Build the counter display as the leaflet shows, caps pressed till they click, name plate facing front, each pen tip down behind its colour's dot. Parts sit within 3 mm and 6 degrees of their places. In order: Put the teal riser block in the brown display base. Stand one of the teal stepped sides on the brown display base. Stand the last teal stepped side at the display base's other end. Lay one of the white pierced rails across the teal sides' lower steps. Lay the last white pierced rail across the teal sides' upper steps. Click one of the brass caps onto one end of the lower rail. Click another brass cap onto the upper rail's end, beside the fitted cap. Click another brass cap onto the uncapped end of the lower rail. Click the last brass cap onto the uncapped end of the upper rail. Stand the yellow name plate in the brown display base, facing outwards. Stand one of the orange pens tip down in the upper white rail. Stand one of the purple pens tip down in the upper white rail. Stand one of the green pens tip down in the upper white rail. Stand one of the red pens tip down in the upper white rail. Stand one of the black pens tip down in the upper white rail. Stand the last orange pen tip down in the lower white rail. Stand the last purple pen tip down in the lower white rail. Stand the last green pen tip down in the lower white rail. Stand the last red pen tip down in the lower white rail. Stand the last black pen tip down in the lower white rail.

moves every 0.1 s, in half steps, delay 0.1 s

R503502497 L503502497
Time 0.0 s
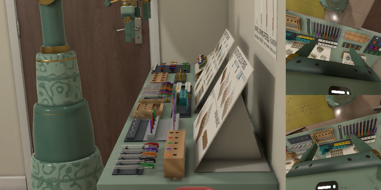C513 R485551710500600500511500599110e414491706 L501539776499600500508500600110e441484810

R503508497 L503508497
R501520499e492518512 L504520496e488524514
R503534497e492534512 L504534496e488542511
R503548497e491544511 L503548497e488552514
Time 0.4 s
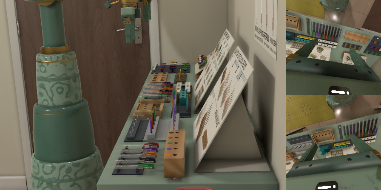C513 R485555710500600500511500599110e414494706 L501542776499600500508500600110e441488810

R503556497e494544508 L503556494e489550515
R501556499e492542510 L503554494e489550515
R503548497e492542510 L503548497e488550514
R503542497e491542511 L503542497e488550514
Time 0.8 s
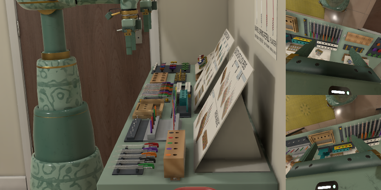C513 R485566711500600500511500599110e414504706 L501553776499600500508500600110e441497810

R503542497e492542512 L503542497e488550514
R501544499e492542512 L503542497e489548512
R501544499e491542511 L503544497e489548512
R502542496e491542511 L503544497e489548512
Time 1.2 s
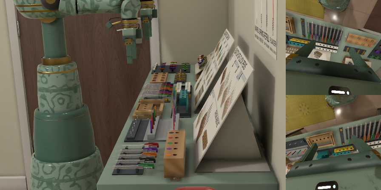C513 R485575711500600500511500599110e414512706 L501562776499600500508500600110e441506810

R502534496e492542512 L503536497e488548511
R501522499e491534514 L503522497e488540508
hold
hold
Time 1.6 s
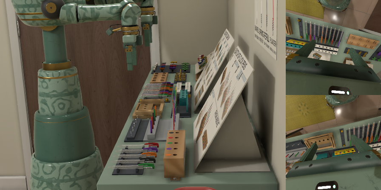C513 R485579711500600500510500599110e413519706 L501566776499600500508500600110e441512810

R503504497
hold
hold
L504504496e497506524
Le513504547
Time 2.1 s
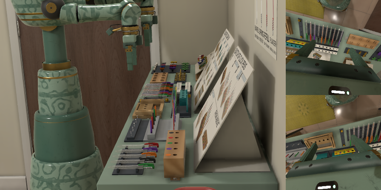C513 R485579710500600500511500599110e414519706 L501566776499600500508500600110e442512811

Le526500565
Le532494571
L502502496e536488570
Le539480567
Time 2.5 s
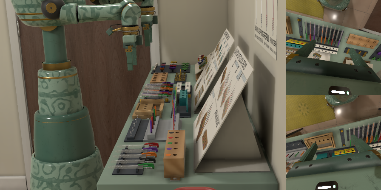C513 R485579711500600500511500599110e414519706 L502566776500600501508499600110e450509822

Le542474564
Le544470560
Le545464556
Le546458550
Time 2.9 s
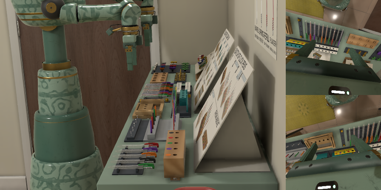C513 R485579710500600500511500599110e414519706 L502566776500600501508499600110e461502830

L502504496e544454543
Le532464536
L503504497
hold
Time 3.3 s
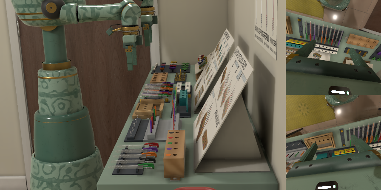C513 R485579710500600500511500599110e414519706 L502566775500600501508500600110e468495833

hold
hold
Re495502486
Re498498453
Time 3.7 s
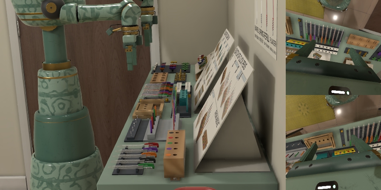C513 R485579711500600500511500599110e414519704 L501566776499600500508500600110e468495833

Re505494434
Re511488431
R503504497e516484431
Re523478433
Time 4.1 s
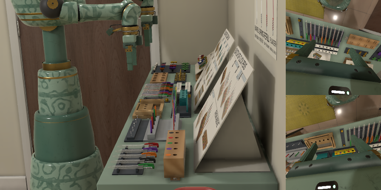C513 R485579710500600499511501599110e417516688 L501566775499600500508500600110e468495833

Re529472436
Re531468442 L503502497
Re537466448
Re539462454
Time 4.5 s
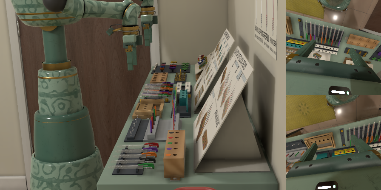C513 R485579711500600499510501599110e424509675 L501566775499600500508500600110e468495833

R501504499e542460460
Re538464468
R502504496
hold
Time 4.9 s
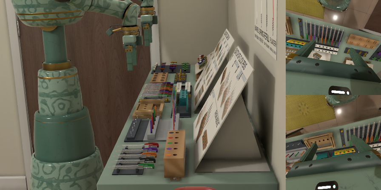C513 R485579710500600500511500599110e431502667 L502566775499600500508500600110e468495833

hold
R503502497
hold
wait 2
Re504508499 Le502506526
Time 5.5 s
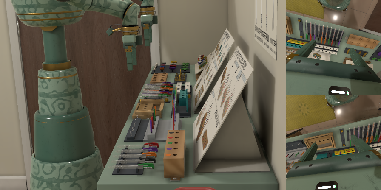C513 R485579710500600500511500599110e431502667 L502566776499600500508500600110e468495833

R501502499 L503502497
Re503514497 Le501512528
Re503516497 Le502514526
Re503520497 Le503516527
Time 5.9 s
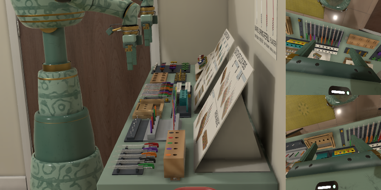C513 R485579711500600500511500599110e431504665 L501566776499600500508500600110e469497835

Re503520497 Le503516527
Re504520496 Le503518527
Re504520496 Le503518527
Re504524496 L503502497e504520529
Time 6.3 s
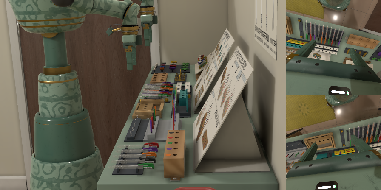C513 R485579711500600500510500599110e431507663 L501566776499600500508500600110e471501836

Re506526495 Le506520527
Re509526495 Le506522527
Re509526495 Le507522526
Re510528493 Le509522527
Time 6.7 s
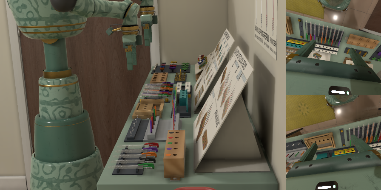C513 R485579710500600500511500599110e432512661 L501566775499600500508500600110e473505838

R504502499e512530495 L503502497e509522527
Re513530494 Le510524526
Re513528494 Le510522526
Re513528494 Le511520525
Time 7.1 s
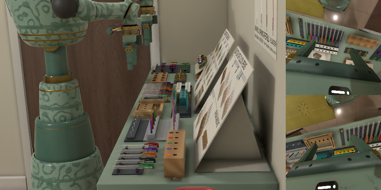C513 R485579711500600500511500599110e434518658 L501566776499600500508500600110e476510840

Re514528495 Le511520525
Re516528494 Le511520525
Re519528494 Le511520525
Re520526495 Le513520523
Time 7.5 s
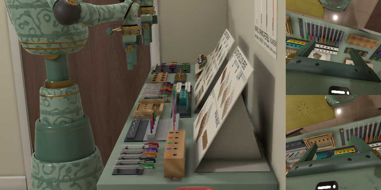C513 R485579711500600500510500599110e436524655 L501566776499600500508500600110e480514841

Re520526495 Le513518523
Re520524495 Le513516523
Re521524497 Le513516523
Re523522496 Le513516523
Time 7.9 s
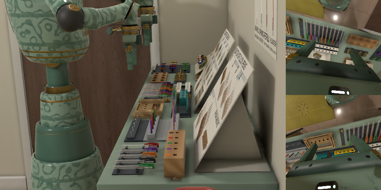C513 R485579711500600500510500599110e438529653 L502566776499600500508500600110e484518842

Re524522497 Le514514522
Re526520496 Le514514522
Re527520497 Le513514521
Re527518497 Le513512521
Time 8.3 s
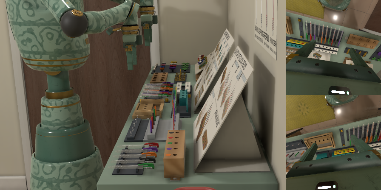C513 R485579711500600500510500599110e442533650 L501566776499600500508500600110e488521842

Re527516497 Le513512521
Re528516499 Le513512521
Re530516497 Le513510521
Re531514499 Le513510521
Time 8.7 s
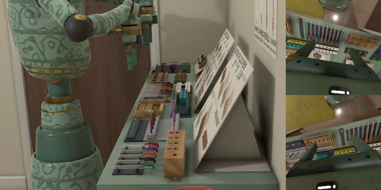C513 R485579711500600500510500599110e445537648 L502566776499600500508500600110e492523843

Re531512499 Le513510521
Re531512499 Le512510519
Re533510500 Le512508519
Re533508500 Le512508519
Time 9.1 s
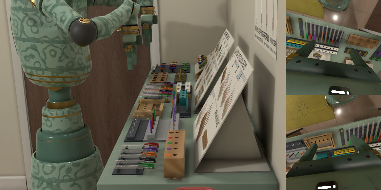C513 R485579711500600500510500599110e450540647 L502566776499600500508500600110e495525843

Re533508500 Le512508519
Re533508500 Le512508519
Re534506502 Le510510518
R502506496e534506502 Le510510518
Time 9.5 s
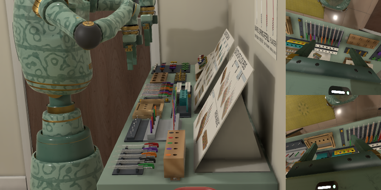C513 R485579711500600500511500599110e453542645 L502566776499600500508500600110e498526843

R502506496e532506503 L503504497e510508518
Re531504504 Le506506519
Re528500507 Le505506517
Re525498507 Le502506517
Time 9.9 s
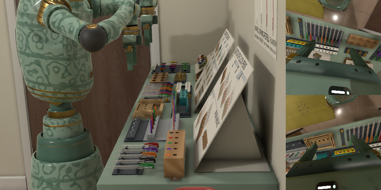C513 R485579710500600500511500599110e456544644 L502566776499600500508500600110e501527843

Re525500507 L502504496e502506517
R503506497e524498508 Le502504517
Re524498508 Le500504518
hold
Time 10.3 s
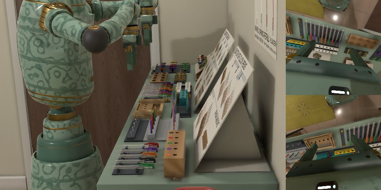C513 R485579710500600500511500599110e459545643 L502566775499600500508500600110e502528843

Re521496508 Le498504518
L503504497
hold
hold
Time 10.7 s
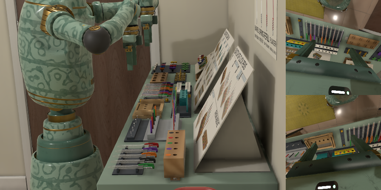C513 R485579710500600500510500599110e460546643 L502566775499600500508500600110e503528843

hold
hold
hold
R510508499500494500460
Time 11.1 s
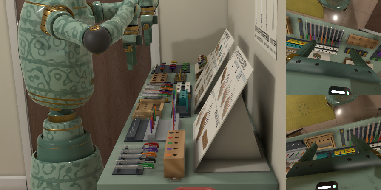C513 R485579710500600500510500599110e460546643 L502566775499600500508500600110e503528843

R518510500500484500460
R531514499501474501460
R541518498501464501460
R551524497500454500466
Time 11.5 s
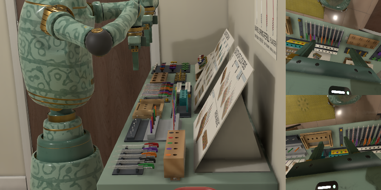C513 R491581711499600500492500600036e462549645 L502566775499600500508500600110e503528843

R558530496500446500500
R563530495500442500500e528526531
R565528495501442499500e528514528
R567528496501442499500e529516533
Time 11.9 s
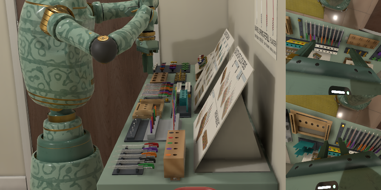C513 R504587710499600500452499588032e465556650 L502566775499600500508500600110e503529843

R564528499500442497500e529514535
R562528500499442499500e528518540
R564528499499442499500e528518542
R564526499501442499500e528516542
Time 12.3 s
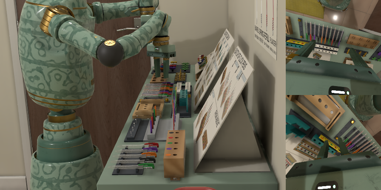C513 R517592711498600499419499559032e470561658 L502566776499600500508500600110e503528843

R564526499501444499500e528512542
R558526499500450497500e525506540
R552524498500456497500e522510539
R544528498500464497500e516518539
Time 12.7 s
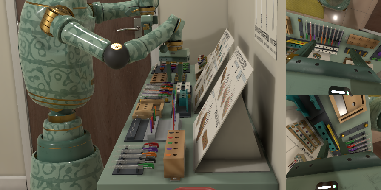C513 R528597711498600500403499524032e474564666 L502566776499600500508500600110e503529843

R534534499499474499500e509524537
R521542497499484499500
R511546498500492497500
R507532496
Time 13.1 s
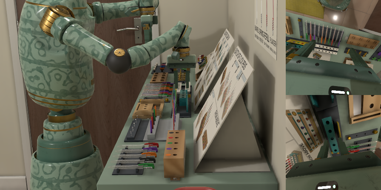C513 R533605711499600499401499511032e474570671 L502566776499600500508500600110e503529843

R506516497
hold
R503506497500500500500
hold
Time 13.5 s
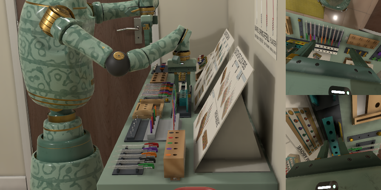C513 R533606711500600499401500510032e474571672 L502566776499600500508500600110e503529843

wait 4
R504506496
hold
hold
hold
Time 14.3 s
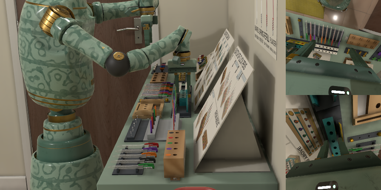C513 R533607710499600499401500511032e474572672 L502566775499600500508500600110e503529843

R504512499
R507520499
R507528499
R504530499
R503524500
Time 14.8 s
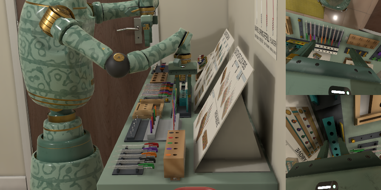C513 R534610710499600499401499511032e473574674 L502566776499600500508500600110e503529843

R503512500
hold
hold
R503504497500500500488
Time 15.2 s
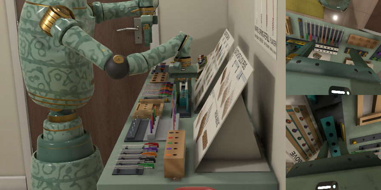C513 R534612711500600499401500511032e473574674 L502566775499600500508500600110e503529843

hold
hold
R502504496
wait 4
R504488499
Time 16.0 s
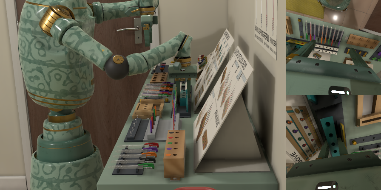C513 R534612710500600499401500511028e473575674 L502566775499600500508500600110e503529843

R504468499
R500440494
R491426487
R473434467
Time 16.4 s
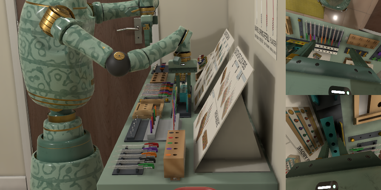C513 R534602710500600499401500511028e475567669 L502566776499600500508500600110e503529843

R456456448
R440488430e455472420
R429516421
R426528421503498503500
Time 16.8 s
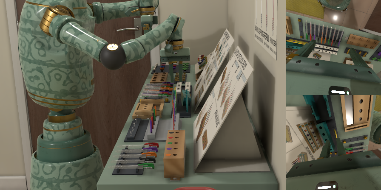C513 R523595699501600499401501511020e465563653 L502566775499600500508500600110e503529843

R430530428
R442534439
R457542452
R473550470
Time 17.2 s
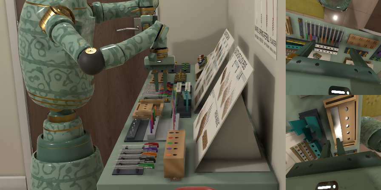C513 R509601685500600500400500510020e449565643 L501566775499600500508500600110e503529843

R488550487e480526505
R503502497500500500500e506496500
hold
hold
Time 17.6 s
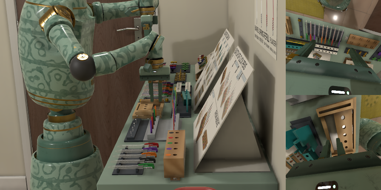C513 R507604683500600500400500510020e447566642 L502566775499600500508500600110e503529843

hold
hold
R517500509500498500520
R536496524
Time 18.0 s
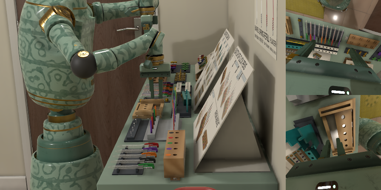C513 R508604684500600500400500509022e448566643 L501566775499600500508500600110e503529843

R563492543500496500500
R582488555500494500500
R592484563500492500500
R589488560500492500500
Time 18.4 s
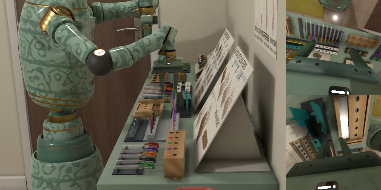C513 R523601695499600500400499505040e465565655 L502566775499600500508500600110e503529843

R572498553499494499500e567496577
R553512544499496499500
R534530526
R521540511
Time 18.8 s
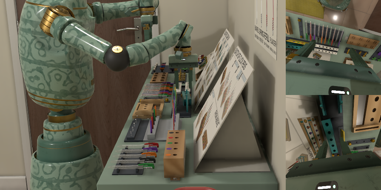C513 R535603705499600499400499502040e475566668 L502566776499600500508500600110e503529843

R510532499
R504518496
hold
hold
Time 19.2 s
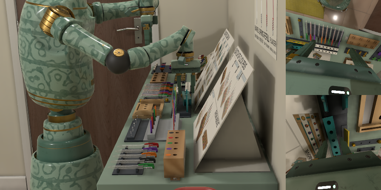C513 R536606705499600499400499502040e474569670 L502566775499600500508500600110e503529843

hold
R502526496
R502544496501498499500
R503534497
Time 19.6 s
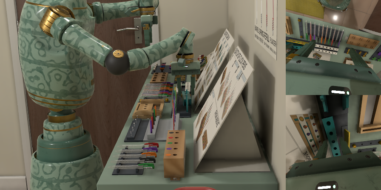C513 R536611705500600500400500501040e473571670 L502566776499600500508500600110e503529843

R503516497
hold
R503504497
R503502497500500500480
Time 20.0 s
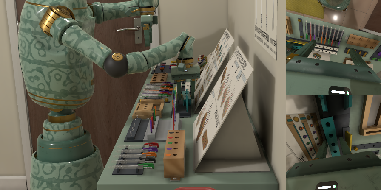C513 R536612705500600500400500501040e473572670 L502566776499600500508500600110e503529843

R503504497
hold
R501504499
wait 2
R503486497
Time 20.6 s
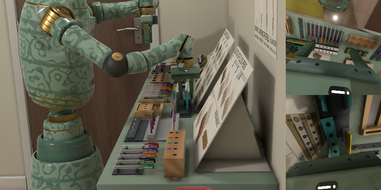C513 R536612705500600500400500501028e473572670 L502566775499600500508500600110e503529843

R502462496
R495432491
R484416485501502501500
R463424468500504503500
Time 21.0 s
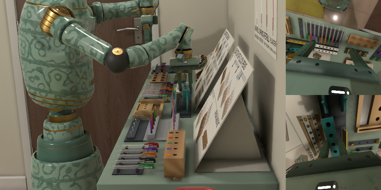C513 R534598703501600500400501501028e474564665 L502566776499600500508500600110e503529843

R442446453500506503500e471458435
R421474439501506501500
R409500432501508504500
R411514432501508504500
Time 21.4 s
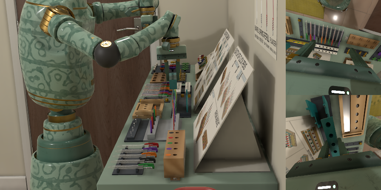C513 R518591692501600499400501506028e462559649 L502566775499600500508500600110e503529843

R422524438501506504500
R446546455500504503500
R469566471e458530489
R488568484501502501500e473538503
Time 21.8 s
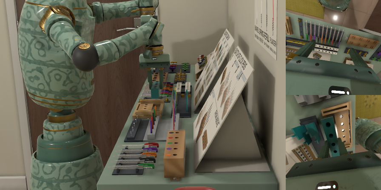C513 R505599683500600499400500509028e447562640 L501566775499600500508500600110e503529843

R498558491
R500538494
R503518497
R503508497
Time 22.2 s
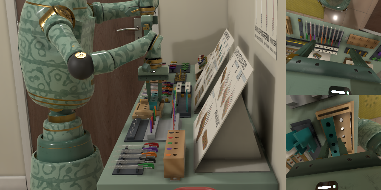C513 R505607682499600500401499510028e445567642 L502566776499600500508500600110e503529843

hold
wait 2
R501506499
R504508502499498501500
R504512502
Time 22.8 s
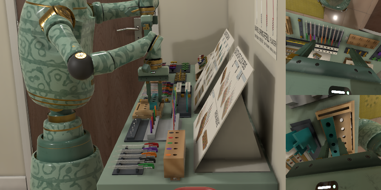C513 R505608682499600500400499510028e445567642 L502566775499600500508500600110e503529843

R503512500
R501512499
R501514499
R501514499500500500500
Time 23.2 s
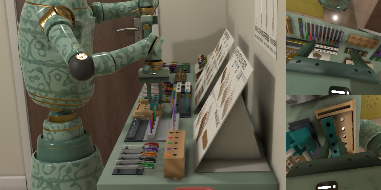C513 R505610682499600499400499509028e445568643 L502566775499600500508500600110e503529843

R501512499
R500512497
R502512496
R502512496
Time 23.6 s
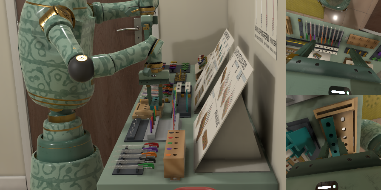C513 R505612683500600499400500509028e444569643 L502566775499600500508500600110e503529843

hold
hold
hold
R501506499499500501515
R501504499499500501508
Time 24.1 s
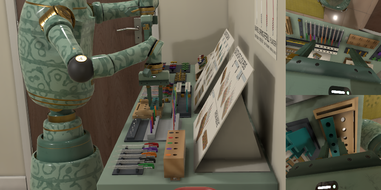C513 R505612682500600500400500509028e444569643 L502566776499600500508500600110e503529843

R503500497500500500500
R503494497
R502480496
R506464495
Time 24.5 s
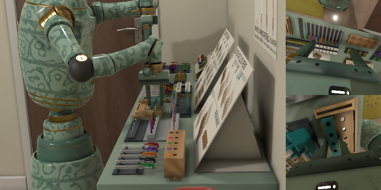C513 R505610683500600499400500509036e445568642 L502566775499600500508500600110e503529843

R523452490
R545448484
R562446479
R566446475500502500500
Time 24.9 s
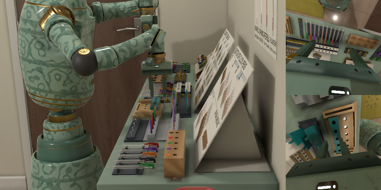C513 R510601681500600499400500509036e449563642 L502566776499600500508500600110e503529843

R558460477
R542482481500502500486e533488519
R525512489e516508515
R513534494e504518510
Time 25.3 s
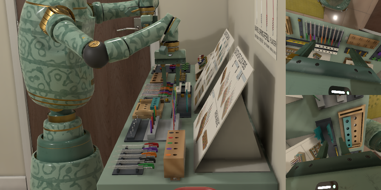C513 R522592676499600500401499511022e459559647 L502566776499600500508500600110e503529843

R506532497e500514506
R503518497e500504503
R501508499
hold
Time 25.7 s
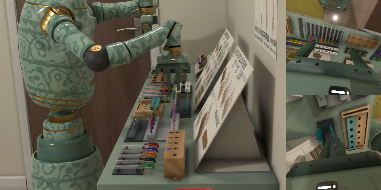C513 R522596676499600499401499511022e458562647 L502566775499600500508500600110e503529843

hold
hold
R503510494
R505518493500498500500
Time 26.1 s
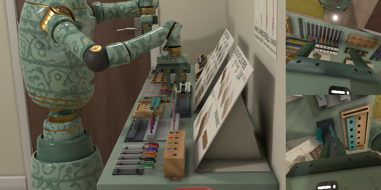C513 R522596676500600499401500511022e458562647 L502566776499600500508500600110e503529843

R503530494
R501538499
R501540499
R503538497
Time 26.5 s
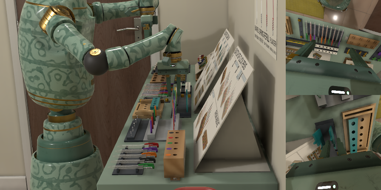C513 R522603676499600499400499510022e457566649 L502566776499600500508500600110e503529843

R503526497
R503514497
hold
R503504497
R503504497500500500478
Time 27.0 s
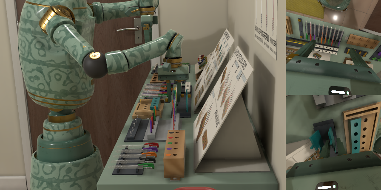C513 R522606676500600499400500510022e457568649 L502566776499600500508500600110e503529843

R503506497
hold
hold
hold
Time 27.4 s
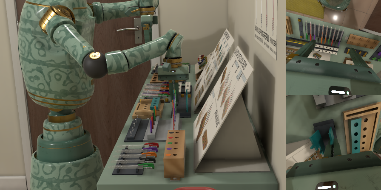C513 R523606676500600499400500510004e457568649 L502566776499600500508500600110e503529843

hold
R501486499
R500466500
R497460503501490501500
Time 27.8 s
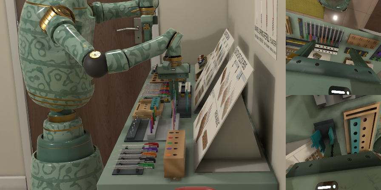C513 R523604676500600499400500510004e457567649 L502566775499600500508500600110e503529843

R494468508501480501500
R489480518501468501500e504492499
R482490525500456500500
R479496530500444500500
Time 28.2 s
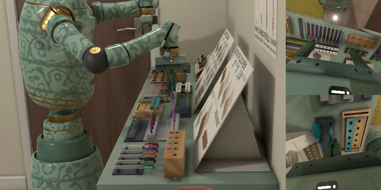C513 R519597680500600499401500486004e457564648 L502566775499600500508500600110e503529843

R476494533501438501500
R474494534501436501500
R473496533500436503500e506488497
R473496535500436503500e509486498
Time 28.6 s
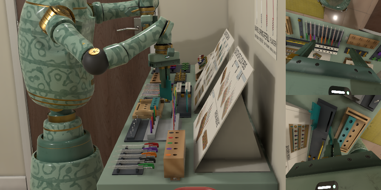C513 R514595687500600499415500447004e457564647 L502566775499600500508500600110e503529843

R474494537501438501500e509482498
R471494540501436501500e511486501
R471496540501438501500e514486504
R476498536501442501500e515486505
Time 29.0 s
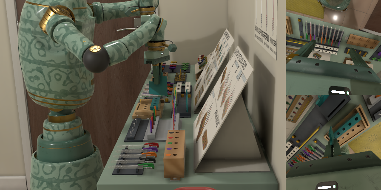C513 R506593696500600499455499411004e458562647 L502566775499600500508500600110e503529843

R480498529501450501500e517490507
R483504523501460501500e514498509
R489512518500470500500e512498508
R492526512500478500500e507504507
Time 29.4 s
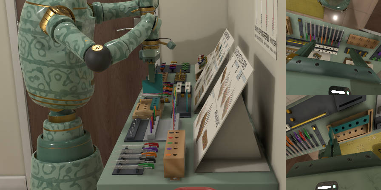C513 R502593702500600499485499401004e459562648 L502566775499600500508500600110e503529843

R497538506500488500500e502516509
R503532500e502514509
R504518499
R503508497
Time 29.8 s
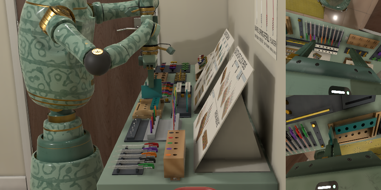C513 R502599703500600498490498400004e458565649 L502566775499600500508500600110e503529843

hold
hold
hold
R502504496503500500500
R503508494
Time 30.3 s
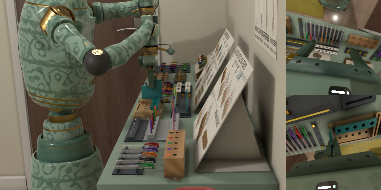C513 R502599703500600499490499401004e457566649 L502566776499600500508500600110e503529843

R503512494501500499500
R503514497501500499500
R501514499
R501516499
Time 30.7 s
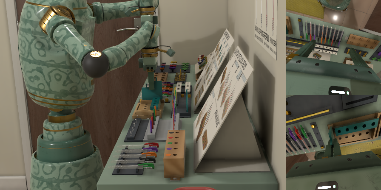C513 R502601703501600500490500400004e456568649 L502566776499600500508500600110e503529843

R502516496
R502514496
R502514496
R502516496
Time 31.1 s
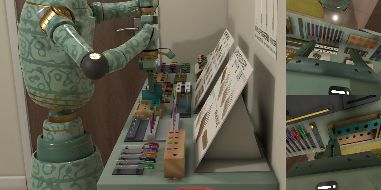C513 R502603703501600500490500400004e455569649 L502566776499600500508500600110e503529843

R502516496
R503516497
R503516497
R503516497
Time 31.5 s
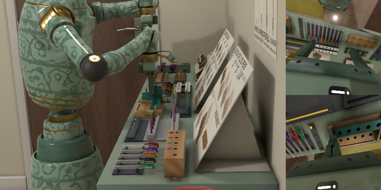C513 R502606703501600500490500400004e454571650 L502566776499600500508500600110e503529843

R503514497
hold
hold
R502508496500500500514
R500504497500500500510
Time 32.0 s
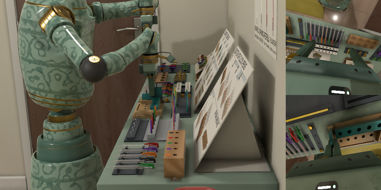C513 R502606703501600500490500401004e454571650 L501566776499600500508500600110e503529843

R502502496
R502494496
R502478496
R502460496
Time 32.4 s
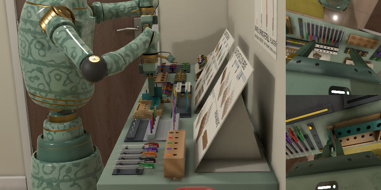C513 R502605702501600500490500400014e455570649 L502566775499600500508500600110e503529843

R503446494501504501500
R506440492501508501500
R514456485500518500500
R524476479500528500500
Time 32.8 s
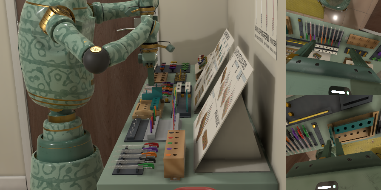C513 R502593701501600500485500401014e458560646 L502566776499600500508500600110e503529843

R534492472501542501500e514482504
R540500467501552501508e512486505
R544504463500558500500e514486504
R550506460500562500500
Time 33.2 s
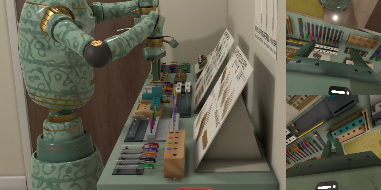C513 R508590697500600500459500409017e459558646 L502566775499600500508500600110e503529843

R550508460500562500500
R547506460500560500500
R546504461500560500500
R546504461499560499500
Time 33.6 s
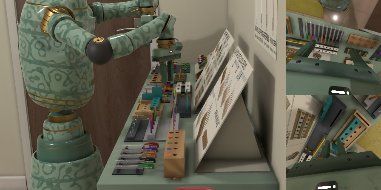C513 R518591689500600500422500437022e461555646 L502566775499600500508500600110e503529843

R544506463499560499500
R543506461500560500500
R539504465500554500500
R533504471499544499500
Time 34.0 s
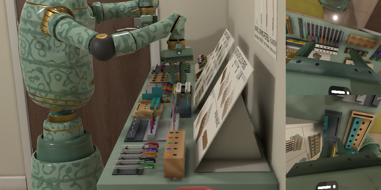C513 R528591680499600500401499483022e465552648 L502566775499600500508500600110e503529843

R527508473499536499500
R522512477500528500500
R515526487500518500500
R509536492500508500500
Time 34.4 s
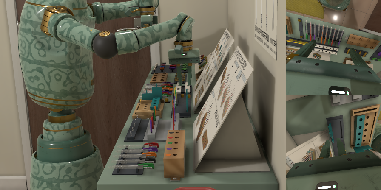C513 R533592675499600500400499509022e467552650 L502566775499600500508500600110e503529843

R506530495
R506516495
Re500504503
hold
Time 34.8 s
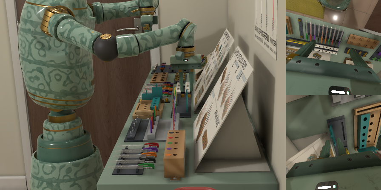C513 R534597674499600500401499510022e467554651 L502566775499600500508500600110e503529843

hold
hold
R501522499
R503540500500500497500
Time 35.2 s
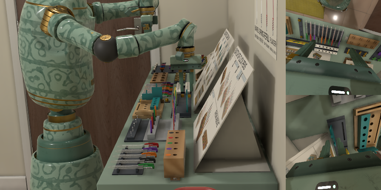C513 R534597674499600500401499510022e466555651 L502566776499600500508500600110e503529843

R503548497
R504544496500500500500
R504530496
hold
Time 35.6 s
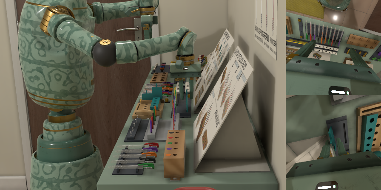C513 R534606674500600500401500510022e466559652 L502566775499600500508500600110e503529843

hold
R503504497500500500478
R503504497
hold
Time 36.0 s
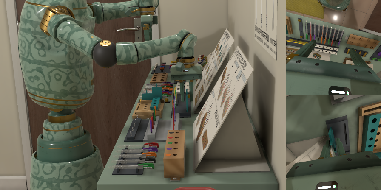C513 R534607674500600499401500510005e466559652 L502566775499600500508500600110e503529843

hold
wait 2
R501488499
R501472499
R497472497500494500500
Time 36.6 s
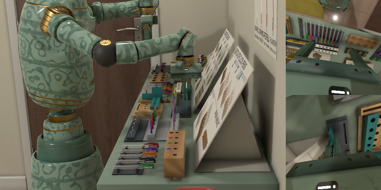C513 R534603675500600499401500510004e466557651 L502566775499600500508500600110e503529843

R493480495500486500500
R485490492501476501500
R475494487501464501500
R467496484501454501500
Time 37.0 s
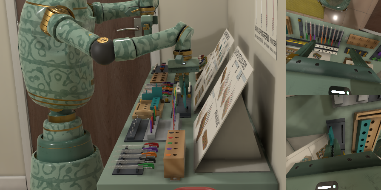C513 R531600674500600499400500497004e464556649 L502566776499600500508500600110e503529843

R463494480500446500500
R459494481500442500500
R457494482501442501500
R456494484500442503500
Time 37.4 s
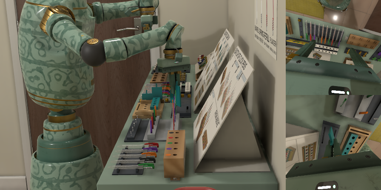C513 R520597670501600500412501452004e454556642 L502566775499600500508500600110e503529843

R454494482500442503500
R453492483501442501500
R453490483501442501500
R457492482500442500500
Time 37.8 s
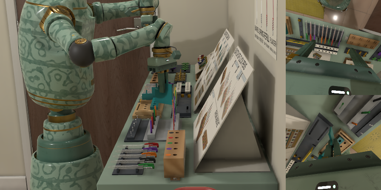C513 R510594667501600500442500419004e445554637 L502566775499600500508500600110e503529843

R461494481500446500500e464494484
R465496483500450503500
R468500486500456503500
R475508487500466500500
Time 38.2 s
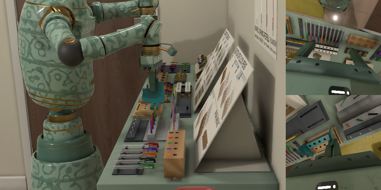C513 R501593664500600499476499403004e437553633 L502566775499600500508500600110e503529843

R481516488500474500500
R489530491501484501500
R495540494501492501500
R500532497
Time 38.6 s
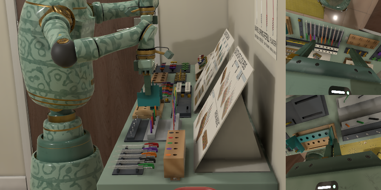C513 R498598662500600500490500401004e433554633 L502566775499600500508500600110e503529843

R503516497
R503506497
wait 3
R500506497
R502510496500498500500
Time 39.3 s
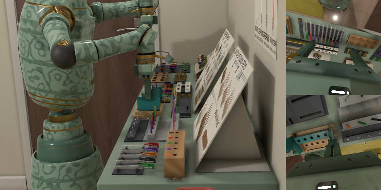C513 R498600662500600500490500401004e433555633 L502566776499600500508500600110e503529843

R502514496
R503514497
R503514497
R503514497
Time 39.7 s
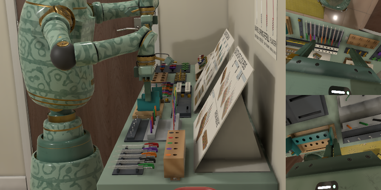C513 R498602662500600500491500400004e433556633 L502566775499600500508500600110e503529843

R503514497
R503514497
R503516497
R503516497
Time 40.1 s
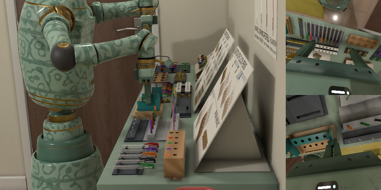C513 R498604662500600500490500400004e433557633 L502566775499600500508500600110e503529843

R503514497
R503514497
R503516497
R503512497
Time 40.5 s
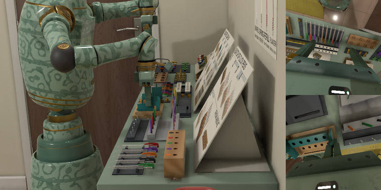C513 R498606662500600500490500400004e432558634 L501566776499600500508500600110e503529843

R503510497
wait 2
R503506497500500500514
R503504497500500500510
R503500497
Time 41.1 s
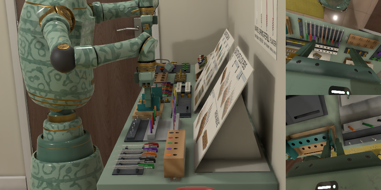C513 R498607662500600499490499400014e433558634 L502566775499600500508500600110e503529843

R502492496
R502476496
R504456496
R505430493
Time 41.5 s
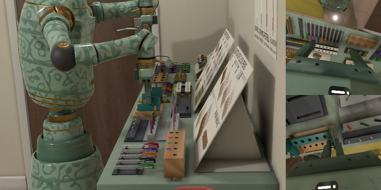C513 R499600662501600499490499400014e433556633 L502566775499600500508500600110e503529843

R500410492
R491416487
R485436481
R487470485
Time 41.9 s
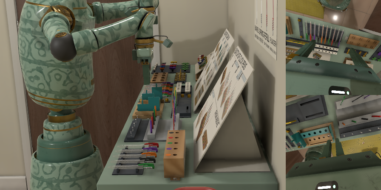C513 R497582660501600499490499400014e433547631 L502566776499600500508500600110e503529843

R491496490501500501526
R495508494
R499508496
hold
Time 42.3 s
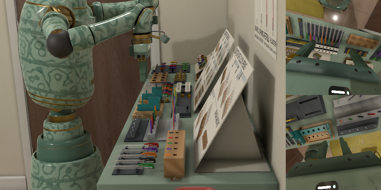C513 R495582659500600499490500400040e431546630 L502566775499600500508500600110e503529843

R503506497
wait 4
B500499500
B498494500
B496487500
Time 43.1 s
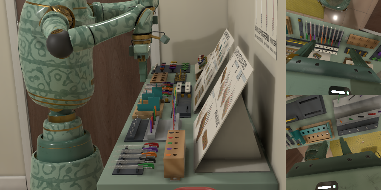C513 R495582659500600499490500400040e431546629 L502566775499600500508500600110e503529842

B495481500
B494475500
B492469500
B490464500
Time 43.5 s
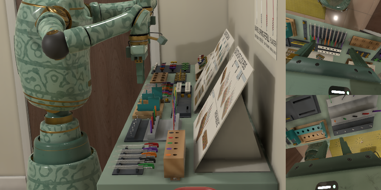C513 R492582649500600499490499400040e427546619 L498566766499600500508500600110e499529831

B489460500
B488457500
B487453500
B487451500
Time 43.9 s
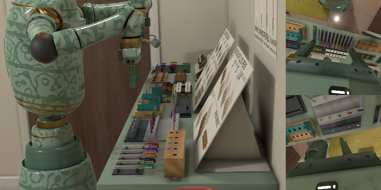C513 R485582632500600499490499400040e420546601 L491566749499600500508500600110e492529813

B487450500
B488450502
R482498498 B487451501
B486453500
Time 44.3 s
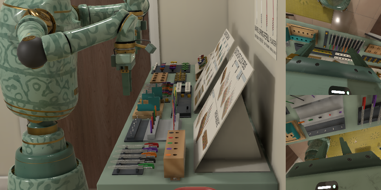C513 R479582611500600500491500400040e411545579 L485567728499600500508500600110e484528793

B488456500
B490461500
B491465500
B491470500
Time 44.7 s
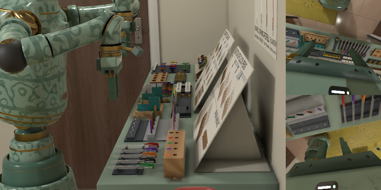C513 R472582593500600500491500400040e404544562 L478567710499600500508500600110e477528776

B493474500
B495481499
B496486498
B498493499
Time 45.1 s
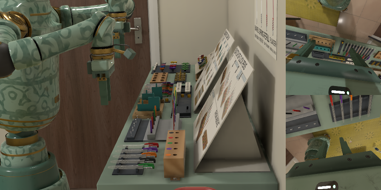C513 R466582582500600500491500400040e402545554 L473566699499600501508499600110e474529769

hold
hold
hold
hold
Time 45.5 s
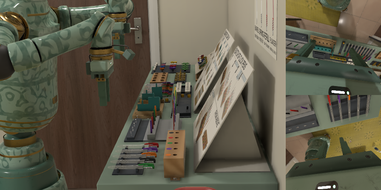C513 R467582583500600500491500400040e403545554 L473566700499600500508500600110e474529769

hold
hold
R499502501 L508508512500508500460
L519516524500516500460
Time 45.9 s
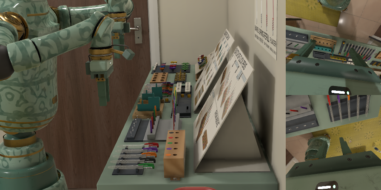C513 R467582583500600500491500400040e403545554 L474566700499600500509500600110e473529770

L533530543500526500460
L546540560500538500460
L560546572500548500460
L570550577500552500490
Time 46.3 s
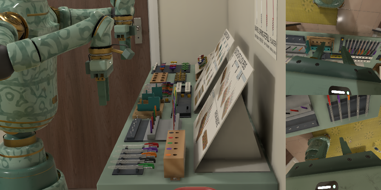C513 R467581583500600500491500400040e403545554 L482572710499600500532500595028e470540780

L571552579501554499500e472552544
L572554583501556499500e470544541
L575552583501556499500e472550528
L576552585500554497500e475550517
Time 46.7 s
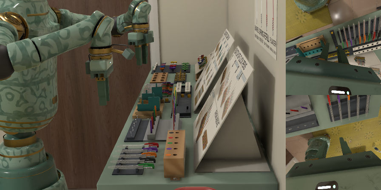C513 R467581583500600500491500400040e403545554 L498582727499600501567501574027e464551788

L576554585500554497500e478546512
L573554587501556499500
L569554583501556499500
L567552580500554497500
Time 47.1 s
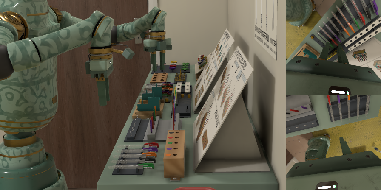C513 R467581583500600500491500400040e403545554 L513591743499600501589501545027e461558789

L563550575500552497500
L560548570502548496500
L551546554502540496500
L539546540501532499500
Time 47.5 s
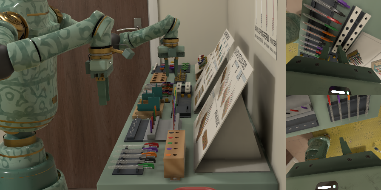C513 R467581583500600500491500400040e403545554 L528602761499600501600501504027e461566781

L524550524501520499500
L511550509502508496500
L503536503
L501518501
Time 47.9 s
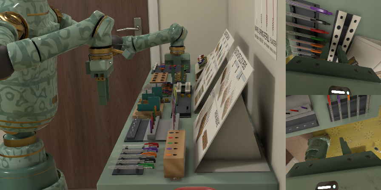C513 R467581583500600500491500400040e403545554 L532612766499600501600501492027e462568779

hold
L501506499
hold
hold
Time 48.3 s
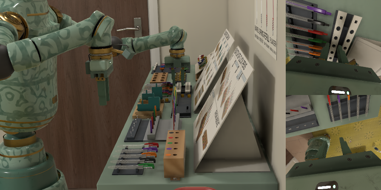C513 R467581583500600500491500400040e403545554 L533613766500600501600500492027e462568778

hold
hold
L499506499
L497508497
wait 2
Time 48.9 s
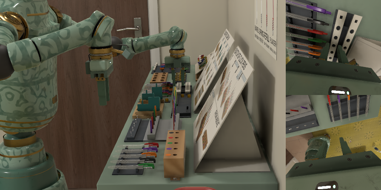C513 R467581583500600500491500400040e403545554 L533613766500600501600500492027e461568778

L499520501
L500530503
L501524501
hold
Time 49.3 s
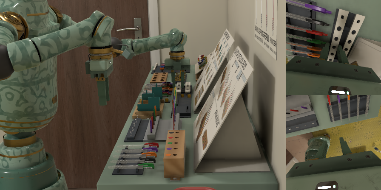C513 R467581583500600500491500400040e403545554 L533616766500600501600500492027e461569778

L500506500
L500506500500500500486
hold
L499504501
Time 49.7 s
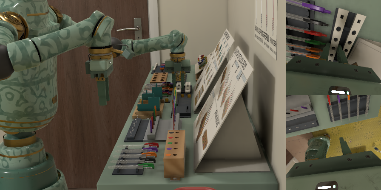C513 R467581583500600500491500400040e403545554 L533617766500600501600500492021e461569778

hold
hold
hold
L500484500
L499460499
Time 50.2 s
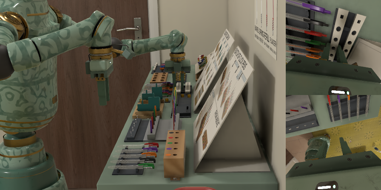C513 R467581583500600500491500400040e403545554 L533617766500600501600500492021e461569778

L496428490
L490410477
L477420448
L463448417e507478510
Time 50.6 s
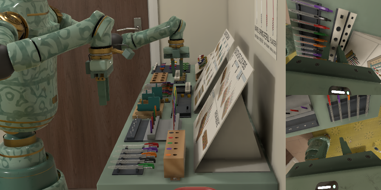C513 R467581583500600500491500400040e403545554 L530598760501600501600499492021e463564780

L454478399
L449498390
L448502385e511486488
L445500382
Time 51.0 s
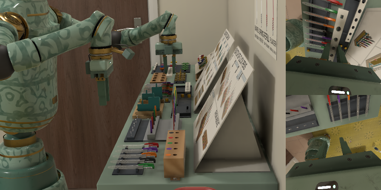C513 R467581583500600500491500400040e403545554 L520594738501600502600499492021e465561779

L447498384
L451500386
L449504387
L445510388e517502439
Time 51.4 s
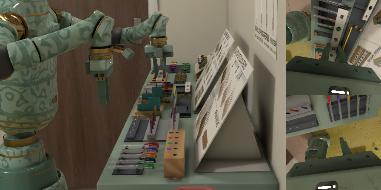C513 R467581583500600500491500400040e403545554 L509593713500600502600500492021e469558770

L444510387e515504430
L448510391e512500427
L455510403e508500431
L464514422499498499500e503504441
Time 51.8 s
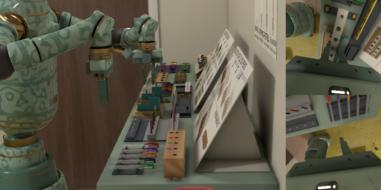C513 R467581583500600500491500400040e403545554 L498594690500600502600500492021e472559755

R500504500 L477530451e495518462
L490542477e488530478
L497534494
L500518500
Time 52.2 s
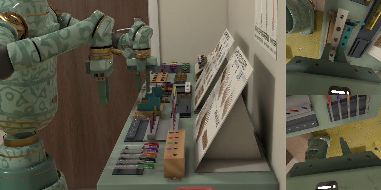C513 R467581583500600500491500400040e403545554 L495600683501600501600500493021e470563749

L500510503
hold
hold
L500504500
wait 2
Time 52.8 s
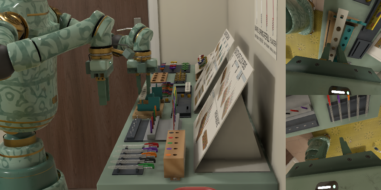C513 R467581583500600500491500400040e403545554 L495601683501600501600499493021e470563749

hold
L500508500
L499512499501502501500
L499514499
L499516501
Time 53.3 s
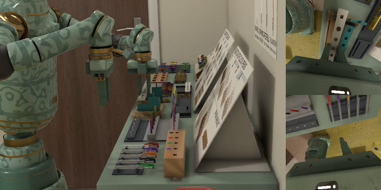C513 R467581583500600500491500400040e403545554 L496602683500600502600500492021e470564748

L500516503
L499514501
L500514500
L500514500
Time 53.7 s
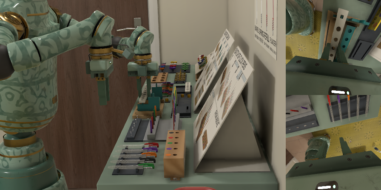C513 R467581583500600500491500400040e403545554 L496604683500600502600500492021e469566749

L500514500
L499512501
L499510501
hold
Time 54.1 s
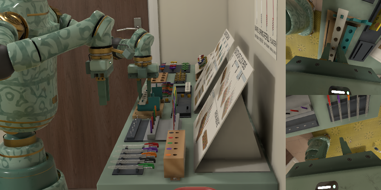C513 R467581583500600500491500400040e403545554 L496606683500600501600500492021e468567749

L500506500500500500500
hold
L499506501500500500515
L500506503500500500508
hold
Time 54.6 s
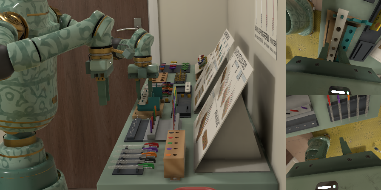C513 R467581583500600500491500400040e403545554 L496606684500600501600500492030e468567749

L500504500
hold
L500500500
L499494501
L499478501
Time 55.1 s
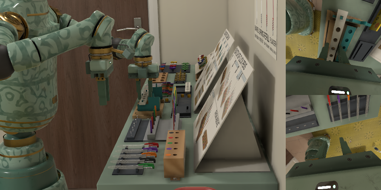C513 R467581583500600500491500400040e403545554 L496605684500600501600500492029e469566749

L501462504
L512450519
L523454541e513466529
L539480570e502488547
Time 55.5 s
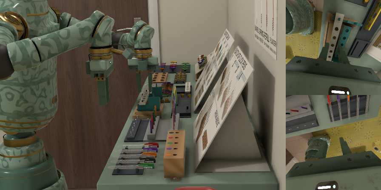C513 R467581583500600500491500400040e403545554 L497597685500600501600500492029e471560751

L550508592e491510559
L556520603e486516562
L555522606e483516559
L557518605e485512549
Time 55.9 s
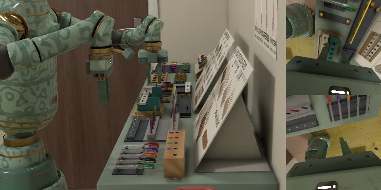C513 R467581583500600500491500400040e403545554 L509596706500600501600500492029e469561766

L558518604e485510537
L558518604
L554522605
L554524605
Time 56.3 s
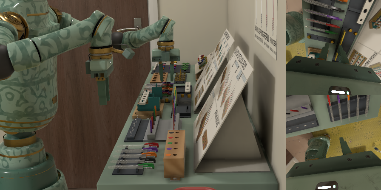C513 R467581583500600500491500400040e403545554 L522599729499600501600501492029e466563773

L556526603
L559522601
L560518599
L555522588
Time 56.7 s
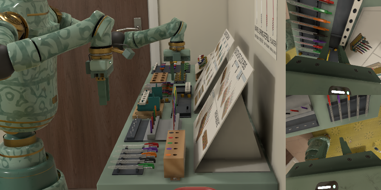C513 R467581583500600500491500400040e403545554 L534603751499600501600501492029e467560774

L545528570
L527542545502500496500
L513550521
L507540507
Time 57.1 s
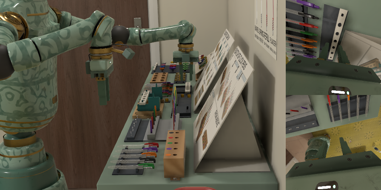C513 R467581583500600500491500400040e403545554 L542609765499600501600501492029e470556770

L503522500
hold
hold
hold
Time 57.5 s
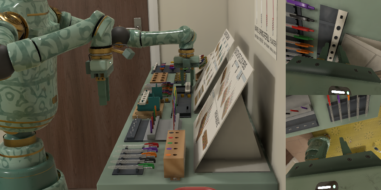C513 R467581583500600500491500400040e403545554 L543613765500600501600500492029e470557769

L501518501
L501530501
L501524499
L501512499
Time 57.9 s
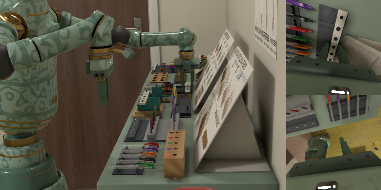C513 R467581583500600500491500400040e403545554 L543616765500600501600500492029e470557767

hold
hold
L500506500501500499484
L499506501
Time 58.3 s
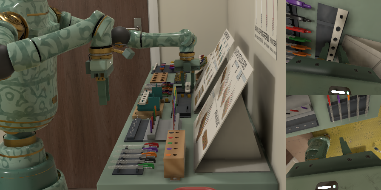C513 R467581583500600500491500400040e403545554 L543617765500600501600500492028e470557767

L499504501
hold
hold
hold
L499490496
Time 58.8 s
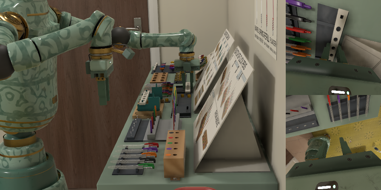C513 R467581583500600500491500400040e403545554 L543617765501600502600499492021e470557767

L494476487
L482472465
L469476442499500501500
L459476419
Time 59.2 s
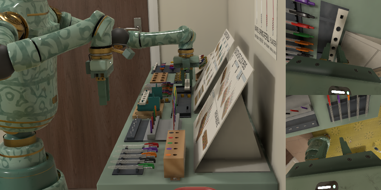C513 R467581583500600500491500400040e403545554 L541611760501600502600499492021e468561771

L454474404
L451474398
L453476400
L454476396
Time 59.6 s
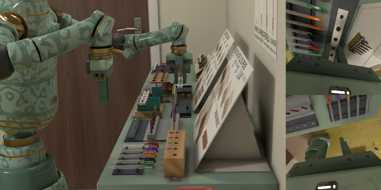C513 R467581583500600500491500400040e403545554 L531604740502600502600499492021e466565770

L456474392
L455470390
L451468388
L451472388
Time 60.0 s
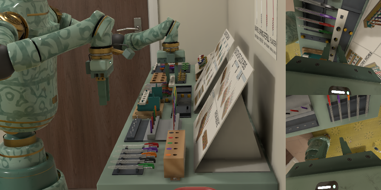C513 R467581583500600500491500400040e403545554 L522597717501600502600499492021e469562762

L452476393
L456474397
L458472403500498500500
L465482416e507480439
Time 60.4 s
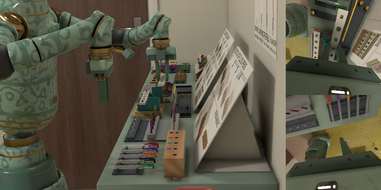C513 R467581583500600500491500400040e403545554 L512591694501600502600499492021e473555750

L471498435e500496449
L482522462499500501500
L491536484
L496532496
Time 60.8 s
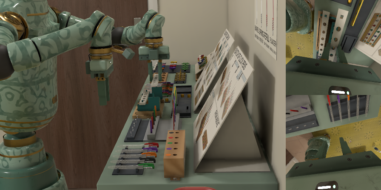C513 R467581583500600500491500400040e403545554 L506591682500600502600500493021e472557743

L499518499
L500510500
hold
hold
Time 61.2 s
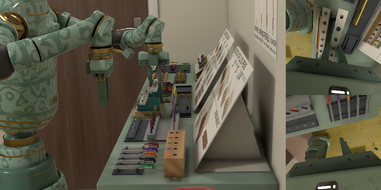C513 R467581583500600500491500400040e403545554 L506594682500600502600500493021e471558743

hold
L497506503
L496510504501502499500
L496514504
L499516501
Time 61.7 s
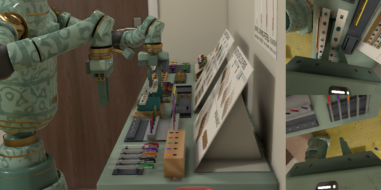C513 R467581583500600500491500400040e403545554 L506595682501600502600499492021e471559743

L500516500
L499516499
L497514500
L500514500
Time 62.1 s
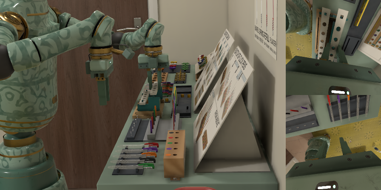C513 R467581583500600500491500400040e403545554 L506597682501600502600500492021e470561743

L500516500
L497516500
L497512500
hold
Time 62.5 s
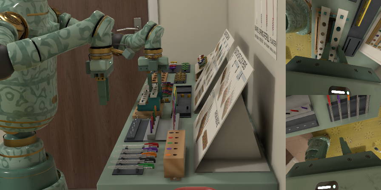C513 R467581583500600500491500400040e403545554 L506599682501600502600499492021e470562743

hold
L497508500501500501514
L499506501501500501508
L499504501
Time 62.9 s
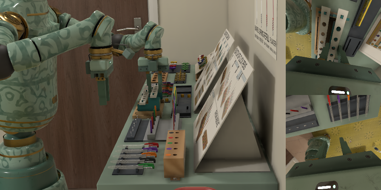C513 R467581583500600500491500400040e403545554 L505600682500600502600500492035e470562743

hold
hold
hold
L500502500
L499498501
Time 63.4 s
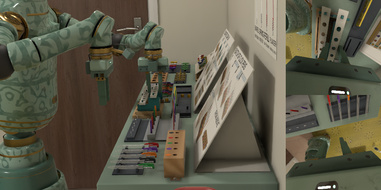C513 R467581583500600500491500400040e403545554 L505600682500600503600500492029e470562743

L497490503
L498480504
L503476519
L512482543
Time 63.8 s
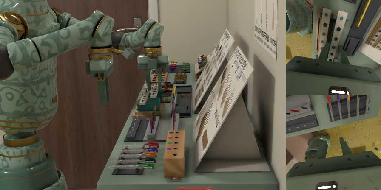C513 R467581583500600500491500400040e403545554 L505596683500600503600500492029e471560744

L520488570e503498554
L528488593e499500568
L531492604500498500493
L534498604
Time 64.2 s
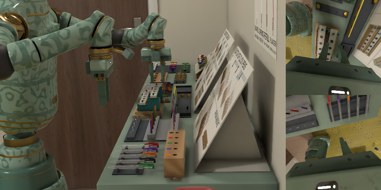C513 R467581583500600500491500400040e403545554 L511592700500600502600500492025e471558759

L529518589
L521544568
L513568545e477550513
L506580522500500500500e475558496
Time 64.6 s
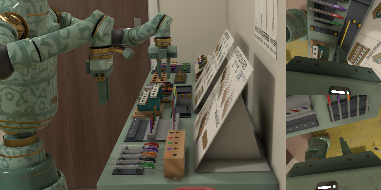C513 R467581583500600500491500400040e403545554 L517597717500600502600500493022e468564767

L501578507e476552489
L500568503
L499548501
L499528501
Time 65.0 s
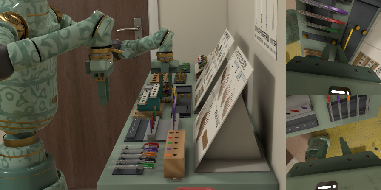C513 R467581583500600500491500400040e403545554 L517611719500600502600501493022e464572765

L499514501
hold
hold
hold
L500512500
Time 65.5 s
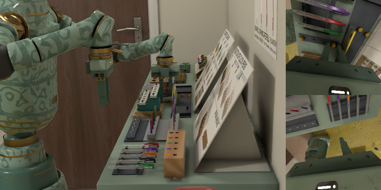C513 R467581583500600500491500400040e403545554 L517613719500600502600500493022e463573765

L501520499497500500500
L500522500
L497522500
L497516500
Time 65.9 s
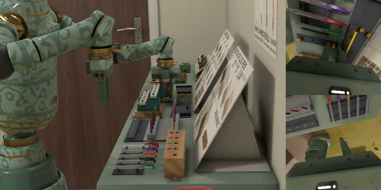C513 R467581583500600500491500400040e403545554 L517616719500600501600500493022e462575765

L500510500
hold
hold
L497506500500500500485
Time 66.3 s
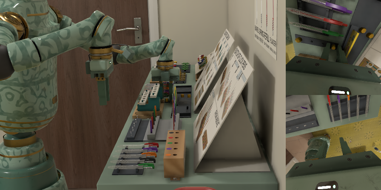C513 R467581583500600500491500400040e403545554 L517617719500600501600500493022e462575765

hold
L500506500
hold
hold
hold
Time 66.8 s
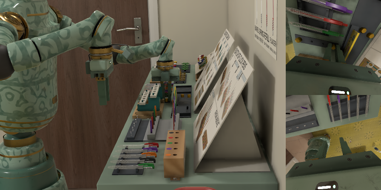C513 R467581583500600500491500400040e403545554 L517617719500600501600500493013e462575765

L499484501
L497458500
L498426491
L496408477
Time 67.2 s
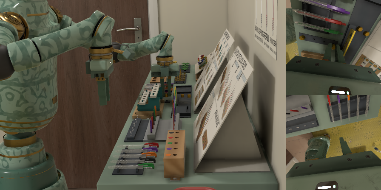C513 R467581583500600500491500400040e403545554 L517608718500600501600500493013e465570766

L483414448
L467438419
L457466404e520472447
L453488397500502500500e513488437
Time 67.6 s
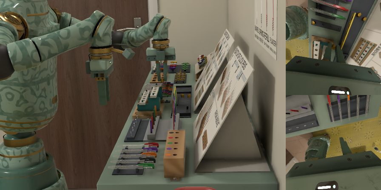C513 R467581583500600500491500400040e403545554 L511593703500600501600500493013e471560760

L455498390e510490424
L458498385e506488414
L455494382e500484408
L453494389e495486411
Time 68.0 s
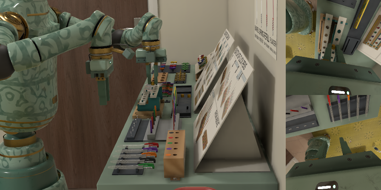C513 R467581583500600500491500400040e403545554 L501591679500600502600500492013e472557741

L457508407
L464526427
L477544459
L489550485
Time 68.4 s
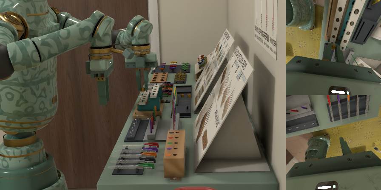C513 R467581583500600500491500400040e403545554 L494595663500600502600500492013e469558728

L496538498
L500520503
L501510501
hold
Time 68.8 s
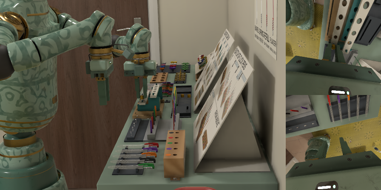C513 R467581583500600500491500400040e403545554 L494600663500600501600500492013e467561728

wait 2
L499506501
L500508503
L501512504
L500514503
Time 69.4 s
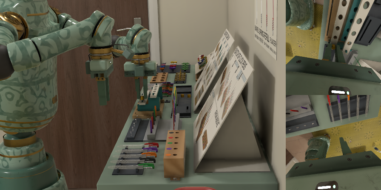C513 R467581583500600500491500400040e403545554 L494600663500600501600500492013e467562729

L499514501
L500514500
L500516500
L500516500
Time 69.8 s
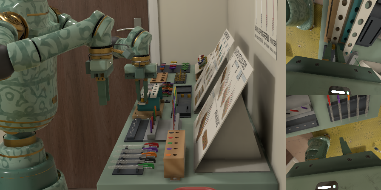C513 R467581583500600500491500400040e403545554 L494602663500600501600500492013e467563729

L499518501
L501518501
hold
hold
L500510503503498500514
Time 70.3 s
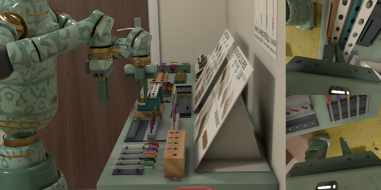C513 R467581583500600500491500400040e403545554 L494602663500600501600500492013e467563728

L500506503503498500505
L500500500500500500500
L501494501
L499484501
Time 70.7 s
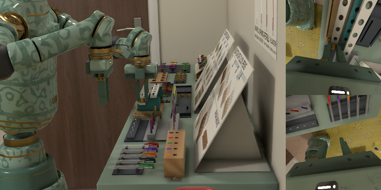C513 R467581583500600500491500400040e403545554 L494601663500600502600500492018e467562728

L498478507
L497486527e507498526
L497496551
L496504579
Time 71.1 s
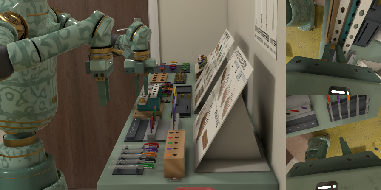C513 R467581583500600500491500400040e403545554 L494597669500600501600500493018e469561734

L495508602500500500504
L491510613e500512610
L488510616e493510609
L490508614503500503500e486504607
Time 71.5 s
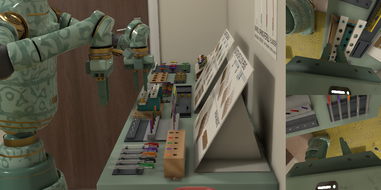C513 R467581583500600500491500400040e403545554 L493598688501600501600499493022e470563752

L491510616e478502604
L493514612e468506596
L493522606e461512589
L496542579e459528562
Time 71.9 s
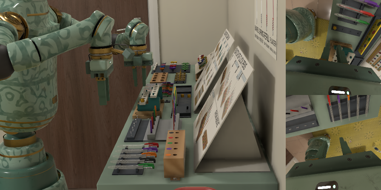C513 R467581583500600500491500400040e403545554 L491600715500600501600500493022e463566779

L499562552
L499566525
L498556510
L497536500
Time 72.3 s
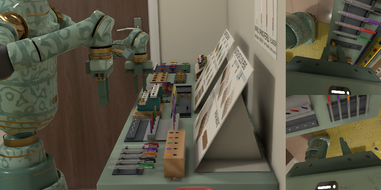C513 R467581583500600500490500400040e403545554 L491612722500600502600501492022e456574783

L499518499
hold
hold
hold
L501512499
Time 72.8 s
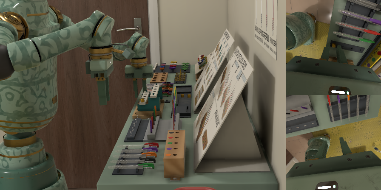C513 R467581583500600500491500400040e403545554 L491613722500600502600500493022e455575782

L502518496499500499500
L500522497
L500522500
L500516500
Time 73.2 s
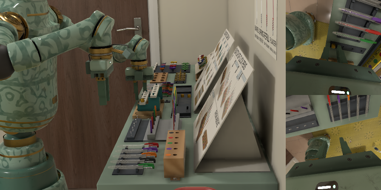C513 R467581583500600500491500400040e403545554 L491616722500600501600500492022e454577782

L500510500
hold
hold
L499506499500500500485
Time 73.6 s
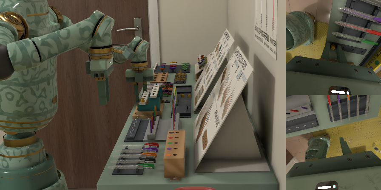C513 R467581583500600500491500400040e403545554 L492617722500600501600500493022e453578782

Le496508496
hold
hold
hold
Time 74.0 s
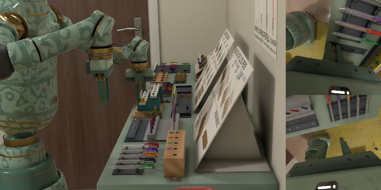C513 R467581583500600500491500400040e403545554 L491617722500600501600500493013e453579781

hold
L501484501
L503462500
L502442485
L503432462
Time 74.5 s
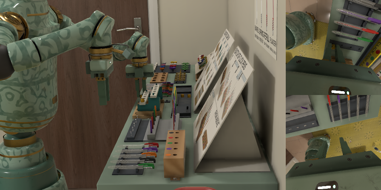C513 R467581583500600500491500400040e403545554 L492609720501600501600499493013e457573781

L512442430
L519458405e551466416
L524468392e543474399
L527472390e534474394
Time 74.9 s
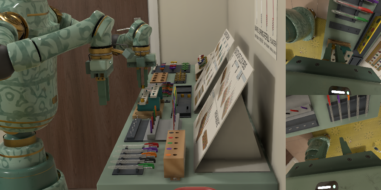C513 R467581583500600500491500400040e403545554 L496598702500600502600501493013e468563765

L528474388e524474389
L526476388e514474387
L520476391497500497500e504472388
L514476396e496472394
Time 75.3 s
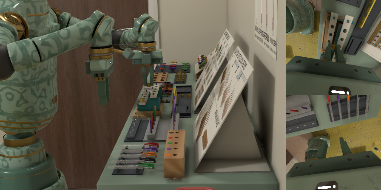C513 R467581583500600500491500400040e403545554 L501591678499600502600501493013e472557741

L513484413
L515496430
L512518457
L505538479
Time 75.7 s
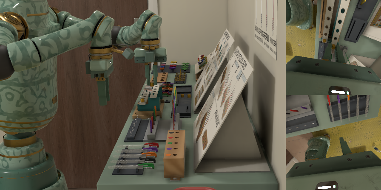C513 R467581583500600500491500400040e403545554 L503588663500600502600500493013e470552726

L502536496
L500522500
hold
hold
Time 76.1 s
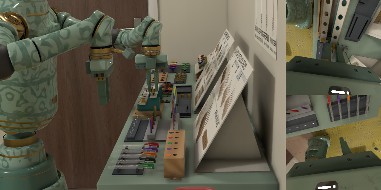C513 R467581583500600500491500400040e403545554 L504594662501600501600499493013e468555723

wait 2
L499506501
L498506504
L500510503
L500514500
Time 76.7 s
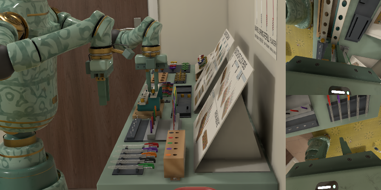C513 R467581583500600500491500400040e403545554 L504594662501600501600499493013e468555723

L500514500
L499514501
L499516501
L499516501
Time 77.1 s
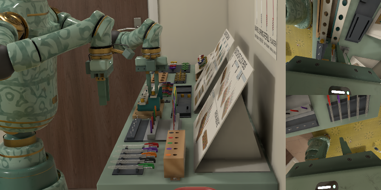C513 R467581583500600500491500400040e403545554 L504596662501600501600499493013e468556723

L499516501501500501500
L499516501
hold
hold
L500512503500500500514
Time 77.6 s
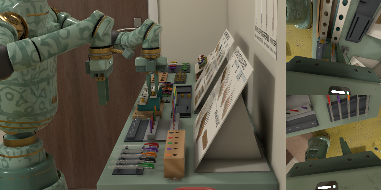C513 R467581583500600500491500400040e403545554 L504596662501600501600500492013e467556723

L500508503500500500505
L500502503
L499490501
L500476503
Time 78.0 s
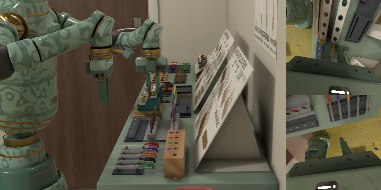C513 R467581583500600500491500400040e403545554 L504595662500600501600500492018e468556724

L505468506500504500500
L511476525500514500500
L519492548501524501500
L532510574501536501500
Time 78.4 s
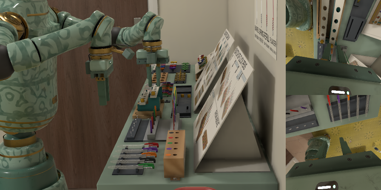C513 R467581583500600500491500400040e403545554 L506589667500600501599500483018e470553728

L543522596500548500504e505532563
L549530612500556500500
L552530617500560500500
L546528617500560500500
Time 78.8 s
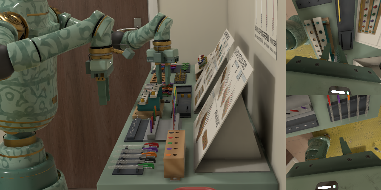C513 R467581583500600500491500400040e403545554 L517594690501600501584500446022e471560742

L544526617500560500500e499514571
L542526615501560499500
L544524611501558499500
L543522604500556500500
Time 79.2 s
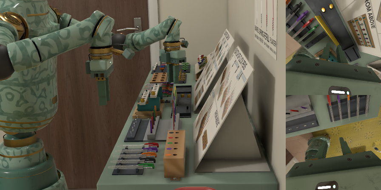C513 R467581583500600500491500400040e403545554 L527598714501600500552500415022e470563756

L542522597500552500500
L534534585501544499500
L525548564501532499500
L512560535501518499500
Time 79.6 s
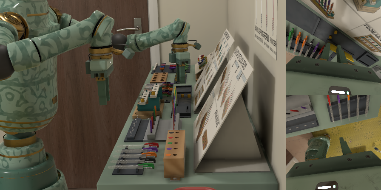C513 R467581583500600500491500400040e403545554 L534603731500600500525500403022e469563760

L504564513501508499500
L501544501
L499522499
hold
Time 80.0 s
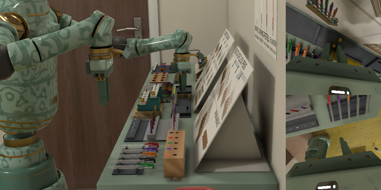C513 R467581583500600500491500400040e403545554 L535613734501600501519500402022e468567760

hold
hold
L497510497499500499500
L496514496
L494516497
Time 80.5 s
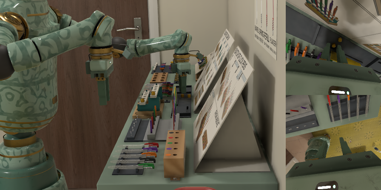C513 R467581583500600500491500400040e403545554 L535614734501600500519500402022e467568761

L496516498
L499516499
L501516499
L500514500
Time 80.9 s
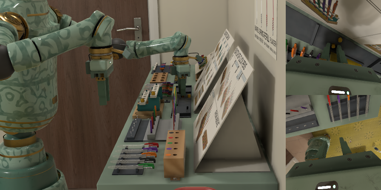C513 R467581583500600500491500400040e403545554 L534616733501600500519500402022e467568760

hold
L499508501
hold
L497506500500500500485
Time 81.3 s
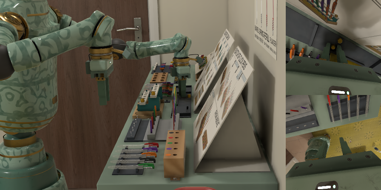C513 R467581583500600500491500400040e403545554 L534617734501600500519500402022e467569760

hold
hold
hold
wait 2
L499484501
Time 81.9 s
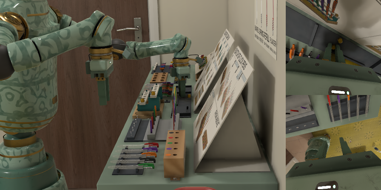C513 R467581583500600500491500400040e403545554 L534617734501600500519500402013e467569760

L496462498
L486442491
L473432479
L450444459
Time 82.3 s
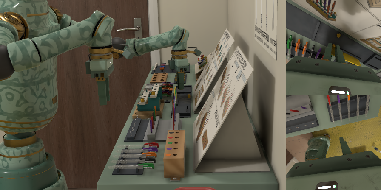C513 R467581583500600500491500400040e403545554 L531605731502600500519499402013e467567763

L428462441e496494528
L417476429e500484530
L415480423
L415482426
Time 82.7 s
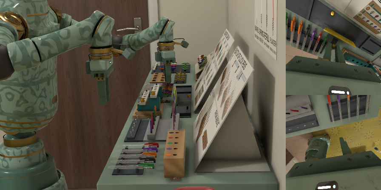C513 R467581583500600500491500400040e403545554 L515597717503600500519500402013e467565768

L418486433
L428494444
L442504453
L463524471
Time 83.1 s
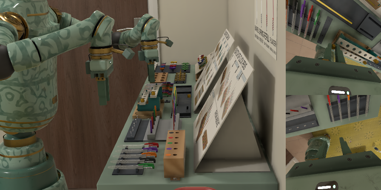C513 R467581583500600500491500400040e403545554 L500595705502600500519500402013e468562767

L481538488
L492534497
L497516500
hold
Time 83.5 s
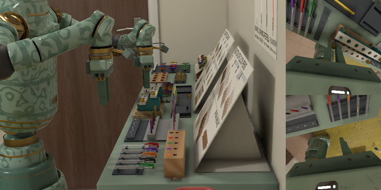C513 R467581583500600500491500400040e403545554 L498600703501600500519500402013e467566766

hold
hold
L499508499
L497510497
L497512497
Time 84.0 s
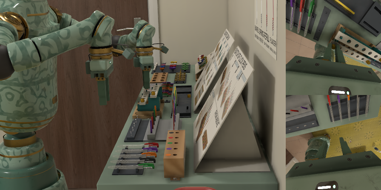C513 R467581583500600500491500400040e403545554 L497600703501600500519500402013e467566766

L499512499
L499514501
L499516501
L499516501e492516497
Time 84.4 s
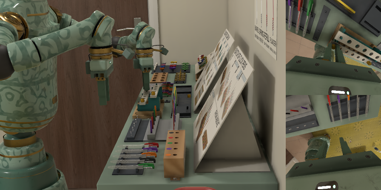C513 R467581583500600500491500400040e403545554 L497602703501600500519500402013e466567766

L500514500
L500516500
hold
hold
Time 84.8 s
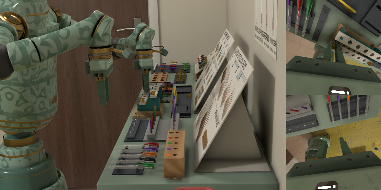C513 R467581583500600500491500400040e403545554 L497603703501600500519500402013e466569765

L500512500500500500514
L499508501500500500505
L499502501
L499492501
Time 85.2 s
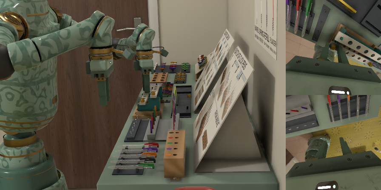C513 R467581583500600500491500400040e403545554 L497603703501600500519500402018e466569766

L499476501
L503460503
L516452512
L534458523
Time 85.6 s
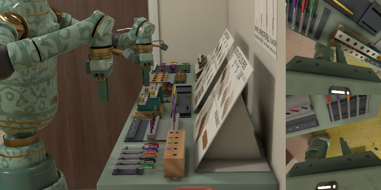C513 R467581583500600500491500400040e403545554 L499594704502600500519500402018e469561767

L559490538e505480509
L581524551500500500504e497506503
L595540557
L597546560
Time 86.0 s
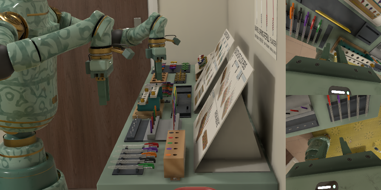C513 R467581583500600500491500400040e403545554 L515595714501600500519500402022e469561767

L597546563
L593544564
L579546558500502497500
L565550552
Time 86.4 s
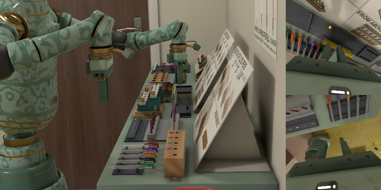C513 R467581583500600500491500400040e403545554 L535604727500600499519499402022e471560759

L541556533
L519556512
L507540505
L503520500
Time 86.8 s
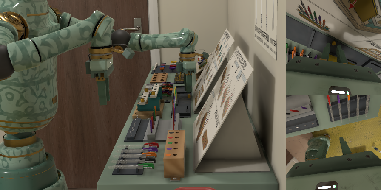C513 R467581583500600500491500400040e403545554 L540614731500600499518499402022e472559754

L500508500
hold
hold
L499510499
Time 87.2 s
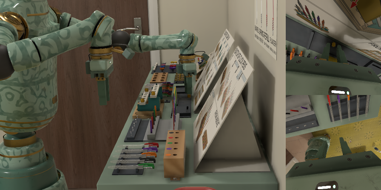C513 R467581583500600500491500400040e403545554 L541614731501600500518499402022e471559754

L500514497
L500516497
L500516500500498500500
L500514500
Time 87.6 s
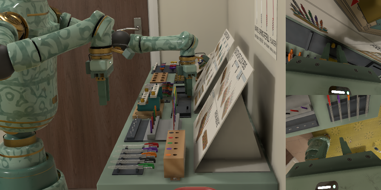C513 R467581583500600500491500400040e403545554 L541616731501600500519500402022e471559753

L500512500
hold
hold
L499504501500500500485
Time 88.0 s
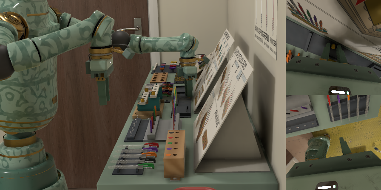C513 R467581583500600500491500400040e403545554 L541617731501600500519500402022e471559752

hold
hold
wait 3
L500488500
L497472497
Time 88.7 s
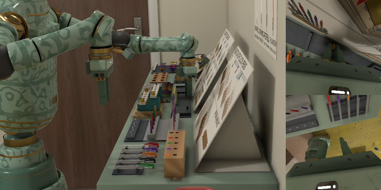C513 R467581583500600500491500400040e403545554 L541617731501600500519500402013e471559753

L481464485
L459464470
L442460453
L429450440501502501500e492512524
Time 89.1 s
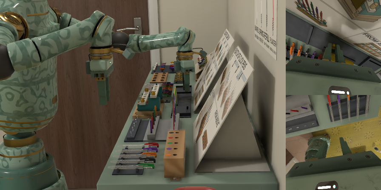C513 R467581583500600500491500400040e403545554 L535608726502600500519500402013e469564759

L423446435e499496520
L420444435e505482517
L422448438
L429456443
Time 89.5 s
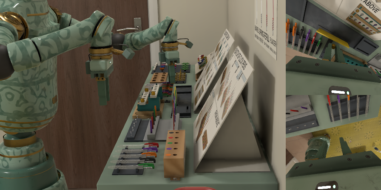C513 R467581583500600500491500400040e403545554 L519595713503600501518500402013e470561763

L442468450
L455484462
L472510474
L485532486
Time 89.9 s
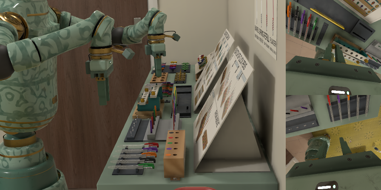C513 R467581583500600500491500400040e403545554 L508588703502600501518500402013e471557762

L493530493
L497516497
hold
hold
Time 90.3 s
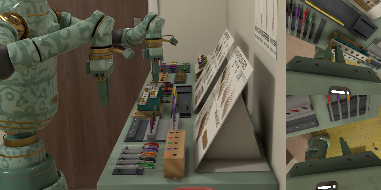C513 R467581583500600500491500400040e403545554 L507593702501600500518500402013e471559762

L500506500
hold
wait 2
L500506500
L501508501
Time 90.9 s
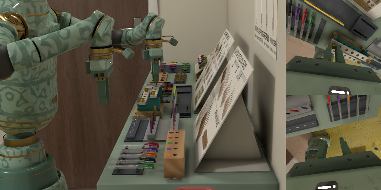C513 R467581583500600500491500400040e403545554 L507593702501600500518500402013e471560761

L501512501
L500516500
L499516499
L499514501
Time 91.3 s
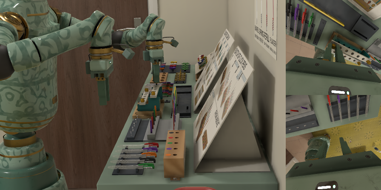C513 R467581583500600500491500400040e403545554 L507595702501600500518500402013e470561761

L499514501
L500514500
L500516500
hold
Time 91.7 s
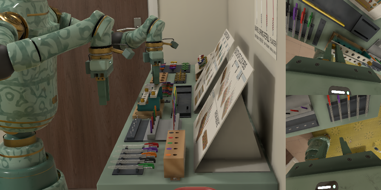C513 R467581583500600500491500400040e403545554 L507596702502600500518500402013e470562761

hold
hold
L501510501500500500514
L501506501500500500505
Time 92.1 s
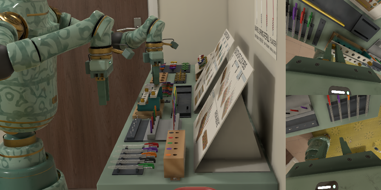C513 R467581583500600500491500400040e403545554 L507596702501600500518500402026e470562761

L500500500
L499492501
L499482501500498500500
L501478501500496500500
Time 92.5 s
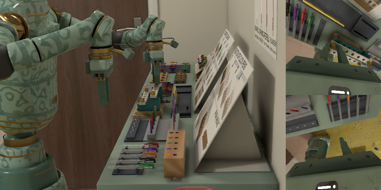C513 R467581583500600500491500400040e403545554 L507594702501600500519500402027e470560761

L507486507500488500500
L512500513500478500500e501496504
L519510521500464500500e500502506
L526516525500452500506
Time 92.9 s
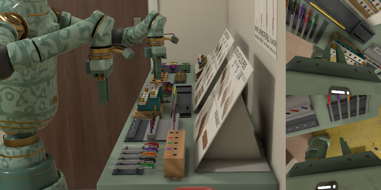C513 R467581583500600500491500400040e403545554 L510592705501600501535500406018e471558763

L531518531500444500500
L531520534500440500500
L531520534500440500500
L531518534500438500500
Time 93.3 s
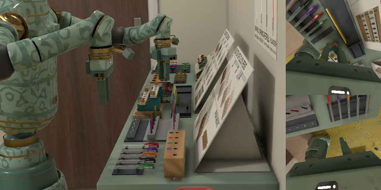C513 R467581583500600500491500400040e403545554 L517595712500600501571500430024e471557765

L531518534499438499500
L531518534499440499500
L528518531500446500500
L526518525500454500500
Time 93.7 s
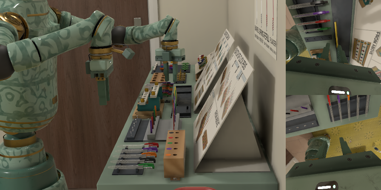C513 R467581583500600500491500400040e403545554 L524598719500600501595500468024e471555767

L520516519501462499500
L515516514501470499500
L507528507500482500500e495516494
L503540503499490499500
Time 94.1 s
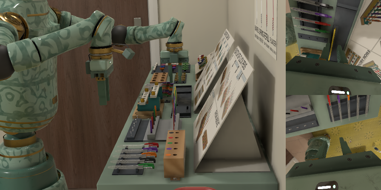C513 R467581583500600500491500400040e403545554 L528601722500600501600500491024e471556766

L500532500
L499518501
L497510500
hold
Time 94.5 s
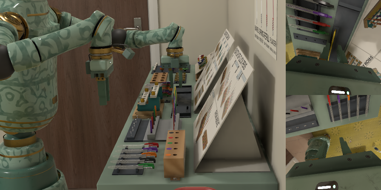C513 R467581583500600500491500400040e403545554 L528605723500600501600500492024e470559766

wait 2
L497510500
L497518500501502501500
L499524501
L500526503
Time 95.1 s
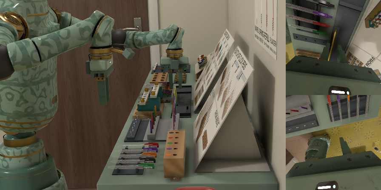C513 R467581583500600500491500400040e403545554 L527607722500600501600500491024e470560766

L499520501
L497512500
L497508500
L499506501
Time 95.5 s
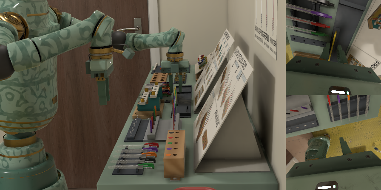C513 R467581583500600500491500400040e403545554 L527610723500600501600500491024e469561766

hold
L500504500501500499476
hold
hold
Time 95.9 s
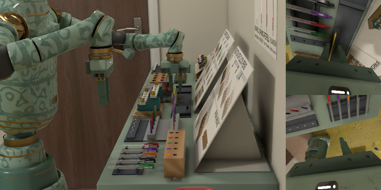C513 R467581583500600500491500400040e403545554 L527610723500600502600500491003e469561766

hold
hold
hold
L499484501
L500462503
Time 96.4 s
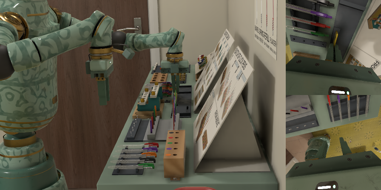C513 R467581583500600500491500400040e403545554 L527609723500600502600500492003e469560766

L499434499
L492416491
L472414474
L447426456499498501500
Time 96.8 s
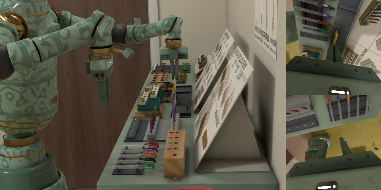C513 R467581583500600500491500400040e403545554 L525591720501600502600499491003e472552768

L427452440
L416476431
L409488426
L403492423
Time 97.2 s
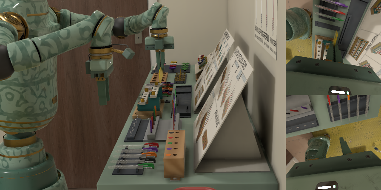C513 R467581583500600500491500400040e403545554 L508583706501600501600499492003e473545768

L410502427
L421516434
L439540447500498503500e502526466
L461562465
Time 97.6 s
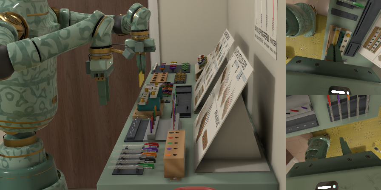C513 R467581583500600500491500400040e403545554 L491586693500600502600500493003e474546761

L480576483
L492580494
L499574499
L500562500
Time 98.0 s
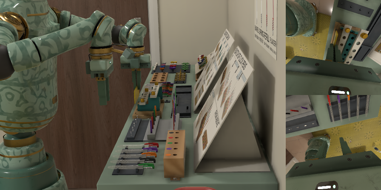C513 R467581583500600500491500400040e403545554 L489601690499600502600501493003e472557759

L501540501
L500520503
hold
hold
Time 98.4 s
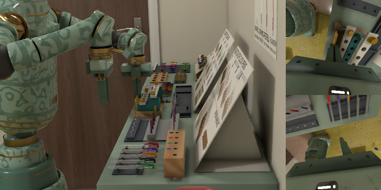C513 R467581583500600500491500400040e403545554 L489606690500600501600500493003e470560760

hold
L499508499
L497510497501502499500
L496512498
L497512500
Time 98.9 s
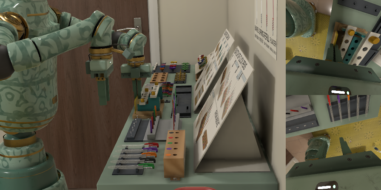C513 R467581583500600500491500400040e403545554 L489607690500600502600500492003e470561759

L499514501
L499518501
L499518501
L499516499
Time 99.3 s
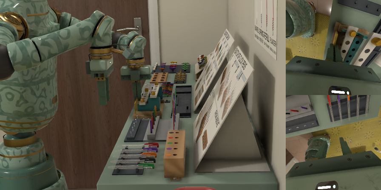C513 R467581583500600500491500400040e403545554 L489609690501600502600500492003e470562759

L499514499
hold
hold
hold
L497506500500500500515
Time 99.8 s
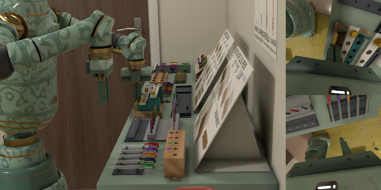C513 R467581583500600500491500400040e403545554 L489610690500600502600500492003e470563759

L497504500500500500507e497506500
L500500500
L501494501
L501480501
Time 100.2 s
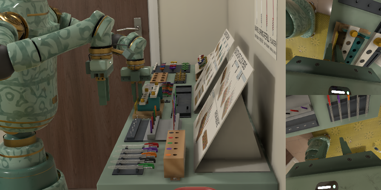C513 R467581583500600500491500400040e403545554 L489609690500600502600500492010e469563759

L500464500
L503452506499504501500
L505450514497510503500
L514466533497522506500
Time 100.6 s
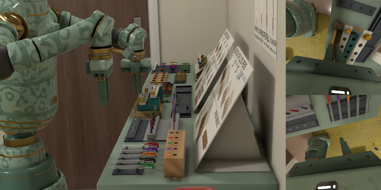C513 R467581583500600500491500400040e403545554 L490598691500600501599500489010e472556761

L521490551494532508500
L529504574491542511500e479524554
L534508591489552512506e476526560
L535510598489556515500e476518554
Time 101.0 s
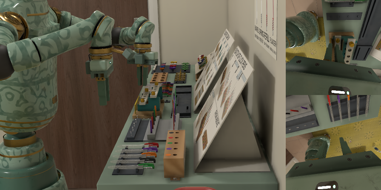C513 R467581583500600500491500400040e403545554 L496597706492600496591506459012e468558772

L536510597489558515500e479512543
L536512594488558514500
L533516594488558514500
L532520592489558512500e495488521
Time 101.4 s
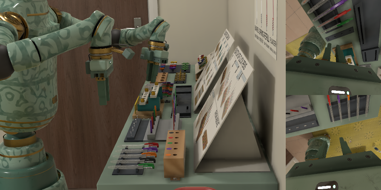C513 R467581583500600500491500400040e403545554 L504598727478597493564509424016e465560780

L531520594489558512500e503474519
L532518595489558512500e508466512
L532514595489558512500e511464503
L528512585491552511500e513468494
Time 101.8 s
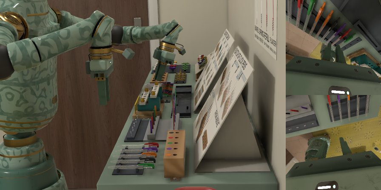C513 R467581583500600500491500400040e403545554 L511601747466594497525506403016e466554782

L526512574492546510500e515476484
L524518559494538508500e514486477
L518526543494528505500
L510540526497518503500
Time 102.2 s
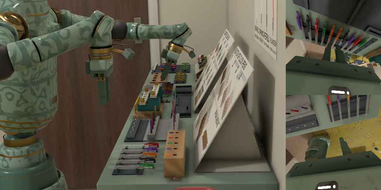C513 R467581583500600500491500400040e403545554 L516604760459591502497501400016e469551778

L504548513500510500500
L501540501
L501522499
L500510497
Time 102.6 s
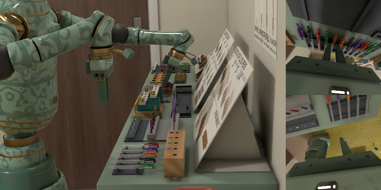C513 R467581583500600500491500400040e403545554 L517611762459591503492500400016e469555775

hold
hold
hold
L499512501
L498518504
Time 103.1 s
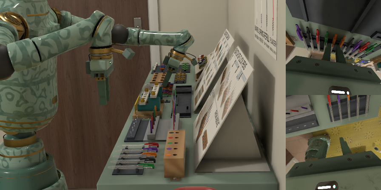C513 R467581583500600500491500400040e403545554 L517611762459591504492501400016e469555775

L500526503
L499532501501502499500
L499524499
L500512500
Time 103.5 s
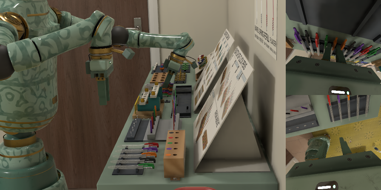C513 R467581583500600500491500400040e403545554 L516616762459591505492501400016e469557773

hold
hold
L499506499500500500484
hold
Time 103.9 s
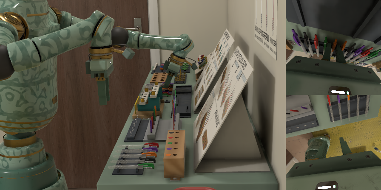C513 R467581583500600500491500400040e403545554 L517616762459591505492501400016e469557773

hold
hold
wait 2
L497484500
L497458497
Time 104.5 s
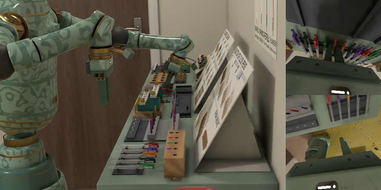C513 R467581583500600500491500400040e403545554 L516615762460591505492501400009e468557774

L499430484499500493500
L499412463498500486500
L493422436497500473500
L488444412496498460500
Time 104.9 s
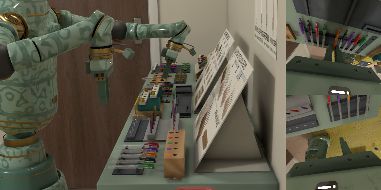C513 R467581583500600500490500400040e403545554 L516598754471596504492502400009e467550783

L484460393494500452500
L485466385493500447500
L486466380493500444500
L488462379493500444500
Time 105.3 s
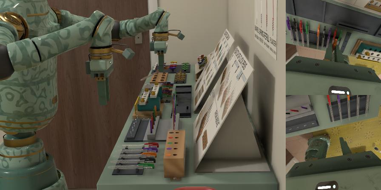C513 R467581583500600500491500400040e403545554 L513588730510600500492501400009e465552786

L489462380493500444500
L489464383493502444500
L492462386494502446500e522514435
L492458383494500446500e524512419
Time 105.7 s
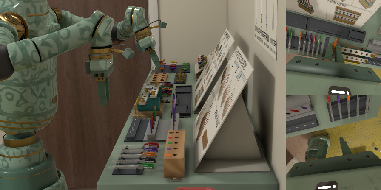C513 R467581583500600500491500400040e403545554 L511579705549587496492500400009e469554775

L487458387493500444500e521506413
L482456390494500443500e517504409
L481460398495502450500
L484468404497502455500
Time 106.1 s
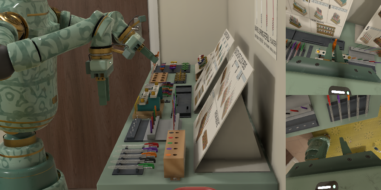C513 R467581583500600500491500400040e403545554 L507569681579561493492499400009e473555755

L487480423496500463500
L487494444496500471500
L492520467498502483500
L497538484499500490500
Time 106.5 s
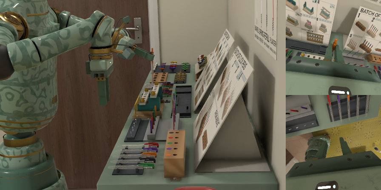C513 R467581583500600500491500400040e403545554 L505567668590543491491498400009e472556743

L499534493
L501520499
hold
hold
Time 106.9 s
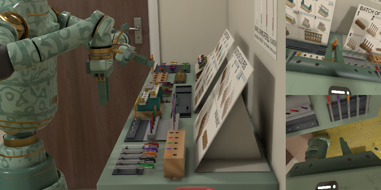C513 R467581583500600500491500400040e403545554 L505571667591541491491498400009e472557742

hold
hold
L497508500501502499500
L499514501
L499524501
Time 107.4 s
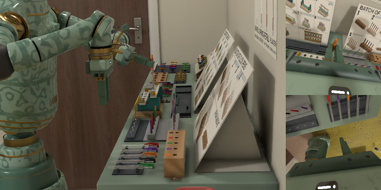C513 R467581583500600500491500400040e403545554 L505572667591540491491499400009e472557743

L500536500
L501546499
L500554500
L499556501
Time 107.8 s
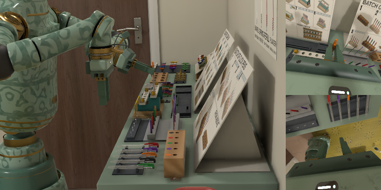C513 R467581583500600500491500400040e403545554 L505580667591540491491499400009e471560743

L499554501
L499538501
L499520501
hold
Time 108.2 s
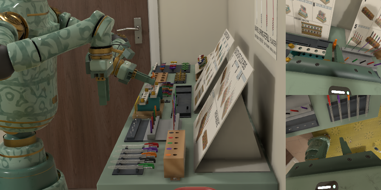C513 R467581583500600500491500400040e403545554 L505587667591540491491499400009e470562744

hold
hold
L500504500500500500514
L500504500500500500507
hold
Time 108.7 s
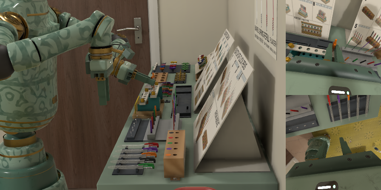C513 R467581583500600500491500400040e403545554 L505587668591541491490499400022e470562744

hold
L497502500
L497500500
L496488501
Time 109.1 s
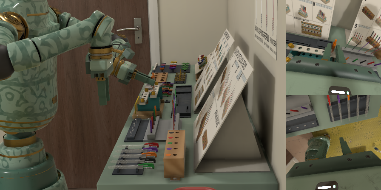C513 R467581583500600500491500400040e403545554 L505587667591541491491499400016e470562744

L492470500
L489454499e506486495
L487440501
L491446517
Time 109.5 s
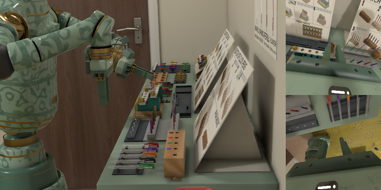C513 R467581583500600500491500400040e403545554 L503578667591541491490499400016e471560743

L499472538
L511498566
L518518592
L520528609
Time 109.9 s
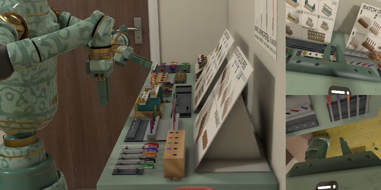C513 R467581583500600500491500400040e403545554 L504573678591541490490498400016e471559756

L520530614501500501500
L520534614501500507500e474468623
L518542616501498516500e464462619
L519546617503498527500
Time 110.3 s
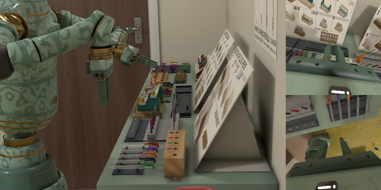C513 R467581583500600500491500400040e403545554 L509579702589544490490499401016e466553783

L522544617505500538500
L522544620506500548500
L515544618506500554500
L510542615505498560500
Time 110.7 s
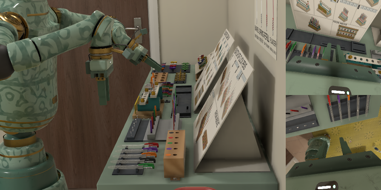C513 R467581583500600500491500400040e403545554 L514588728572569493491500400016e454543803

L506540608504498561500
L504538606504500561500
L501536609505500563500
L501536612507500561500
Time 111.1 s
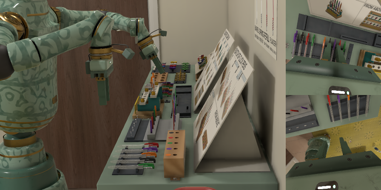C513 R467581583500600500491500400040e403545554 L515595752535593497492499400016e449538809

L504532612507500561500
L505528604506500557500
L505524592506502551500
L505524574506502543500
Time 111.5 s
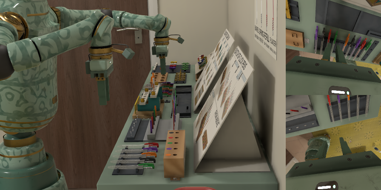C513 R467581583500600500491500400040e403545554 L517601775493600500492499400016e456538802

L505528560505500536500
L502538541504500526500
L499552523505502514500
L498548510
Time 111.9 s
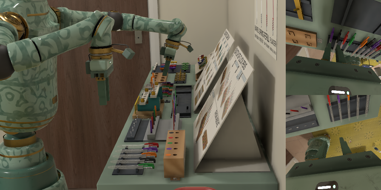C513 R467581583500600500491500400040e403545554 L518606787470595501492499400016e464543790

L498530504
hold
hold
hold
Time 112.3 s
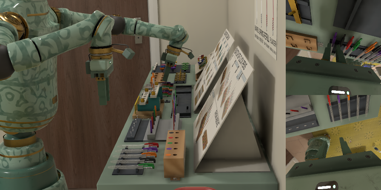C513 R467581583500600500491500400040e403545554 L518611787469595503492500400016e465545789

L503512503
L505520506
L506528503
L503530497
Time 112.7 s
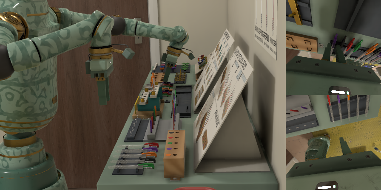C513 R467581583500600500491500400040e403545554 L519613788469595503492501400016e466547786

L499522499
L500510500
L500506500
L499506499500498500500
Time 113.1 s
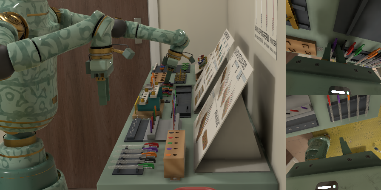C513 R467581583500600500491500400040e403545554 L519616788469595503492501400016e466548785

hold
L499504501500500500484
L500506500
hold
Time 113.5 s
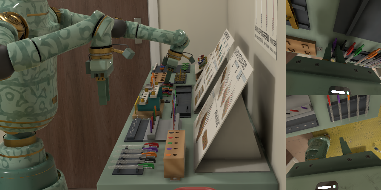C513 R467581583500600500491500400040e403545554 L519616788469595503492501400009e466548785

hold
hold
hold
L499488499
L497470494e496474520
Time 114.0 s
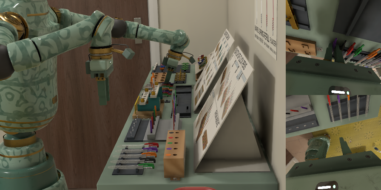C513 R467581583500600500491500400040e403545554 L519616788468595503492501400009e466547785

L493464468e493468522
L486468440
L483464413
L481462396
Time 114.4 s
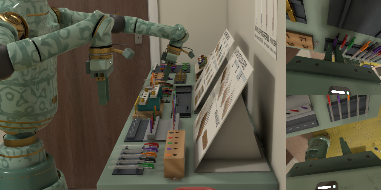C513 R467581583500600500491500400040e403545554 L518608779469595504492501400009e465541790

L478460386500500497500
L475460388499500493500
L479460390497500484500e503466497
L485460385496500474500
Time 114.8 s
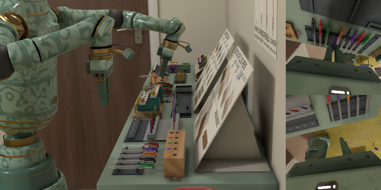C513 R467581583500600500491500400040e403545554 L513598755474596504492502400009e466535789

L489462386495500459500
L493466388494500449500
L494468389493500442500
L496470394493500439500
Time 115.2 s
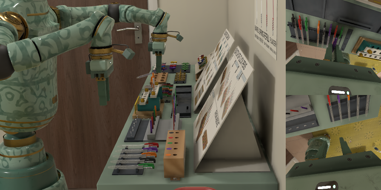C513 R467581583500600500491500400040e403545554 L510589731506600501492501400009e466531789

L500468398492500437500
L501466400492500437500
L498462399493502439500
L495456396493502439500
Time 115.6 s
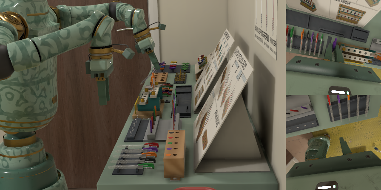C513 R467581583500600500491500400040e403545554 L510581709550587496493500400009e470528780

L492452402493500439500
L491452406495500440500
L490458417494500446500
L490464426495500453500
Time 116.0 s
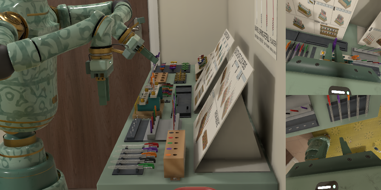C513 R467581583500600500491500400040e403545554 L508570688582557493492499400009e475526761

L489478440498500462500
L491494454497500470500
L496518471497500481500
L498536486499500490500
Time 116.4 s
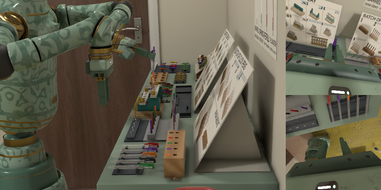C513 R467581583500600500491500400040e403545554 L506566676594534491491498400009e476529747

L497532494
L499518499
L499512499
hold
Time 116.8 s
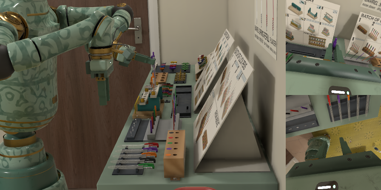C513 R467581583500600500491500400040e403545554 L506570675595531491491498400009e476532746

hold
L499504501
hold
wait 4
L496510501
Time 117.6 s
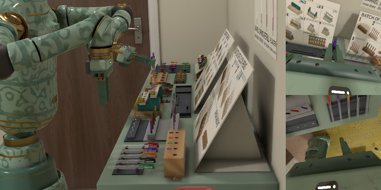C513 R467581583500600500491500400040e403545554 L506570675595531491491498400009e476532746

L494514500500502500500
L496520498
L497526500
L497532500
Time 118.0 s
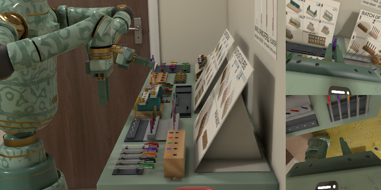C513 R467581583500600500491500400040e403545554 L505573675594531491491498400009e476534745

L499538501e500512494
L501544501
L503546500
L501548501
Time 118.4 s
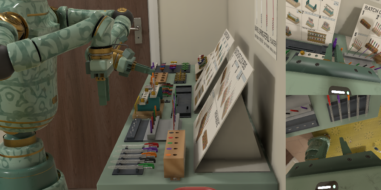C513 R467581583500600500491500400040e403545554 L506582675594531491491498400009e476538744

L499544501
L500530500
L500516500
hold
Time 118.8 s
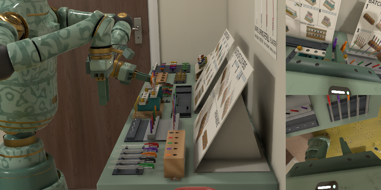C513 R467581583500600500491500400040e403545554 L506587675594531490490498400009e475541743

hold
L501506501500500500514
L500506500500500500507
hold
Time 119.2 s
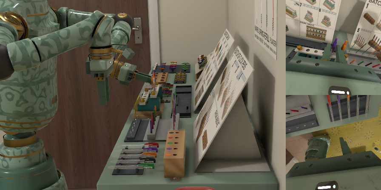C513 R467581583500600500491500400040e403545554 L506587675594532490490498400023e475541743

hold
hold
L499500501
L496496501
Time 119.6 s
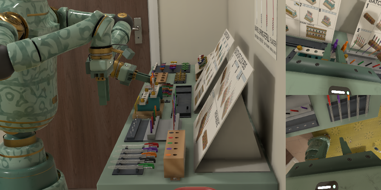C513 R467581583500600500491500400040e403545554 L506587675594532490490498400016e475541743

L484488501
L470480503
L466480510501500504500
L472488520501500513500
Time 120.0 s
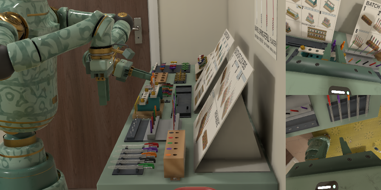C513 R467581583500600500491500400040e403545554 L501583676594533490490498401016e476541745

L490504533502498523500
L503518545504498534500
L510528561505500547500
L512528570504500555500
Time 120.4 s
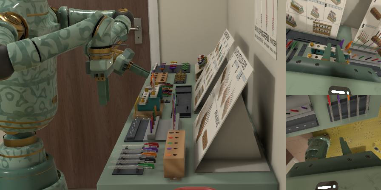C513 R467581583500600500491500400040e403545554 L500584685583555492491499400016e476536757

L512530576505500560500
L509530576505500560500
L505528577505500563500
L503526575507500561500
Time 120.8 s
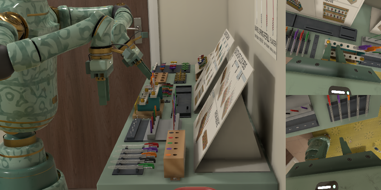C513 R467581583500600500491500400040e403545554 L503589700555583495492499400016e473532772

L505524574505500560500
L508524574505500560500
L509522576507500561500
L509518578507500561500
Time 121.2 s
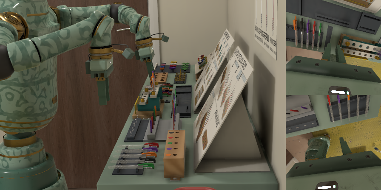C513 R467581583500600500491500400040e403545554 L505594718508600500492500400016e469531783

L510516583504500558500
L512518591504500555500
L519522604506500546500
L525526612504500534500
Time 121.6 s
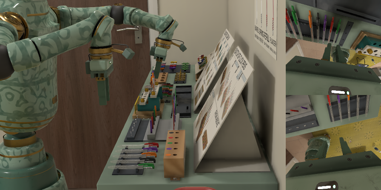C513 R467581583500600500491500400040e403545554 L509597738468595503492500400016e470534781

L529528619503500521500
L529530616
L527532602
L523536585
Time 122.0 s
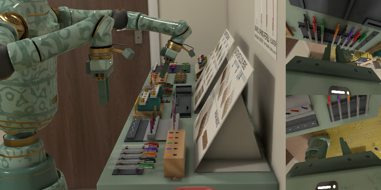C513 R467581583500600500491500400040e403545554 L515602762459591503492499400016e470539780

L512546552
L503554524
L501540504
L501522499
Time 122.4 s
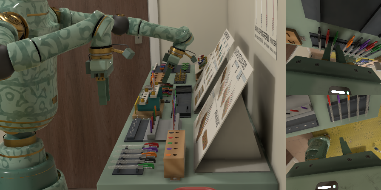C513 R467581583500600500491500400040e403545554 L517610769459591504492500400016e470545778

hold
hold
hold
L500512500
L500520497
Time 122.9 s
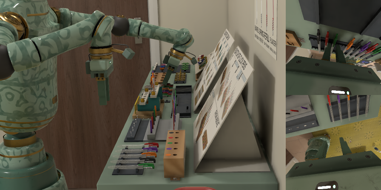C513 R467581583500600500491500400040e403545554 L517611769459591504492501400016e470545777

L499528499
L500528500
L500522500
hold
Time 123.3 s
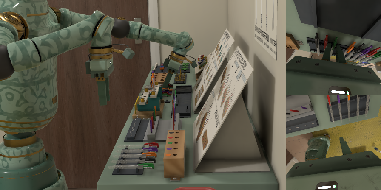C513 R467581583500600500491500400040e403545554 L517616769459591504492501400016e470548775

hold
hold
L497506500500500500484
Le503494497
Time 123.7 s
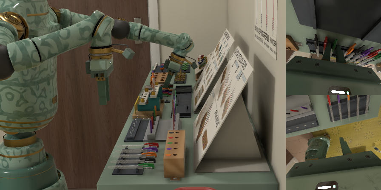C513 R467581583500600500491500400040e403545554 L517616769459591504492501400009e470548775

L500506500
hold
hold
hold
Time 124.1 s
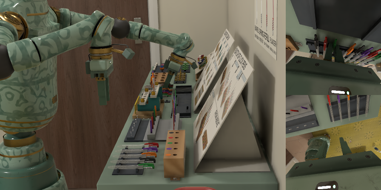C513 R467581583500600500491500400040e403545554 L517616769459591504492501400009e471548774

L497486500
L494468497500500497500
L495460483499500490500
L495464462498500480500
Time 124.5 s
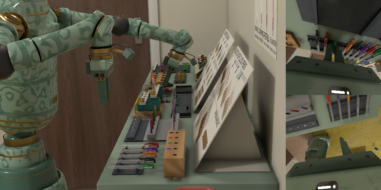C513 R467581583500600500491500400040e403545554 L517611768461592504492501400009e470545778

L494466433497500467500
L492464410495500456500
L491460400493500450500e475468547
L493458396493500447500
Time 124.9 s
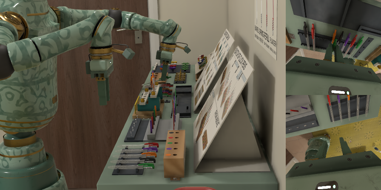C513 R467581583500600500490500400040e403545554 L515601750493600502492501400009e463536793

L493454393494500446500
L491450392494500446500
L490450393493500444500
L490450393493502444500
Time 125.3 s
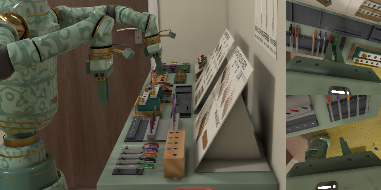C513 R467581583500600500491500400040e403545554 L513589727533594498492501400009e464531793

L488448395494502446500
L487446393494500446500
L488444395494500446500
L490446399494500446500
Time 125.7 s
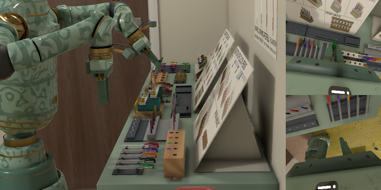C513 R467581583500600500491500400040e403545554 L510577704568574494492500400009e470528779

L489450407495500450500
L487458420495500459500
L488472436496500466500
L491490451498500474500
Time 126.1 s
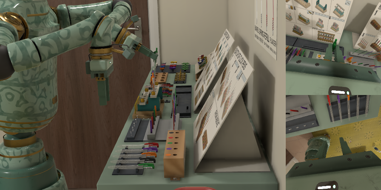C513 R467581583500600500491500400040e403545554 L508567686587548492491499400009e475525760

L494516470499500484500
L497536484499500493500
L497532494
L497518500
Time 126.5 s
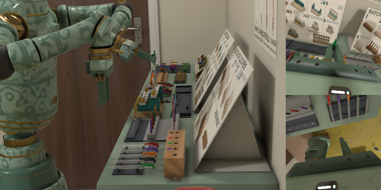C513 R467581583500600500491500400040e403545554 L507570681591541492491499400009e476529754

hold
hold
hold
L499510501
L496514501500500497500
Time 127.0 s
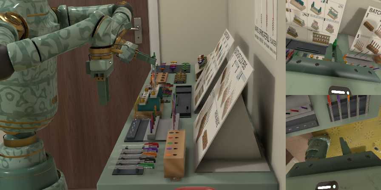C513 R467581583500600500491500400040e403545554 L507571682591542491491499400009e476530754

L497524503
L500536503
L501548501
L499556501
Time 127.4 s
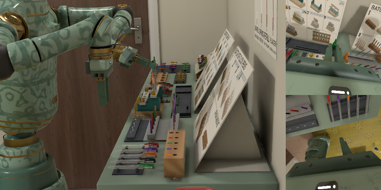C513 R467581583500600500491500400040e403545554 L507576682591541492491499400009e476533754

L499558501
L497552500
L497536500
L500520500
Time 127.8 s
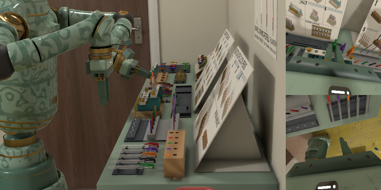C513 R467581583500600500491500400040e403545554 L506587682591540491491498400009e476540752

hold
hold
hold
L500506500500500500514
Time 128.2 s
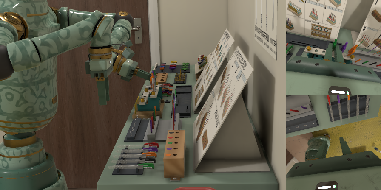C513 R467581583500600500491500400040e403545554 L506587682591540491491498400009e476540752

L500506500500500500507
L500502500
L496496501
L483484502
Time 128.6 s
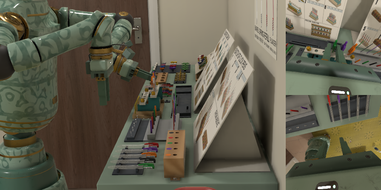C513 R467581583500600500491500400040e403545554 L506587682591540491491498400016e476540752

L471478504501500501500e501484501
L471480510501500507500
L476488519501500513500
L490502533502500523500
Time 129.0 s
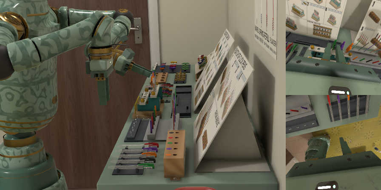C513 R467581583500600500491500400040e403545554 L501582684589545491491498400016e476537754

L500514548504500534500
L505522563505500544500
L508526574506500554500
L509526578505500560500
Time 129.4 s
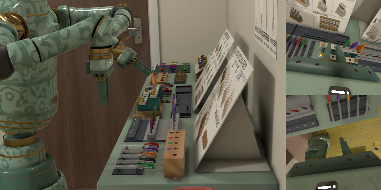C513 R467581583500600500491500400040e403545554 L502585697570571493491500400016e473531771

L509524578505500560500
L507522580505500560500
L506520581505500560500
L507518582504500561500
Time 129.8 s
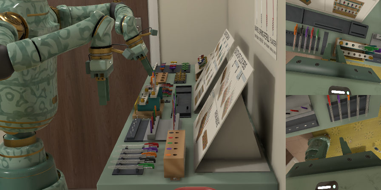C513 R467581583500600500491500400040e403545554 L504589714533594497491500400016e468529786

L510516583505500560500
L508514584505500560500
L508516587505500560500
L513516596506500554500
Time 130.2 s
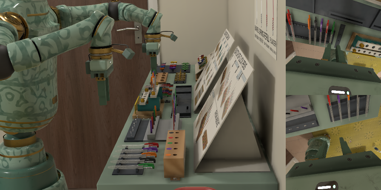C513 R467581583500600500491500400040e403545554 L507591733488599500492499400016e467529788

L520518606505500547500
L525518612505500536500
L528522612504502523500
L531524612
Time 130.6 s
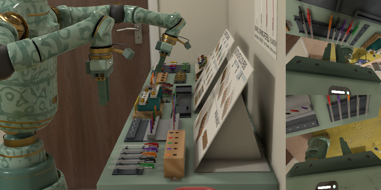C513 R467581583500600500491500400040e403545554 L512594756462592502492499400016e468533784

L529528606
L520546582
L510566553
L507572526
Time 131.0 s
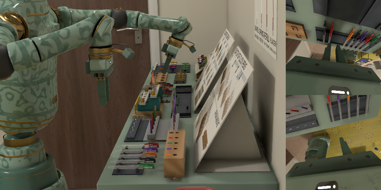C513 R467581583500600500491500400040e403545554 L517602774461592502492499400016e469540783

L504566510
L501544501
L500524497
hold
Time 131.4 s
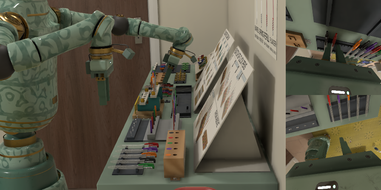C513 R467581583500600500491500400040e403545554 L518611775461592503491500400016e469545780

hold
hold
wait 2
L500512503501498499500
L498520504
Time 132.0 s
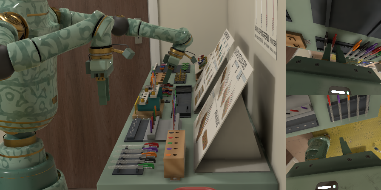C513 R467581583500600500491500400040e403545554 L518611775461592504491500400016e469545780

L499526501
L500526500
L500520500
L500512500
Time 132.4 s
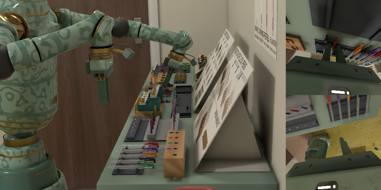C513 R467581583500600500491500400040e403545554 L518616775461592504492501400016e469548778

L500508500
hold
hold
L499506501500500500484
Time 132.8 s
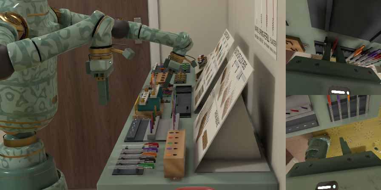C513 R467581583500600500491500400040e403545554 L518616775462592504492501400016e470548778

hold
hold
hold
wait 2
L497486497e499480511
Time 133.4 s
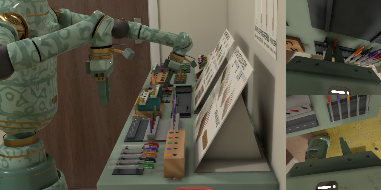C513 R467581583500600500491500400040e403545554 L518616775461592504492501400009e470548778

L496470493500500497500
L495468480501500489500
L495474459497500479500
L492472434495500467500
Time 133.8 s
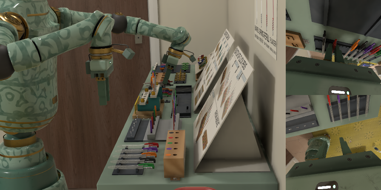C513 R467581583500600500491500400040e403545554 L517610770470595504492502400009e466541787

L492464413494502457500
L489458402493502450500
L488456397491502446500
L486452394491502446500
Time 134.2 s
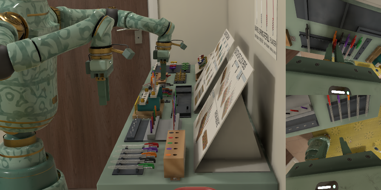C513 R467581583500600500491500400040e403545554 L515600750506600500491501400009e459536799

L484448393491502446500
L486448394491502446500e503482497
L487448396491502446500
L490442396491502446500
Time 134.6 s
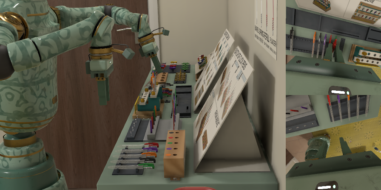C513 R467581583500600500491500400040e403545554 L512588728545589494489499401009e460532798

L491438395493502444500
L493438393494502446500
L491438395494502446500
L492446408494502452500
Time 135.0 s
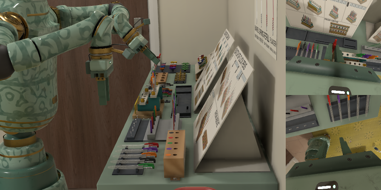C513 R467581583500600500491500400040e403545554 L509573705576564489487498401009e469530783

L493458423495502459500
L493474439497502467500
L491490454497500476500
L493516471498500483500
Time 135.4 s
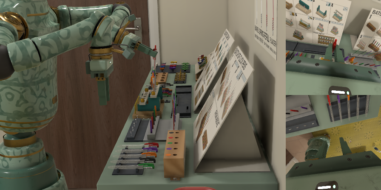C513 R467581583500600500491500400040e403545554 L508566691589543486486498401009e474532769

L495536486
L497532494500500497500
L500518500
hold
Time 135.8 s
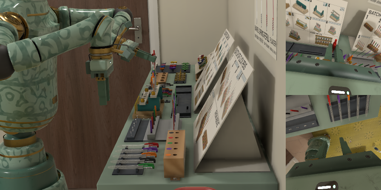C513 R467581583500600500491500400040e403545554 L507570689591539486486499401009e474536766

hold
hold
L499510499
L500516497500502500500
L500522497
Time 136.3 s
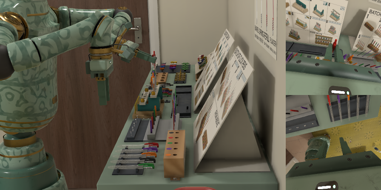C513 R467581583500600500491500400040e403545554 L507572689591539486485499401009e474536766

L500526500
L499530499
L499536499
L497544500
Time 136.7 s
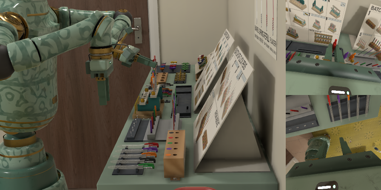C513 R467581583500600500491500400040e403545554 L507576688591539485485499401009e474539765

L497548500
L499548499e499520493
L500542497e500514492
L500530500e499510493
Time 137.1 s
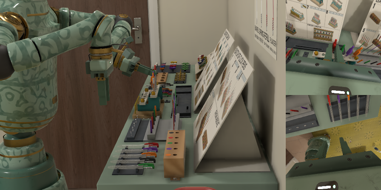C513 R467581583500600500491500400040e403545554 L507586688591539485485499401009e474544764

L500516500
L500510500
hold
hold
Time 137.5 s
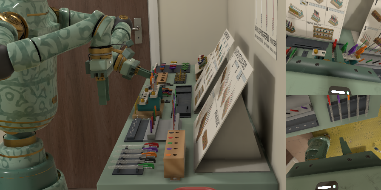C513 R467581583500600500491500400040e403545554 L507587688591539485485499401009e474545763

hold
L500506500499500499514
L499504501499500499507
L500502500
L497494500500500500500
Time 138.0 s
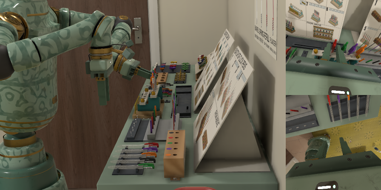C513 R467581583500600500491500400040e403545554 L507587688591539485485499401016e474545764

L483484502
L469476504
L468478513501500507500
L476488524502498514500
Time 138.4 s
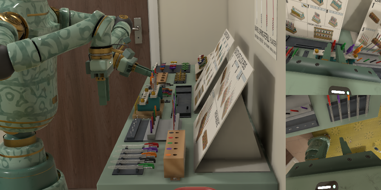C513 R467581583500600500491500400040e403545554 L503583689591539485484499401016e474544765

L491504541503498527500
L504520558505498538500
L510528574507498550500
L511530584508498560500
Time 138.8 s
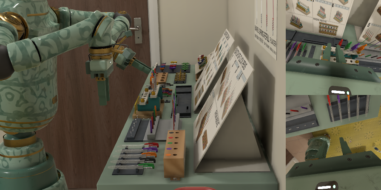C513 R467581583500600500491500400040e403545554 L502584699579560488486499401016e471537778

L513530586507498564500
L511528584507498564500
L510528585507498564500
L508526587507498564500
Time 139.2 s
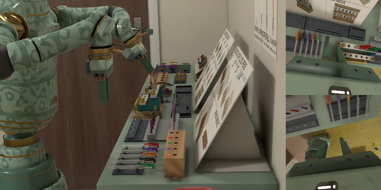C513 R467581583500600500491500400040e403545554 L505589717544590493488498401016e464532792

L504524588508498563500
L501522591508498563500
L504520596508498563500
L509518602508498557500
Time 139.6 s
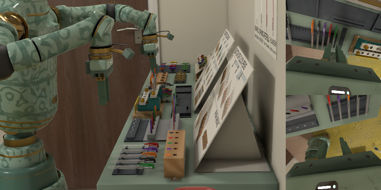C513 R467581583500600500491500400040e403545554 L507593737498600499491499400016e463531793

L516522610507498547500
L524526616507500537500
L531528621504500523500
L534530618
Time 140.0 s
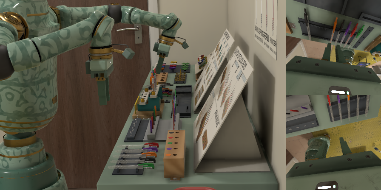C513 R467581583500600500491500400040e403545554 L512596761466594502492499400016e466534789

L529540603504502502500e508524485
L523552582
L515560546
L506560516
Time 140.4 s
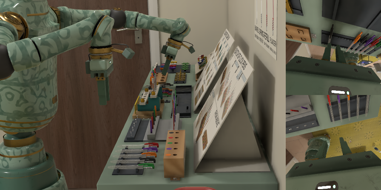C513 R467581583500600500491500400040e403545554 L518604781464593502493499400016e468541785

L503544503
L500524500
hold
hold
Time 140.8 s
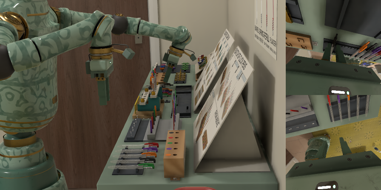C513 R467581583500600500491500400040e403545554 L519611782464593503492500400016e468544782

hold
L497512500
L496518498501498501500
L496526498
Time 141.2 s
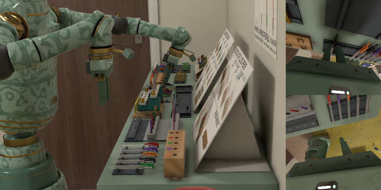C513 R467581583500600500491500400040e403545554 L518613782464593504492501400016e468545782

L499530499
L499524499
L500514500
hold
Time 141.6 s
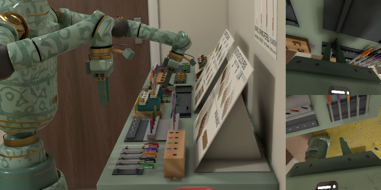C513 R467581583500600500491500400040e403545554 L518616782463593504493501400016e469547780

hold
hold
L499508501500500500484
hold
hold
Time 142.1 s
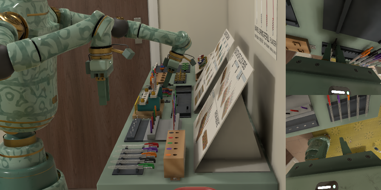C513 R467581583500600500491500400040e403545554 L518616781463593504493501400009e469547780

L499506501
hold
hold
L499486499
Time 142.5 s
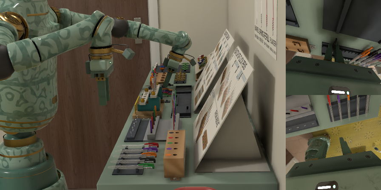C513 R467581583500600500491500400040e403545554 L518616781463593504493501400009e469547780

L499466496500500497500
L497456479499500487500
L494458460498500477500e467454571
L489460437496500466500e457454574
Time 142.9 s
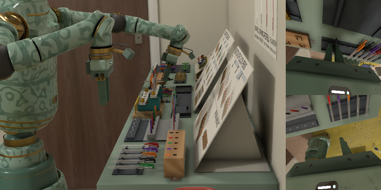C513 R467581583500600500491500400040e403545554 L518607777473596504493502400009e464540791

L487460417494500457500
L488458403494500452500
L488456397493500447500
L488452395491500446500
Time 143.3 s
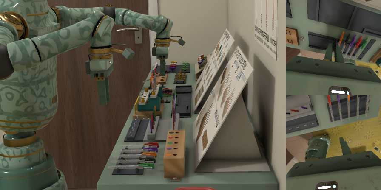C513 R467581583500600500491500400040e403545554 L515597758508600501493501400009e456534803

L489448392493502444500
L490446390494502446500
L493446391494500446500
L494446389493500444500e533486462
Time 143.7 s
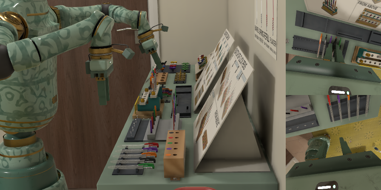C513 R467581583500600500491500400040e403545554 L513584734547588496493500400009e456531802

L493444388493502444500
L491442392494502446500
L491444398494500446500
L491452409495500450500
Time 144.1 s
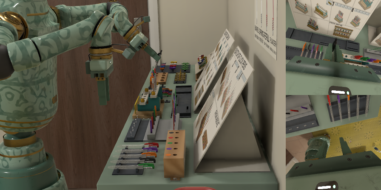C513 R467581583500600500491500400040e403545554 L511571711578562492491498400009e466529788

L488462422497500457500
L489482440497500467500
L491502454498500474500
L493526471499500484500
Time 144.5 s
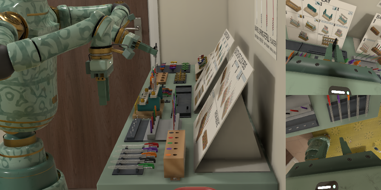C513 R467581583500600500491500400040e403545554 L508565697591540491491498400009e473532772

L498544486499500493500
L499538496
L499522501
hold
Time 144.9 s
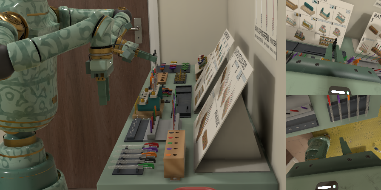C513 R467581583500600500491500400040e403545554 L508571695593536490491498400009e474536769

L499506501
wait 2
L496508501
L493512501
L494522500e502506493
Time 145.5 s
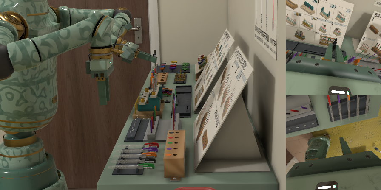C513 R467581583500600500491500400040e403545554 L508572695593537490490498400009e473537770

L497534500e501512489
L500546500
L499554501
L499558501500500500500
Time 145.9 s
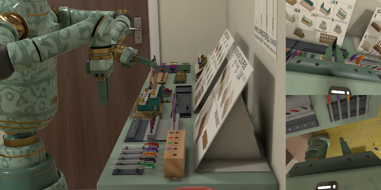C513 R467581583500600500491500400040e403545554 L507579695593537491491498400009e473541768

L501554501
L501536501
L500518500
hold
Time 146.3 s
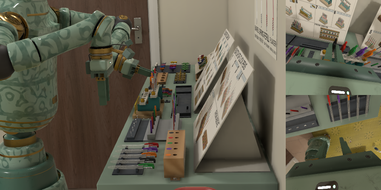C513 R467581583500600500491500400040e403545554 L508587695593536491491498400009e473545768

L499506501
L499506501
hold
hold
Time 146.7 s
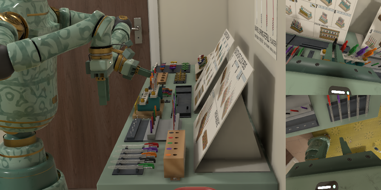C513 R467581583500600500491500400040e403545554 L508588695593537491491498400009e473545768

L500506500500500500514
L500504500500500500507
hold
hold
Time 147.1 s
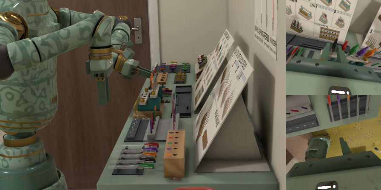C513 R467581583500600500491500400040e403545554 L508588695593537491491498400016e473545768

hold
L499502501
L491494502
L477482502
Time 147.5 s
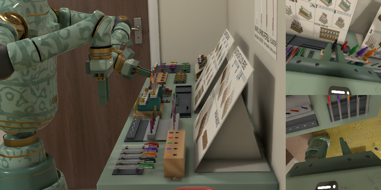C513 R467581583500600500491500400040e403545554 L507587696593537491491498400016e473545768

L468476507500500503500e500492506
L471478515502500509500
L483486529503498519500
L499500544504498531500
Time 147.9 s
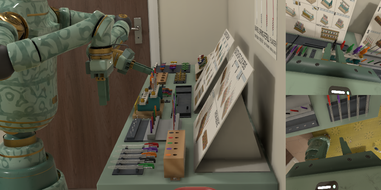C513 R467581583500600500491500400040e403545554 L502582698591541491490499400016e473542772

L513508559503500543500
L517508573506500554500
L517506582507500561500
L518506583504500564500
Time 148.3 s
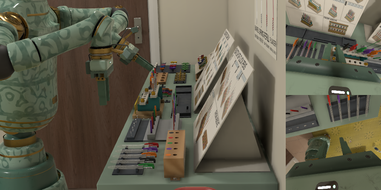C513 R467581583500600500491500400040e403545554 L505582712571570494491500400016e466531789

L519506580504498564500
L519504580507500564500
L517504579507500564500
L517504579507500564500
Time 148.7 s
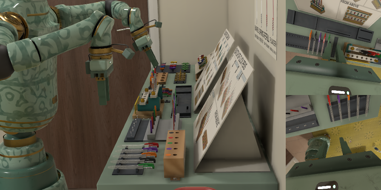C513 R467581583500600500491500400040e403545554 L509582730531595498492500400016e461526796

L514504579505500563500
L512502578505500563500
L509508573506500557500
L512520562506502548500
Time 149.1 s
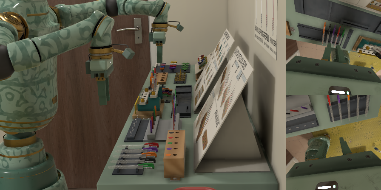C513 R467581583500600500491500400040e403545554 L513581747485599501492500400016e465524789

L512542549505502538500
L507570534504500526500
L500590521505500514500
L498598510504500507500
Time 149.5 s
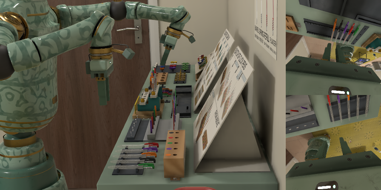C513 R467581583500600500491500400040e403545554 L515591756460592503492499400016e471533779

L499594501
L499582496
L499564496
L499538499
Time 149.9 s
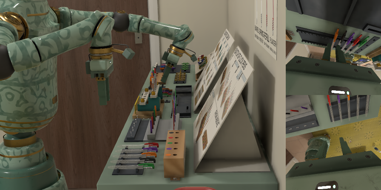C513 R467581583500600500491500400040e403545554 L515609756458591504492500400016e471543775

L499518499
hold
hold
hold
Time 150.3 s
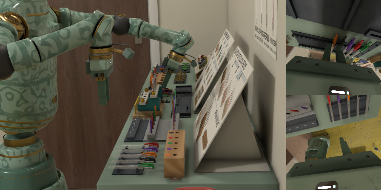C513 R467581583500600500491500400040e403545554 L515611756459591504492501400016e471544774

L500512500501502499500
L501518499
L500524497e503504489
L499526499
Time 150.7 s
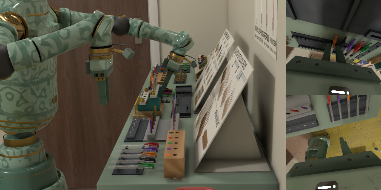C513 R467581583500600500491500400040e403545554 L516613756459591505491501400016e472545773

L499518501
hold
L500506500
L499506499500500500484
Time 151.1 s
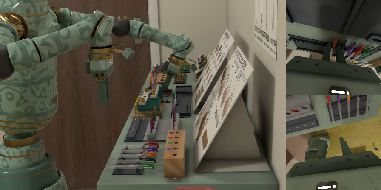C513 R467581583500600500491500400040e403545554 L516616756459591505491501400016e472546772

hold
L499506501
hold
hold
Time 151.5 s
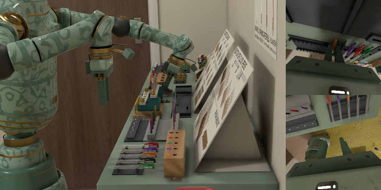C513 R467581583500600500491500400040e403545554 L516616756459591505491501400009e472546772

L500506500
hold
hold
L497486500
L497464497500500497500
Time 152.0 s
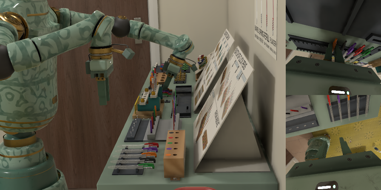C513 R467581583500600500491500400040e403545554 L515616756459591505491501400009e472545773

L493448480498500489500
L488448457497500479500
L484454434496500466500
L479460414495500456500
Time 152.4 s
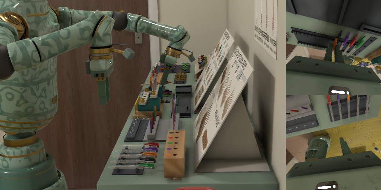C513 R467581583500600500491500400040e403545554 L514604749471596504491502400009e468536784

L478460401494500449500e483462535
L478456396493500447500
L480454394493500447500
L481450393493500444500
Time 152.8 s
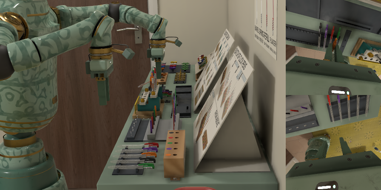C513 R467581583500600500491500400040e403545554 L509594728508600500492501400009e466529788

L479452387493500444500
L478456386494500446500
L479456387494500443500
L479454393494500443500
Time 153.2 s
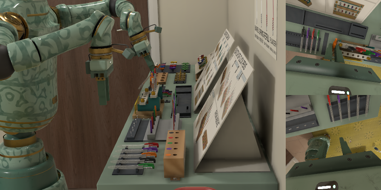C513 R467581583500600500491500400040e403545554 L505583704548588496492500400009e471522775

L473450398494500446500
L470448401493500447500
L471454408494500452500
L473468419497500457500
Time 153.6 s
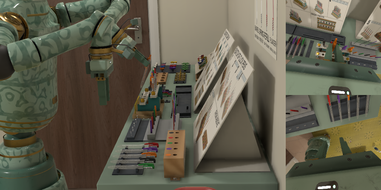C513 R467581583500600500491500400040e403545554 L499571682579561492491499400009e474513749

L480498440497500467500
L485526454497500476500
L493546474498500486500
L498554489
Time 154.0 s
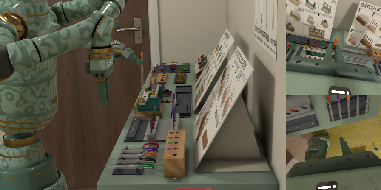C513 R467581583500600500491500400040e403545554 L495571669590542491491499400009e472515732

L499540499
L499522501
hold
hold
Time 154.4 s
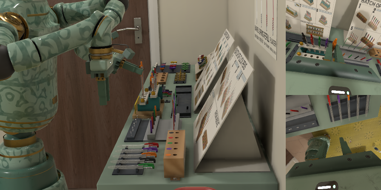C513 R467581583500600500491500400040e403545554 L495578669591541491491498400009e472519730

hold
L497510500
L499516499
L501524499
L501532499
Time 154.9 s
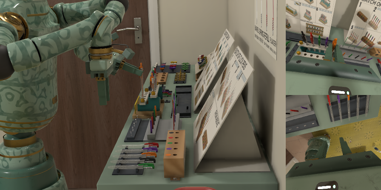C513 R467581583500600500491500400040e403545554 L495579668591541491491498400009e472520729

L500542500
L497552503
L497554503
L499552501
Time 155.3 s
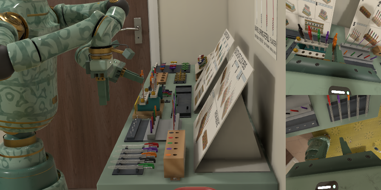C513 R467581583500600500491500400040e403545554 L495588669591541491491499400009e473527727

L497538500
L497520500
L499508501
hold
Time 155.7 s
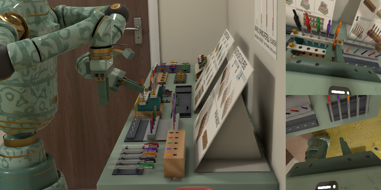C513 R467581583500600500491500400040e403545554 L495594668591541491491498400009e473530726

L500506500
hold
L500506500500500500515
L499504501500500500507
L499506501
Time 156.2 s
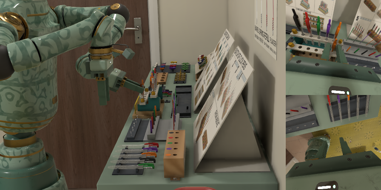C513 R467581583500600500491500400040e403545554 L495594669591541491491498400022e473530727

hold
hold
L497502500
L496496501
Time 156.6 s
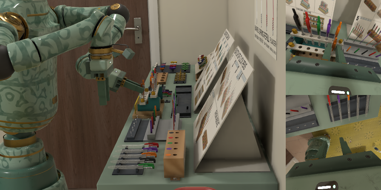C513 R467581583500600500491500400040e403545554 L495594669591541491491499400016e473530726

L484486503
L473478506
L470478511501500504500
L476486521502498511500
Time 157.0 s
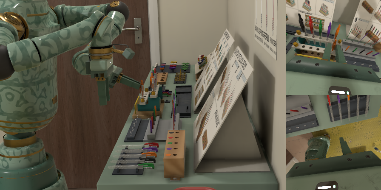C513 R467581583500600500491500400040e403545554 L490589670590543491491499400016e472527727

L498500540502498523500
L517514558502500536500
L529520577505500547500
L532518589506500554500
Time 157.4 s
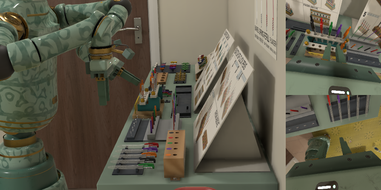C513 R467581583500600500491500400040e403545554 L492590682577563493492499400016e476523745

L533518597504500558500
L533520599504500558500
L534520601505500560500
L535518598507500561500
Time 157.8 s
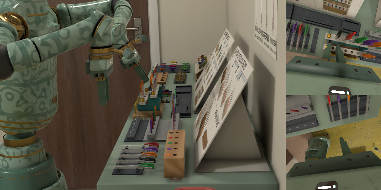C513 R467581583500600500491500400040e403545554 L500593703543590497493500400016e472523774

L535518598505500563500
L532516598505500560500
L529514598505500560500
L527510589504502558500
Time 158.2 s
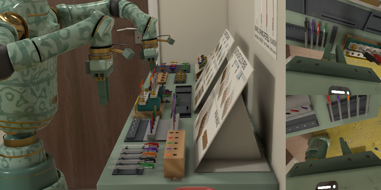C513 R467581583500600500491500400040e403545554 L508595724498600500493500400016e469526782

L527514581504502553500
L525522572506502546500
L517540558505500536500
L512558540503500524500
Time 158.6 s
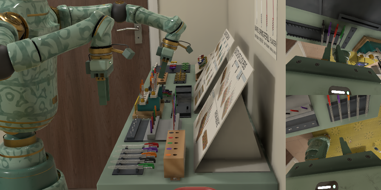C513 R467581583500600500491500400040e403545554 L513599740464593502493500400016e472532774

L507566523504502513500
L504564510
L501544501
L499522499e499518496
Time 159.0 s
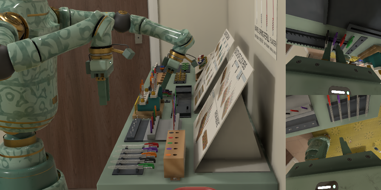C513 R467581583500600500491500400040e403545554 L515611743458591504492500400016e474541768

L499510499501500499500
hold
hold
hold
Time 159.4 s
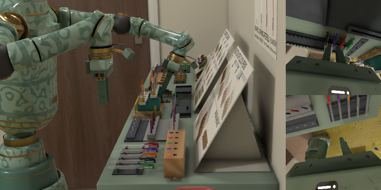C513 R467581583500600500491500400040e403545554 L515611743459591504492501400016e473542768

hold
L499524499
L499540499
L499532499
L500514500
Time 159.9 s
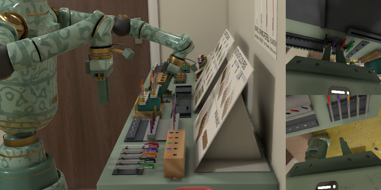C513 R467581583500600500491500400040e403545554 L515616742459591504492501400016e473546766

hold
L499506501
L499506501500500500484
hold
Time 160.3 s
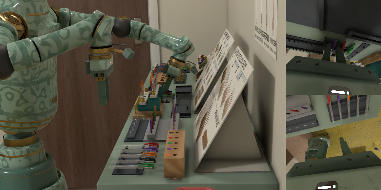C513 R467581583500600500491500400040e403545554 L515616742459591504492501400016e473546766

L499504501
hold
hold
hold
L499486499
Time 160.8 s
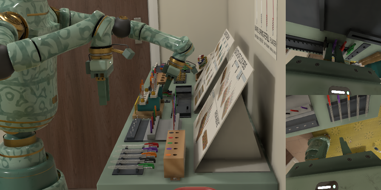C513 R467581583500600500491500400040e403545554 L515616743459591504492501400009e473546766

L499466496500500497500
L495448483499500490500
L490440468498500480500
L486446448497498467500
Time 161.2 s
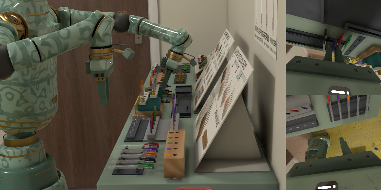C513 R467581583500600500491500400040e403545554 L514605739467594504492501400009e472538774

L482454433495498456500e483448550
L481456423494500449500e482458543
L480454418494500443500e487462528
L479450414493500442500
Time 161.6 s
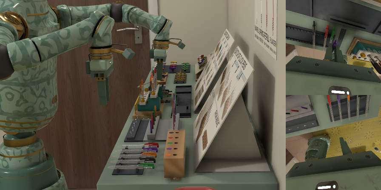C513 R467581583500600500490500400040e403545554 L510594723504600501493501400009e469528783

L476444411493500442500
L475442409494500443500
L474444408496500442500
L474444408495500440500
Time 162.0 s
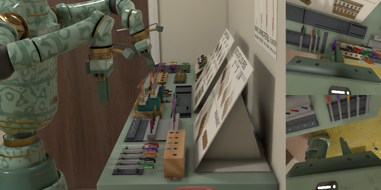C513 R467581583500600500491500400040e403545554 L504581704546589497493500400009e470519776

L475442412495500440500
L476440417494498443500
L479446422496498447500
L482466433497498455500
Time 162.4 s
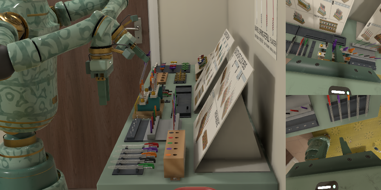C513 R467581583500600500491500400040e403545554 L499567685579562494494499400009e472508755

L484492444496500463500
L488524457499500472500
L490548471498500480500
L494558487499500490500
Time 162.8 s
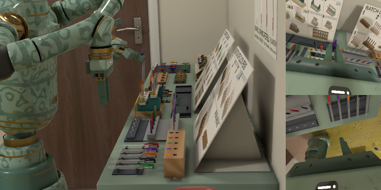C513 R467581583500600500491500400040e403545554 L496570676590543493493498400009e472510737

L496556498
L497538503500500500500
L499520501
hold
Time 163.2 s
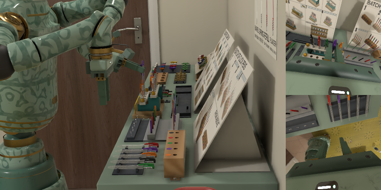C513 R467581583500600500491500400040e403545554 L496578675591541493493498400009e472515734

hold
hold
L497506503500496500500
L497510503500492500500
L499520501
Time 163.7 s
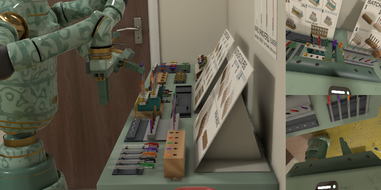C513 R467581583500600500491500400040e403545554 L496578676591541495495498400009e472515732

L500534500
L500546500
L500554500
L500558500
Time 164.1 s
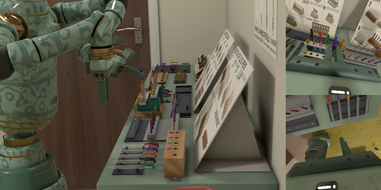C513 R467581583500600500491500400040e403545554 L496585676591541497497498400009e473521730

L497556497
L496540498
L496520501
L499508501
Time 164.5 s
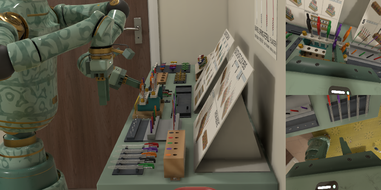C513 R467581583500600500491500400040e403545554 L496594675591541497497498400009e473526728

hold
hold
L497506500500498503514
L496504501499498501507
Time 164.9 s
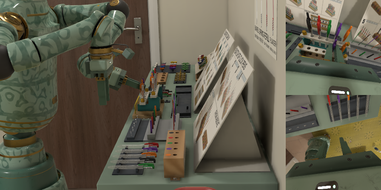C513 R467581583500600500491500400040e403545554 L496594675591541496497498400009e473526727

L496500501
L497494500
L492480500
L482466500
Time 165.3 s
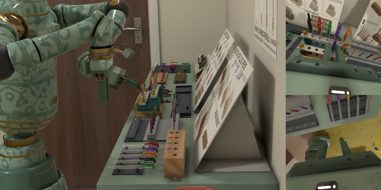C513 R467581583500600500491500400040e403545554 L495592675591541497498498400016e472524728

L476458503501500501500
L477458504501500504500
L488472514502500514500
L500492521502500526500
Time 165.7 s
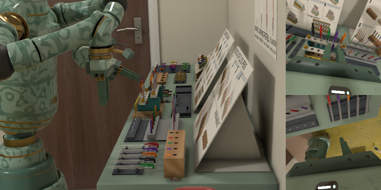C513 R467581583500600500491500400040e403545554 L491583676590543497497498400016e472518729

L511508530502500538500
L515516538503502548500
L516516542503502554500
L515514546503502560500
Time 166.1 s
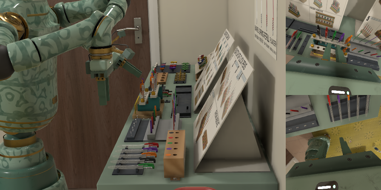C513 R467581583500600500491500400040e403545554 L493583683572569498497500400016e475517751

L514516549503502560500
L514516549503502560500e494524570
L512514549504502561500e494526554
L509510546504504561500e495518534
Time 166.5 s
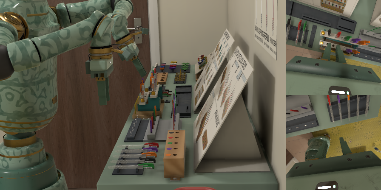C513 R467581583500600500491500400040e403545554 L497585694534594499496501400016e474521766

L509508546504504561500
L510506544503502560500
L514506549503502557500
L520506555504502553500
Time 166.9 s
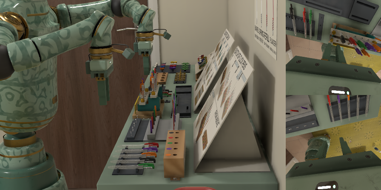C513 R467581583500600500491500400040e403545554 L499586703490599501494501400016e474525767

L524506559505502544500
L528508561503500533500
L527508554502500520500
L523510544501500510500
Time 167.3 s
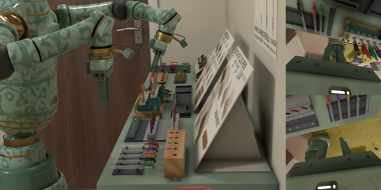C513 R467581583500600500491500400040e403545554 L505586716461592503492501400016e475528764

L519512539
L519520539
L519540542
L521562541
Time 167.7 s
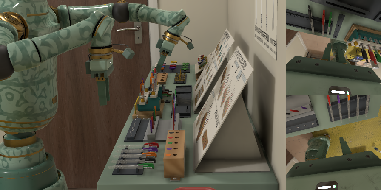C513 R467581583500600500491500400040e403545554 L510589725458591504492500400016e475531765

L514578528
L506586513
L501580501e501540483
L500566497501500499500
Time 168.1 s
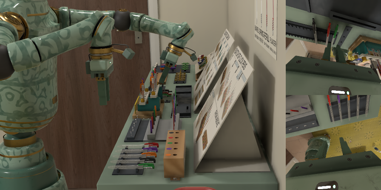C513 R467581583500600500491500400040e403545554 L513605730458591504492500400016e475541763

L500542497
L500520500
hold
hold
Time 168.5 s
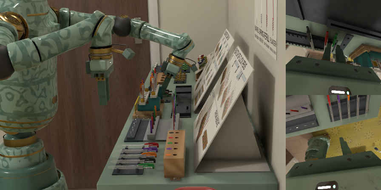C513 R467581583500600500491500400040e403545554 L513611730458591504492501400016e475544761

hold
L501512501
L501520501499500499500
L500528500
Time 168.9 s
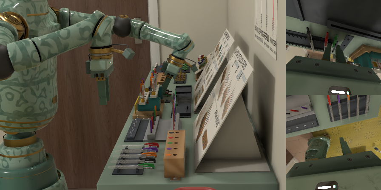C513 R467581583500600500491500400040e403545554 L513613730459591504492501400016e474545761

L499530501
L499522501
L499512501
hold
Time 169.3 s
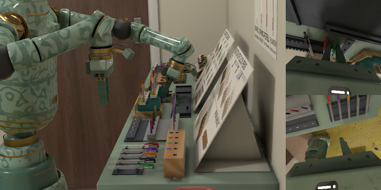C513 R467581583500600500491500400040e403545554 L513616730459591504492501400016e474547760

hold
L499506499500500500484
hold
hold
hold
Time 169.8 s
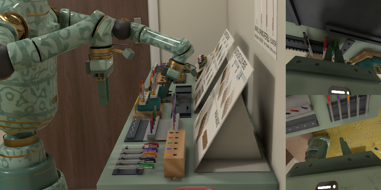C513 R467581583500600500491500400040e403545554 L513617730459591504492501400009e474547760

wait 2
L499486501
L497466500500500497500
L493458490499500487500
L490460477498500477500
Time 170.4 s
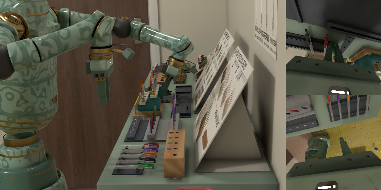C513 R467581583500600500491500400040e403545554 L513611730461592504492501400009e474543765

L485460462496502466500e490454558
L483460451495502456500
L480452442494500449500
L480446440491500446500
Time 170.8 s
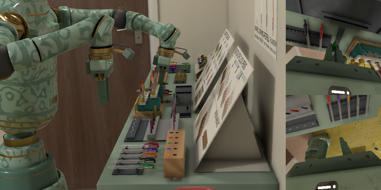C513 R467581583500600500491500400040e403545554 L510603722484599502491501400009e472536774

L482442438492502443500
L485440438493502442500
L484440434493502442500
L481442434494500443500
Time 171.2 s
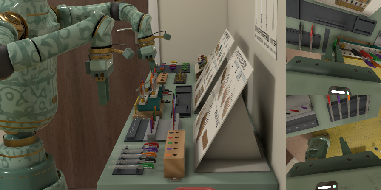C513 R467581583500600500491500400040e403545554 L506587707532595496491499400009e470525778

L481440437494500443500
L479438441495500440500
L476440444494500443500
L474448448496500447500
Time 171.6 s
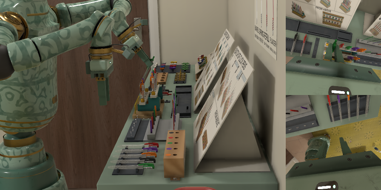C513 R467581583500600500491500400040e403545554 L501573694569572492490498401009e473517767

L480466454495500456500
L485488462496500463500
L490518471497500473500
L494542478498500480500
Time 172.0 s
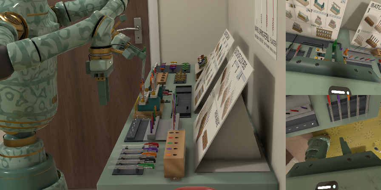C513 R467581583500600500491500400040e403545554 L497567685588547490489498401009e474515752

L495554486
L496554496
L497538500500502500500
L500520503
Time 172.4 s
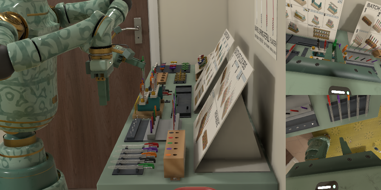C513 R467581583500600500491500400040e403545554 L497575682591541490489498401009e475521747

L500510503500500500500
hold
hold
L500508500
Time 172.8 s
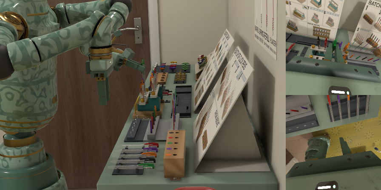C513 R467581583500600500491500400040e403545554 L497577682591541489489498401009e475522747

L499514501
L499524501
L499534501
L499546501
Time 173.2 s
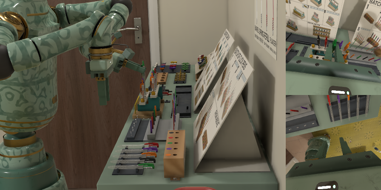C513 R467581583500600500491500400040e403545554 L497580682591541489489498401009e476525746

L499554501
L499556501
L499554501
L497538500
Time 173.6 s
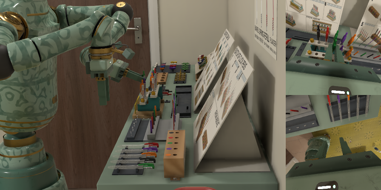C513 R467581583500600500491500400040e403545554 L497591683591541489489498401009e476533744

L497520500
hold
hold
hold
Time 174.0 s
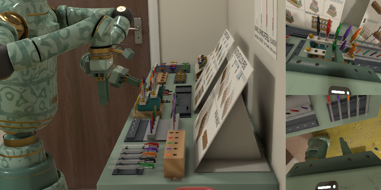C513 R467581583500600500491500400040e403545554 L497594683591541489489498401009e476534744

hold
hold
hold
L499508501501500501515
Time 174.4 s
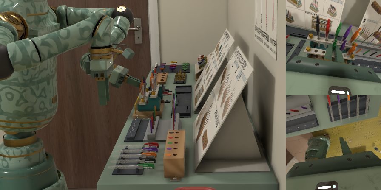C513 R467581583500600500491500400040e403545554 L497594683591541489489498401009e476534744

L499506501501500501507
hold
hold
L500504500
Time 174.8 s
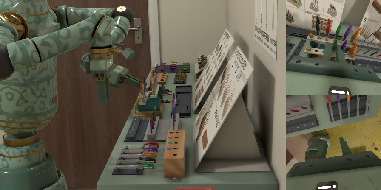C513 R467581583500600500491500400040e403545554 L496594683590541489489499401016e476534744

L500502500
L497498500
L484488501
L469480504
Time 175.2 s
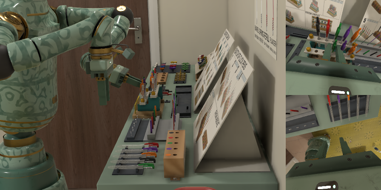C513 R467581583500600500491500400040e403545554 L496593683590541489489499401016e476533744

L467478508501500504500
L475482517501498513500
L496490531503498524500
L513500545505498536500
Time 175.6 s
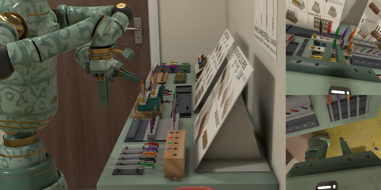C513 R467581583500600500491500400040e403545554 L490587685587547490489498401016e476528749

L525504558506500548500
L529502568506500557500
L532500574504500561500
L530498575505500563500
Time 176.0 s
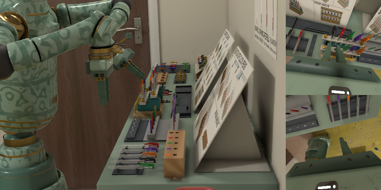C513 R467581583500600500491500400040e403545554 L496587698564576493490500400016e472522773

L531496577507500564500
L532494574507498564500
L530492572505498563500
L529492574507500561500
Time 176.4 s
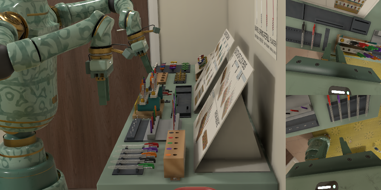C513 R467581583500600500490500400040e403545554 L504585715522597498492500400016e467519783

L529494571507500561500
L526500565507500558500
L524512556506500551500
L519528548503500543500
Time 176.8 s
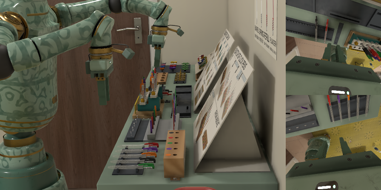C513 R467581583500600500491500400040e403545554 L509583728483599501492500400016e469520779

L512552535504500531500
L507574523503500519500
L504588513504500510500
L501592507
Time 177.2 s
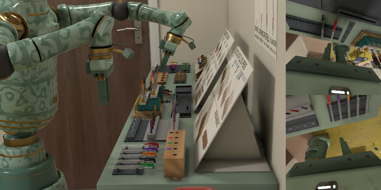C513 R467581583500600500491500400040e403545554 L513594736458591503492500400016e474532768

L498582504
L496570501
L497548500
L500526500
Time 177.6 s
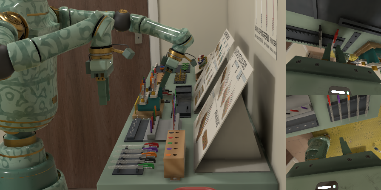C513 R467581583500600500491500400040e403545554 L513610737457590504492501400016e474541765

hold
hold
hold
hold
L503512497500502497500
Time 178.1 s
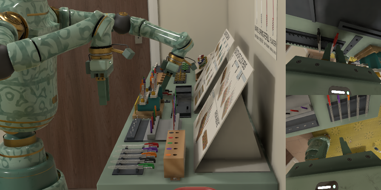C513 R467581583500600500491500400040e403545554 L513611737458591504492501400016e474542765

L506518497
L503526497
L500530500
L499524501
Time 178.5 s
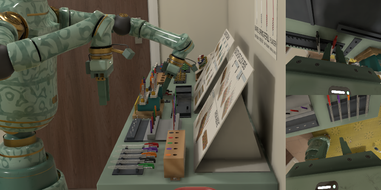C513 R467581583500600500491500400040e403545554 L514614736459591504491501400016e474544763

hold
L500508500
L500506500499500499484
hold
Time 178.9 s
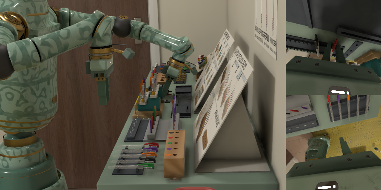C513 R467581583500600500491500400040e403545554 L514616736459591504491501400015e474545763

L497506500
hold
hold
hold
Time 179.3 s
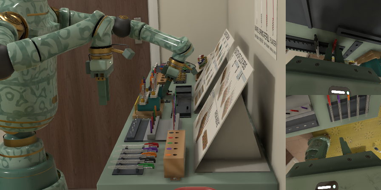C513 R467581583500600500491500400040e403545554 L514616736460591504491500400009e474545764

L500488500
L499470499502500496500
L496466487499500484500
L491472473498500474500
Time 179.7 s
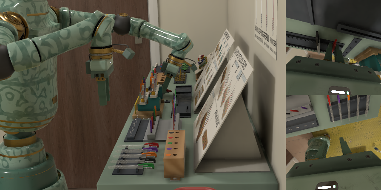C513 R467581583500600500491500400040e403545554 L514611735464593504491501400009e473541768

L485466460496500460500
L480460448494500449500
L478452437493500444500
L477446429493500439500
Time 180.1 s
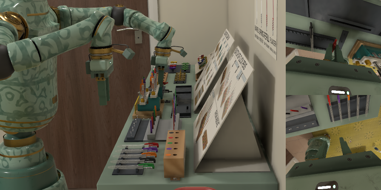C513 R467581583500600500491500400040e403545554 L510601724500600501492501400009e470531781

L477446429493500439500
L477446432493500439500
L475444434495500437500
L474440432495500437500
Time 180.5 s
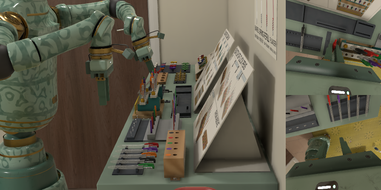C513 R467581583500600500491500400040e403545554 L505588710545589497492500400009e469524781

L474438432493500436500
L478440437493500439500
L480446445494500446500
L481458455495500453500
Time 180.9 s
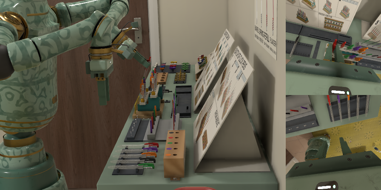C513 R467581583500600500491500400040e403545554 L499574696579561492492498400009e473517767

L485482465498498462500
L489504473499498472500
L494526481498500483500
L499540490499500490500
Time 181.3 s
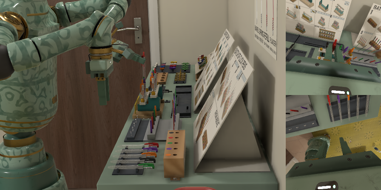C513 R467581583500600500491500400040e403545554 L497573690590542492492498400009e475518754

L500534497
L499520499500500500500
hold
L500506500
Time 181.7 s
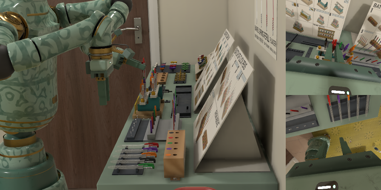C513 R467581583500600500491500400040e403545554 L497577689591541492492498400009e475521752

hold
hold
L499510501
L499516501
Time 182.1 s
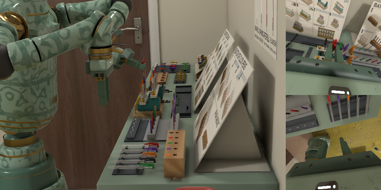C513 R467581583500600500491500400040e403545554 L497577689591541492492498400009e475521752

L499524501500502500500
L499534501
L499546501
L497554500
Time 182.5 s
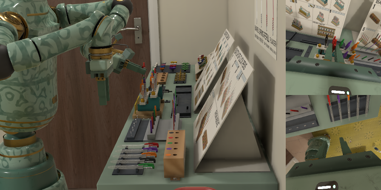C513 R467581583500600500491500400040e403545554 L497584689591541491491498400009e476526751

L497558497
L497556497
L500538500
L499520501
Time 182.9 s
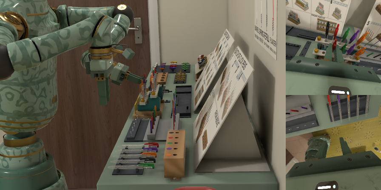C513 R467581583500600500491500400040e403545554 L497593689591541491491499400009e476533749

L499510501
hold
L500510500
hold
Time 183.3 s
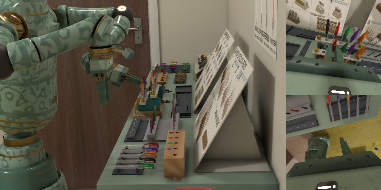C513 R467581583500600500491500400040e403545554 L497594689591540491491498400009e476534749

L500510500500500500514
L499508501500500500507
L500504500
L497498500
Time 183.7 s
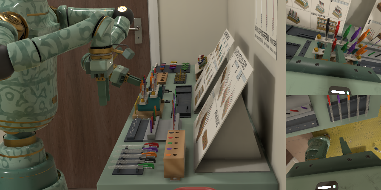C513 R467581583500600500491500400040e403545554 L497594689591540491491499400016e476534749

L494494500
L484486503
L473478506500500503500
L470480511500500506500
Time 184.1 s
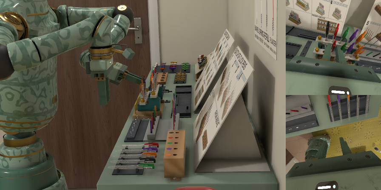C513 R467581583500600500491500400040e403545554 L494590690591541491491498400016e476532750

L478486517502498511500
L497498532503498524500
L514510549502500536500
L528516564505500547500
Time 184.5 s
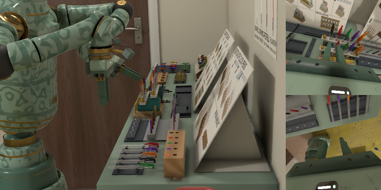C513 R467581582500600500491500400040e403545554 L493588697583556492492499400016e475527760

L533516573506500557500
L531516577505500560500
L528518579504500561500
L528518582504500561500
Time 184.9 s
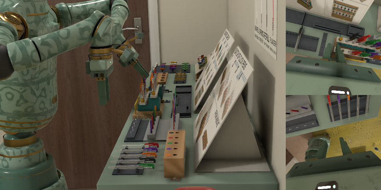C513 R467581583500600500491500400040e403545554 L500591713551586496493500400016e468521784

L531514582504500561500
L531514579507502561500
L530512578507502561500
L529510577504500561500
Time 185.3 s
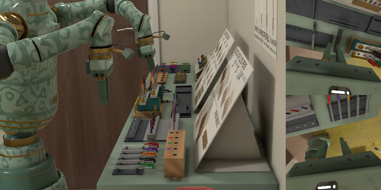C513 R467581583500600500491500400040e403545554 L507593731508600500492501400016e465521789

L527508575504500558500
L524516565506500551500
L520532555505500544500
L513554542504500534500
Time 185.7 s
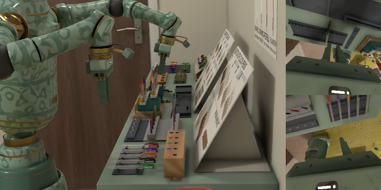C513 R467581583500600500491500400040e403545554 L513596745469595502492500400016e470527780

L507572532504502523500e519568453
L500574518504502513500
L498564507
L500540500
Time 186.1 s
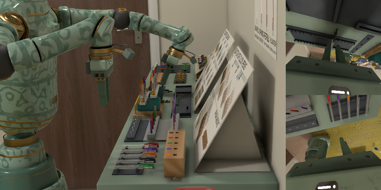C513 R467581583500600500491500400040e403545554 L514608749458591504492500400016e473537773

L501522499e499520496
hold
hold
hold
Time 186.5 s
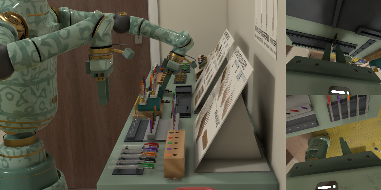C513 R467581583500600500491500400040e403545554 L515611749458591504492501400016e473542771

L501512501500498497500
L503520503
L501526501
L500528500
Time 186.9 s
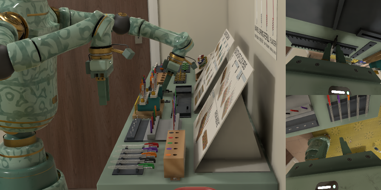C513 R467581583500600500491500400040e403545554 L515614749459591504493501400016e473543771

L500522500
L499512499
hold
L499506501
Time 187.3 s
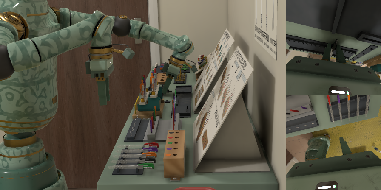C513 R467581583500600500491500400040e403545554 L515616749459591504492501400016e473545770

hold
L500506500500500500484
L500504500
hold
hold
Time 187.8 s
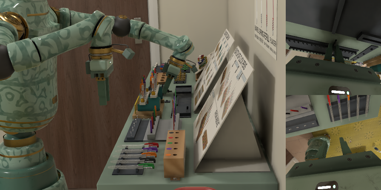C513 R467581583500600500491500400040e403545554 L515616749459591504492501400009e473545770

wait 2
L497488500
L497470497499500496500
L497468484498500486500
L492472470497502476500
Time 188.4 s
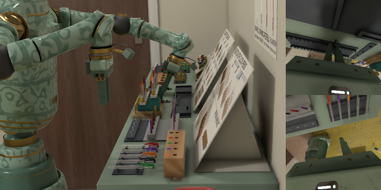C513 R467581583500600500491500400040e403545554 L515613749461592504492501400009e472542772

L484468450493504463500
L479460435490504450500
L475452431489504443500
L472448431489504440500e469464552
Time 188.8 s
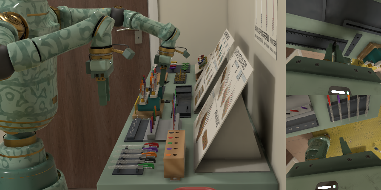C513 R467581583500600500491500400040e403545554 L512603738493600500490499401009e465533790

L476446425489506437500
L479446422489506437500
L477442421489506437500
L474440421489506437500
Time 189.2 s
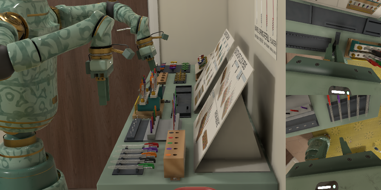C513 R467581583500600500491500400040e403545554 L507590721539592491485497401009e463527794

L477440424489506440500
L478440425490506439500
L479446432491504446500
L480456442493504453500
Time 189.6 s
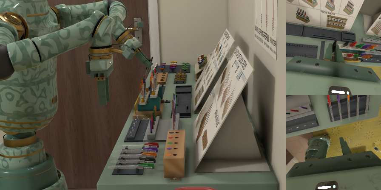C513 R467581583500600500491500400040e403545554 L501576705574565482479497402009e468526784

L485478454495504462500
L490502468497502470500
L494530481498500480500
L495546491
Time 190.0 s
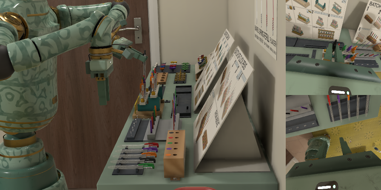C513 R467581583500600500491500400040e403545554 L498572696588543478477498403009e472532775

L497538497500500497500
L500520500
L500510500
hold
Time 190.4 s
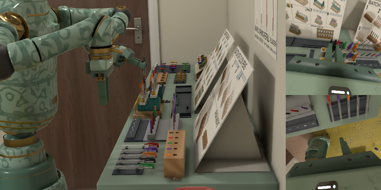C513 R467581583500600500491500400040e403545554 L498577696589541478477498403009e473535773

hold
hold
L500508503
L500512506500502500500
L498522504
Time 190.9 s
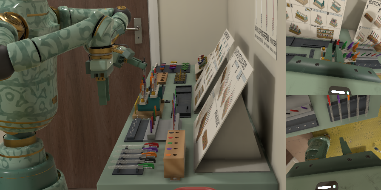C513 R467581583500600500491500400040e403545554 L498578696588541478477498403009e472536774

L499534501
L499548499
L499556499
L497556500
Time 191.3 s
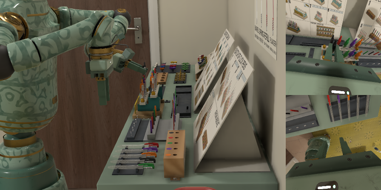C513 R467581583500600500491500400040e403545554 L498585696588541477476498403009e472541773

L496550498e499524487
L497538500
L499520501
hold
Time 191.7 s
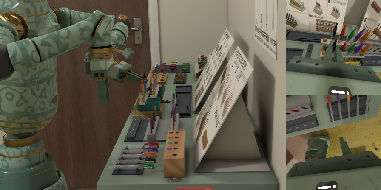C513 R467581583500600500491500400040e403545554 L497593696588541477476499403009e472545772

hold
hold
hold
hold
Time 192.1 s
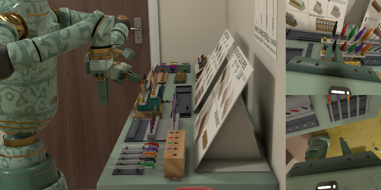C513 R467581583500600500491500400040e403545554 L497594696588541477476498403009e472545772

L500506500500500500514
L500506500500500500507
L500504500
L500500500
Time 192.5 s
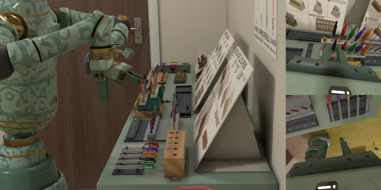C513 R467581583500600500491500400040e403545554 L497594696588541477476498403016e472545772

L499498501
L487492501
L474482502
L469476501501498504500
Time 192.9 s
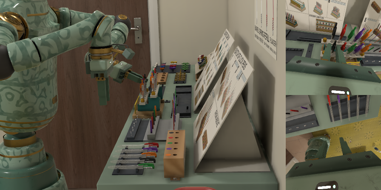C513 R467581583500600500491500400040e403545554 L496591696588541477476498403016e472545772

L469472501502494511500
L472468499503488519500
L473460497504484526500e511476476
L475460496504484529500e513458470
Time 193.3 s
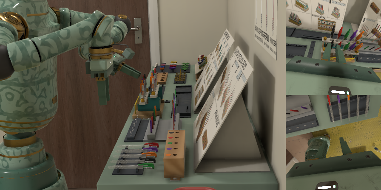C513 R467581583500600500491500400040e403545554 L489584696585551483482498402016e473543770

L475466496504486526540
L480478496503490519540
L487486498504492513529
L494494500
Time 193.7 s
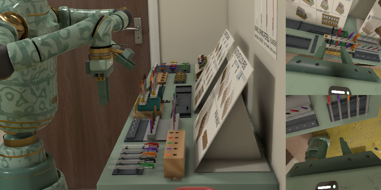C513 R467581583500600500491500400040e403545554 L485577695577563491490498401056e475535766

L497500500500498503500
hold
hold
hold
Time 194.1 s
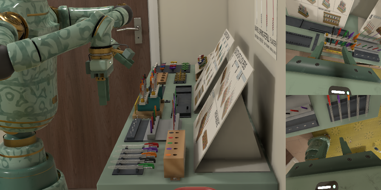C513 R467581583500600500491500400040e403545554 L484575695575566493492499400060e475532764

hold
hold
hold
L500506500
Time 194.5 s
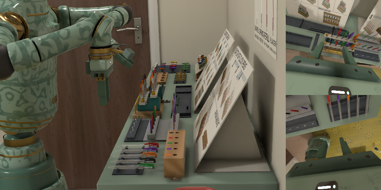C513 R467581583500600500491500400040e403545554 L484575695575566493492499400060e475532764

hold
L500506500
hold
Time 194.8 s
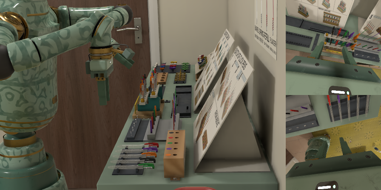C513 R467581583500600500491500400040e403545554 L485575695575566493492499400060e475533764

hold
hold
hold
hold
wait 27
done
